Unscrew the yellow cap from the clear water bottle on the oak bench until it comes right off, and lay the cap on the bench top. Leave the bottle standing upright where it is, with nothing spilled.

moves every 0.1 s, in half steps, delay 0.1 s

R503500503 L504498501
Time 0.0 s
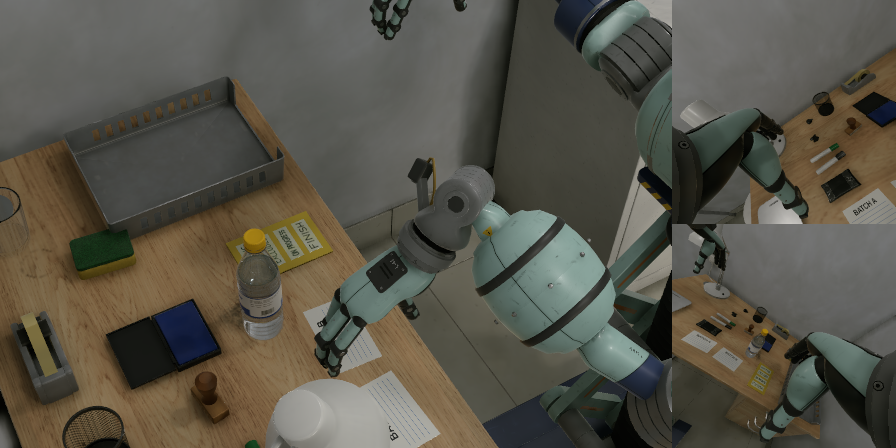C550 R527727537500600501412500453096t515488623i521606624m504606625r487607622e562733609 L505750420500600499588500548096t515512623i521394624m504394625r487393622e590736391

Lm500502500
R503498500 Li498500500m500519499r500511501
Li496500500m500544485r500542494
Li495500500m502554462r502563467
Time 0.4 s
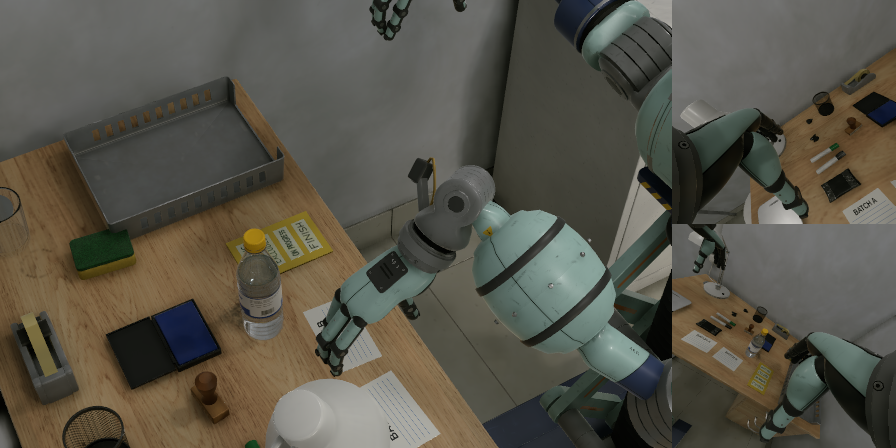C550 R527727537500600501412500453096t515488623i521606624m504606625r487607622e562733608 L505750420500600500588500548091t515512623i519395624m504418622r487411622e590736391

Lm502539457r503549448
Li498500500m502516470r502521457
Lr501502478
Lm500501494r500500492
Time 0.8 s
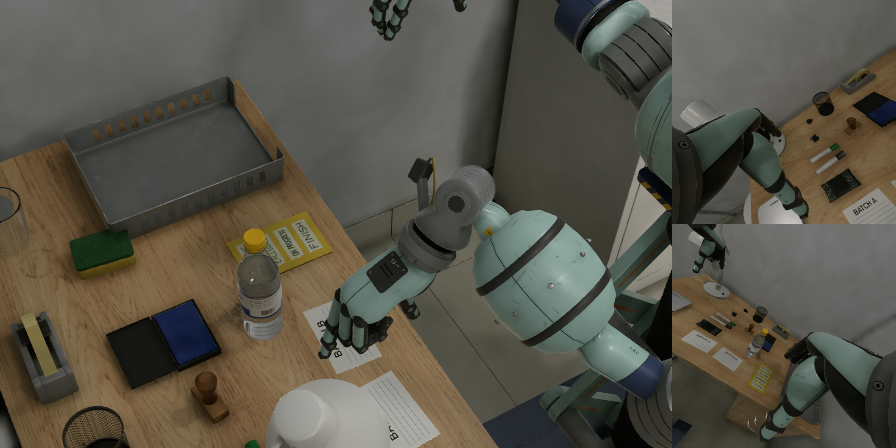C550 R527727537500600501412500453096t515488623i521606624m504606625r487607622e562733608 L505750420500600500588500548072t515512623i515395624m506456579r490460570e590736391

Li500501500m500500496
R496504499496500499500t500503501i500497501m500496500r500496500 L500500506503500503500t500497501i500504501m500500497
R484514496492502497500t500505501i500495501m500495500r500495500 L493504513508502503500t500493501i500507501
R466526489484502493500m500495500r500495500 L484508521516504504500t500490501i500508501
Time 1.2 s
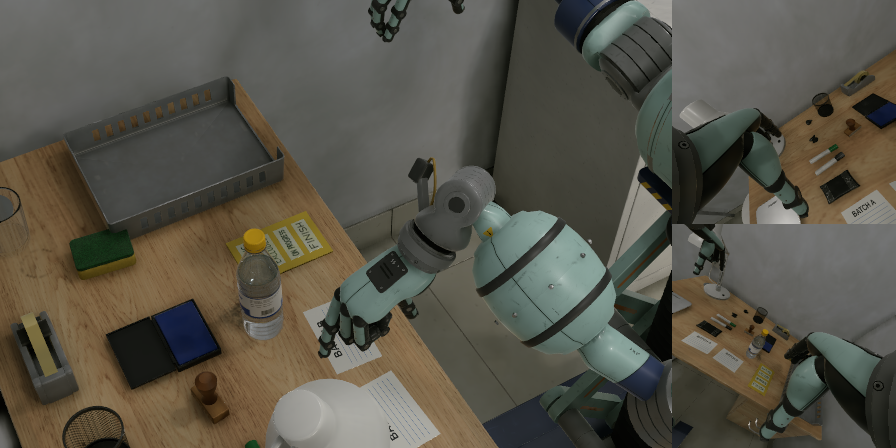C550 R525728536501600498412500453096t515491624i521602625m504603625r488603622e562734609 L504750421499600502588500547066t515509624i515399625m506456575r490460566e590737391

R449540483476502490500t500504500i500495500m500495500r500495500 L477512531523504508500t500489500i500509500
R435552480470504487500t500508502i500496501m500498500 L469514540528506511500t500490500i500510500
R425560476466504486500t501527502i500485502m500492500 L465516547534506514500t500490500i500510500
R424566472465504484500t500503500i500499500m500499500 L465518547535506516500t500490500i500510500
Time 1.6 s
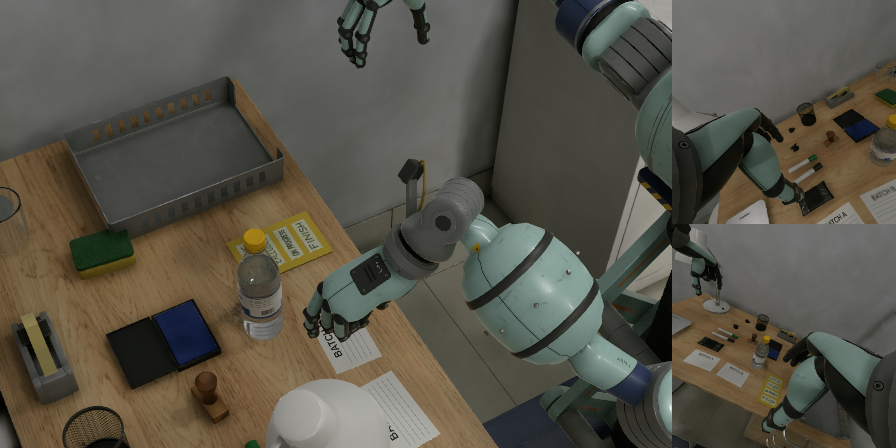C550 R513737531509598480411499455085t515498625i521597626m504599625r488598622e563740610 L497753429493598520590497544049t515497624i515411625m506456574r490460566e589741393

R424568472463506486500t500513500i500493500m500495500 L465522547535506516500t500494500
R425568470463506486500t499486498i500507498m500502500 L463522548535508513500t500495500i500505500
R425570470463506486500 L463524548535508513500t500496500i500504500
R426570469463506486500i500506499 L465524547535506516500
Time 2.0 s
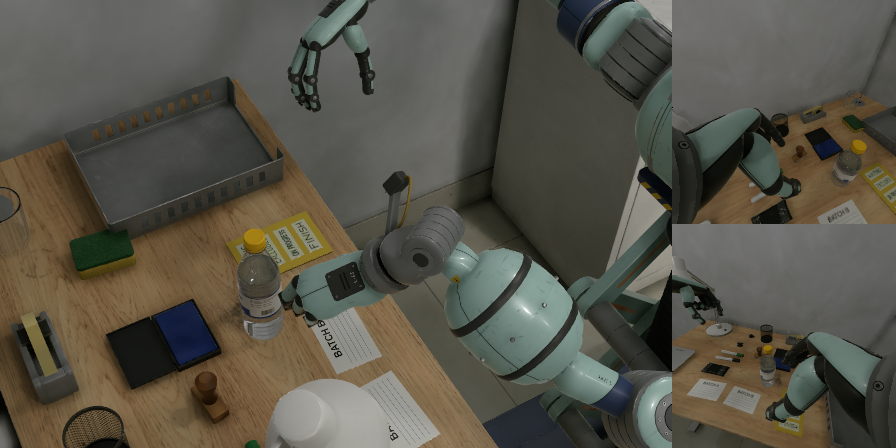C550 R494754522520585451409498459080t515501625i521595625m504596625r488598622e563744611 L487758442485586549593495537035t515488624i516420625m506456574r490460566e586754398

R428572468463506486500 L466526545535506516500t500501500i500501500
R431572468463504486500 L468526547534506514500t501487499i501514499m500500498r500500499e492538531
R435570469466504486500 L469528545533506513500t500499500i499500500m500501500r500499500e493530530
R442566470467506487500e441482449 L473526541531506511500t499500500i499497500m500500501e493522527
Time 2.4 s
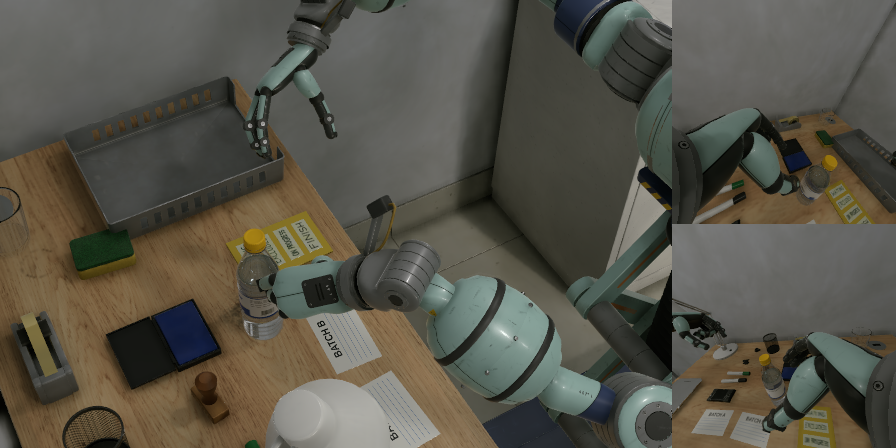C550 R478769515528566430408498462086t515496624i521597625m504597625r488598622e557743606 L479764452480568570595495531023t516480624i516428625m506457573r490460566e585763402

R453558473473506490500 L480524537527504510500t499504500m500500501r500500501e494516523
R462548476477506492500 L484520530524504510500e494512523
R467546476479504490500e446522446 L487520527520504508500e492508525
R475536480482504493500e456540453 L490516521516502507500e490508527
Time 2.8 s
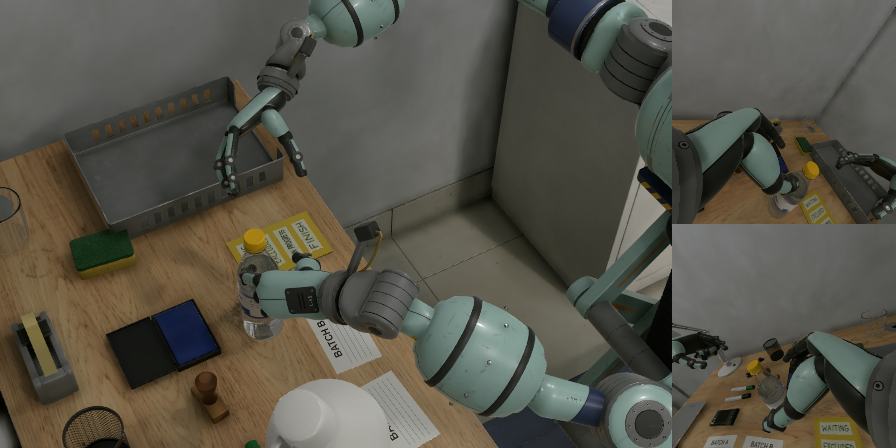C550 R468780509530549418406498465086t515496624i521597625m504597625r488598622e548744598 L474769460479553582596496527030t515484624i515422625m506457574r490460567e585766405

R484532484486504494500e466548463 L496512518511502506500e490510527
R489528489489502494500e470550465 L499510518511502506500e492510528
R489526489489502494500e473552462 L499512516513502504500e492506528
R489528489489502494500e475554460 L497512514511502503500e490502530
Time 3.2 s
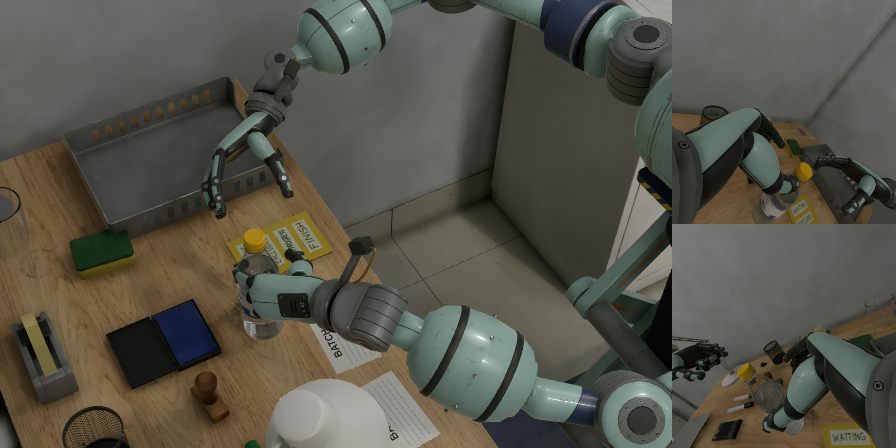C550 R464785505530540414406498466086t515496624i521597625m504597625r488598622e545754595 L471772464479544587597497525030t515484624i515422625m506457574r490460567e585769407

R489530489489502494500e476554459 L497512514510502504500e489504531
R486540483484504493500e476568451 L497518520513504507500e490512538
R486552477480504492500e476586439 L497524523520504508500e490518547
R493554479480504492500e483582441 L499526518518502507500e490518547
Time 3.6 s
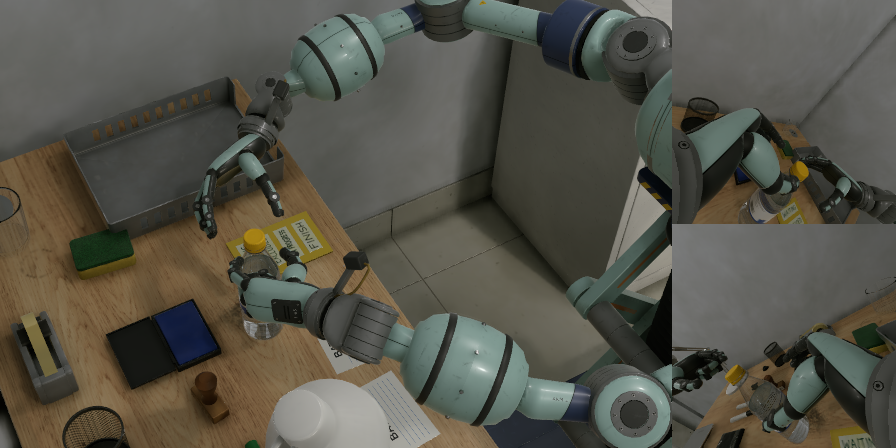C550 R460794501531528409405499468086t515496624i521597625m504597625r488598622e542767588 L469776468480532592598499522030t515484624i515422625m506457574r490460567e584773412

R500542486484504493500e489562452 L501520513514502506500e492510542
R504522493e489536463 L506508508
R506506497497500500500e486518469 L510498504
Re489512475
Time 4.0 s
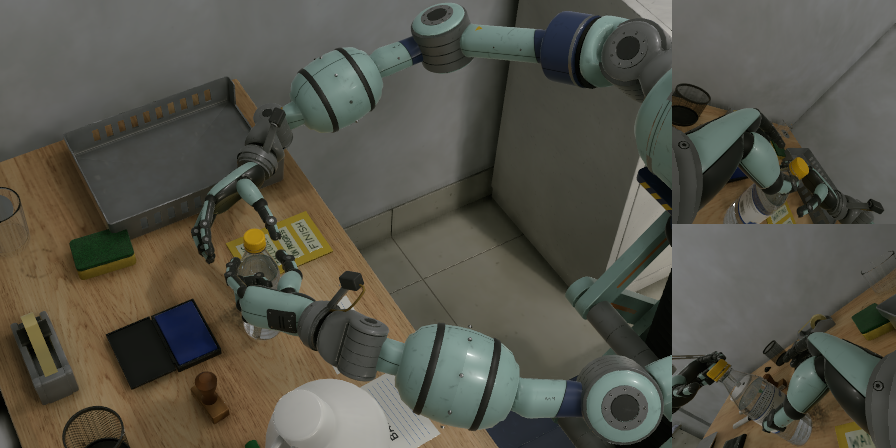C550 R459799498530521407405500469086t515496624i521597625m504597625r488598622e542774585 L468779470480526595598500520030t515484624i515422625m506457574r490460567e584775415

R504496501
hold
hold
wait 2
R506496503 L511492500
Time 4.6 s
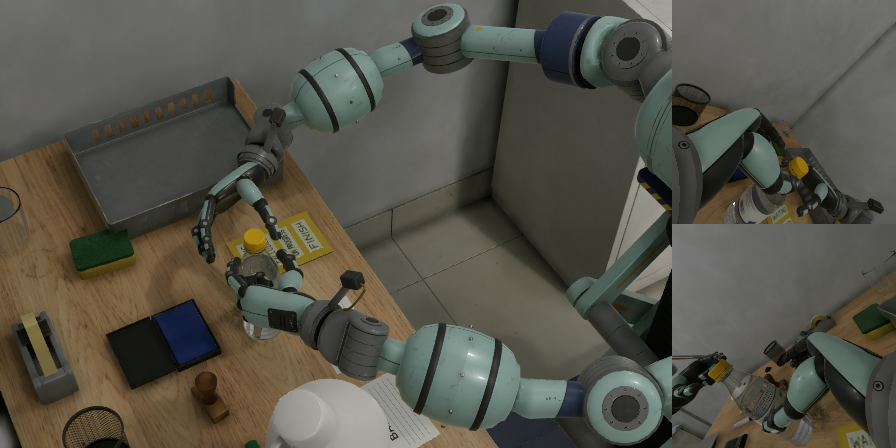C550 R459799498530521407405500469086t515496624i521597625m504597625r488598622e542774585 L468779470480526595598500520030t515484624i515422625m506457574r490460567e584775415

hold
R506496500
hold
R504498501
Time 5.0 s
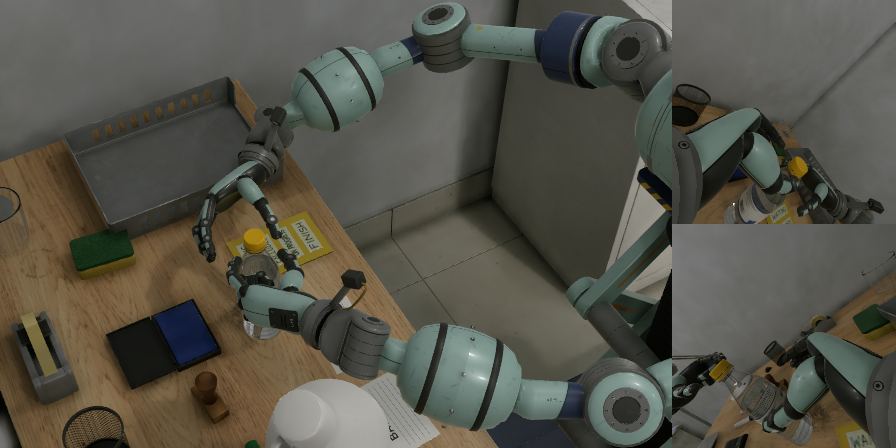C550 R460799498530521407405500469086t515496624i521597625m504597625r488598622e543774585 L469779470480526595598500521030t515484624i515422625m506457574r490460567e584775415

R506498500t500501500i500498500m500498500r500499500
R510496490t500502500i500499500m500499500r500496500
R518496476t501515501i500491501m500496500e493520476
R527498459t500501500i500498500m500499500r500499500e496530473
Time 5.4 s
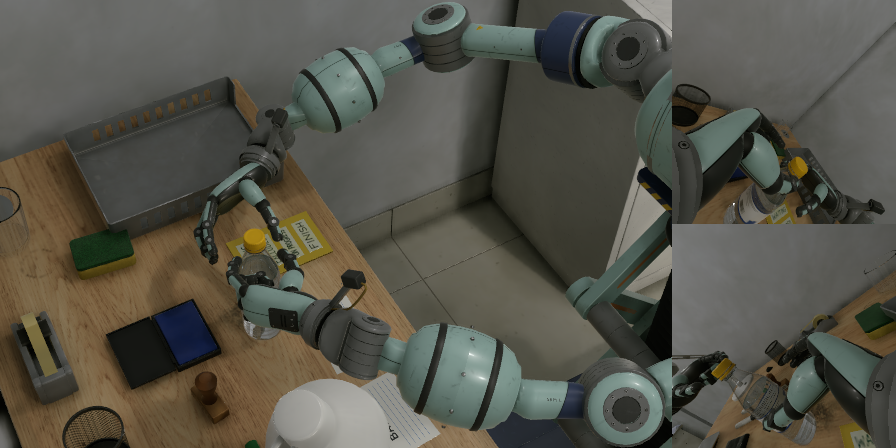C550 R461798495530521407405500469079t515501625i521594626m504595625r488595622e543775586 L469779470480526595598500520030t515484624i515422625m506457574r490460567e584775415

R532500442t500501500i500498500m500496500r500498500e496536467
R532502436t500500499i500497500m500495500r500495500e493538462
R530506436t500502500m500495500e491538458
R525506446t500503500i500496500m500495500r500495500e490536456
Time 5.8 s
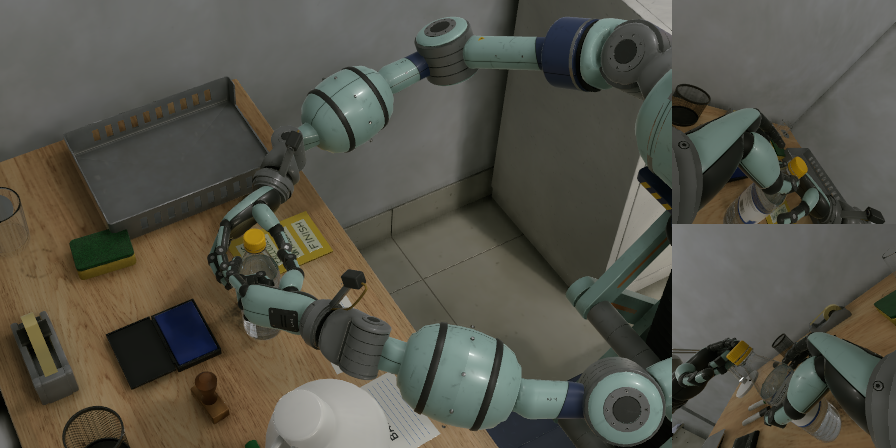C550 R467800482531521407405500469071t515504625i521589626m504590625r488591622e544781582 L469779470480526595598500520030t515484624i515422625m506457574r490460567e584775415

R521506456t500504500i500497500m500495500r500495500e491530458
R514504469t500503500i500497500m500495500r500495500e490524462
R510502482t500503500i500496500m500495500r500495500e491520466
R507500490t500503500i500496500m500495500r500495500
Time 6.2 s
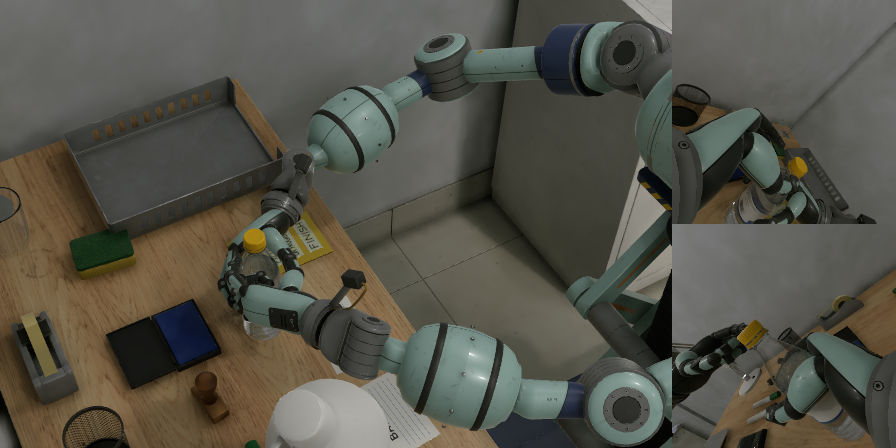C550 R470801474531521407405500469063t515507625i521585626m504584625r488585622e544786579 L469779470480526595598500520030t515484624i515422625m506457574r490460567e584775415

Rt500503500i500502500m500495500r500495500
R504500501t500503500m500495500r500495500
Rt500504500m500495500r500495500
Rt500504500m500495500r500495500
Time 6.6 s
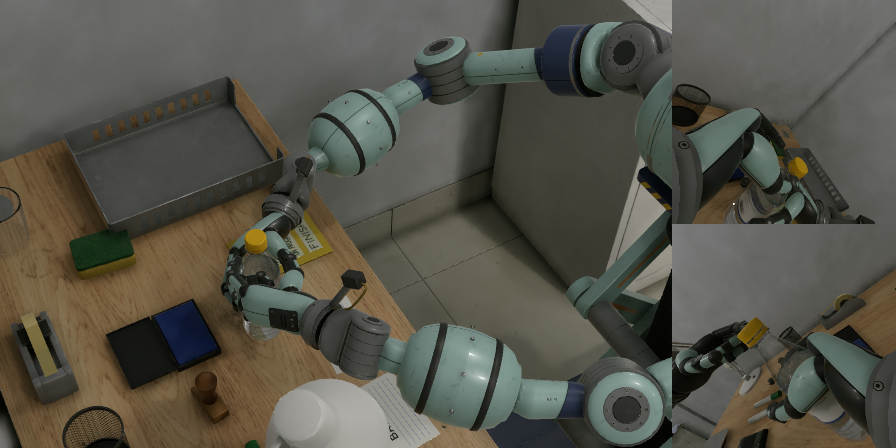C550 R470801473531521407405500469056t515511625i521587626m504577625r488578622e544786578 L469779470480526595598500520030t515484624i515422625m506457574r490460567e584775415

Rt500504500i500501500m500495500r500495500
Rt500504500m500495500r500495500
Rt500504500m500495500r500495500
R504500501t500504500i500501500m500495500r500495500
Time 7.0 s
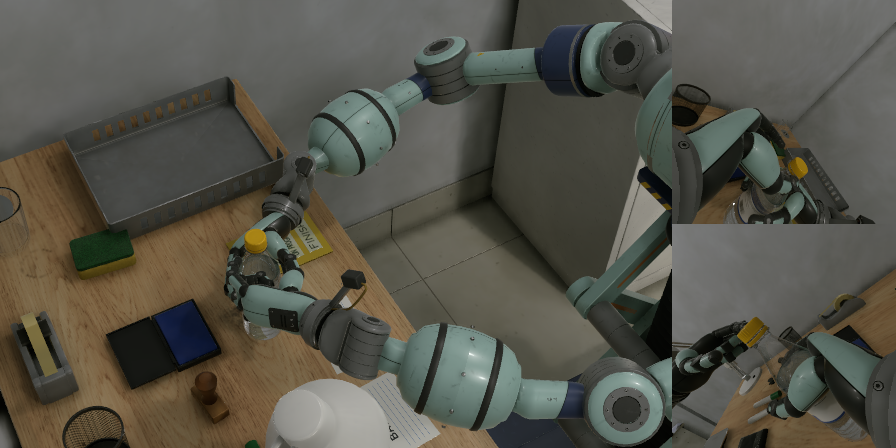C550 R470801473531521407405500469049t515516625i521588626m504571625r488572622e544786578 L469779470480526595598500520030t515484624i515422625m506457574r490460567e584775415

R504502501t500505500m500495500r500501500
Rt500505500m500495500r500502500
Rt500505500i500501500m500495500
Rt500505500m500499500
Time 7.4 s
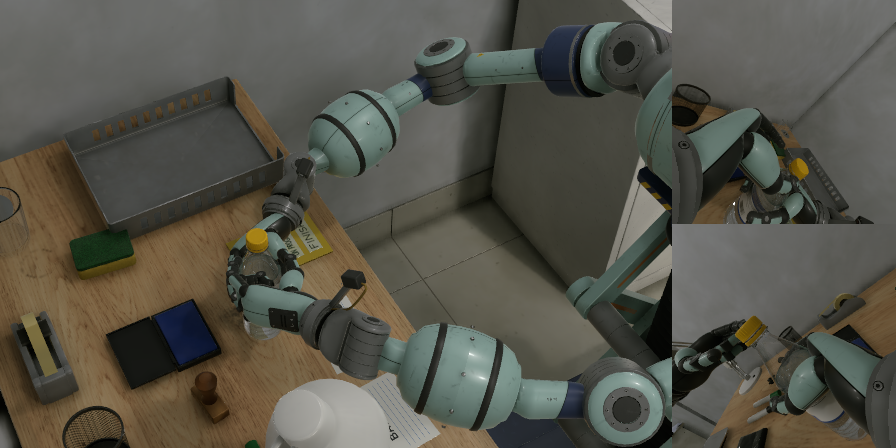C550 R470802473531521407405500469041t515521625i521589626m504565625r488573622e544786578 L469779470480526595598500520030t515484624i515422625m506457574r490460567e584775415

Rt501517496i500490500m500496498r500497499
Rt503537486i499476498m500490496r500494499
Rt506550472i499465494m500483492r500491498
Rt506544475i499474495m501484493r500494499
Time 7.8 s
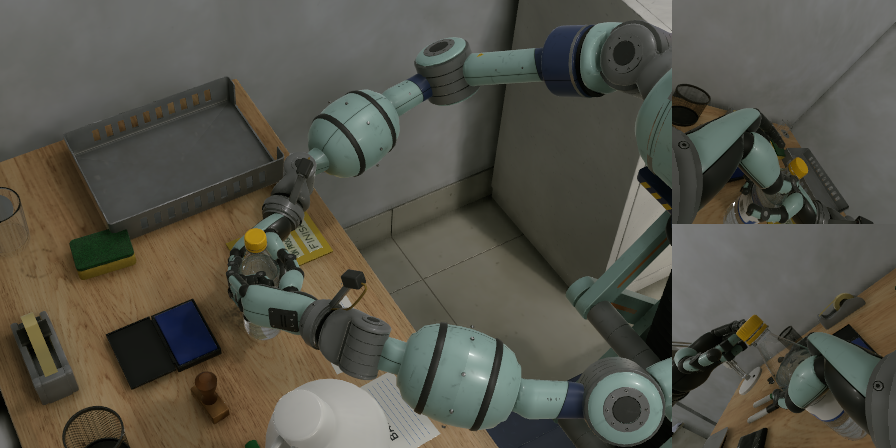C550 R470802473531521407405500468018t516533621i521573624m504560623r488569621e544786578 L469779470480526595598500520030t515484624i515422625m506457574r490460567e584775415

Rt505540478i500484497m501487494r500499500
Rt504537480i500488498
hold
Rm500490496
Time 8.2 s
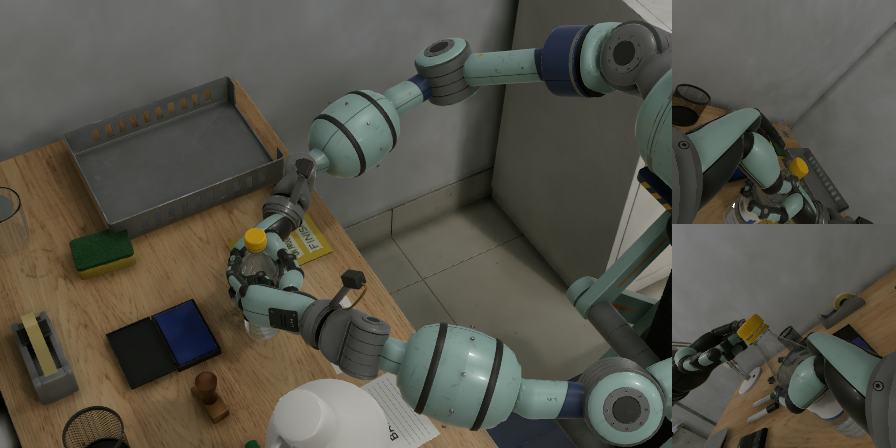C550 R471802473531521407405500469015t516535620i521570623m504558622r488569621e544786578 L469779470480526595598500520030t515484624i515422625m506457574r490460567e584775415

R500496503
hold
hold
hold
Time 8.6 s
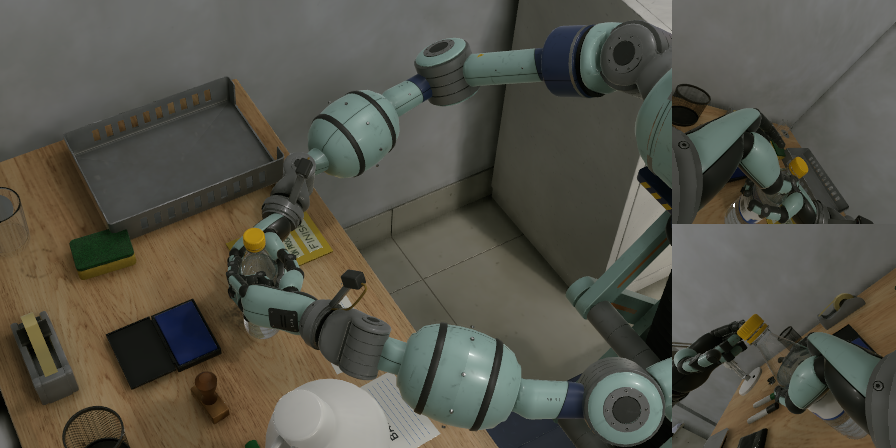C550 R470802473531521407405500469015t516534620i521570623m504558622r488569621e544786578 L469779470480526595598500520030t515484624i515422625m506457574r490460567e584775415

L508496508t500499500
L509500517t501488499i501511499m500500499r500500498
Rm501490497r500498499 L507502530t500499500i500501500m500500499r500500499e490486527
L506502540t500494500i500506500e487480530
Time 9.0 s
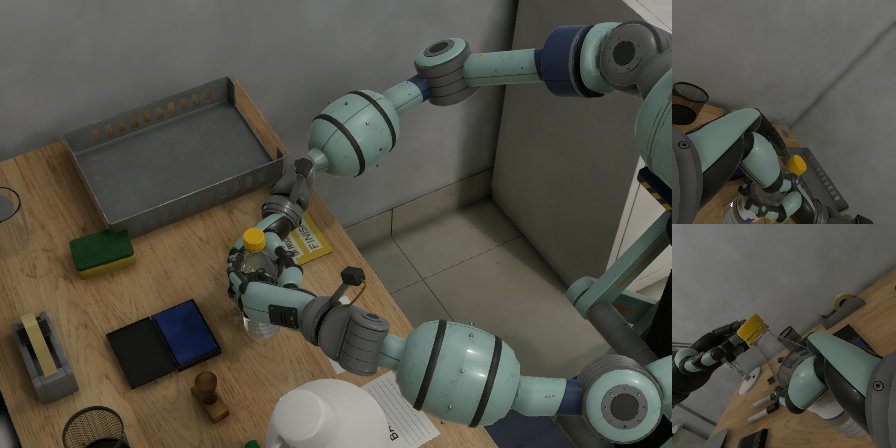C550 R470802473531521407405500469015t516534620i521570623m504558622r488569621e544786578 L468780473480526595598500520021t515478624i515428625m506457574r490460565e584774416

L504498541t502478494i503522494m500500498r500500498e484480535
Rt504538480r501496499 L504498541t500499500i500502500m500500501r500500501e486482540
L506496537t499502501i499496501e487484541
L510496538t500501501i500503500m500500501r500500501e487488541
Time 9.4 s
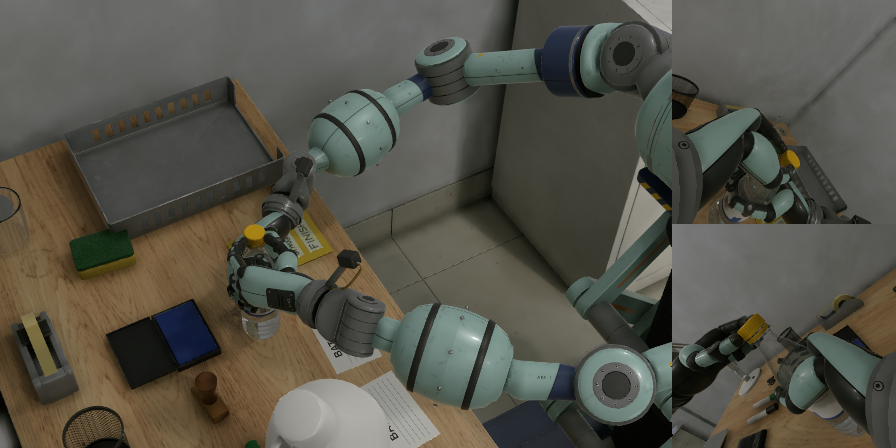C550 R470801474530521407405499469015t515534620i521570623m504559623r488569620e544787579 L467781481480526594598500521016t515473623i515429625m506457574r490460566e582771420

L509496528t500495500m500500499r500500499e490490538
L509496514t501493499i501509499m500500498r500500498e492492531
R504498501 L511494511t500494499i500509499m500500498r500500498e493494527
Lt500494498i500509498r500499498
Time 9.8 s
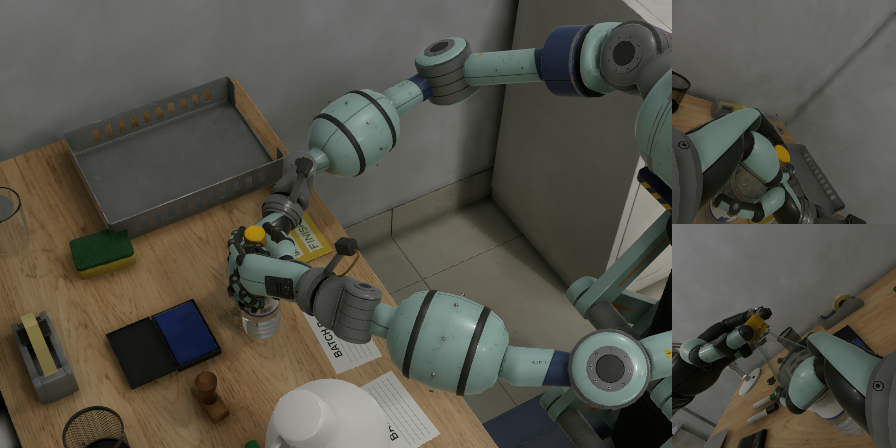C550 R470801474530521407405499469015t515534620i521570623m504559623r488568620e544786579 L466781484480526594598500521007t516468623i516434625m506457571r490460564e581769423

Lt500493498i501510497
Lt500491498i501511497r500500499
Lt500490497i501511497m500499500r500500499
Lt501489497i502512497
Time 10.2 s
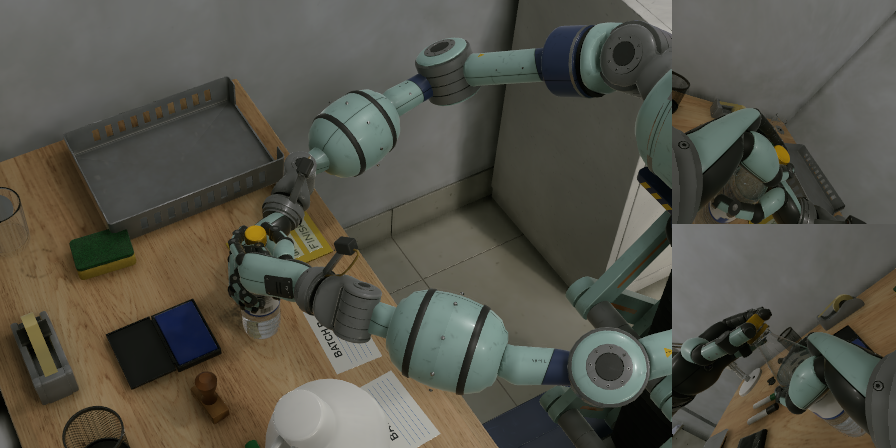C550 R470801474530521407405499469015t515534620i521570623m504559623r488568620e544787579 L466781485480526594598500521005t516467623i515436624m506456570r490459563e581769423

Lt501488496i502513496
Rt505537481i499489499r500496499 Lt501487496i502515496m500501500r500500499
Lt501486495i502516495
Lt501485495i502516495
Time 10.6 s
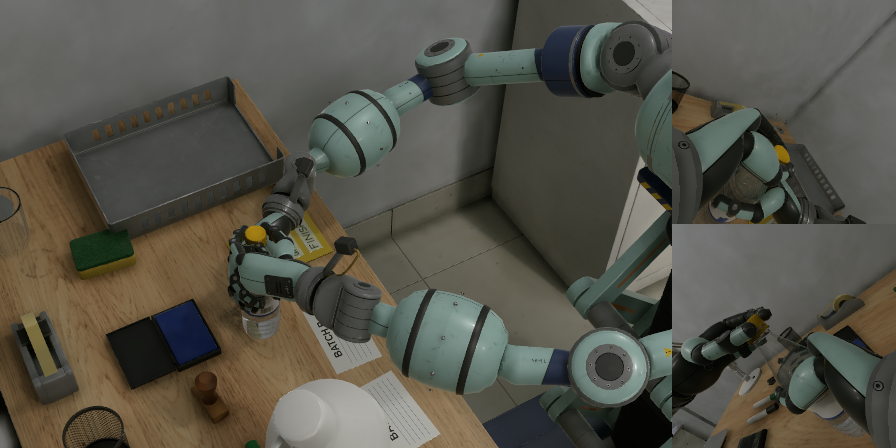C550 R470801474530521407405499469016t515534620i521571624m504559623r488568620e544787579 L466781485480526594598500521005t516466623i516437624m506456569r490459561e581769423

Lt501483494i502517494
Ri499487497 Lt502482494i503518494
Lt501481493i503519493m500500499r500500499e499510527
Lt502480493i503520493
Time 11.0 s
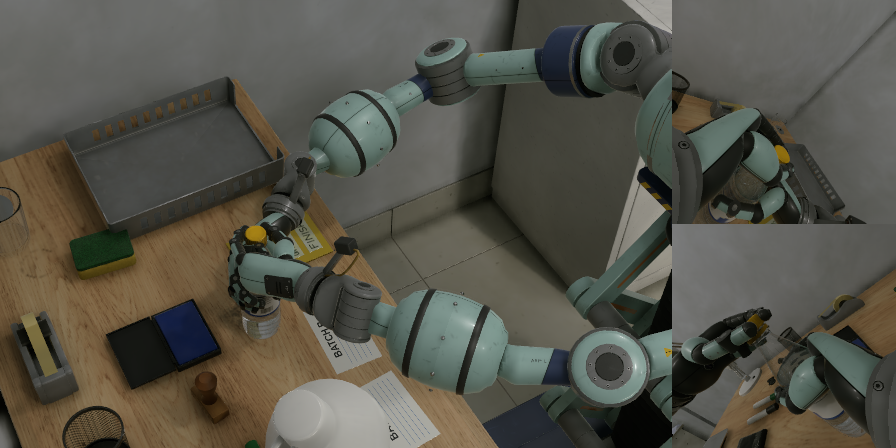C550 R470801474530521407405499469015t515534620i521569623m504559623r488568620e544787579 L466781485480526594598500521004t516466623i516438624m506456568r490459561e581770424

Ri499490499m500489495 Lt502479492i503521492e500512531
L513492504500498500500t502478491i504522491
R503498500500502497500 L511492503500492500500t502476491i504523491
R503498500500504497500 L513492501500488500500t502476490i504524490
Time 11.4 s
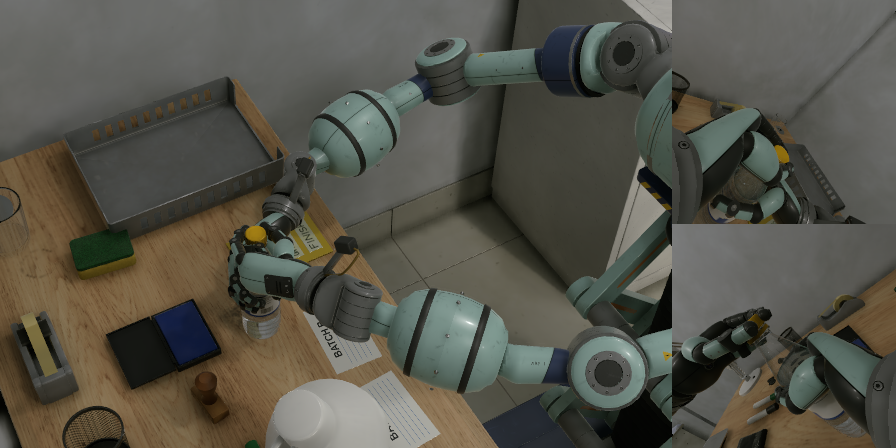C550 R470801474530520407405499470015t515534620i521570623m504558622r488568620e545787579 L466781485478526594597500523004t515466623i516439624m506455567r490459560e582773424

R503498500501506499500i500488498m501490496r500496499 L514494503500484500500t503474489m500501500
R501498501501506499500 L514494506500484500500t503474489i502525489r500499499
R501498501501506499500 L514496506500484500500t504472488i495522489e501504496
R503498500500506500500 L514500506499482499500t504474488i496522488
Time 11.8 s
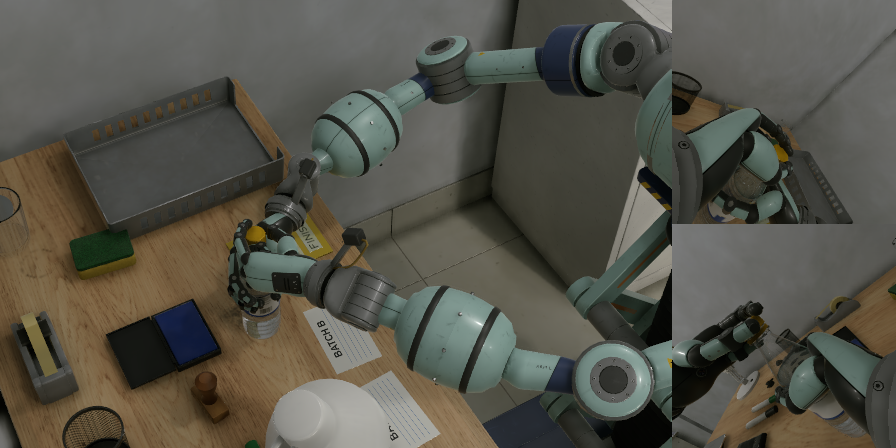C550 R470801473526520406404500473015t515534620i521570623m505558622r488568620e545786579 L466780485468525591594501533000t512463622i520443624m506454565r490458560e582772419

R503498500500506500500t505536482 L516510507499482496500t507471487i501526486m500502501e503512503
R500498500503508500500 L511512506499482496500e501510510
R500498500503508500500 L508512506499482496500t508468485i503526486r500500499e501516518
R500498500500508500500 L506512503500482497500t508467484i503526485e503524525
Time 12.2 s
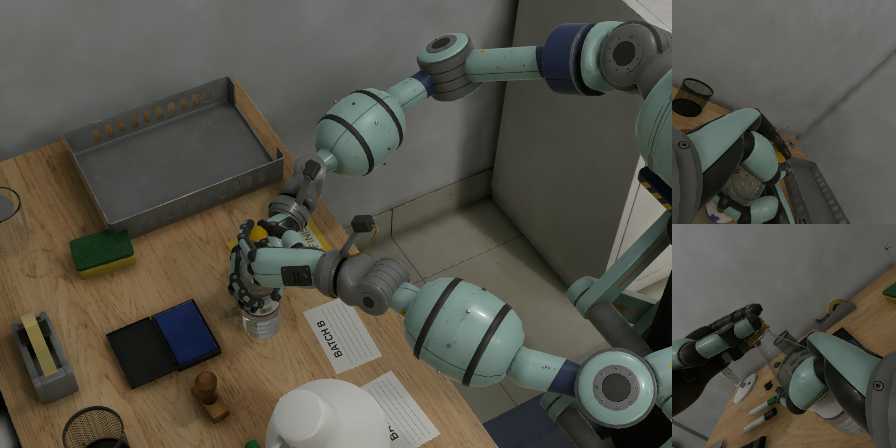C550 R470801473522521405403500477015t514534620i521569623m505558622r488568620e545785580 L466779485457525587590500544000t511464623i519447623m506453565r490458559e584776419

R500498500500508500500t506536482m500491497r500495498 L503512503497480497500e503524531
R501498499501506499500 L500514500497480497500t508465482i503519487m500502500e503520534
R500498500501508499500 L500512500499476496500t508464481i504519487e503520540
R500498500501512501500r500494498 L501512499499466496500e501520547
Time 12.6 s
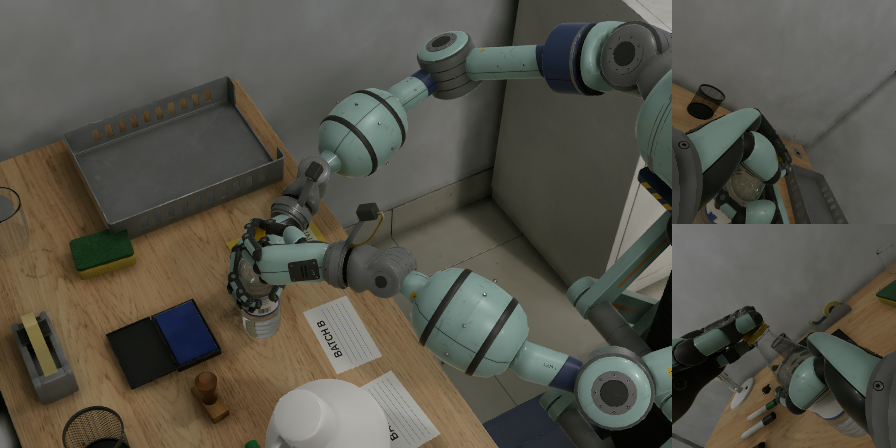C550 R469802473518520404402500482015t515534620i521570623m504558622r488567619e545785581 L465779485445525580582500557000t512463623i519457619m506453566r490458559e585782425

R501496501501516501500 L501512501499458499500t509462480i504519487r500500499e500514551
R501496501503518500500 L500514500499450499500t509461479i504520486e494498557
R501496499501520501500 L497514497500442497500t510461478i505522485e486476565
R503496500501518501500 L496514496500446497500t510467482i504517488m500501500r500500501e479454558
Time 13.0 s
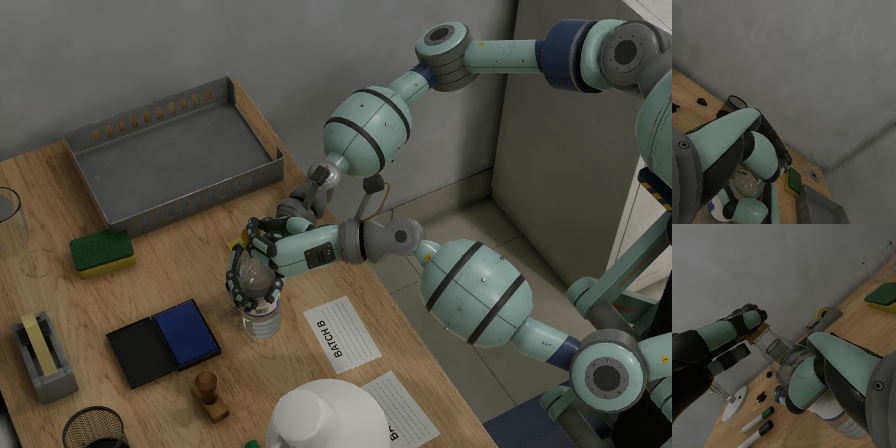C550 R467802473508520402400501492015t516535620i521570623m504559622r487567619e544782582 L465779485425526560563500578000t510459622i519458619m506455566r490458558e586785432

R504496501501514501500t504535483i499487498m501490496r501496499 L497512497499462499500t508490496i499495501m500501503r500501504e476440535
R506496503503512503500 L497510494499476499500t506518503i496467510m500500504r500501506e472420511
L497510489501484499500t505529504i494457512m500503505r500501506e475418503
Rt505539477i500484497r500503502 L497512480501490499500i494451512m500502505r500501504e482434501
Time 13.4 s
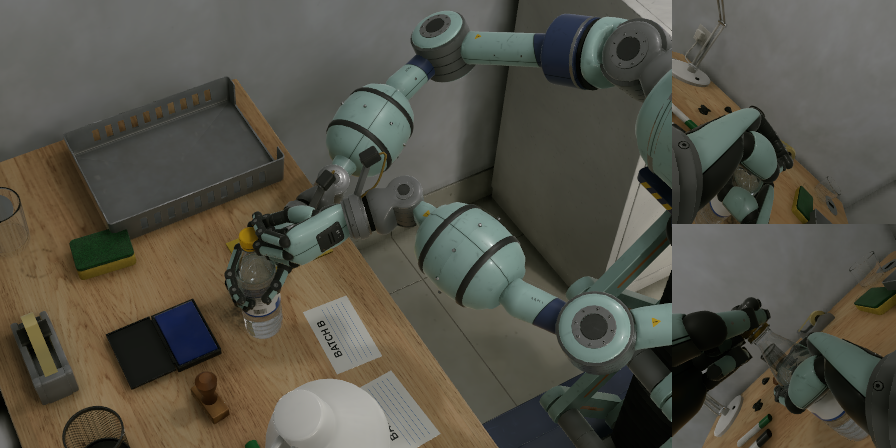C550 R467802473501520402400501500015t517534620i520571623m504558622r488567619e542777583 L465779486412525540541500591000t509464622i519459616m506455570r490459564e579768437

L496514482500494497500i495449508m500501505e493466507
Li495450504m500500503r500500501e500498511
R506496508501506504500 L494518480i495451501
L496518479500496497500i495452500m499501501e506522508
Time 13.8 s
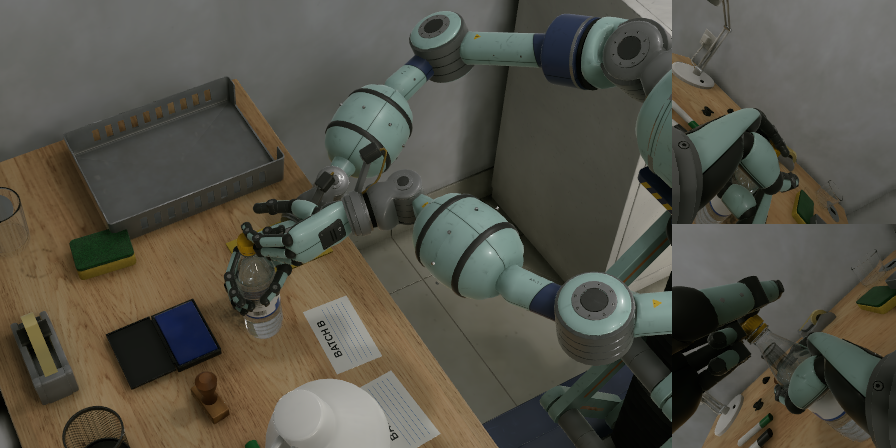C550 R467802471502521402400502499013t517536619i521570623m504558622r488570621e542777582 L465778486411525539540501592021t515483624i518438622m506455576r490460566e578763437

L496518476i495455499m499501500e506526508
L497518477i495458498e506518503
R506496517500504506500 L499516473501502496500i492460497m500501498e504514484
R506498520499498504500 L500516469501512496500i491465496m500501498
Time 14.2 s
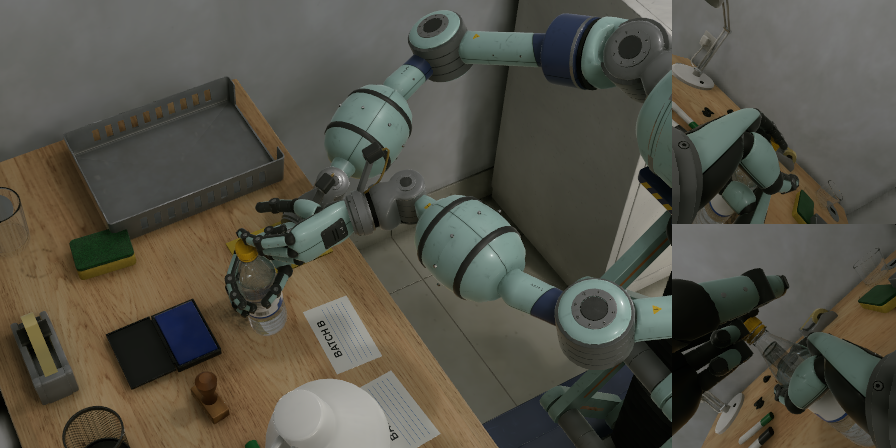C550 R467802471504521402400502497013t517536619i521570623m505557621r488570621e541776582 L466778486412525540542501591030t515483624i518420626m506456577r490460566e579766435

R506498520499490504500 L501514467500526492500m500501497
R507498513499480504500 L510502482496542487500i496503500
R507500504499476501500 L511490486489548483500i503524504e506464426
R508500506500474500500 L507488487483548480500i504527504e500440446
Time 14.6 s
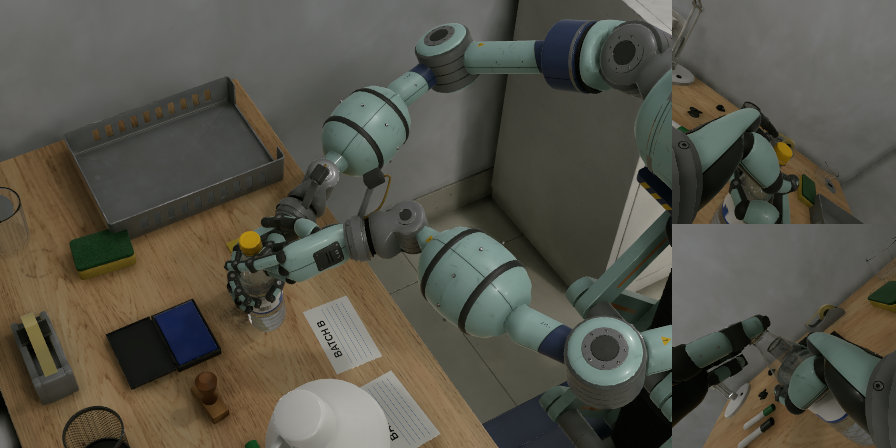C550 R469801473517521404402501483012t517536619i521569623m505556621r488570621e545785581 L467781481428535560564500577038t515483624i511404624m506457574r490460566e580764419

R508500506499474501500 L504488490480546480500i504519501e497440469
R507502504499478501500 L503490494480540483500e496454490
R506502503500480500500 L503490497480532486500e497470506
R507502501500482500500 L506490500482530487500i500502500e496478516
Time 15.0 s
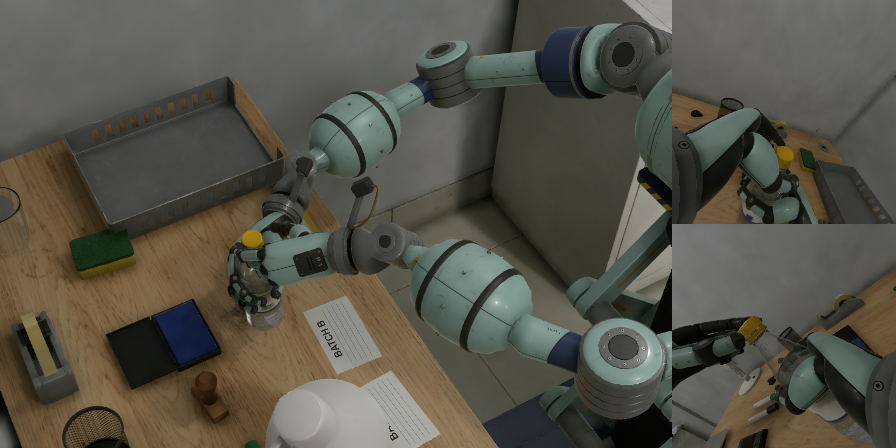C550 R470801474532521408406500467012t517536619i521569623m505556621r488570621e545788578 L467779480451551571582500557028t515483624i515422625m506457574r490460566e580754413

R507502501500484500500 L504492501483530489500
R507502501500482500500 L503490503483528492500i500503500
R507502501500482497500 L503490503484528493500i500501500
R507502501500482497500 L504490501486530494500
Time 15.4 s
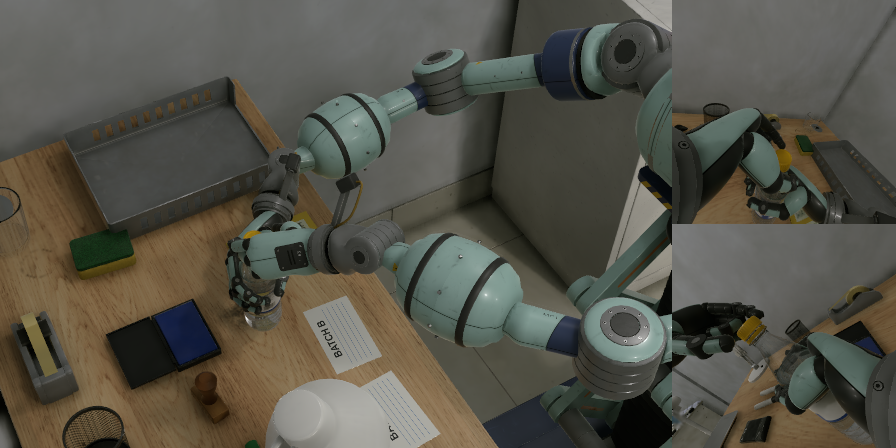C550 R472801474545521413411499453012t516536619i521569623m505556621r488570621e542788573 L467777480473564572594500535027t515483624i515424625m506457574r490460566e579747418

R507502501499482499500t507538478i499487498m500493497r500501500 L506492500487530496500
R507502501500484500500 L508496503490528499500
R508502500501486499500 L513498504494524500500
R507502501500490497500r500497499 L516498501499516501500
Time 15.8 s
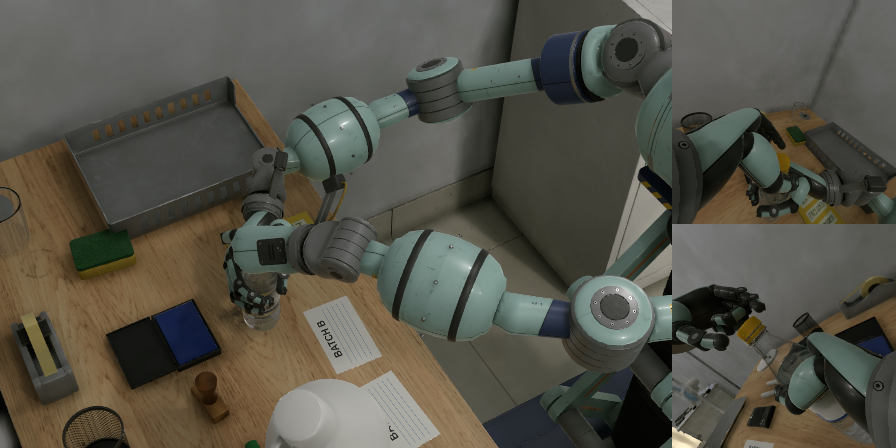C550 R473801475556522420418499443012t517536619i521570623m505556621r488571621e539787568 L467777480490569571599500515028t515483624i515424625m506457574r490460566e577749427

L516498501500506500500
hold
Ri499486497r500502501 L516496501
hold
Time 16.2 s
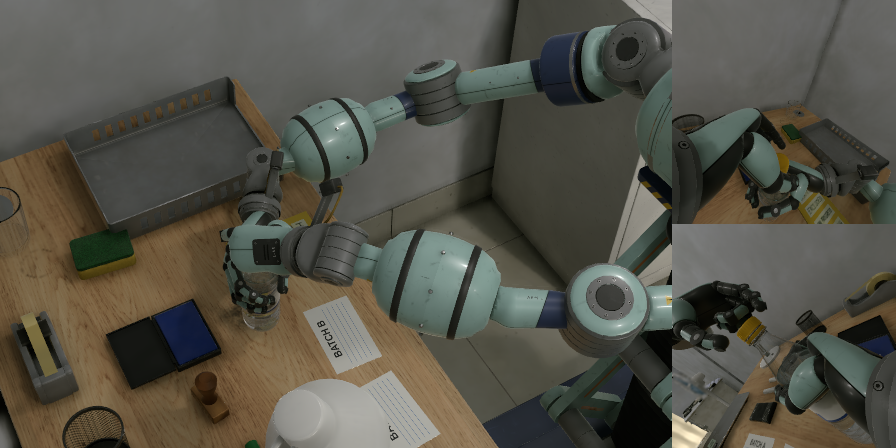C550 R473801475557521421419499441012t517536619i521569623m505556621r488568621e539787567 L467777480492569572599499512028t515483624i515424625m506457574r490460566e577749430

R506498500 L516498493
R506494500499500499500 L516498484501498501500e501502499
R506494500496500499500 L517498486511498503500e501510487
R507492496492502497500 L516496493521498504500e504522490
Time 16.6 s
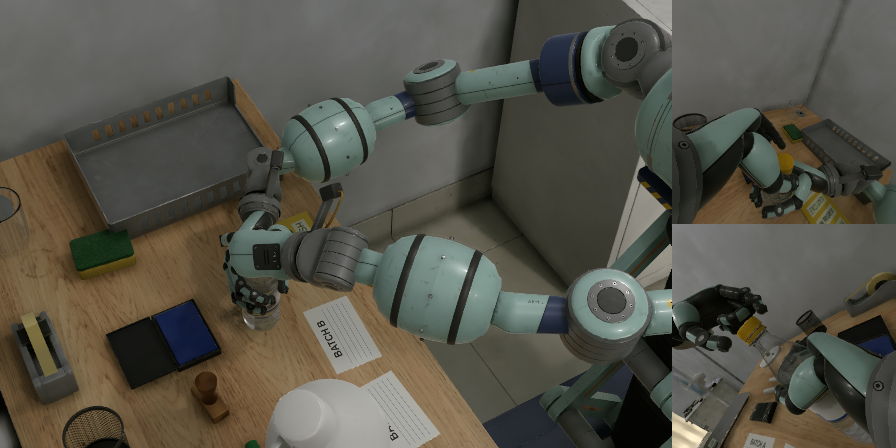C550 R473801475557520421419498441012t516536619i521569622m505556621r488570621e539788567 L467778478491567574599499513028t515483624i515424625m506457574r490460566e577749425

R507492493490502499500 L516502496531496506500e503540489
R506494494490500499500 L514510497541496507500e504552493
R506494494492500497500 L514512503545496508500e504560504
R506498494493500499500 L513512510544496510500e506562520
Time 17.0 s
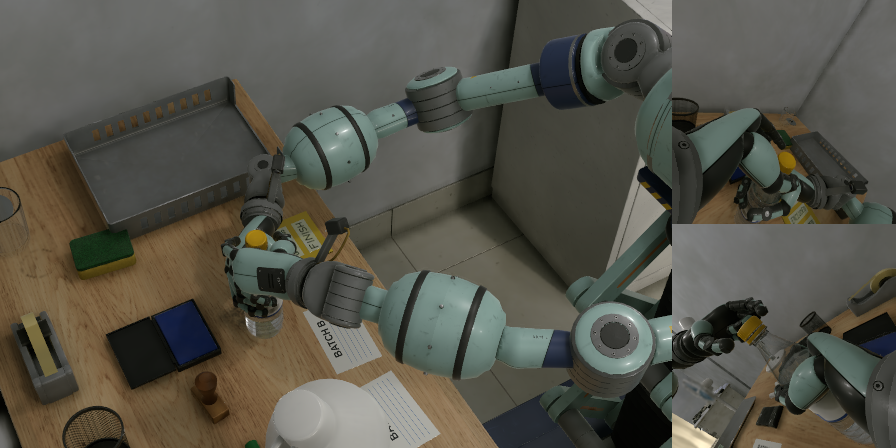C550 R474800473558513419419496441012t517536619i521569622m505556621r488570621e540791565 L467779478487542590599500515028t515483624i515424625m506457574r490460566e579759419

R506496497494500500500 L513508513533496507500e499544530
R506498500 L513502513520496503500e499526530
R504500501 L513496510
L513494507
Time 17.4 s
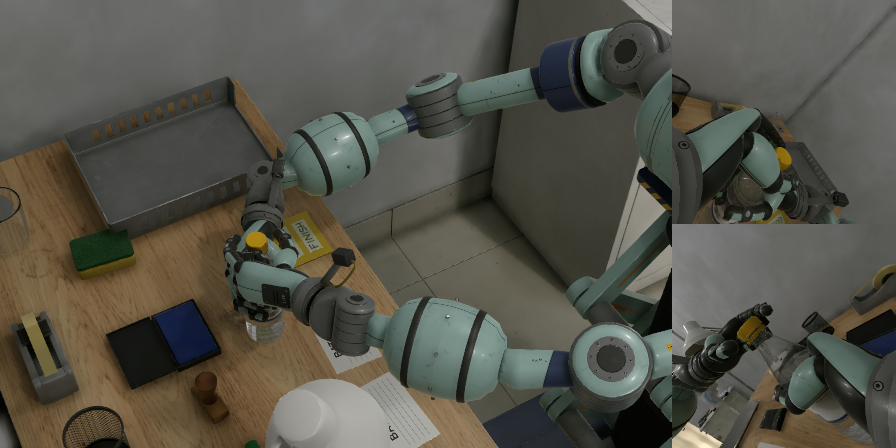C550 R474800473558511419419494442012t517536619i521569622m505556621r488570621e540792564 L467781481484526595599500517028t515483624i515424625m506457574r490460566e580765420

R506502500t508538478i499488499
Lm501499501
hold
Ri499484497m499494498
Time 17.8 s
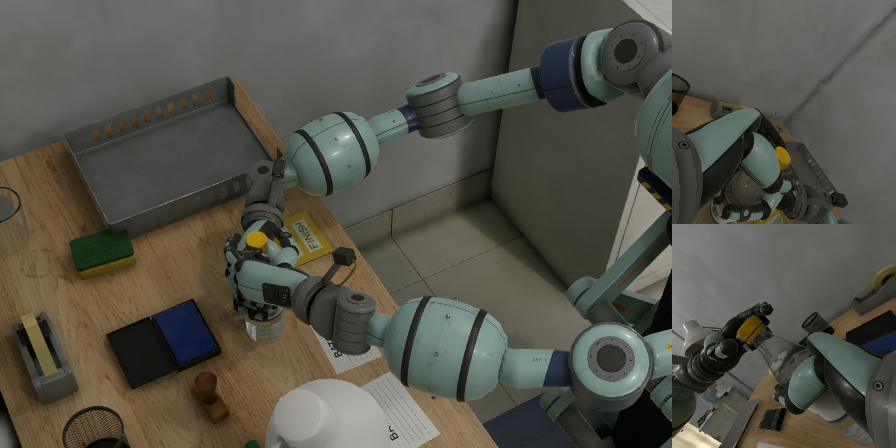C550 R473800473557511419419493442013t518535620i521571624m505556621r488570621e540792564 L467781481484526595599500517028t515483624i515424625m507456574r490460566e580765420

R506500500 Lt500499500m500500501
L511496506t500496500i500504500
L511496508t500495500
L513496510i500504500
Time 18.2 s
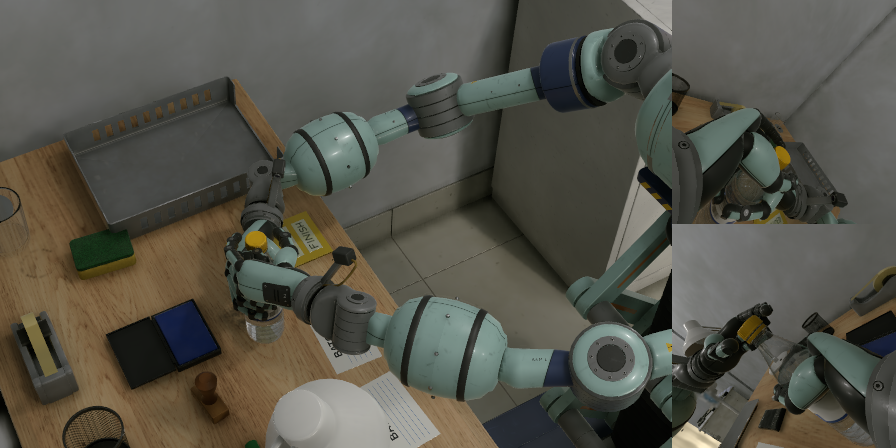C550 R473800473557511419419493442013t518536619i521570623m504556621r488570621e540792564 L467781482484526595599500517023t515480624i515427625m507456573r490460566e580765421

R506502500500500497500 L513496513t500496500i500504500
Lt500497500i500504500
R506502497 L513496510t500497500i500504500
Lt500496500i500504500
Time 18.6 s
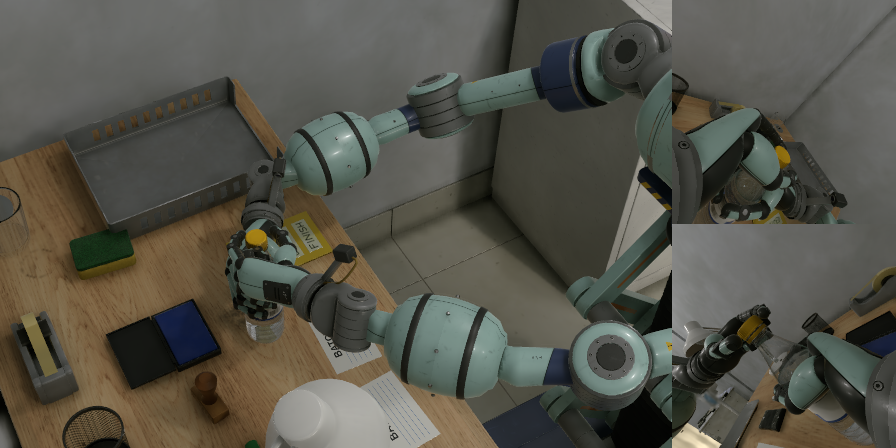C550 R473800473557511419419493442013t518535619i521570623m504556621r488570621e540792564 L467781482483526595599500517018t515476624i515431625m507456573r490460566e580765421

L513496510501500501500i500504500
Lt500496500i500504500
L511496508500500500500t500496500i500499500
Lt500496500
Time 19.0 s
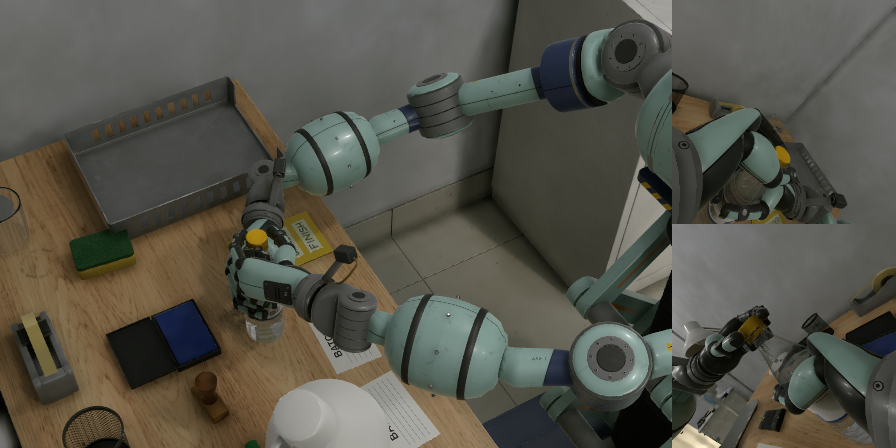C550 R473800473557511419419493442013t518535619i521570623m504556621r488570621e540792564 L467781482483526595598500517012t515471624i515433626m507456573r490460566e580765421

Lt500496500
Lt500496500
Lt500496500
Lt501485495i502516496m499500500r500500499
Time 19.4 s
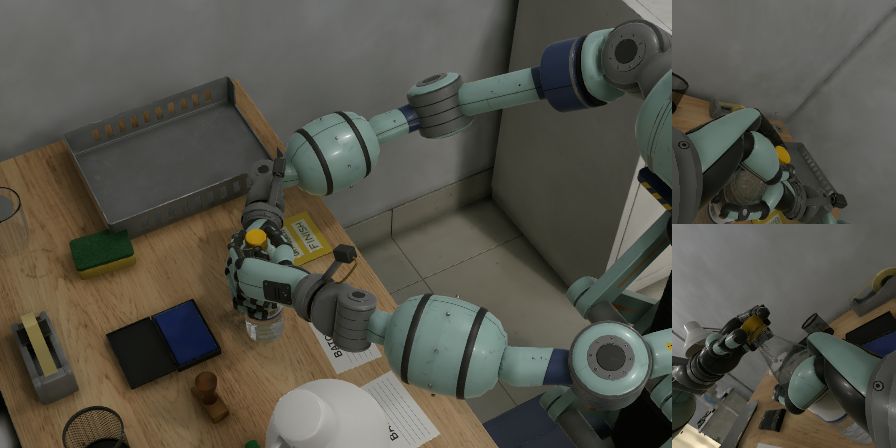C550 R473800473557511419419493442013t518535619i521570623m504556621r488570621e540792564 L467781482483526595598500517009t516468625i515432625m507456573r490460566e580765421

Lt504466483i506536484m500500498r500500497
L513496507t508452467i510548469m500500497
Lt508452467i510546469m500500497r500500497
Lt507452466m500500498r500500497
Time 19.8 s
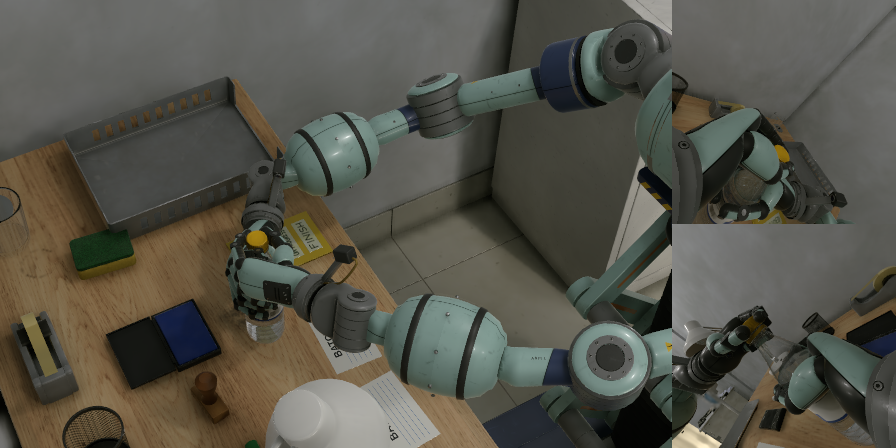C550 R474800473558511419419493442013t518535619i521570623m504556621r488570621e540792564 L467781483484526595599500517002t517463623i516439623m506453567r490460563e580765421

Lt507453467i509543471m500500499
Lr500500497
Lt507454468
Rt505538478i499485497 Lt507455468r500499497
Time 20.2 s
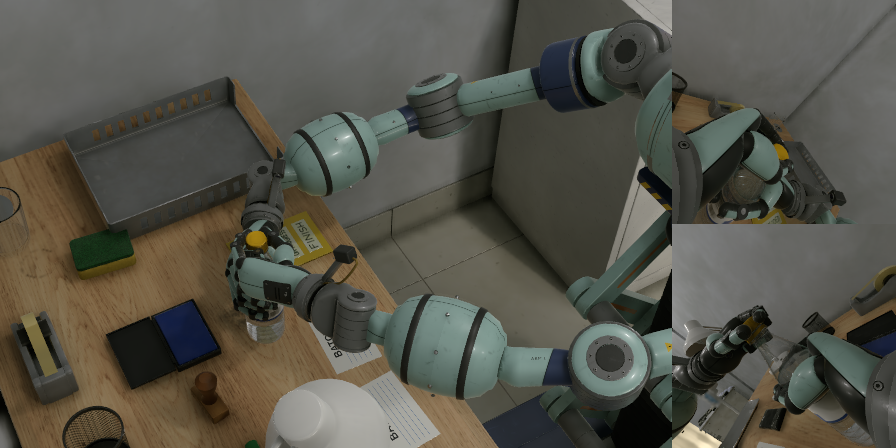C550 R474800473558511419419493441013t518535619i521570623m504556621r488570621e540792563 L467781483484526595599500517003t517462622i516439623m506450566r490460559e580766421

Le500508525
hold
Lm500502500r500499499e500514531
hold
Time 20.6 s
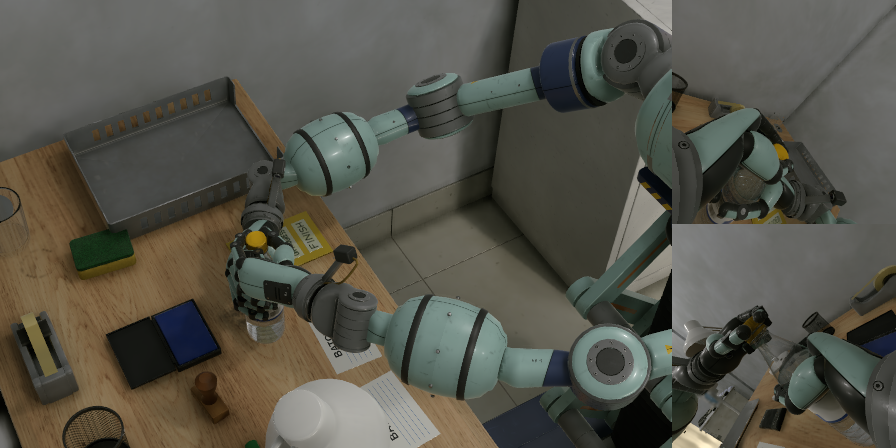C550 R474800473558511419419493441012t517535619i521569623m504556621r488570621e540792563 L467781483484526595599500517003t517462622i516438623m506450566r490458557e581768422

Le497512534
L511492503500498500500r500499499
L511492503500496500500
L511492503500494500500
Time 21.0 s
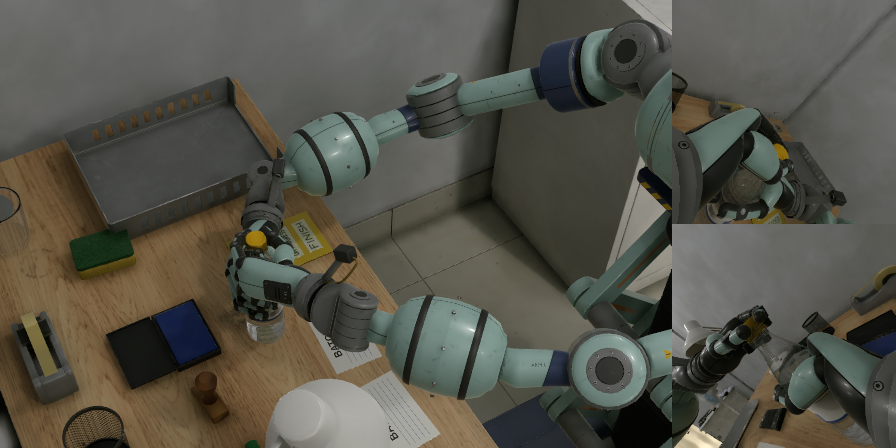C550 R474800473558511419419493441012t517535619i521569623m504556621r488570621e540792563 L467781483483526595598500518003t517462622i516438623m506450566r490457556e581771423

L511492503500490500500
L510492504500488500500
L508492503500486500500
L510492504500484500500e500498494
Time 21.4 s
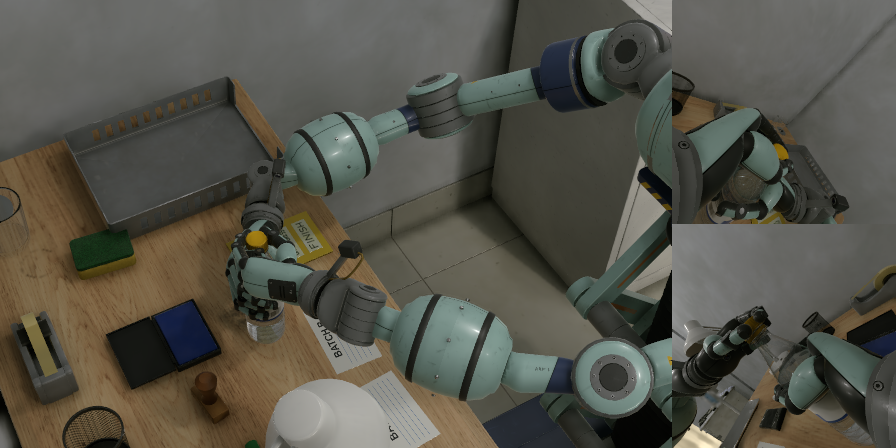C550 R474800473558511419419493441012t517535619i521569623m504556621r488570621e540792563 L467781483476526594597500524003t516462622i516438623m506450566r490457556e582770419

L510492504500484500500
L511494506501486499500
L513496507500486497500e499486496
L514496508500486497500e499492499
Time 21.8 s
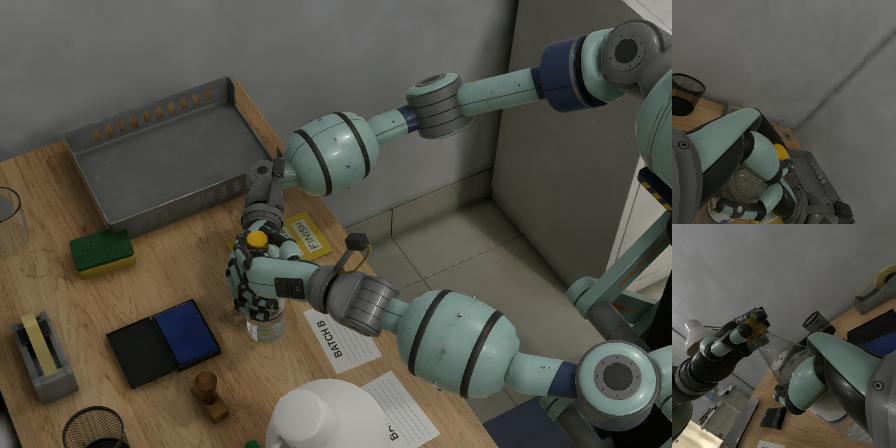C550 R474800473559511420420493441012t517535619i521569623m504556621r488570621e540792563 L467781483468527591594500533003t516462622i517438623m506450566r490457556e582767415

L514498514501488499500e500508508
L511500514501486501500e501526518
L506500511500482500500e504538527
L503498508501480499500e506544534
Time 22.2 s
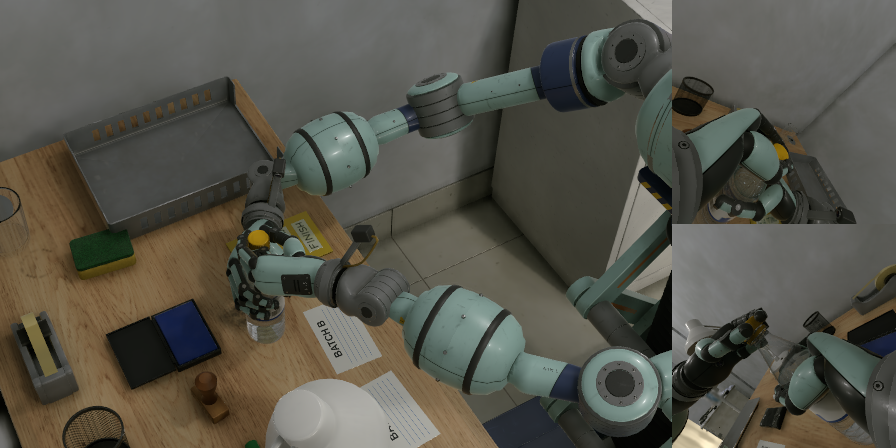C550 R474800473558511420420493441012t516535619i521569623m504556621r488570621e540792563 L467781483461527588591500541003t516462622i517438624m506450567r490457556e583771415

L501498504503476500500e506542537
L499498501501474501500
L500496503501472501500e501530541
L500496503503470500500
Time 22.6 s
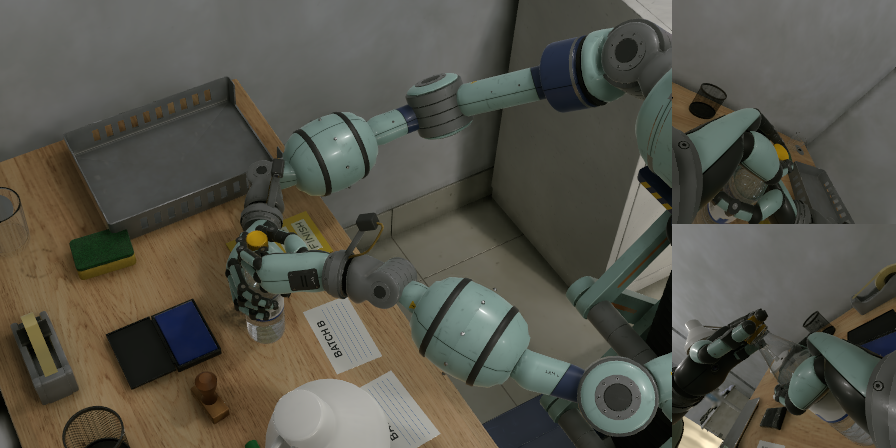C550 R474800473559511420420494440012t517535619i521569623m504556621r488570621e540791563 L466781483448527581584500554003t516463622i517439623m506449567r490457556e585780420

L500496503503466500500e499520549
L501496504501460501500e496510552
L501496504501458501500e493502555
L501496504503458500500i508540472m500502500e490492555
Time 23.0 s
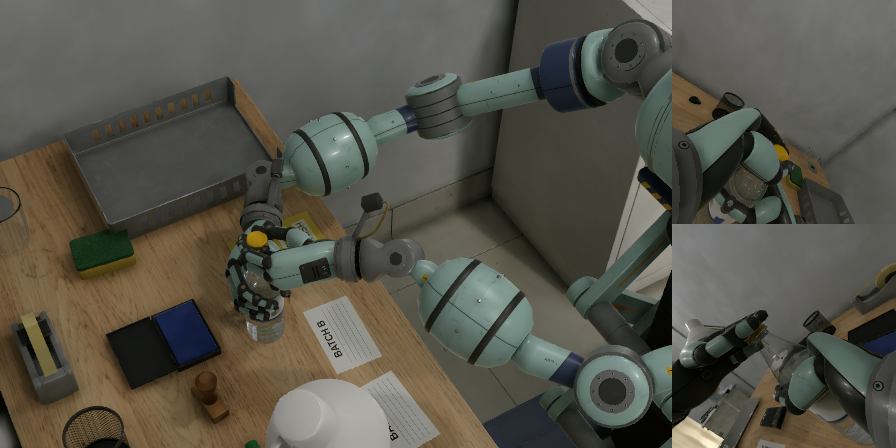C550 R474800473559511420420494440012t517535619i521569623m504556621r488570621e540791563 L465782482430527566568500573003t516464623i517442623m506449567r490457556e586784427

L501496504503458500500e486482557
L500496503501460501500e485472555
L501496504501466501500e482464550
L504496504501472501500m500503500e483460540
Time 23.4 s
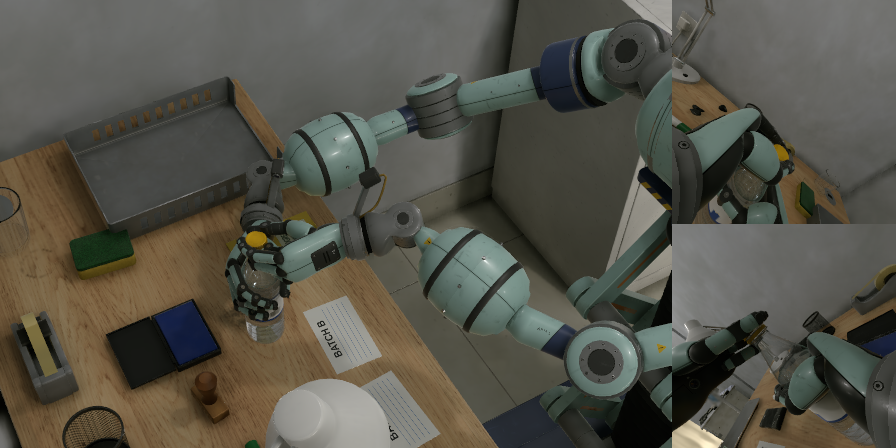C550 R474800473558511419420494441012t517536619i521569623m504556621r488570621e540791563 L464781482415526545547500588003t517464623i517441623m506450565r490457556e583780436

L503496503501480501500
Le493478521
hold
hold
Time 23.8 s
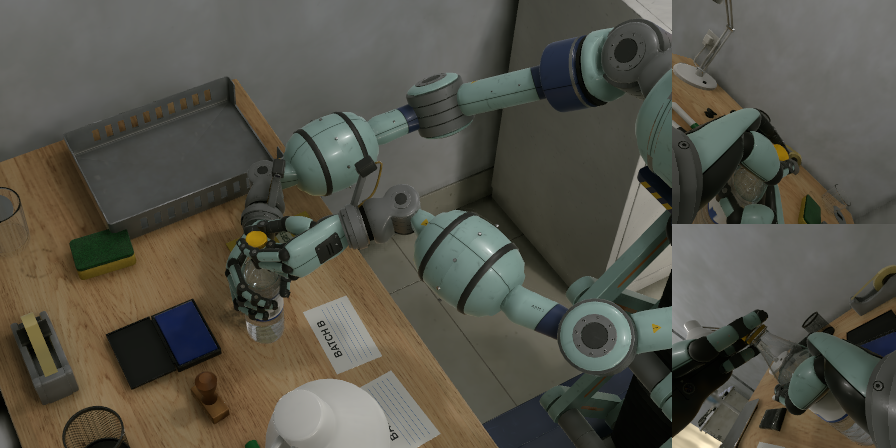C550 R474800473558511419419493441012t517536619i521569623m504556621r488570621e540792563 L464781481411526537539500592002t517464623i517442623m506451564r490457556e582776438

Li508539474m500503500
Lt503470486i504524489m500501501
Lt500497499i500502500m500499501
L506494503t499500500i500499500
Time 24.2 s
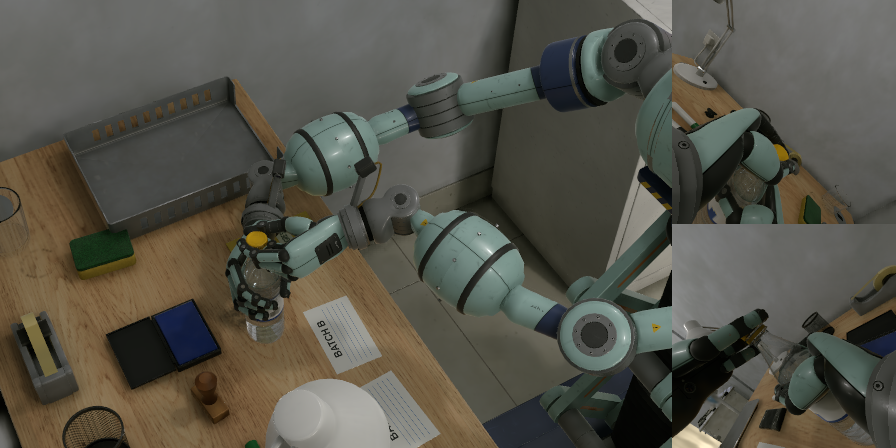C550 R474800473557511419419493442012t517536619i521569623m504556621r488570621e540792564 L464781481411526537539500592004t518465623i516442623m506452564r490457556e582776438

Lt500500499i501499500
Lt500500499
Li500501499
Lt500504500i500496500m500501501r500500501
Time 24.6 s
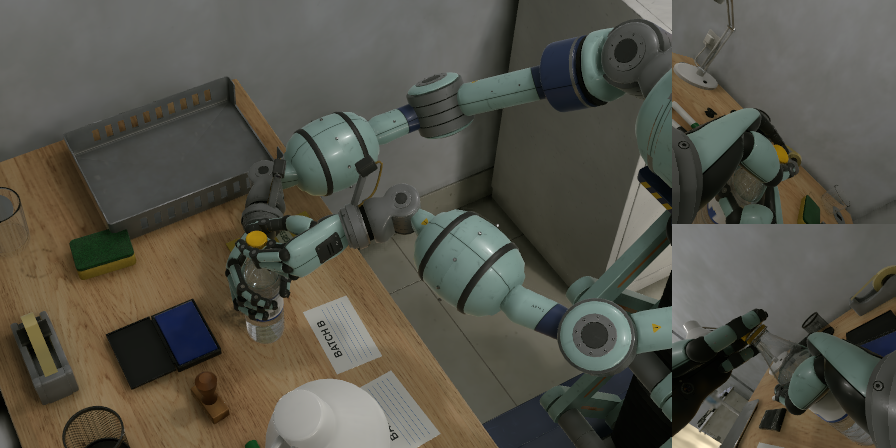C550 R474800473557511419419493442012t517536619i521569623m504556621r488570621e540792564 L464781481411525537539500592007t517467623i517439623m506451564r490457556e582776438

Lt499513501i499488501m500502503r500502505
Lt498517501i498481501m500504506r500501505
Lt498512501i498486501m500505509r500501505
Lt499505501i499495501m500503508r500501505
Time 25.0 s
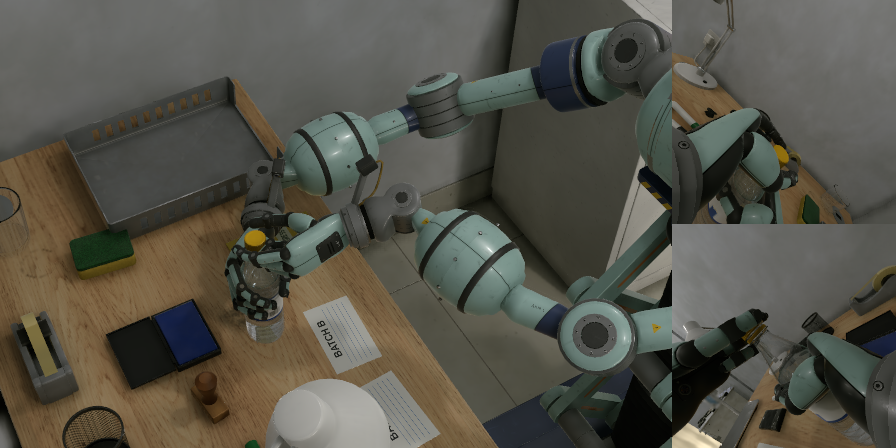C550 R473800473557511419419494442012t517536619i520569623m504556621r488570621e540791563 L464781482411525538539500592029t515482624i515421625m506455569r490458561e582776438

Li500501501m500501507r500501505
L503500497i500503500m500501508r500501503
L507500496m500500508
L510500493499502499500e496488484
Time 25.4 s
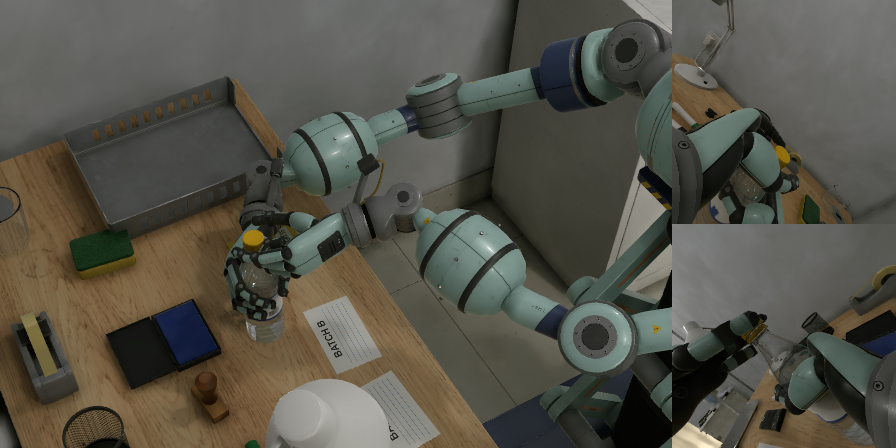C550 R473800473558511419419494441012t517536619i520569623m504556621r488570621e540791563 L465780481411526537539500592027t515483625i515423625m506458576r490460566e582776437

L513498490497508497500m500499506e496488467
L513494487497518494500e499486451
L513494487496528490500m500500502e497470435
L508494489490538484500m500500496e494442426
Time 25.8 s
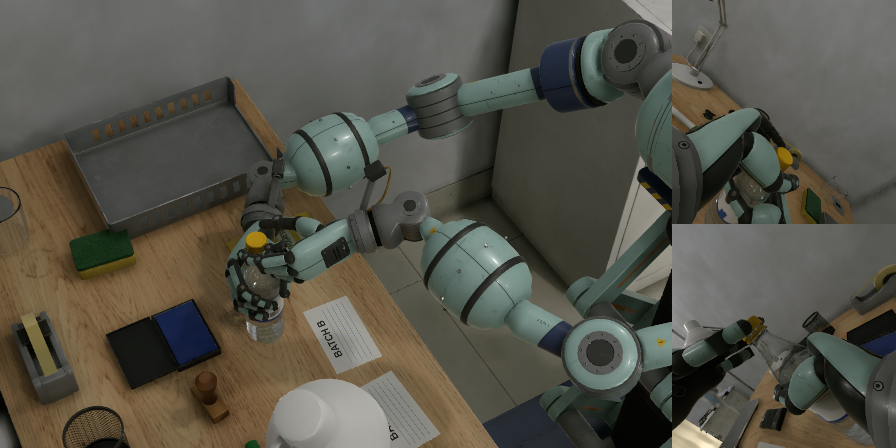C550 R474800473558511419419494441012t517536619i520569623m504556621r488570621e540792563 L467780480418530548550500587028t515483625i515423625m506458582r490460566e581772425

L504494490483546477500m500500495e494428435
L501490490479548476500m500500495e496428453
L500490494477544477500m500499496
L500492497477540480500e496452499
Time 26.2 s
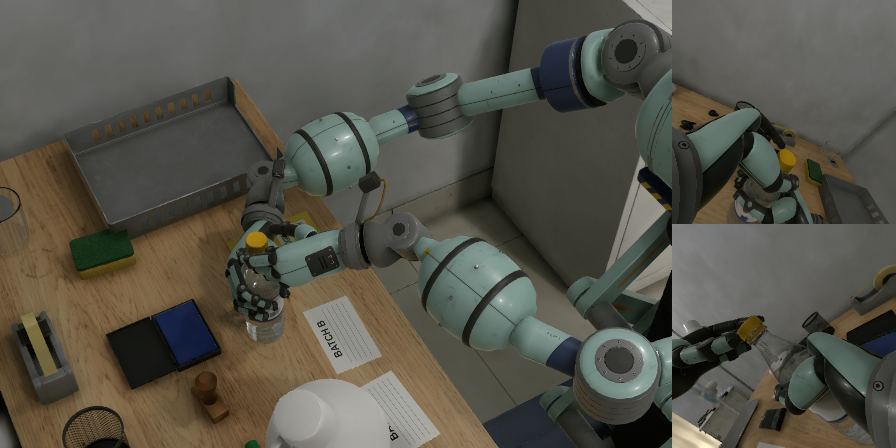C550 R474800473558511419419494441012t517536619i520569623m504556621r488570621e540792563 L468780478440548564573501568028t515483625i515423625m506458576r490460566e581761415

L500490500480538483500
L501490501482536487500
L503490500483534492500
L503490500484534493500
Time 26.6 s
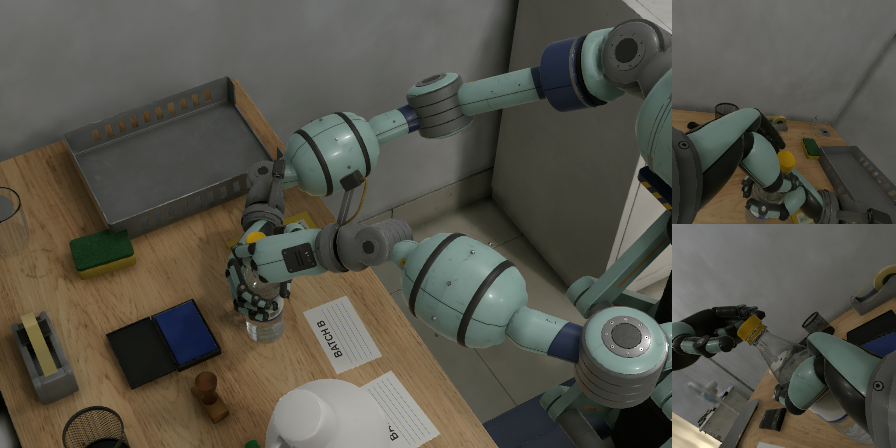C550 R474800473558511419419493441012t517536619i520569623m504556621r488570621e540791563 L468778478465563569589500545028t515483625i515423625m506457574r490460566e580750414

L503490503489534494500
L504492501493534499500
L507496501497530500500
L508496500499524501500
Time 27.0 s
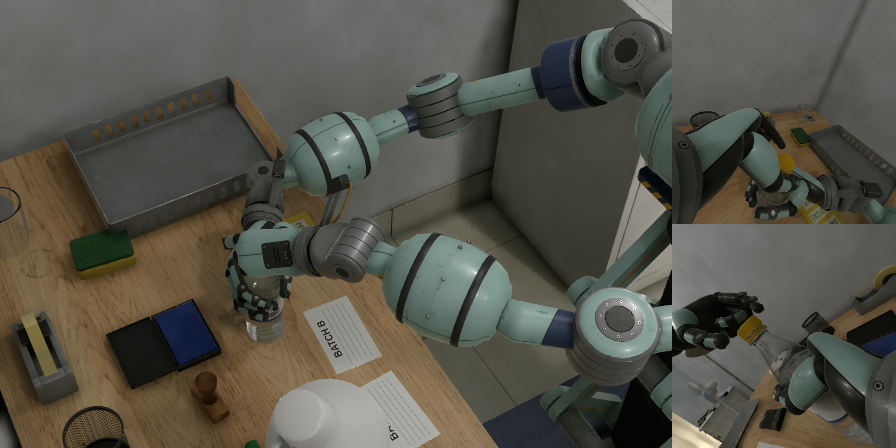C550 R474800473558511419419493441012t517536619i520569623m504556621r488570621e540792563 L467777478487569571598500519028t515483625i515423625m506457574r490460566e578749423

L513500501500518500500
L517500503499510499500
hold
hold
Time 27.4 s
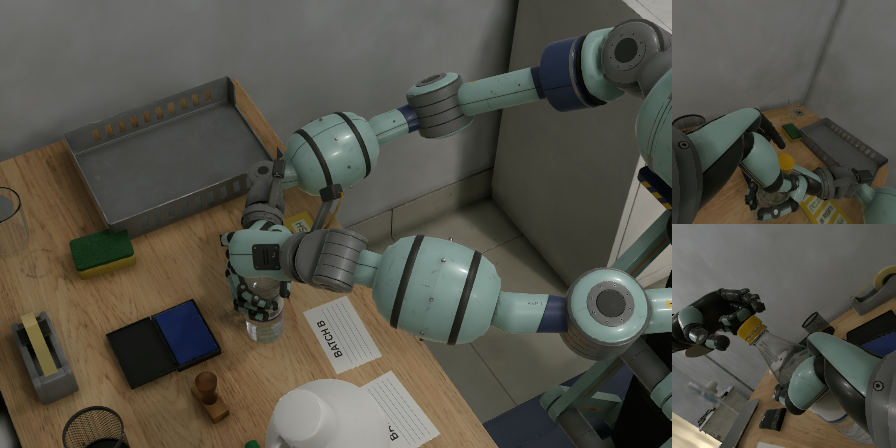C550 R474800473558511419419493441012t517536619i520569623m504556621r488570621e540791563 L467777478494569572600499510028t515483625i515423625m506457574r490460566e577749429

L516498499
hold
Rt505533483i499489498m501496499 Lt500497500i500502501
Rt504527489i499494500m501499501 L518502499t500495500i500504501
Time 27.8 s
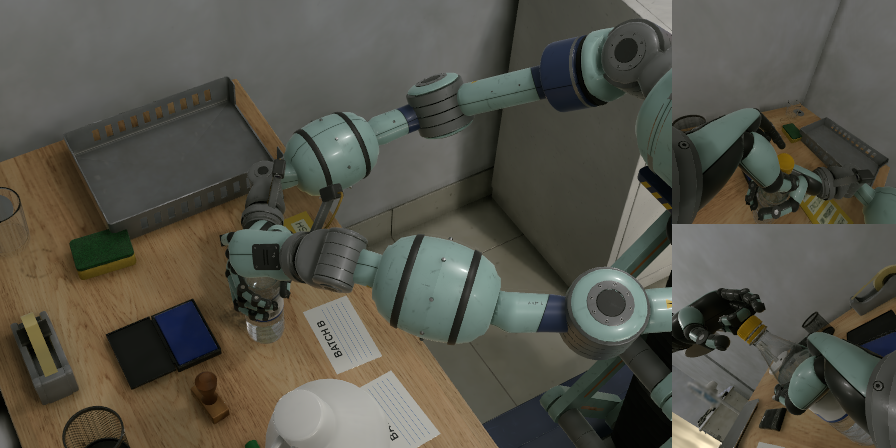C550 R474800473558511419419493441012t517536619i520569623m504556621r488570621e540791563 L467777478493570572599499510028t515483625i515424625m506457574r490460566e577749429

Rt503521493i499498501m501500501 L517506497t500495500i500505500
Rt502518495i500499501m500500501r500501500 L514506497t500495500i500506500
Rt502517495i499498501m500500501 L516504501t500495500i500506500
Rt502517495i499498500 Lt500495500i500506500
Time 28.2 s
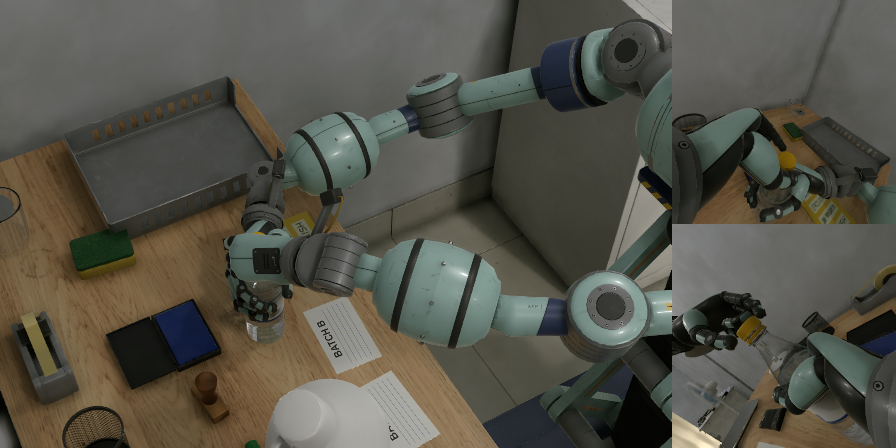C550 R474800473558511419419494441020t517532621i520574625m504559624r488571621e540791563 L467779478493570571599499510018t515476625i515430626m506457574r490460566e577750428

Rt503516495i499498500r500499500 Lt500495500i500507500
Rt503515496m500499499 Lt500498499i500504499
R501500501499504499500 L513494499500496503500t501489497i502513496m500500498r500500499
R501500501499508499500t502514496r500501500 L514494500499486501500t502480494i503521493m500500497r500500497
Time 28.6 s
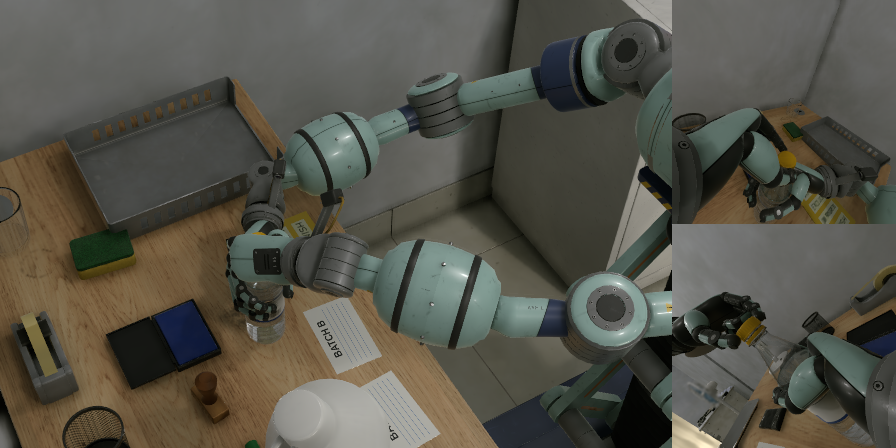C550 R474800473557511418419493442022t517532621i520576625m504560624r488570621e540792564 L467779478492570571599500511015t515474624i515433626m506457574r490460566e577751427

R501500501500512497500t502514496m500499500 L516496501500480500500t503475492i504524491m500500497e501492476
R499500501500518497500 L516496501500474500500m500500497r500500497e503486477
R496502501500522497500 L514496503500470500500i504524491m500500497r500500497e506490483
R496502501500522497500i500497500r500499500 L514498506500468500500m500500497e500492494
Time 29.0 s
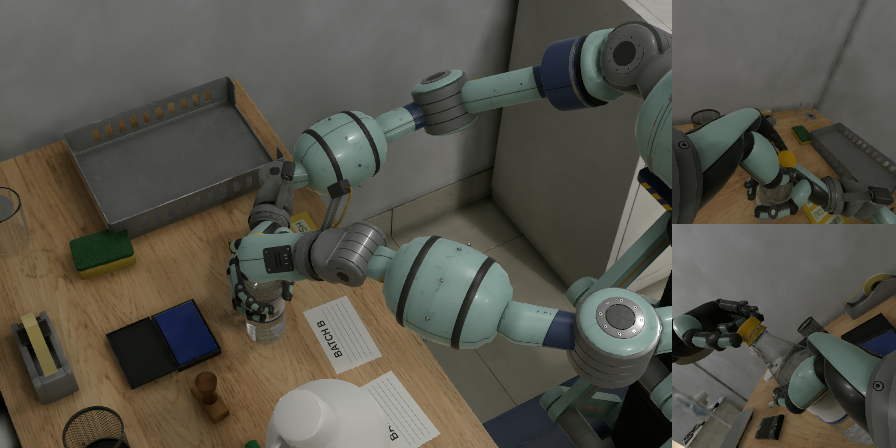C550 R473800472547511412412494452022t517531622i520576625m504561624r488571621e544794568 L468779478479570569596500529013t515472624i516432625m507456570r490460561e579747418

R496500501499524499500e497510492 L513500504500466500500t503478493i503525491m500500497r500500497e499502504
R494500503499528499500e513516499 L511500506501460499500e497514514
R493500501500532497500 L511500506500452497500m500500497r500499497e493516530
R490500501500536497500 L511500506499446499500e489518545
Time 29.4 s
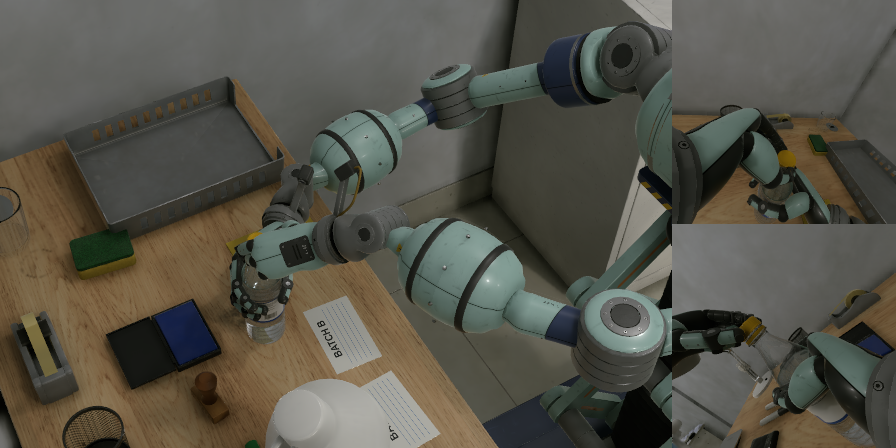C550 R471800470529511405405494470023t517531622i521577625m504561624r488570621e548796574 L468779478460570559582500557013t515472624i515432625m507456566r490460558e579746418

R489500503500540500500 L511500508500440500500m500500497
R489500503499540499500t502514496r500501500 L510500510500440500500t502485496i502517495m500500499
R492498503499532499500 L510498507500450500500t500496499i500504499m500500501
R494498503499520499500 L510498504499466499500t500501500i500499500r500500501
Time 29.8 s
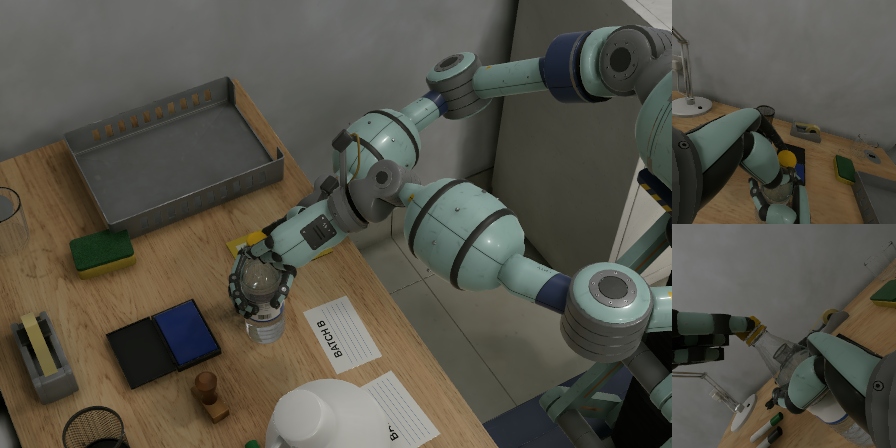C550 R468801470502511401400493497023t517531622i521577625m504561624r488571621e549793579 L468779479438569538553500585014t515473624i515432625m507456564r490459557e577746431

R497498503499510499500r500499500
L506498500t500501500i501500500
L506490500501498499500t500501500
L506484500t500503500i500497500
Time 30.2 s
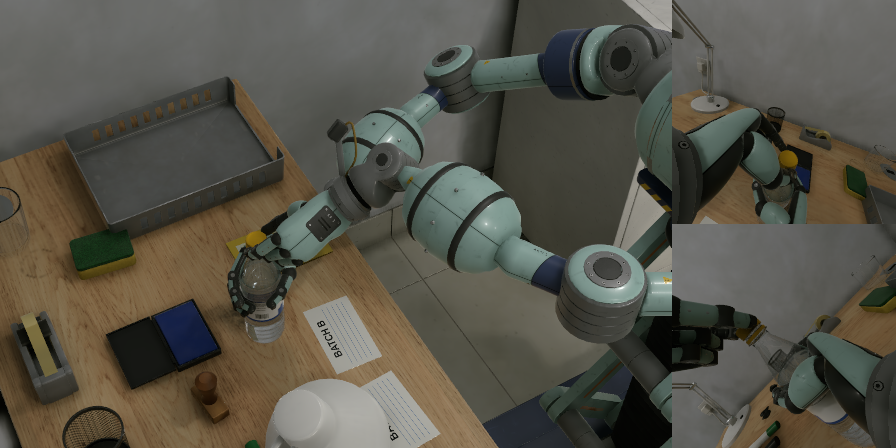C550 R468801470497511401400494502023t517531622i521577625m504561624r488570621e549792580 L468778478436569534547500588017t515475624i516430626m507456566r490459558e577746434

Rr500501500 L504486501t500507500i500494500m500500504r500501503
L504490501t500506500i499495500m500500506r500501505
Li500498500m500500506r500501506
Lm500500504
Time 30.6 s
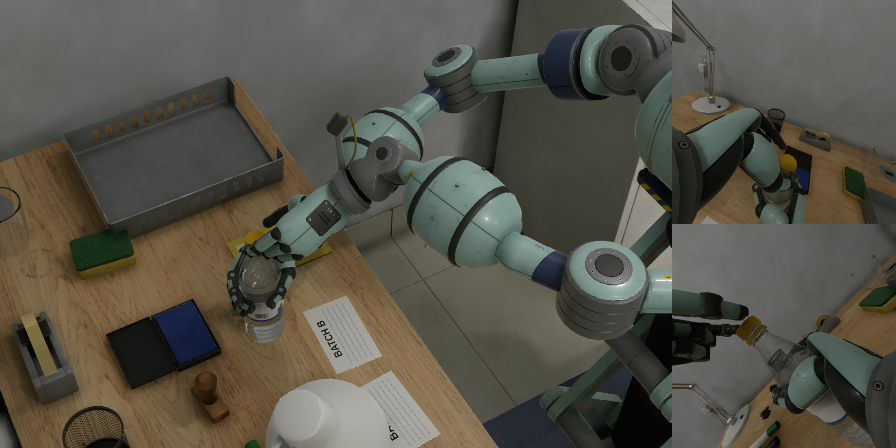C550 R468801470497511401400494502023t517531622i521577625m504561624r488571621e549792580 L468776478436570533546500589025t515481624i515425626m507457571r490460563e577745434

Lm500500503r500500503
hold
hold
hold
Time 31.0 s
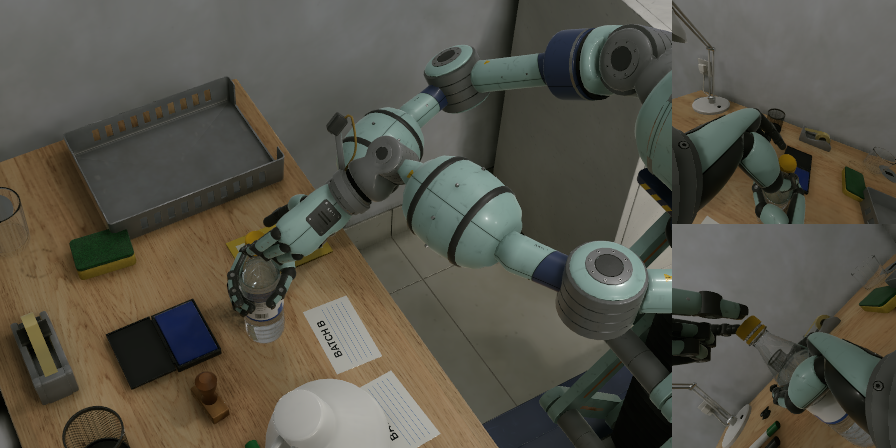C550 R468801470498511401400494502023t517531622i521577625m504561624r488571621e549792580 L468776478436570533546500589025t515481624i516425626m507457574r490460566e577745434

hold
L506500500
hold
L503500500
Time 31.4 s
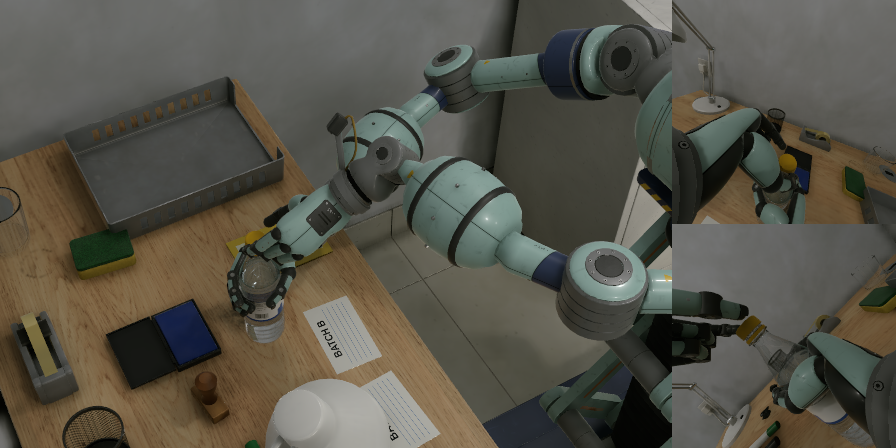C550 R468801470498511401400494502023t517531622i521577625m504561624r488571621e549792580 L468776478436570533546500589026t515481624i516425626m507457574r490460566e577745434

hold
hold
R503500500500492500500 L503498500500512500500
R506500500500480500500 L500498500500528500500
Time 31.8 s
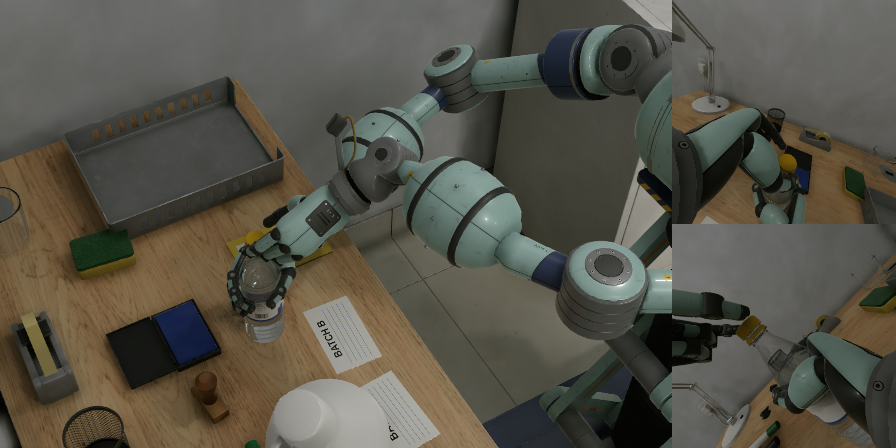C550 R468801470500511401400494499023t518531622i521577625m504561624r488571621e549793579 L468776479438570536550500587026t515481624i516425626m507457574r490460566e577745433

R508500503499468499500 L499502496500548500500e504514448
R511500503499458499500 L499506493500564500500e507510436
R514500503499456499500 L500506492500566500500t500498500i500504499e507504450
R514500503499464499500 L503502494501554501500t500495500i500506499e503506475
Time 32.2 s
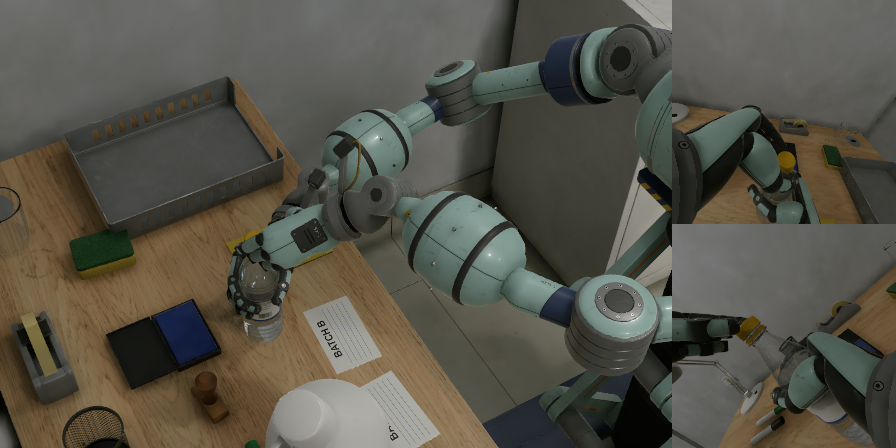C550 R470800471528512405404494471022t517532622i521577625m504561624r488571621e548796574 L468778478459570558581500559025t515481624i516426626m507457574r490460566e578745420

R510500504497472497500 L504502496501540501500
R508500503499476499500 L506504497500536500500t500496500i500499500
R508500503499476499500 L504504501500536500500t500497500e493524527
R507500501499476499500 L503502500501532501500t500497500
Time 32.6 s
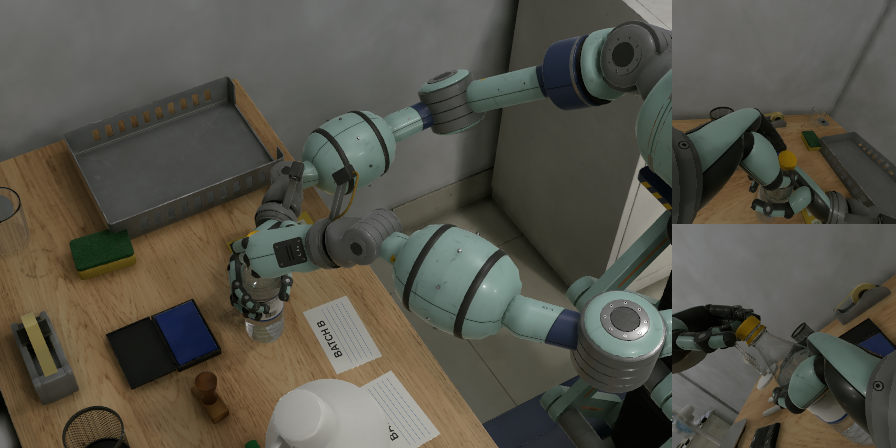C550 R472800472546511412412494453022t517532622i521577625m504561624r488571621e544795568 L468779478477570568595499532019t515476624i516427625m507457574r490460566e579747418

R507500501499480499500 L504496499500528503500t500496500i500499500
R508500503499484499500 L508498497500524500500t500496500
R510500501500484497500 L511500500500524500500t500499500i500501500
R510500501500488497500 L514500500500516500500t500493498i500508499m500500499r500500499
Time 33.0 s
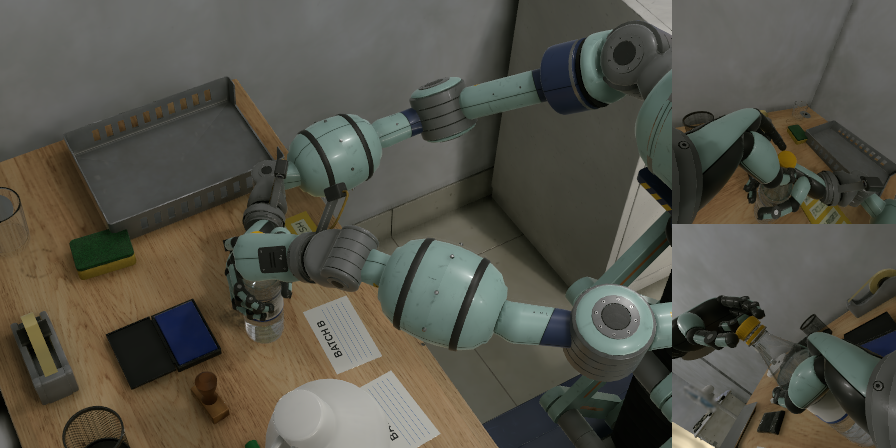C550 R473800473558511419419494441022t517532622i521577625m504561624r488571621e541793562 L467779478491569572599499513017t516474625i516427625m507457574r490460566e577750426

Rt501513497m500497499r500499500 L516500501500506500500t501484496i502516497m500500497r500500497
Lt501477492i502521494
L516496499499500501500m500500497r500500497
R504502499500506500500 L513494499499492501500t502476492i503521494m500500497r500500497
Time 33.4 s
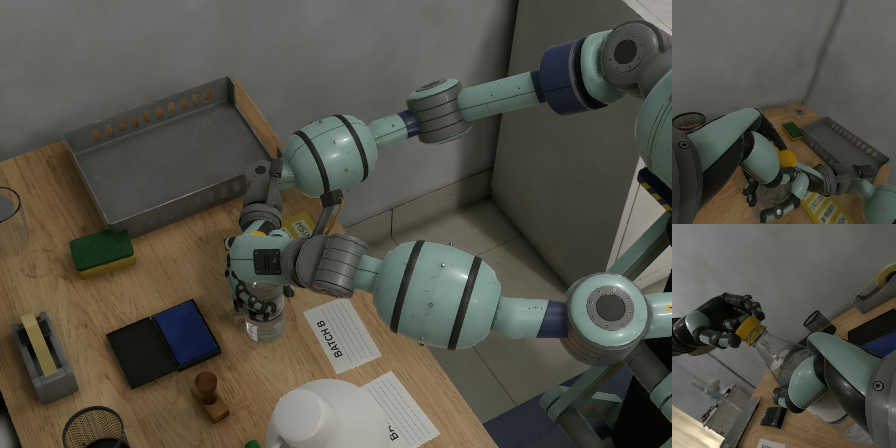C550 R474800473560511421421494440023t517531622i521577625m504561624r488570621e540793561 L467779478493569572599499510013t516472624i515431625m507457571r490460563e577751428

R501502499500512500500 L513494499499482501500m500500497e504496479
R501502499500514497500 L514494500499476501500m500500497r500500497
R501500499500518497500 L514496503500470500500m500500497
R499500501499520499500 L513498504499466499500m500500497r500499497e501488490
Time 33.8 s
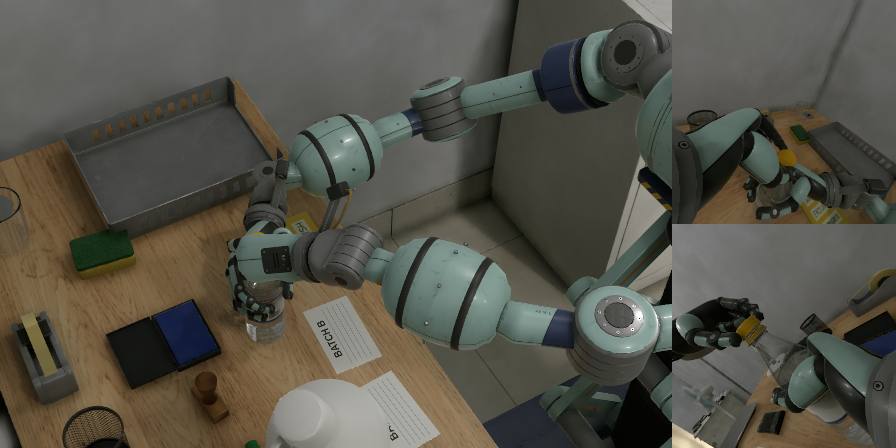C550 R473800472552511415415494447023t517531622i521577625m504560624r488570621e543794565 L467779478481569569596500527012t515471624i516431625m507456567r490460559e578747419

R499500501499522499500 L513500504499466499500e499498501
R499500501499524499500 L511500506500464500500i502522493m500499497e496510510
R496500501500528500500 L508500506500456500500r500499499e494516523
R494500503501530499500 L508500506500450500500
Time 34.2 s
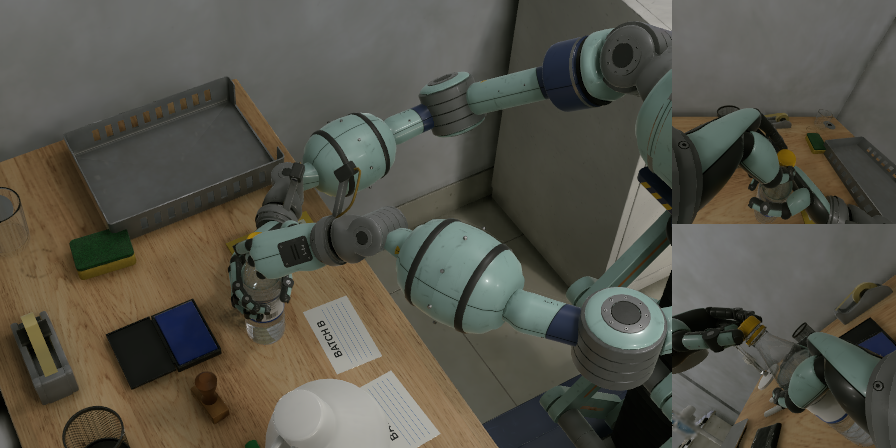C550 R472800471540511409409493459023t517531622i521577625m504561624r488570621e546796569 L468779478465570562587500549012t515471624i516431625m507456564r490459557e579745417

R494500503500534497500t502514496m500498499r500501500 L508500508500444500500
R493500501499538499500 L507500510500440500500t503480494i502520494r500499499
R493500501499534499500 L507500507500446500500t501491498i500509498
R494500503499524499500 L507500507500460500500t500501500i501500500r500501500
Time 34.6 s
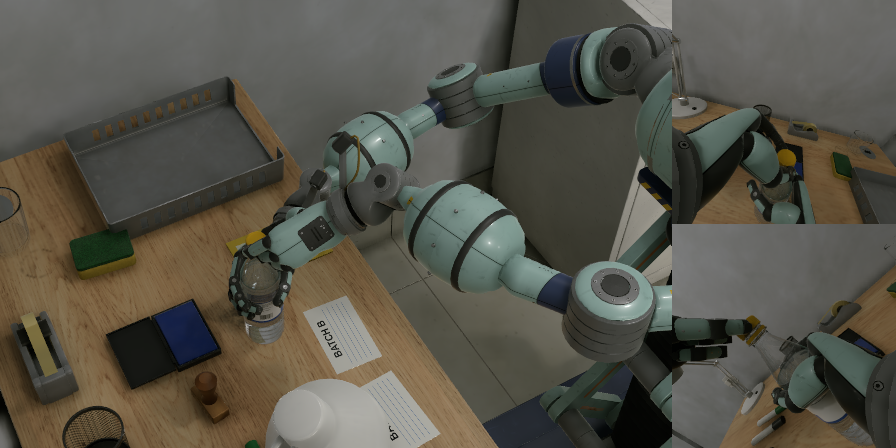C550 R469801470514511402401494485023t517531622i521577625m504560623r488571621e550797576 L468779479440569540555500583013t515471624i516431625m507455563r490457556e577744430

R497500503499514499500 L506500503499476499500i500499500r500501501
L506500500499492499500t500501500
R503500503499496499500 L504500499500510500500i500499500
R506500503499486499500e493514467 L501500496500528500500t500502500i500499500e501506465
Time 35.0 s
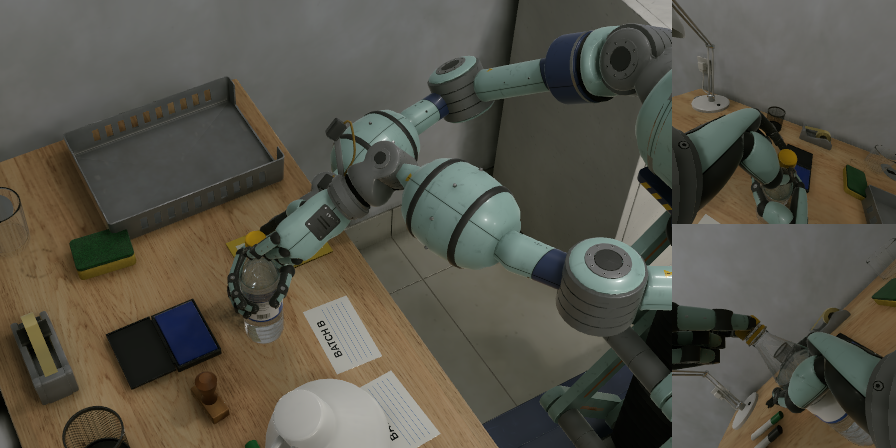C550 R469801470510511401401494490023t517531622i521577625m504560623r488571621e550796577 L468779479437570534547500588016t515473624i516429625m507455563r490458557e577744435

R506500503499476499500 L500500494500546500500t500506500i500495500m500500502r500500501
R508500503499468499500 L500500494500560500500t500509500m500501506r500501505
R511500503499466499500r500499500e486508458 L501500493501564499500t500499500i499502500m499501511r500501509e508512452
R510500501499470499500e472498449 L503496494500554500500t500495500e506502475
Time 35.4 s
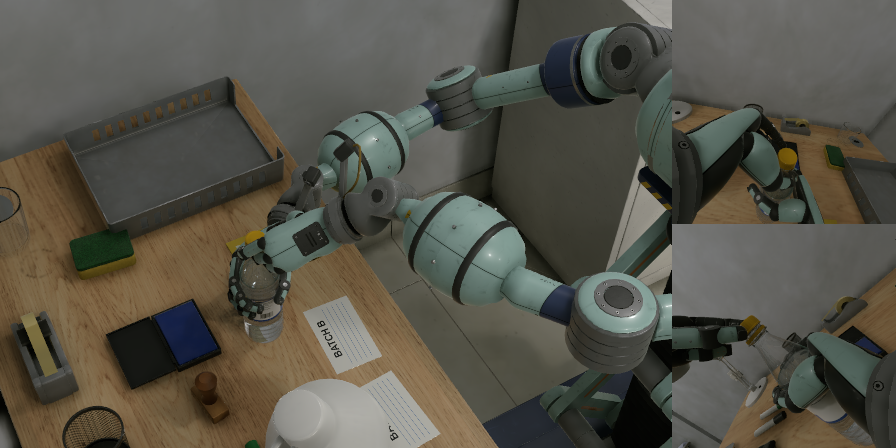C550 R471800471532512406406494467022t517532622i521577625m504560623r488571621e548797572 L468780478457570557580499561023t515479624i516425626m506457569r490460562e578745420

R508500503499476499500e470492451 L503492497501542501500t500495500i499505500m500500505
R508500503499478499500e474492452 L504494499501536501500t500496500
R508500503497480497500e473494451 L504498499501534501500t500497500i500500499e496528518
R508500503499482499500 L504496499501534501500t500497500
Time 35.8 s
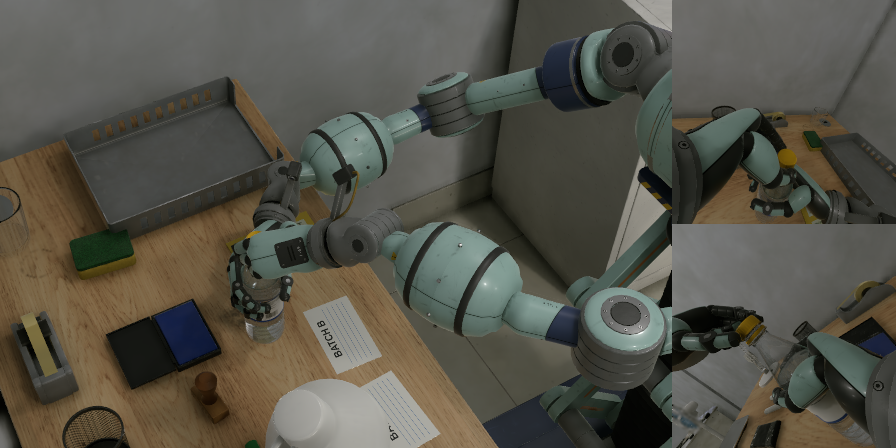C550 R473800472548511413413494452022t517532622i521577625m504560623r488570621e544795567 L468779478475570567594499535016t515473624i515428625m506457574r490459566e579746418

R507500501499482499500 L506496500501530501500t500498499i500504499
R507500501499484499500 L507498499499526501500t501489497i501513498m500500498r500500498
R508500503500488497500 L508496497499524501500t502481494i503521495m500500497r500500497
R508500503500490497500 L513496501500520500500t502480494m500500497r500500497
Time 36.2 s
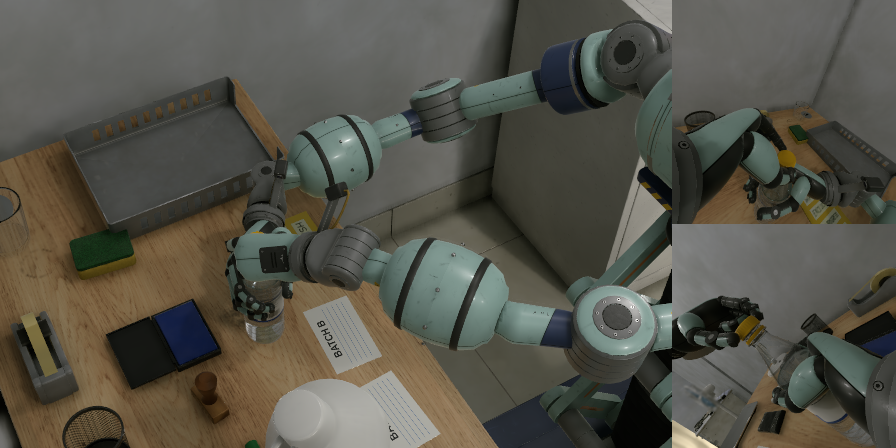C550 R474800473557511419419494442022t517532622i521577625m504560623r488570621e541794562 L467779478490570571599500514013t515473624i515432625m507457572r490459564e578750424

L516498501t502479493i503518495m500500497r500500497
Lt502478493i502518495m500500497r500500497
Li502519494m500500497r500500497
R504500499500504500500 L513494499499494501500i502520494m500500497r500499497
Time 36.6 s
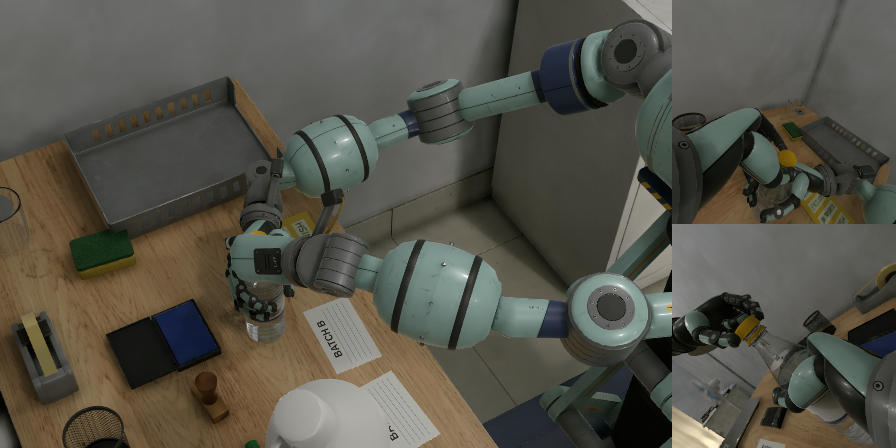C550 R474800473559511420420494440022t517532622i521577625m504560623r488570621e540793561 L467779478493569572599499510013t515472624i516432625m507457569r490459561e577750427

R501502499500508500500 L511494500499484501500t502478493m500500497r500499497
R501500499500512497500 L513494501499478501500t503477492i503521493m500500497
R500500500500518497500 L514496503500472500500m500500497r500499498
R497500500499520499500 L514498503500468500500
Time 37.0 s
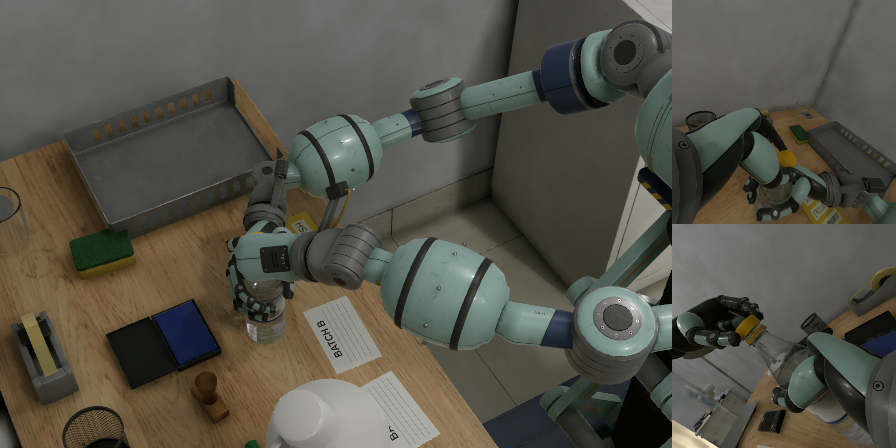C550 R473800472553511416416494446022t517532622i521577625m504560623r488570621e543795565 L467779478482570569597500525012t515472624i515432625m507457565r490458557e578748419

R497502500499522499500 L513500504500466500500e500490497
R496500501500524497500 L511500506500464497500i503522493m500499499r500499499e496502510
R494500503501528499500 L510500507500456497500e494516523
R494500503500532500500t502515495m500499500r500501500e511506508 L508500508500450500500e492520537
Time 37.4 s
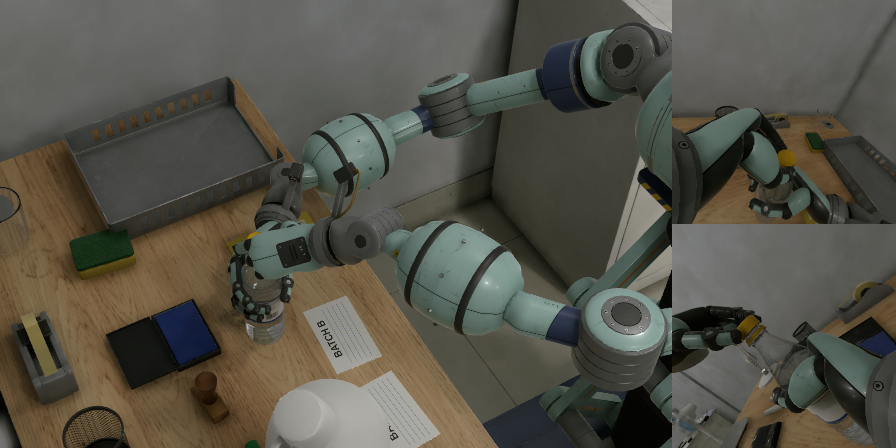C550 R472800471538512408408494461022t517532622i521577625m504560623r488570621e547797570 L468779478463570561585500552013t515471624i516432625m507456563r490457556e579746418

R494500503499534499500 L508500508500444500500e487516555
R493500501499536499500 L508500508500438500500
R493500501499534499500 L508500508500444500500
R494500503499526499500t501514496r500499500 L507500507500458500500
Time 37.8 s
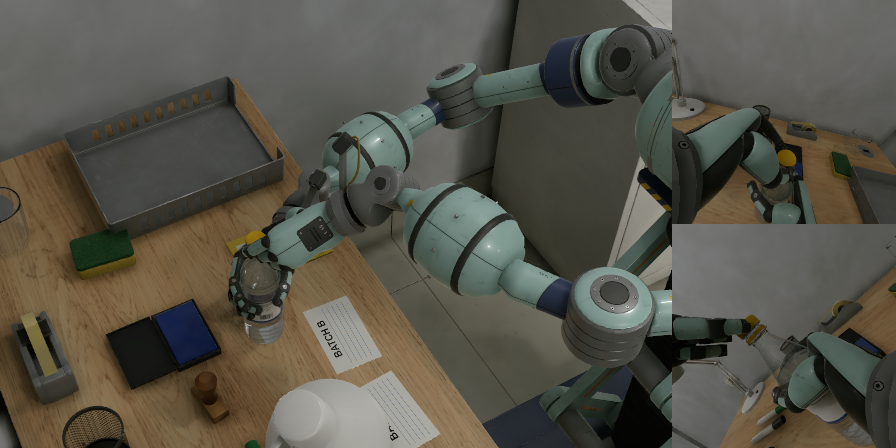C550 R469801470515511402401493484022t517532621i521578625m504561623r488571621e550797576 L468778479440569541556500583013t515471624i516432625m507456563r490457555e577746430

R499500501499516499500 L507500504499474499500
L506496500
L506492500
L506490500
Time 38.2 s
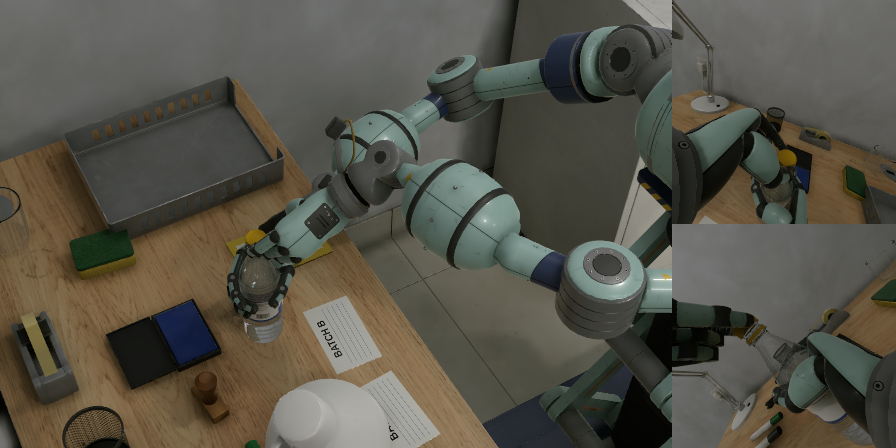C550 R469801470508511401401494491022t517532622i521578625m504561623r488570621e550795578 L468778479436570533547500588013t516471624i516432625m507456563r490457555e577746435

L504492501
hold
hold
Rt501513496r500501500 L504496499
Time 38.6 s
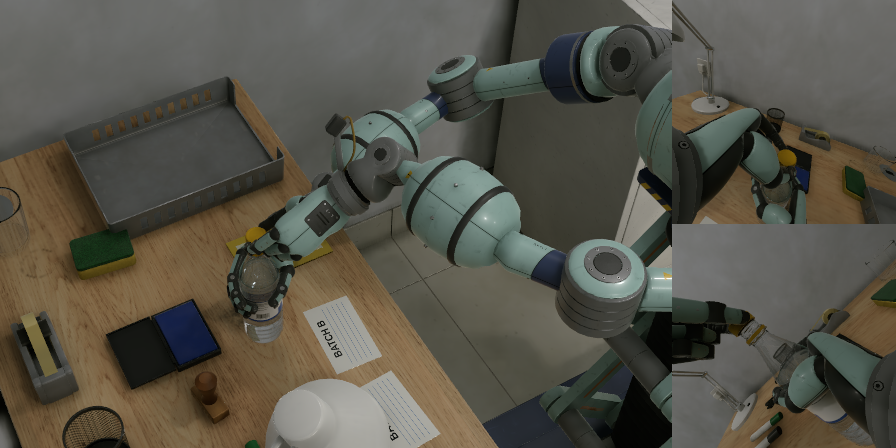C550 R469801470508511401401494491022t517532622i521578625m504561623r488570621e550795578 L468777479436570533547500588013t516471624i516432625m507456563r490457555e577745435

Rt500506498i500498500m500499500 L504486499
R501496501t500499500i500501500m500501500r500499500 L506476497
Rr500501500 L516466484
Ri500501500m500501500 L531464466500502497500e506482449
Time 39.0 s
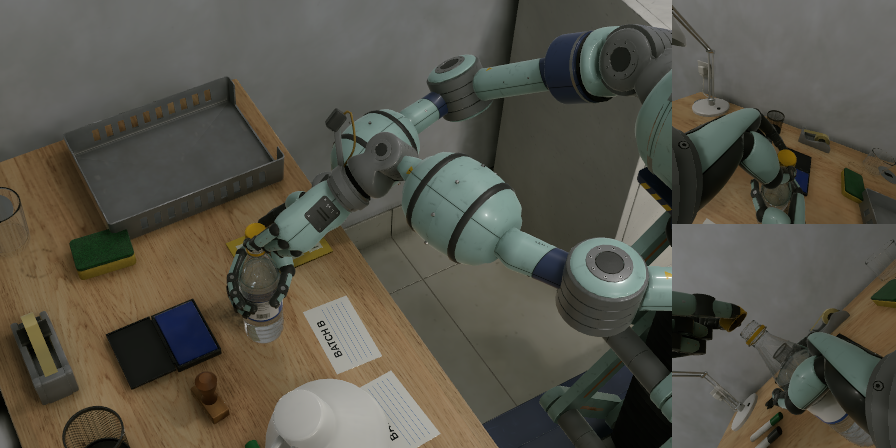C550 R468801470508511401401494491026t517529622i521579625m504562624r488571621e550795578 L468773478436570533547500588013t516471624i516432625m507456563r490457555e577744435

Rt500501500m500501500r500502500 L551484441499506496500e513492408
Ri500501500m500502500r500502500 L565510424497508494500e520506390
Rt500496500i500505500m500507500r500505500 L565544424497506494500t501479493m500499500e528530392
R504498501t499488502i500510501m500516501r500509500e491506480 L558568433497506494500e528542412
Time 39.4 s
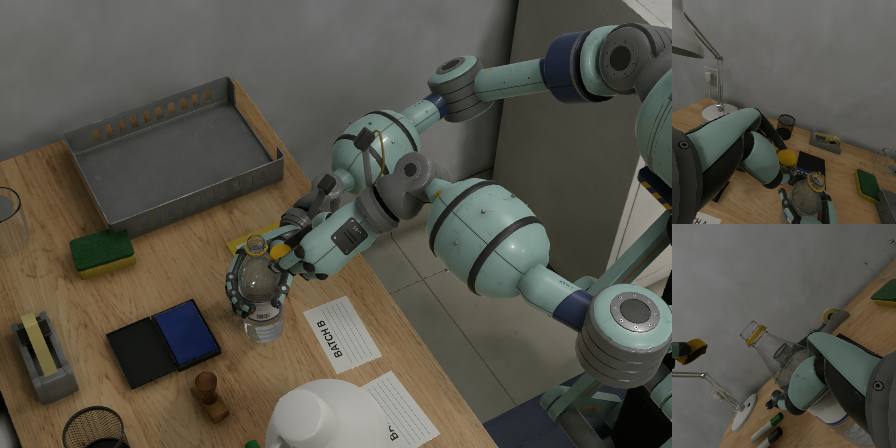C550 R469800470508511401401494491032t517527622i521582625m504565624r488574621e550795577 L481774462440572534550501586013t516471624i515432625m507455563r490457555e581742409

Rt499480502i500513501m500522501r500511500 L547586450497506494500e524548439
Rt499481501i500515499m500518501r500511500 L535602465497506494500e520556458
Rt499486500i499516498m500513500r500511500 L520604480497508494500e511562483
Rt500489500i499513498m500510500r500511500 L507614490497506494500e506566500
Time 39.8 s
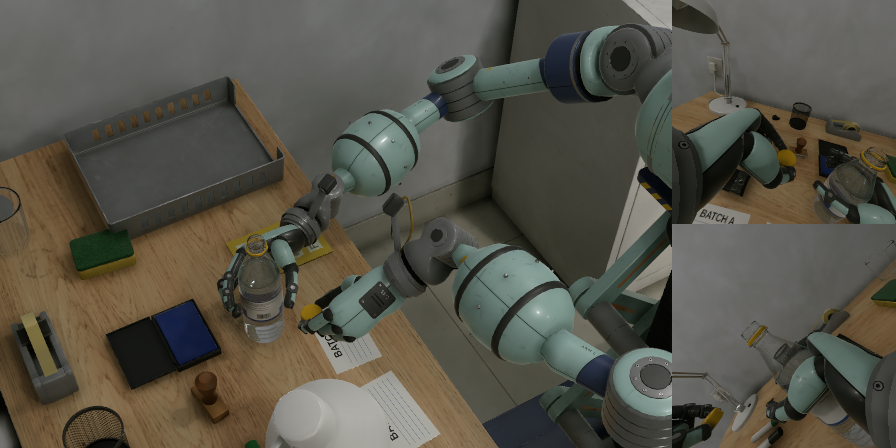C550 R469801470508511401401494491075t515505624i521602624m504589625r488588622e550796578 L488796454445575536555500584013t515471624i516432625m507455563r490457555e586753398

Rt500490500i500512496m500510500r500511500 L496606501497506494500e499560521
Rt500490500i500503499m500510500r500510500 L492612508497506494500e494566534
Ri500499500 L487590513497504497500e493552541
Ri501498501m500503500 L487574513497504497500e496556541
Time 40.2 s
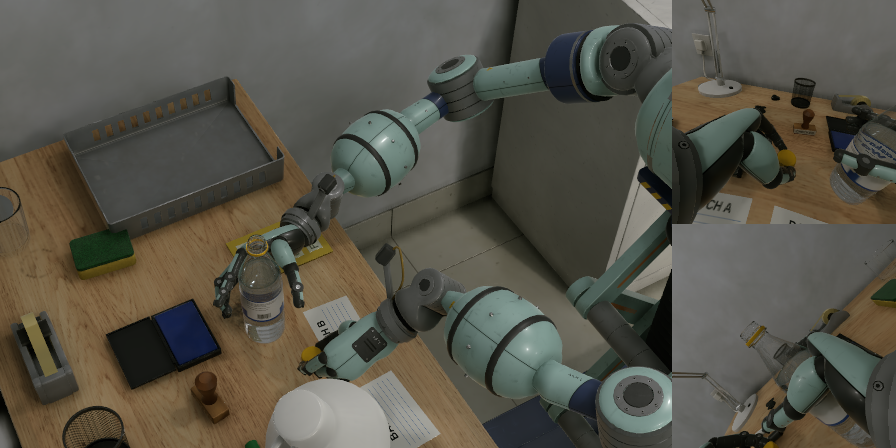C550 R469800470508511401401494491096t515493624i521609623m504601625r487601622e550795578 L486819455449578536558500581013t515471624i516432625m507455563r490457555e585764403

L490550510499504499500e501558535
Ri501500500 L497534506e506550525
Ri500499500 L501522504500500500500e504536521
L504516501e503530517
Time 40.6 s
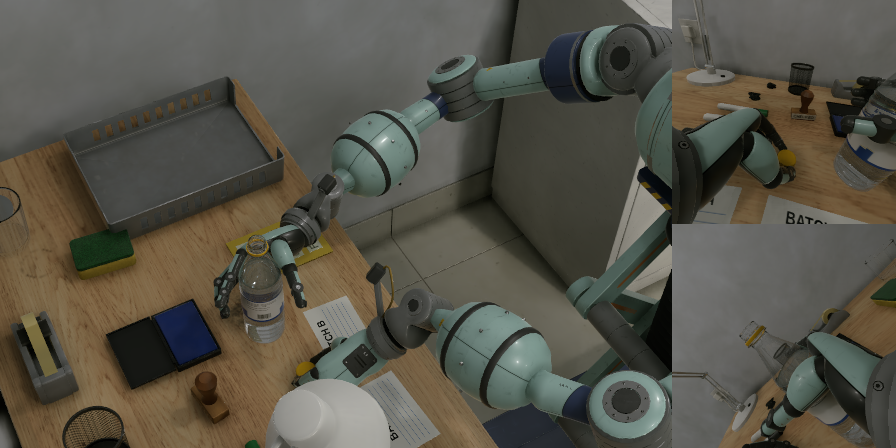C550 R469801470508511401401494491096t515492624i522607624m504601625r487602622e550795578 L484829456451579537560500580013t515471624i516432625m507455563r490457555e586774408

L503508500e503524514
L503506500e503520514
Ri499499500
hold
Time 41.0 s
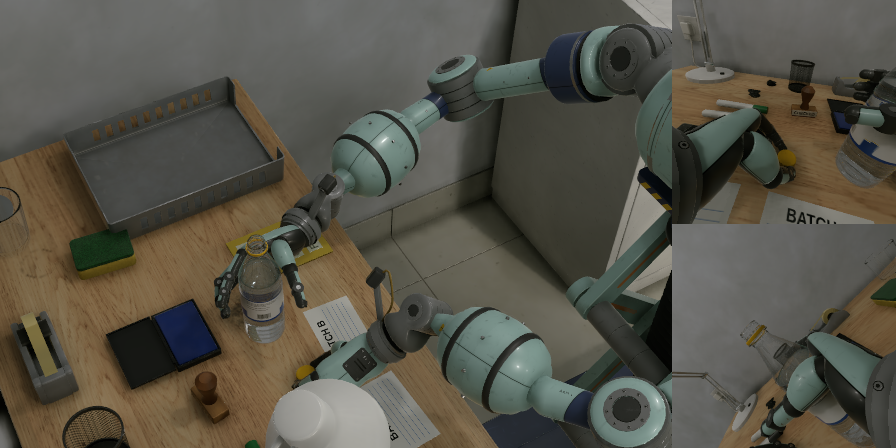C550 R469800470508511401401494491096t515492624i521606624m504601625r487602622e550795578 L484830456450579537560500580013t516471624i516432625m507455563r490457555e587777408

hold
Ri500498500
Ri500497501
Ri500499501
R501500501i500502500
hold
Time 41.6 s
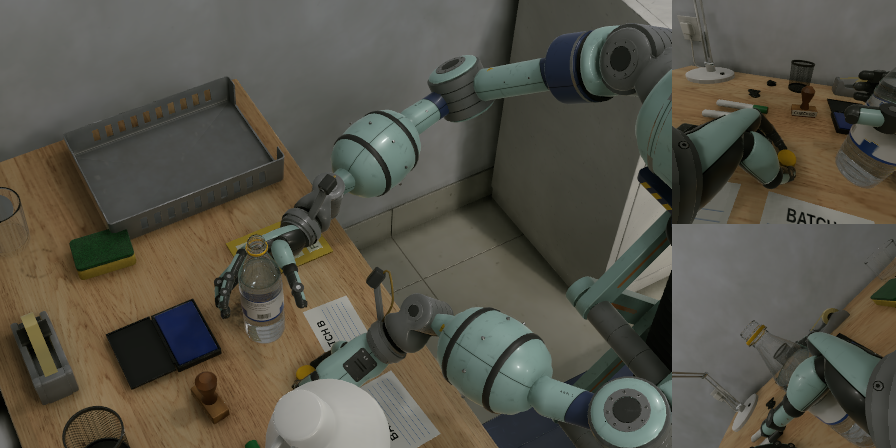C550 R469800470508511401401494491096t515492624i521604624m504601625r487602622e550795577 L484830456450579537560500580013t516471624i516432625m507455563r490457555e587777408

hold
Ri501501500
Rt500499500m500501500r500501500
R501498507t500496499m500505500r500505500 L504504501
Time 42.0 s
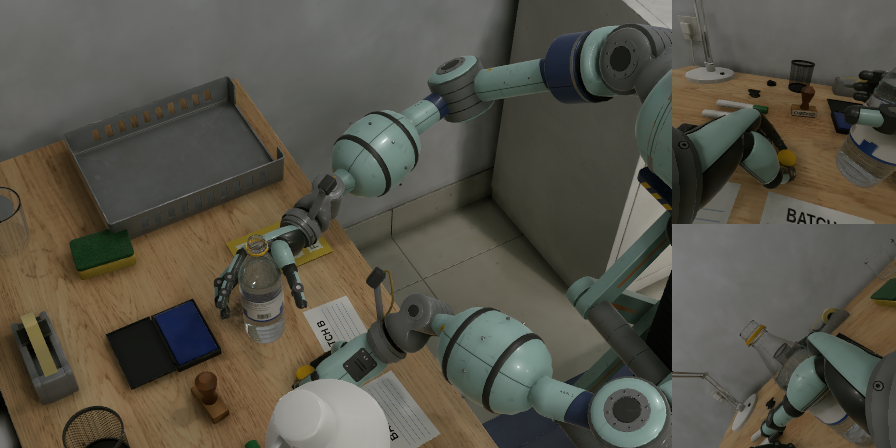C550 R469801470508511401401494491096t515492624i521607624m504601625r487602622e550796577 L484830456450579537560500580013t516471624i516432625m507455563r490457555e587777408

R501498513t500496499i500499500 Lt501484496i502518495
R500498520i500499500 Lt500495499i500506499
R499498527 Lt500501500i500499500
R497496534i499500500
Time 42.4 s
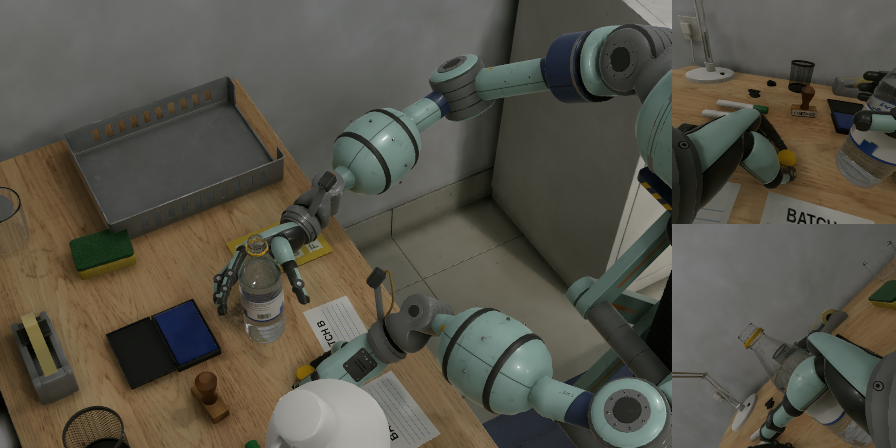C550 R468800473508511401401494491096t515488623i522606624m504606625r487607622e552796579 L484830456450579537560500580014t516473624i515432625m507455563r490457555e588778408

R497494540 L503502500t499500500i500499500
R497494545 L503500500t499500500i500498500
R497492548 L503496500t499501500i500497500
R497488548 L504488501t499507499i500493500m500501502r500501502
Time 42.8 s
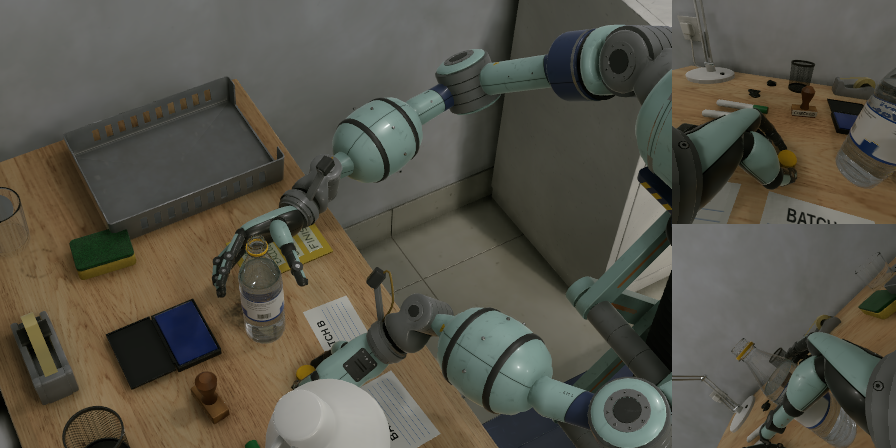C550 R468799482508511401401494491096t515488623i521606624m504606625r487607622e555795584 L484830456450579537560500580017t516474624i516430625m507455563r490457555e588777408

R500486548 L504478501t499512500i500490500m500501505r500502506
R500484548 L506468500t499513500i499489500m500500506r500503507
R499482547 L510458496t500511500i500491500m500500506r500502506
R497480545e494486506 L516448493t500506500i500496500m500500505r500501504
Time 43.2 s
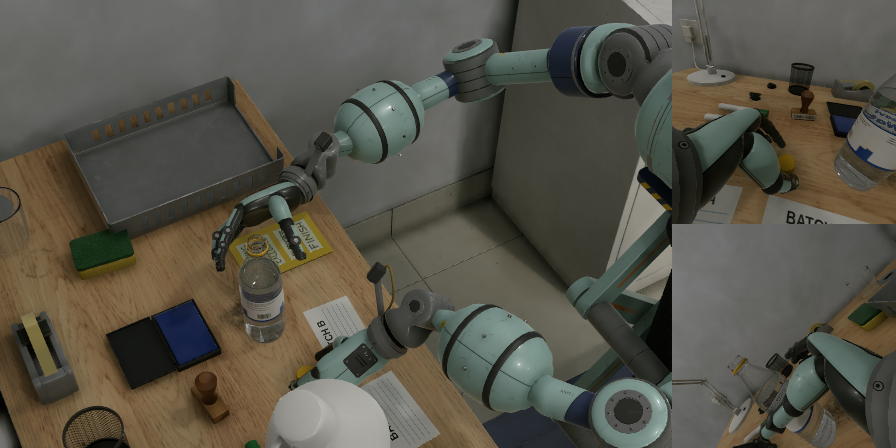C550 R467796492508511401401494491096t515488623i521606624m504606625r487607622e558793589 L484825456450579537560500580035t515486624i515418625m507456569r490460562e587775406

R499478544 L523442486m500501504r500500503
R499476538 L528436480m500501503e507470465
R501482530e496506493 L535438476e511468460
R501486521 L541438473e516470456
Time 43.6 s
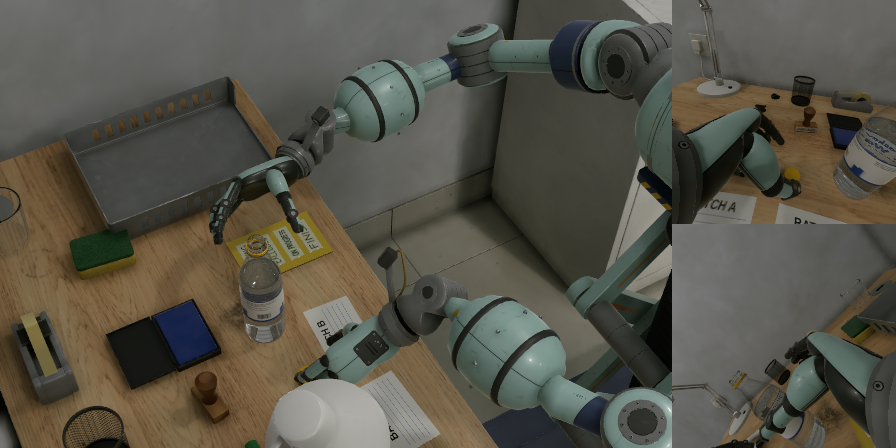C550 R466792500508511401401494491096t515488623i521606624m504606625r487607622e559790593 L489812452450579537559500580040t515491624i515415625m507457574r490460565e589768397

R503492514 L542444472
R503492508 L535458476
L527472484
L516486493
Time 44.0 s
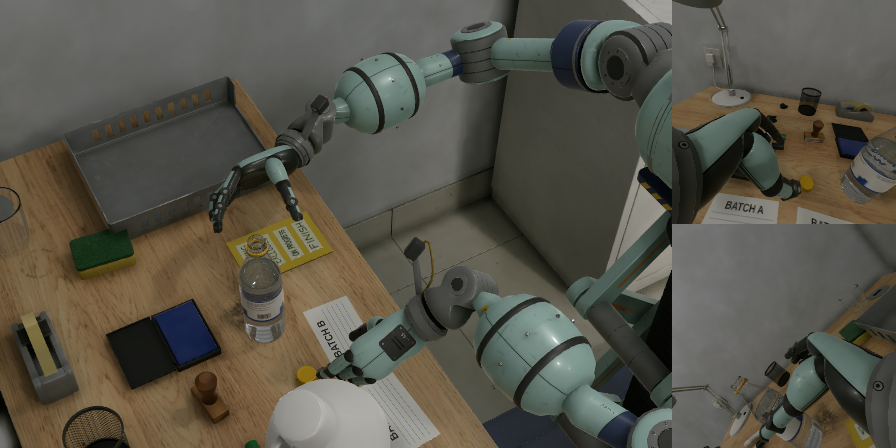C550 R466790502508511401401494491096t515488623i521606624m504606625r487607622e560790594 L497801446450579537559500580040t515491624i515415625m507457574r490460566e593764388

hold
hold
L501498501
hold
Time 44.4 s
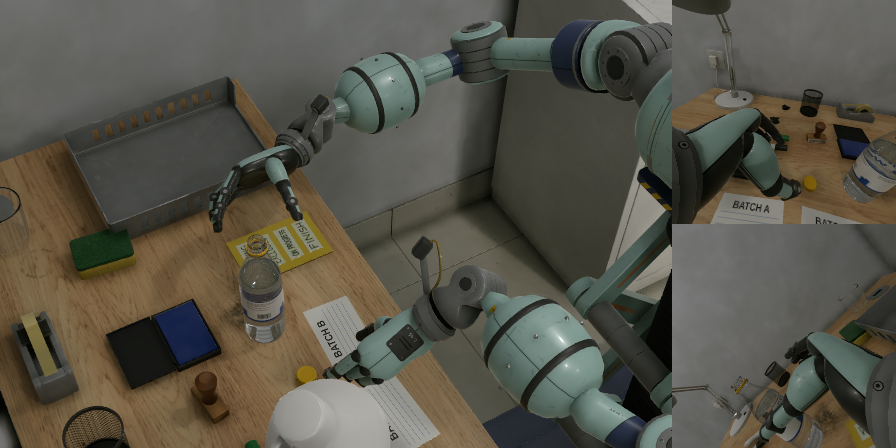C550 R466790502508511401401494491096t515488623i521606624m504606625r487607622e560790594 L498800445451579537559500580040t515491624i515415625m507457574r490460566e594764388

hold
R504498504 L501498501
hold
L503498503
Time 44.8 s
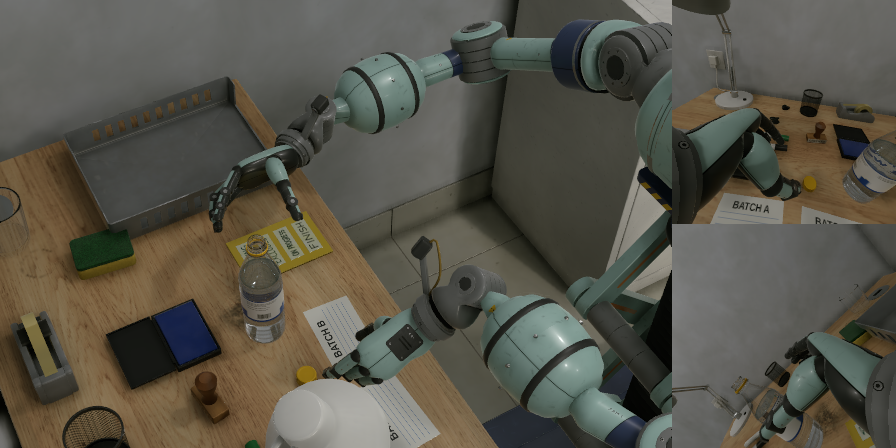C550 R466790503508511401401494491096t515488623i521606624m504606625r487607622e560790594 L498800445451579537559500580040t515491624i515415625m507457574r490460566e594763388

hold
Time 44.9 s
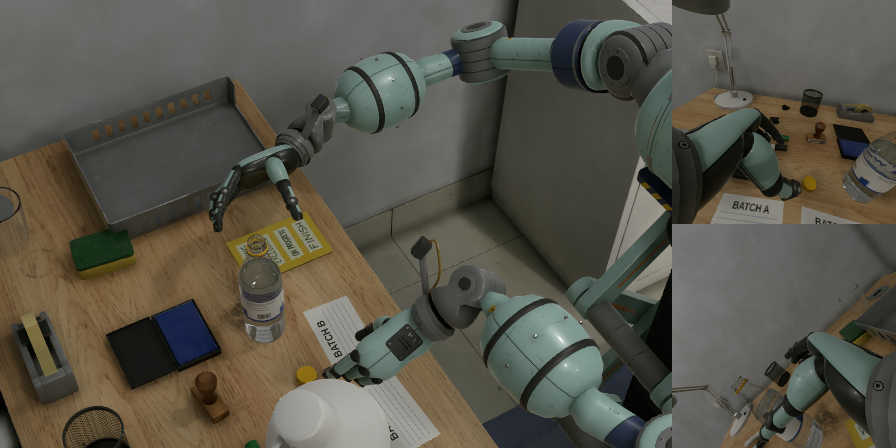C550 R466790503508511401401494491096t515488623i521606624m504606625r487607622e560790594 L498800445451579537560500580040t515491624i515415625m507457574r490460566e594763388

hold
hold
hold
hold
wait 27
done
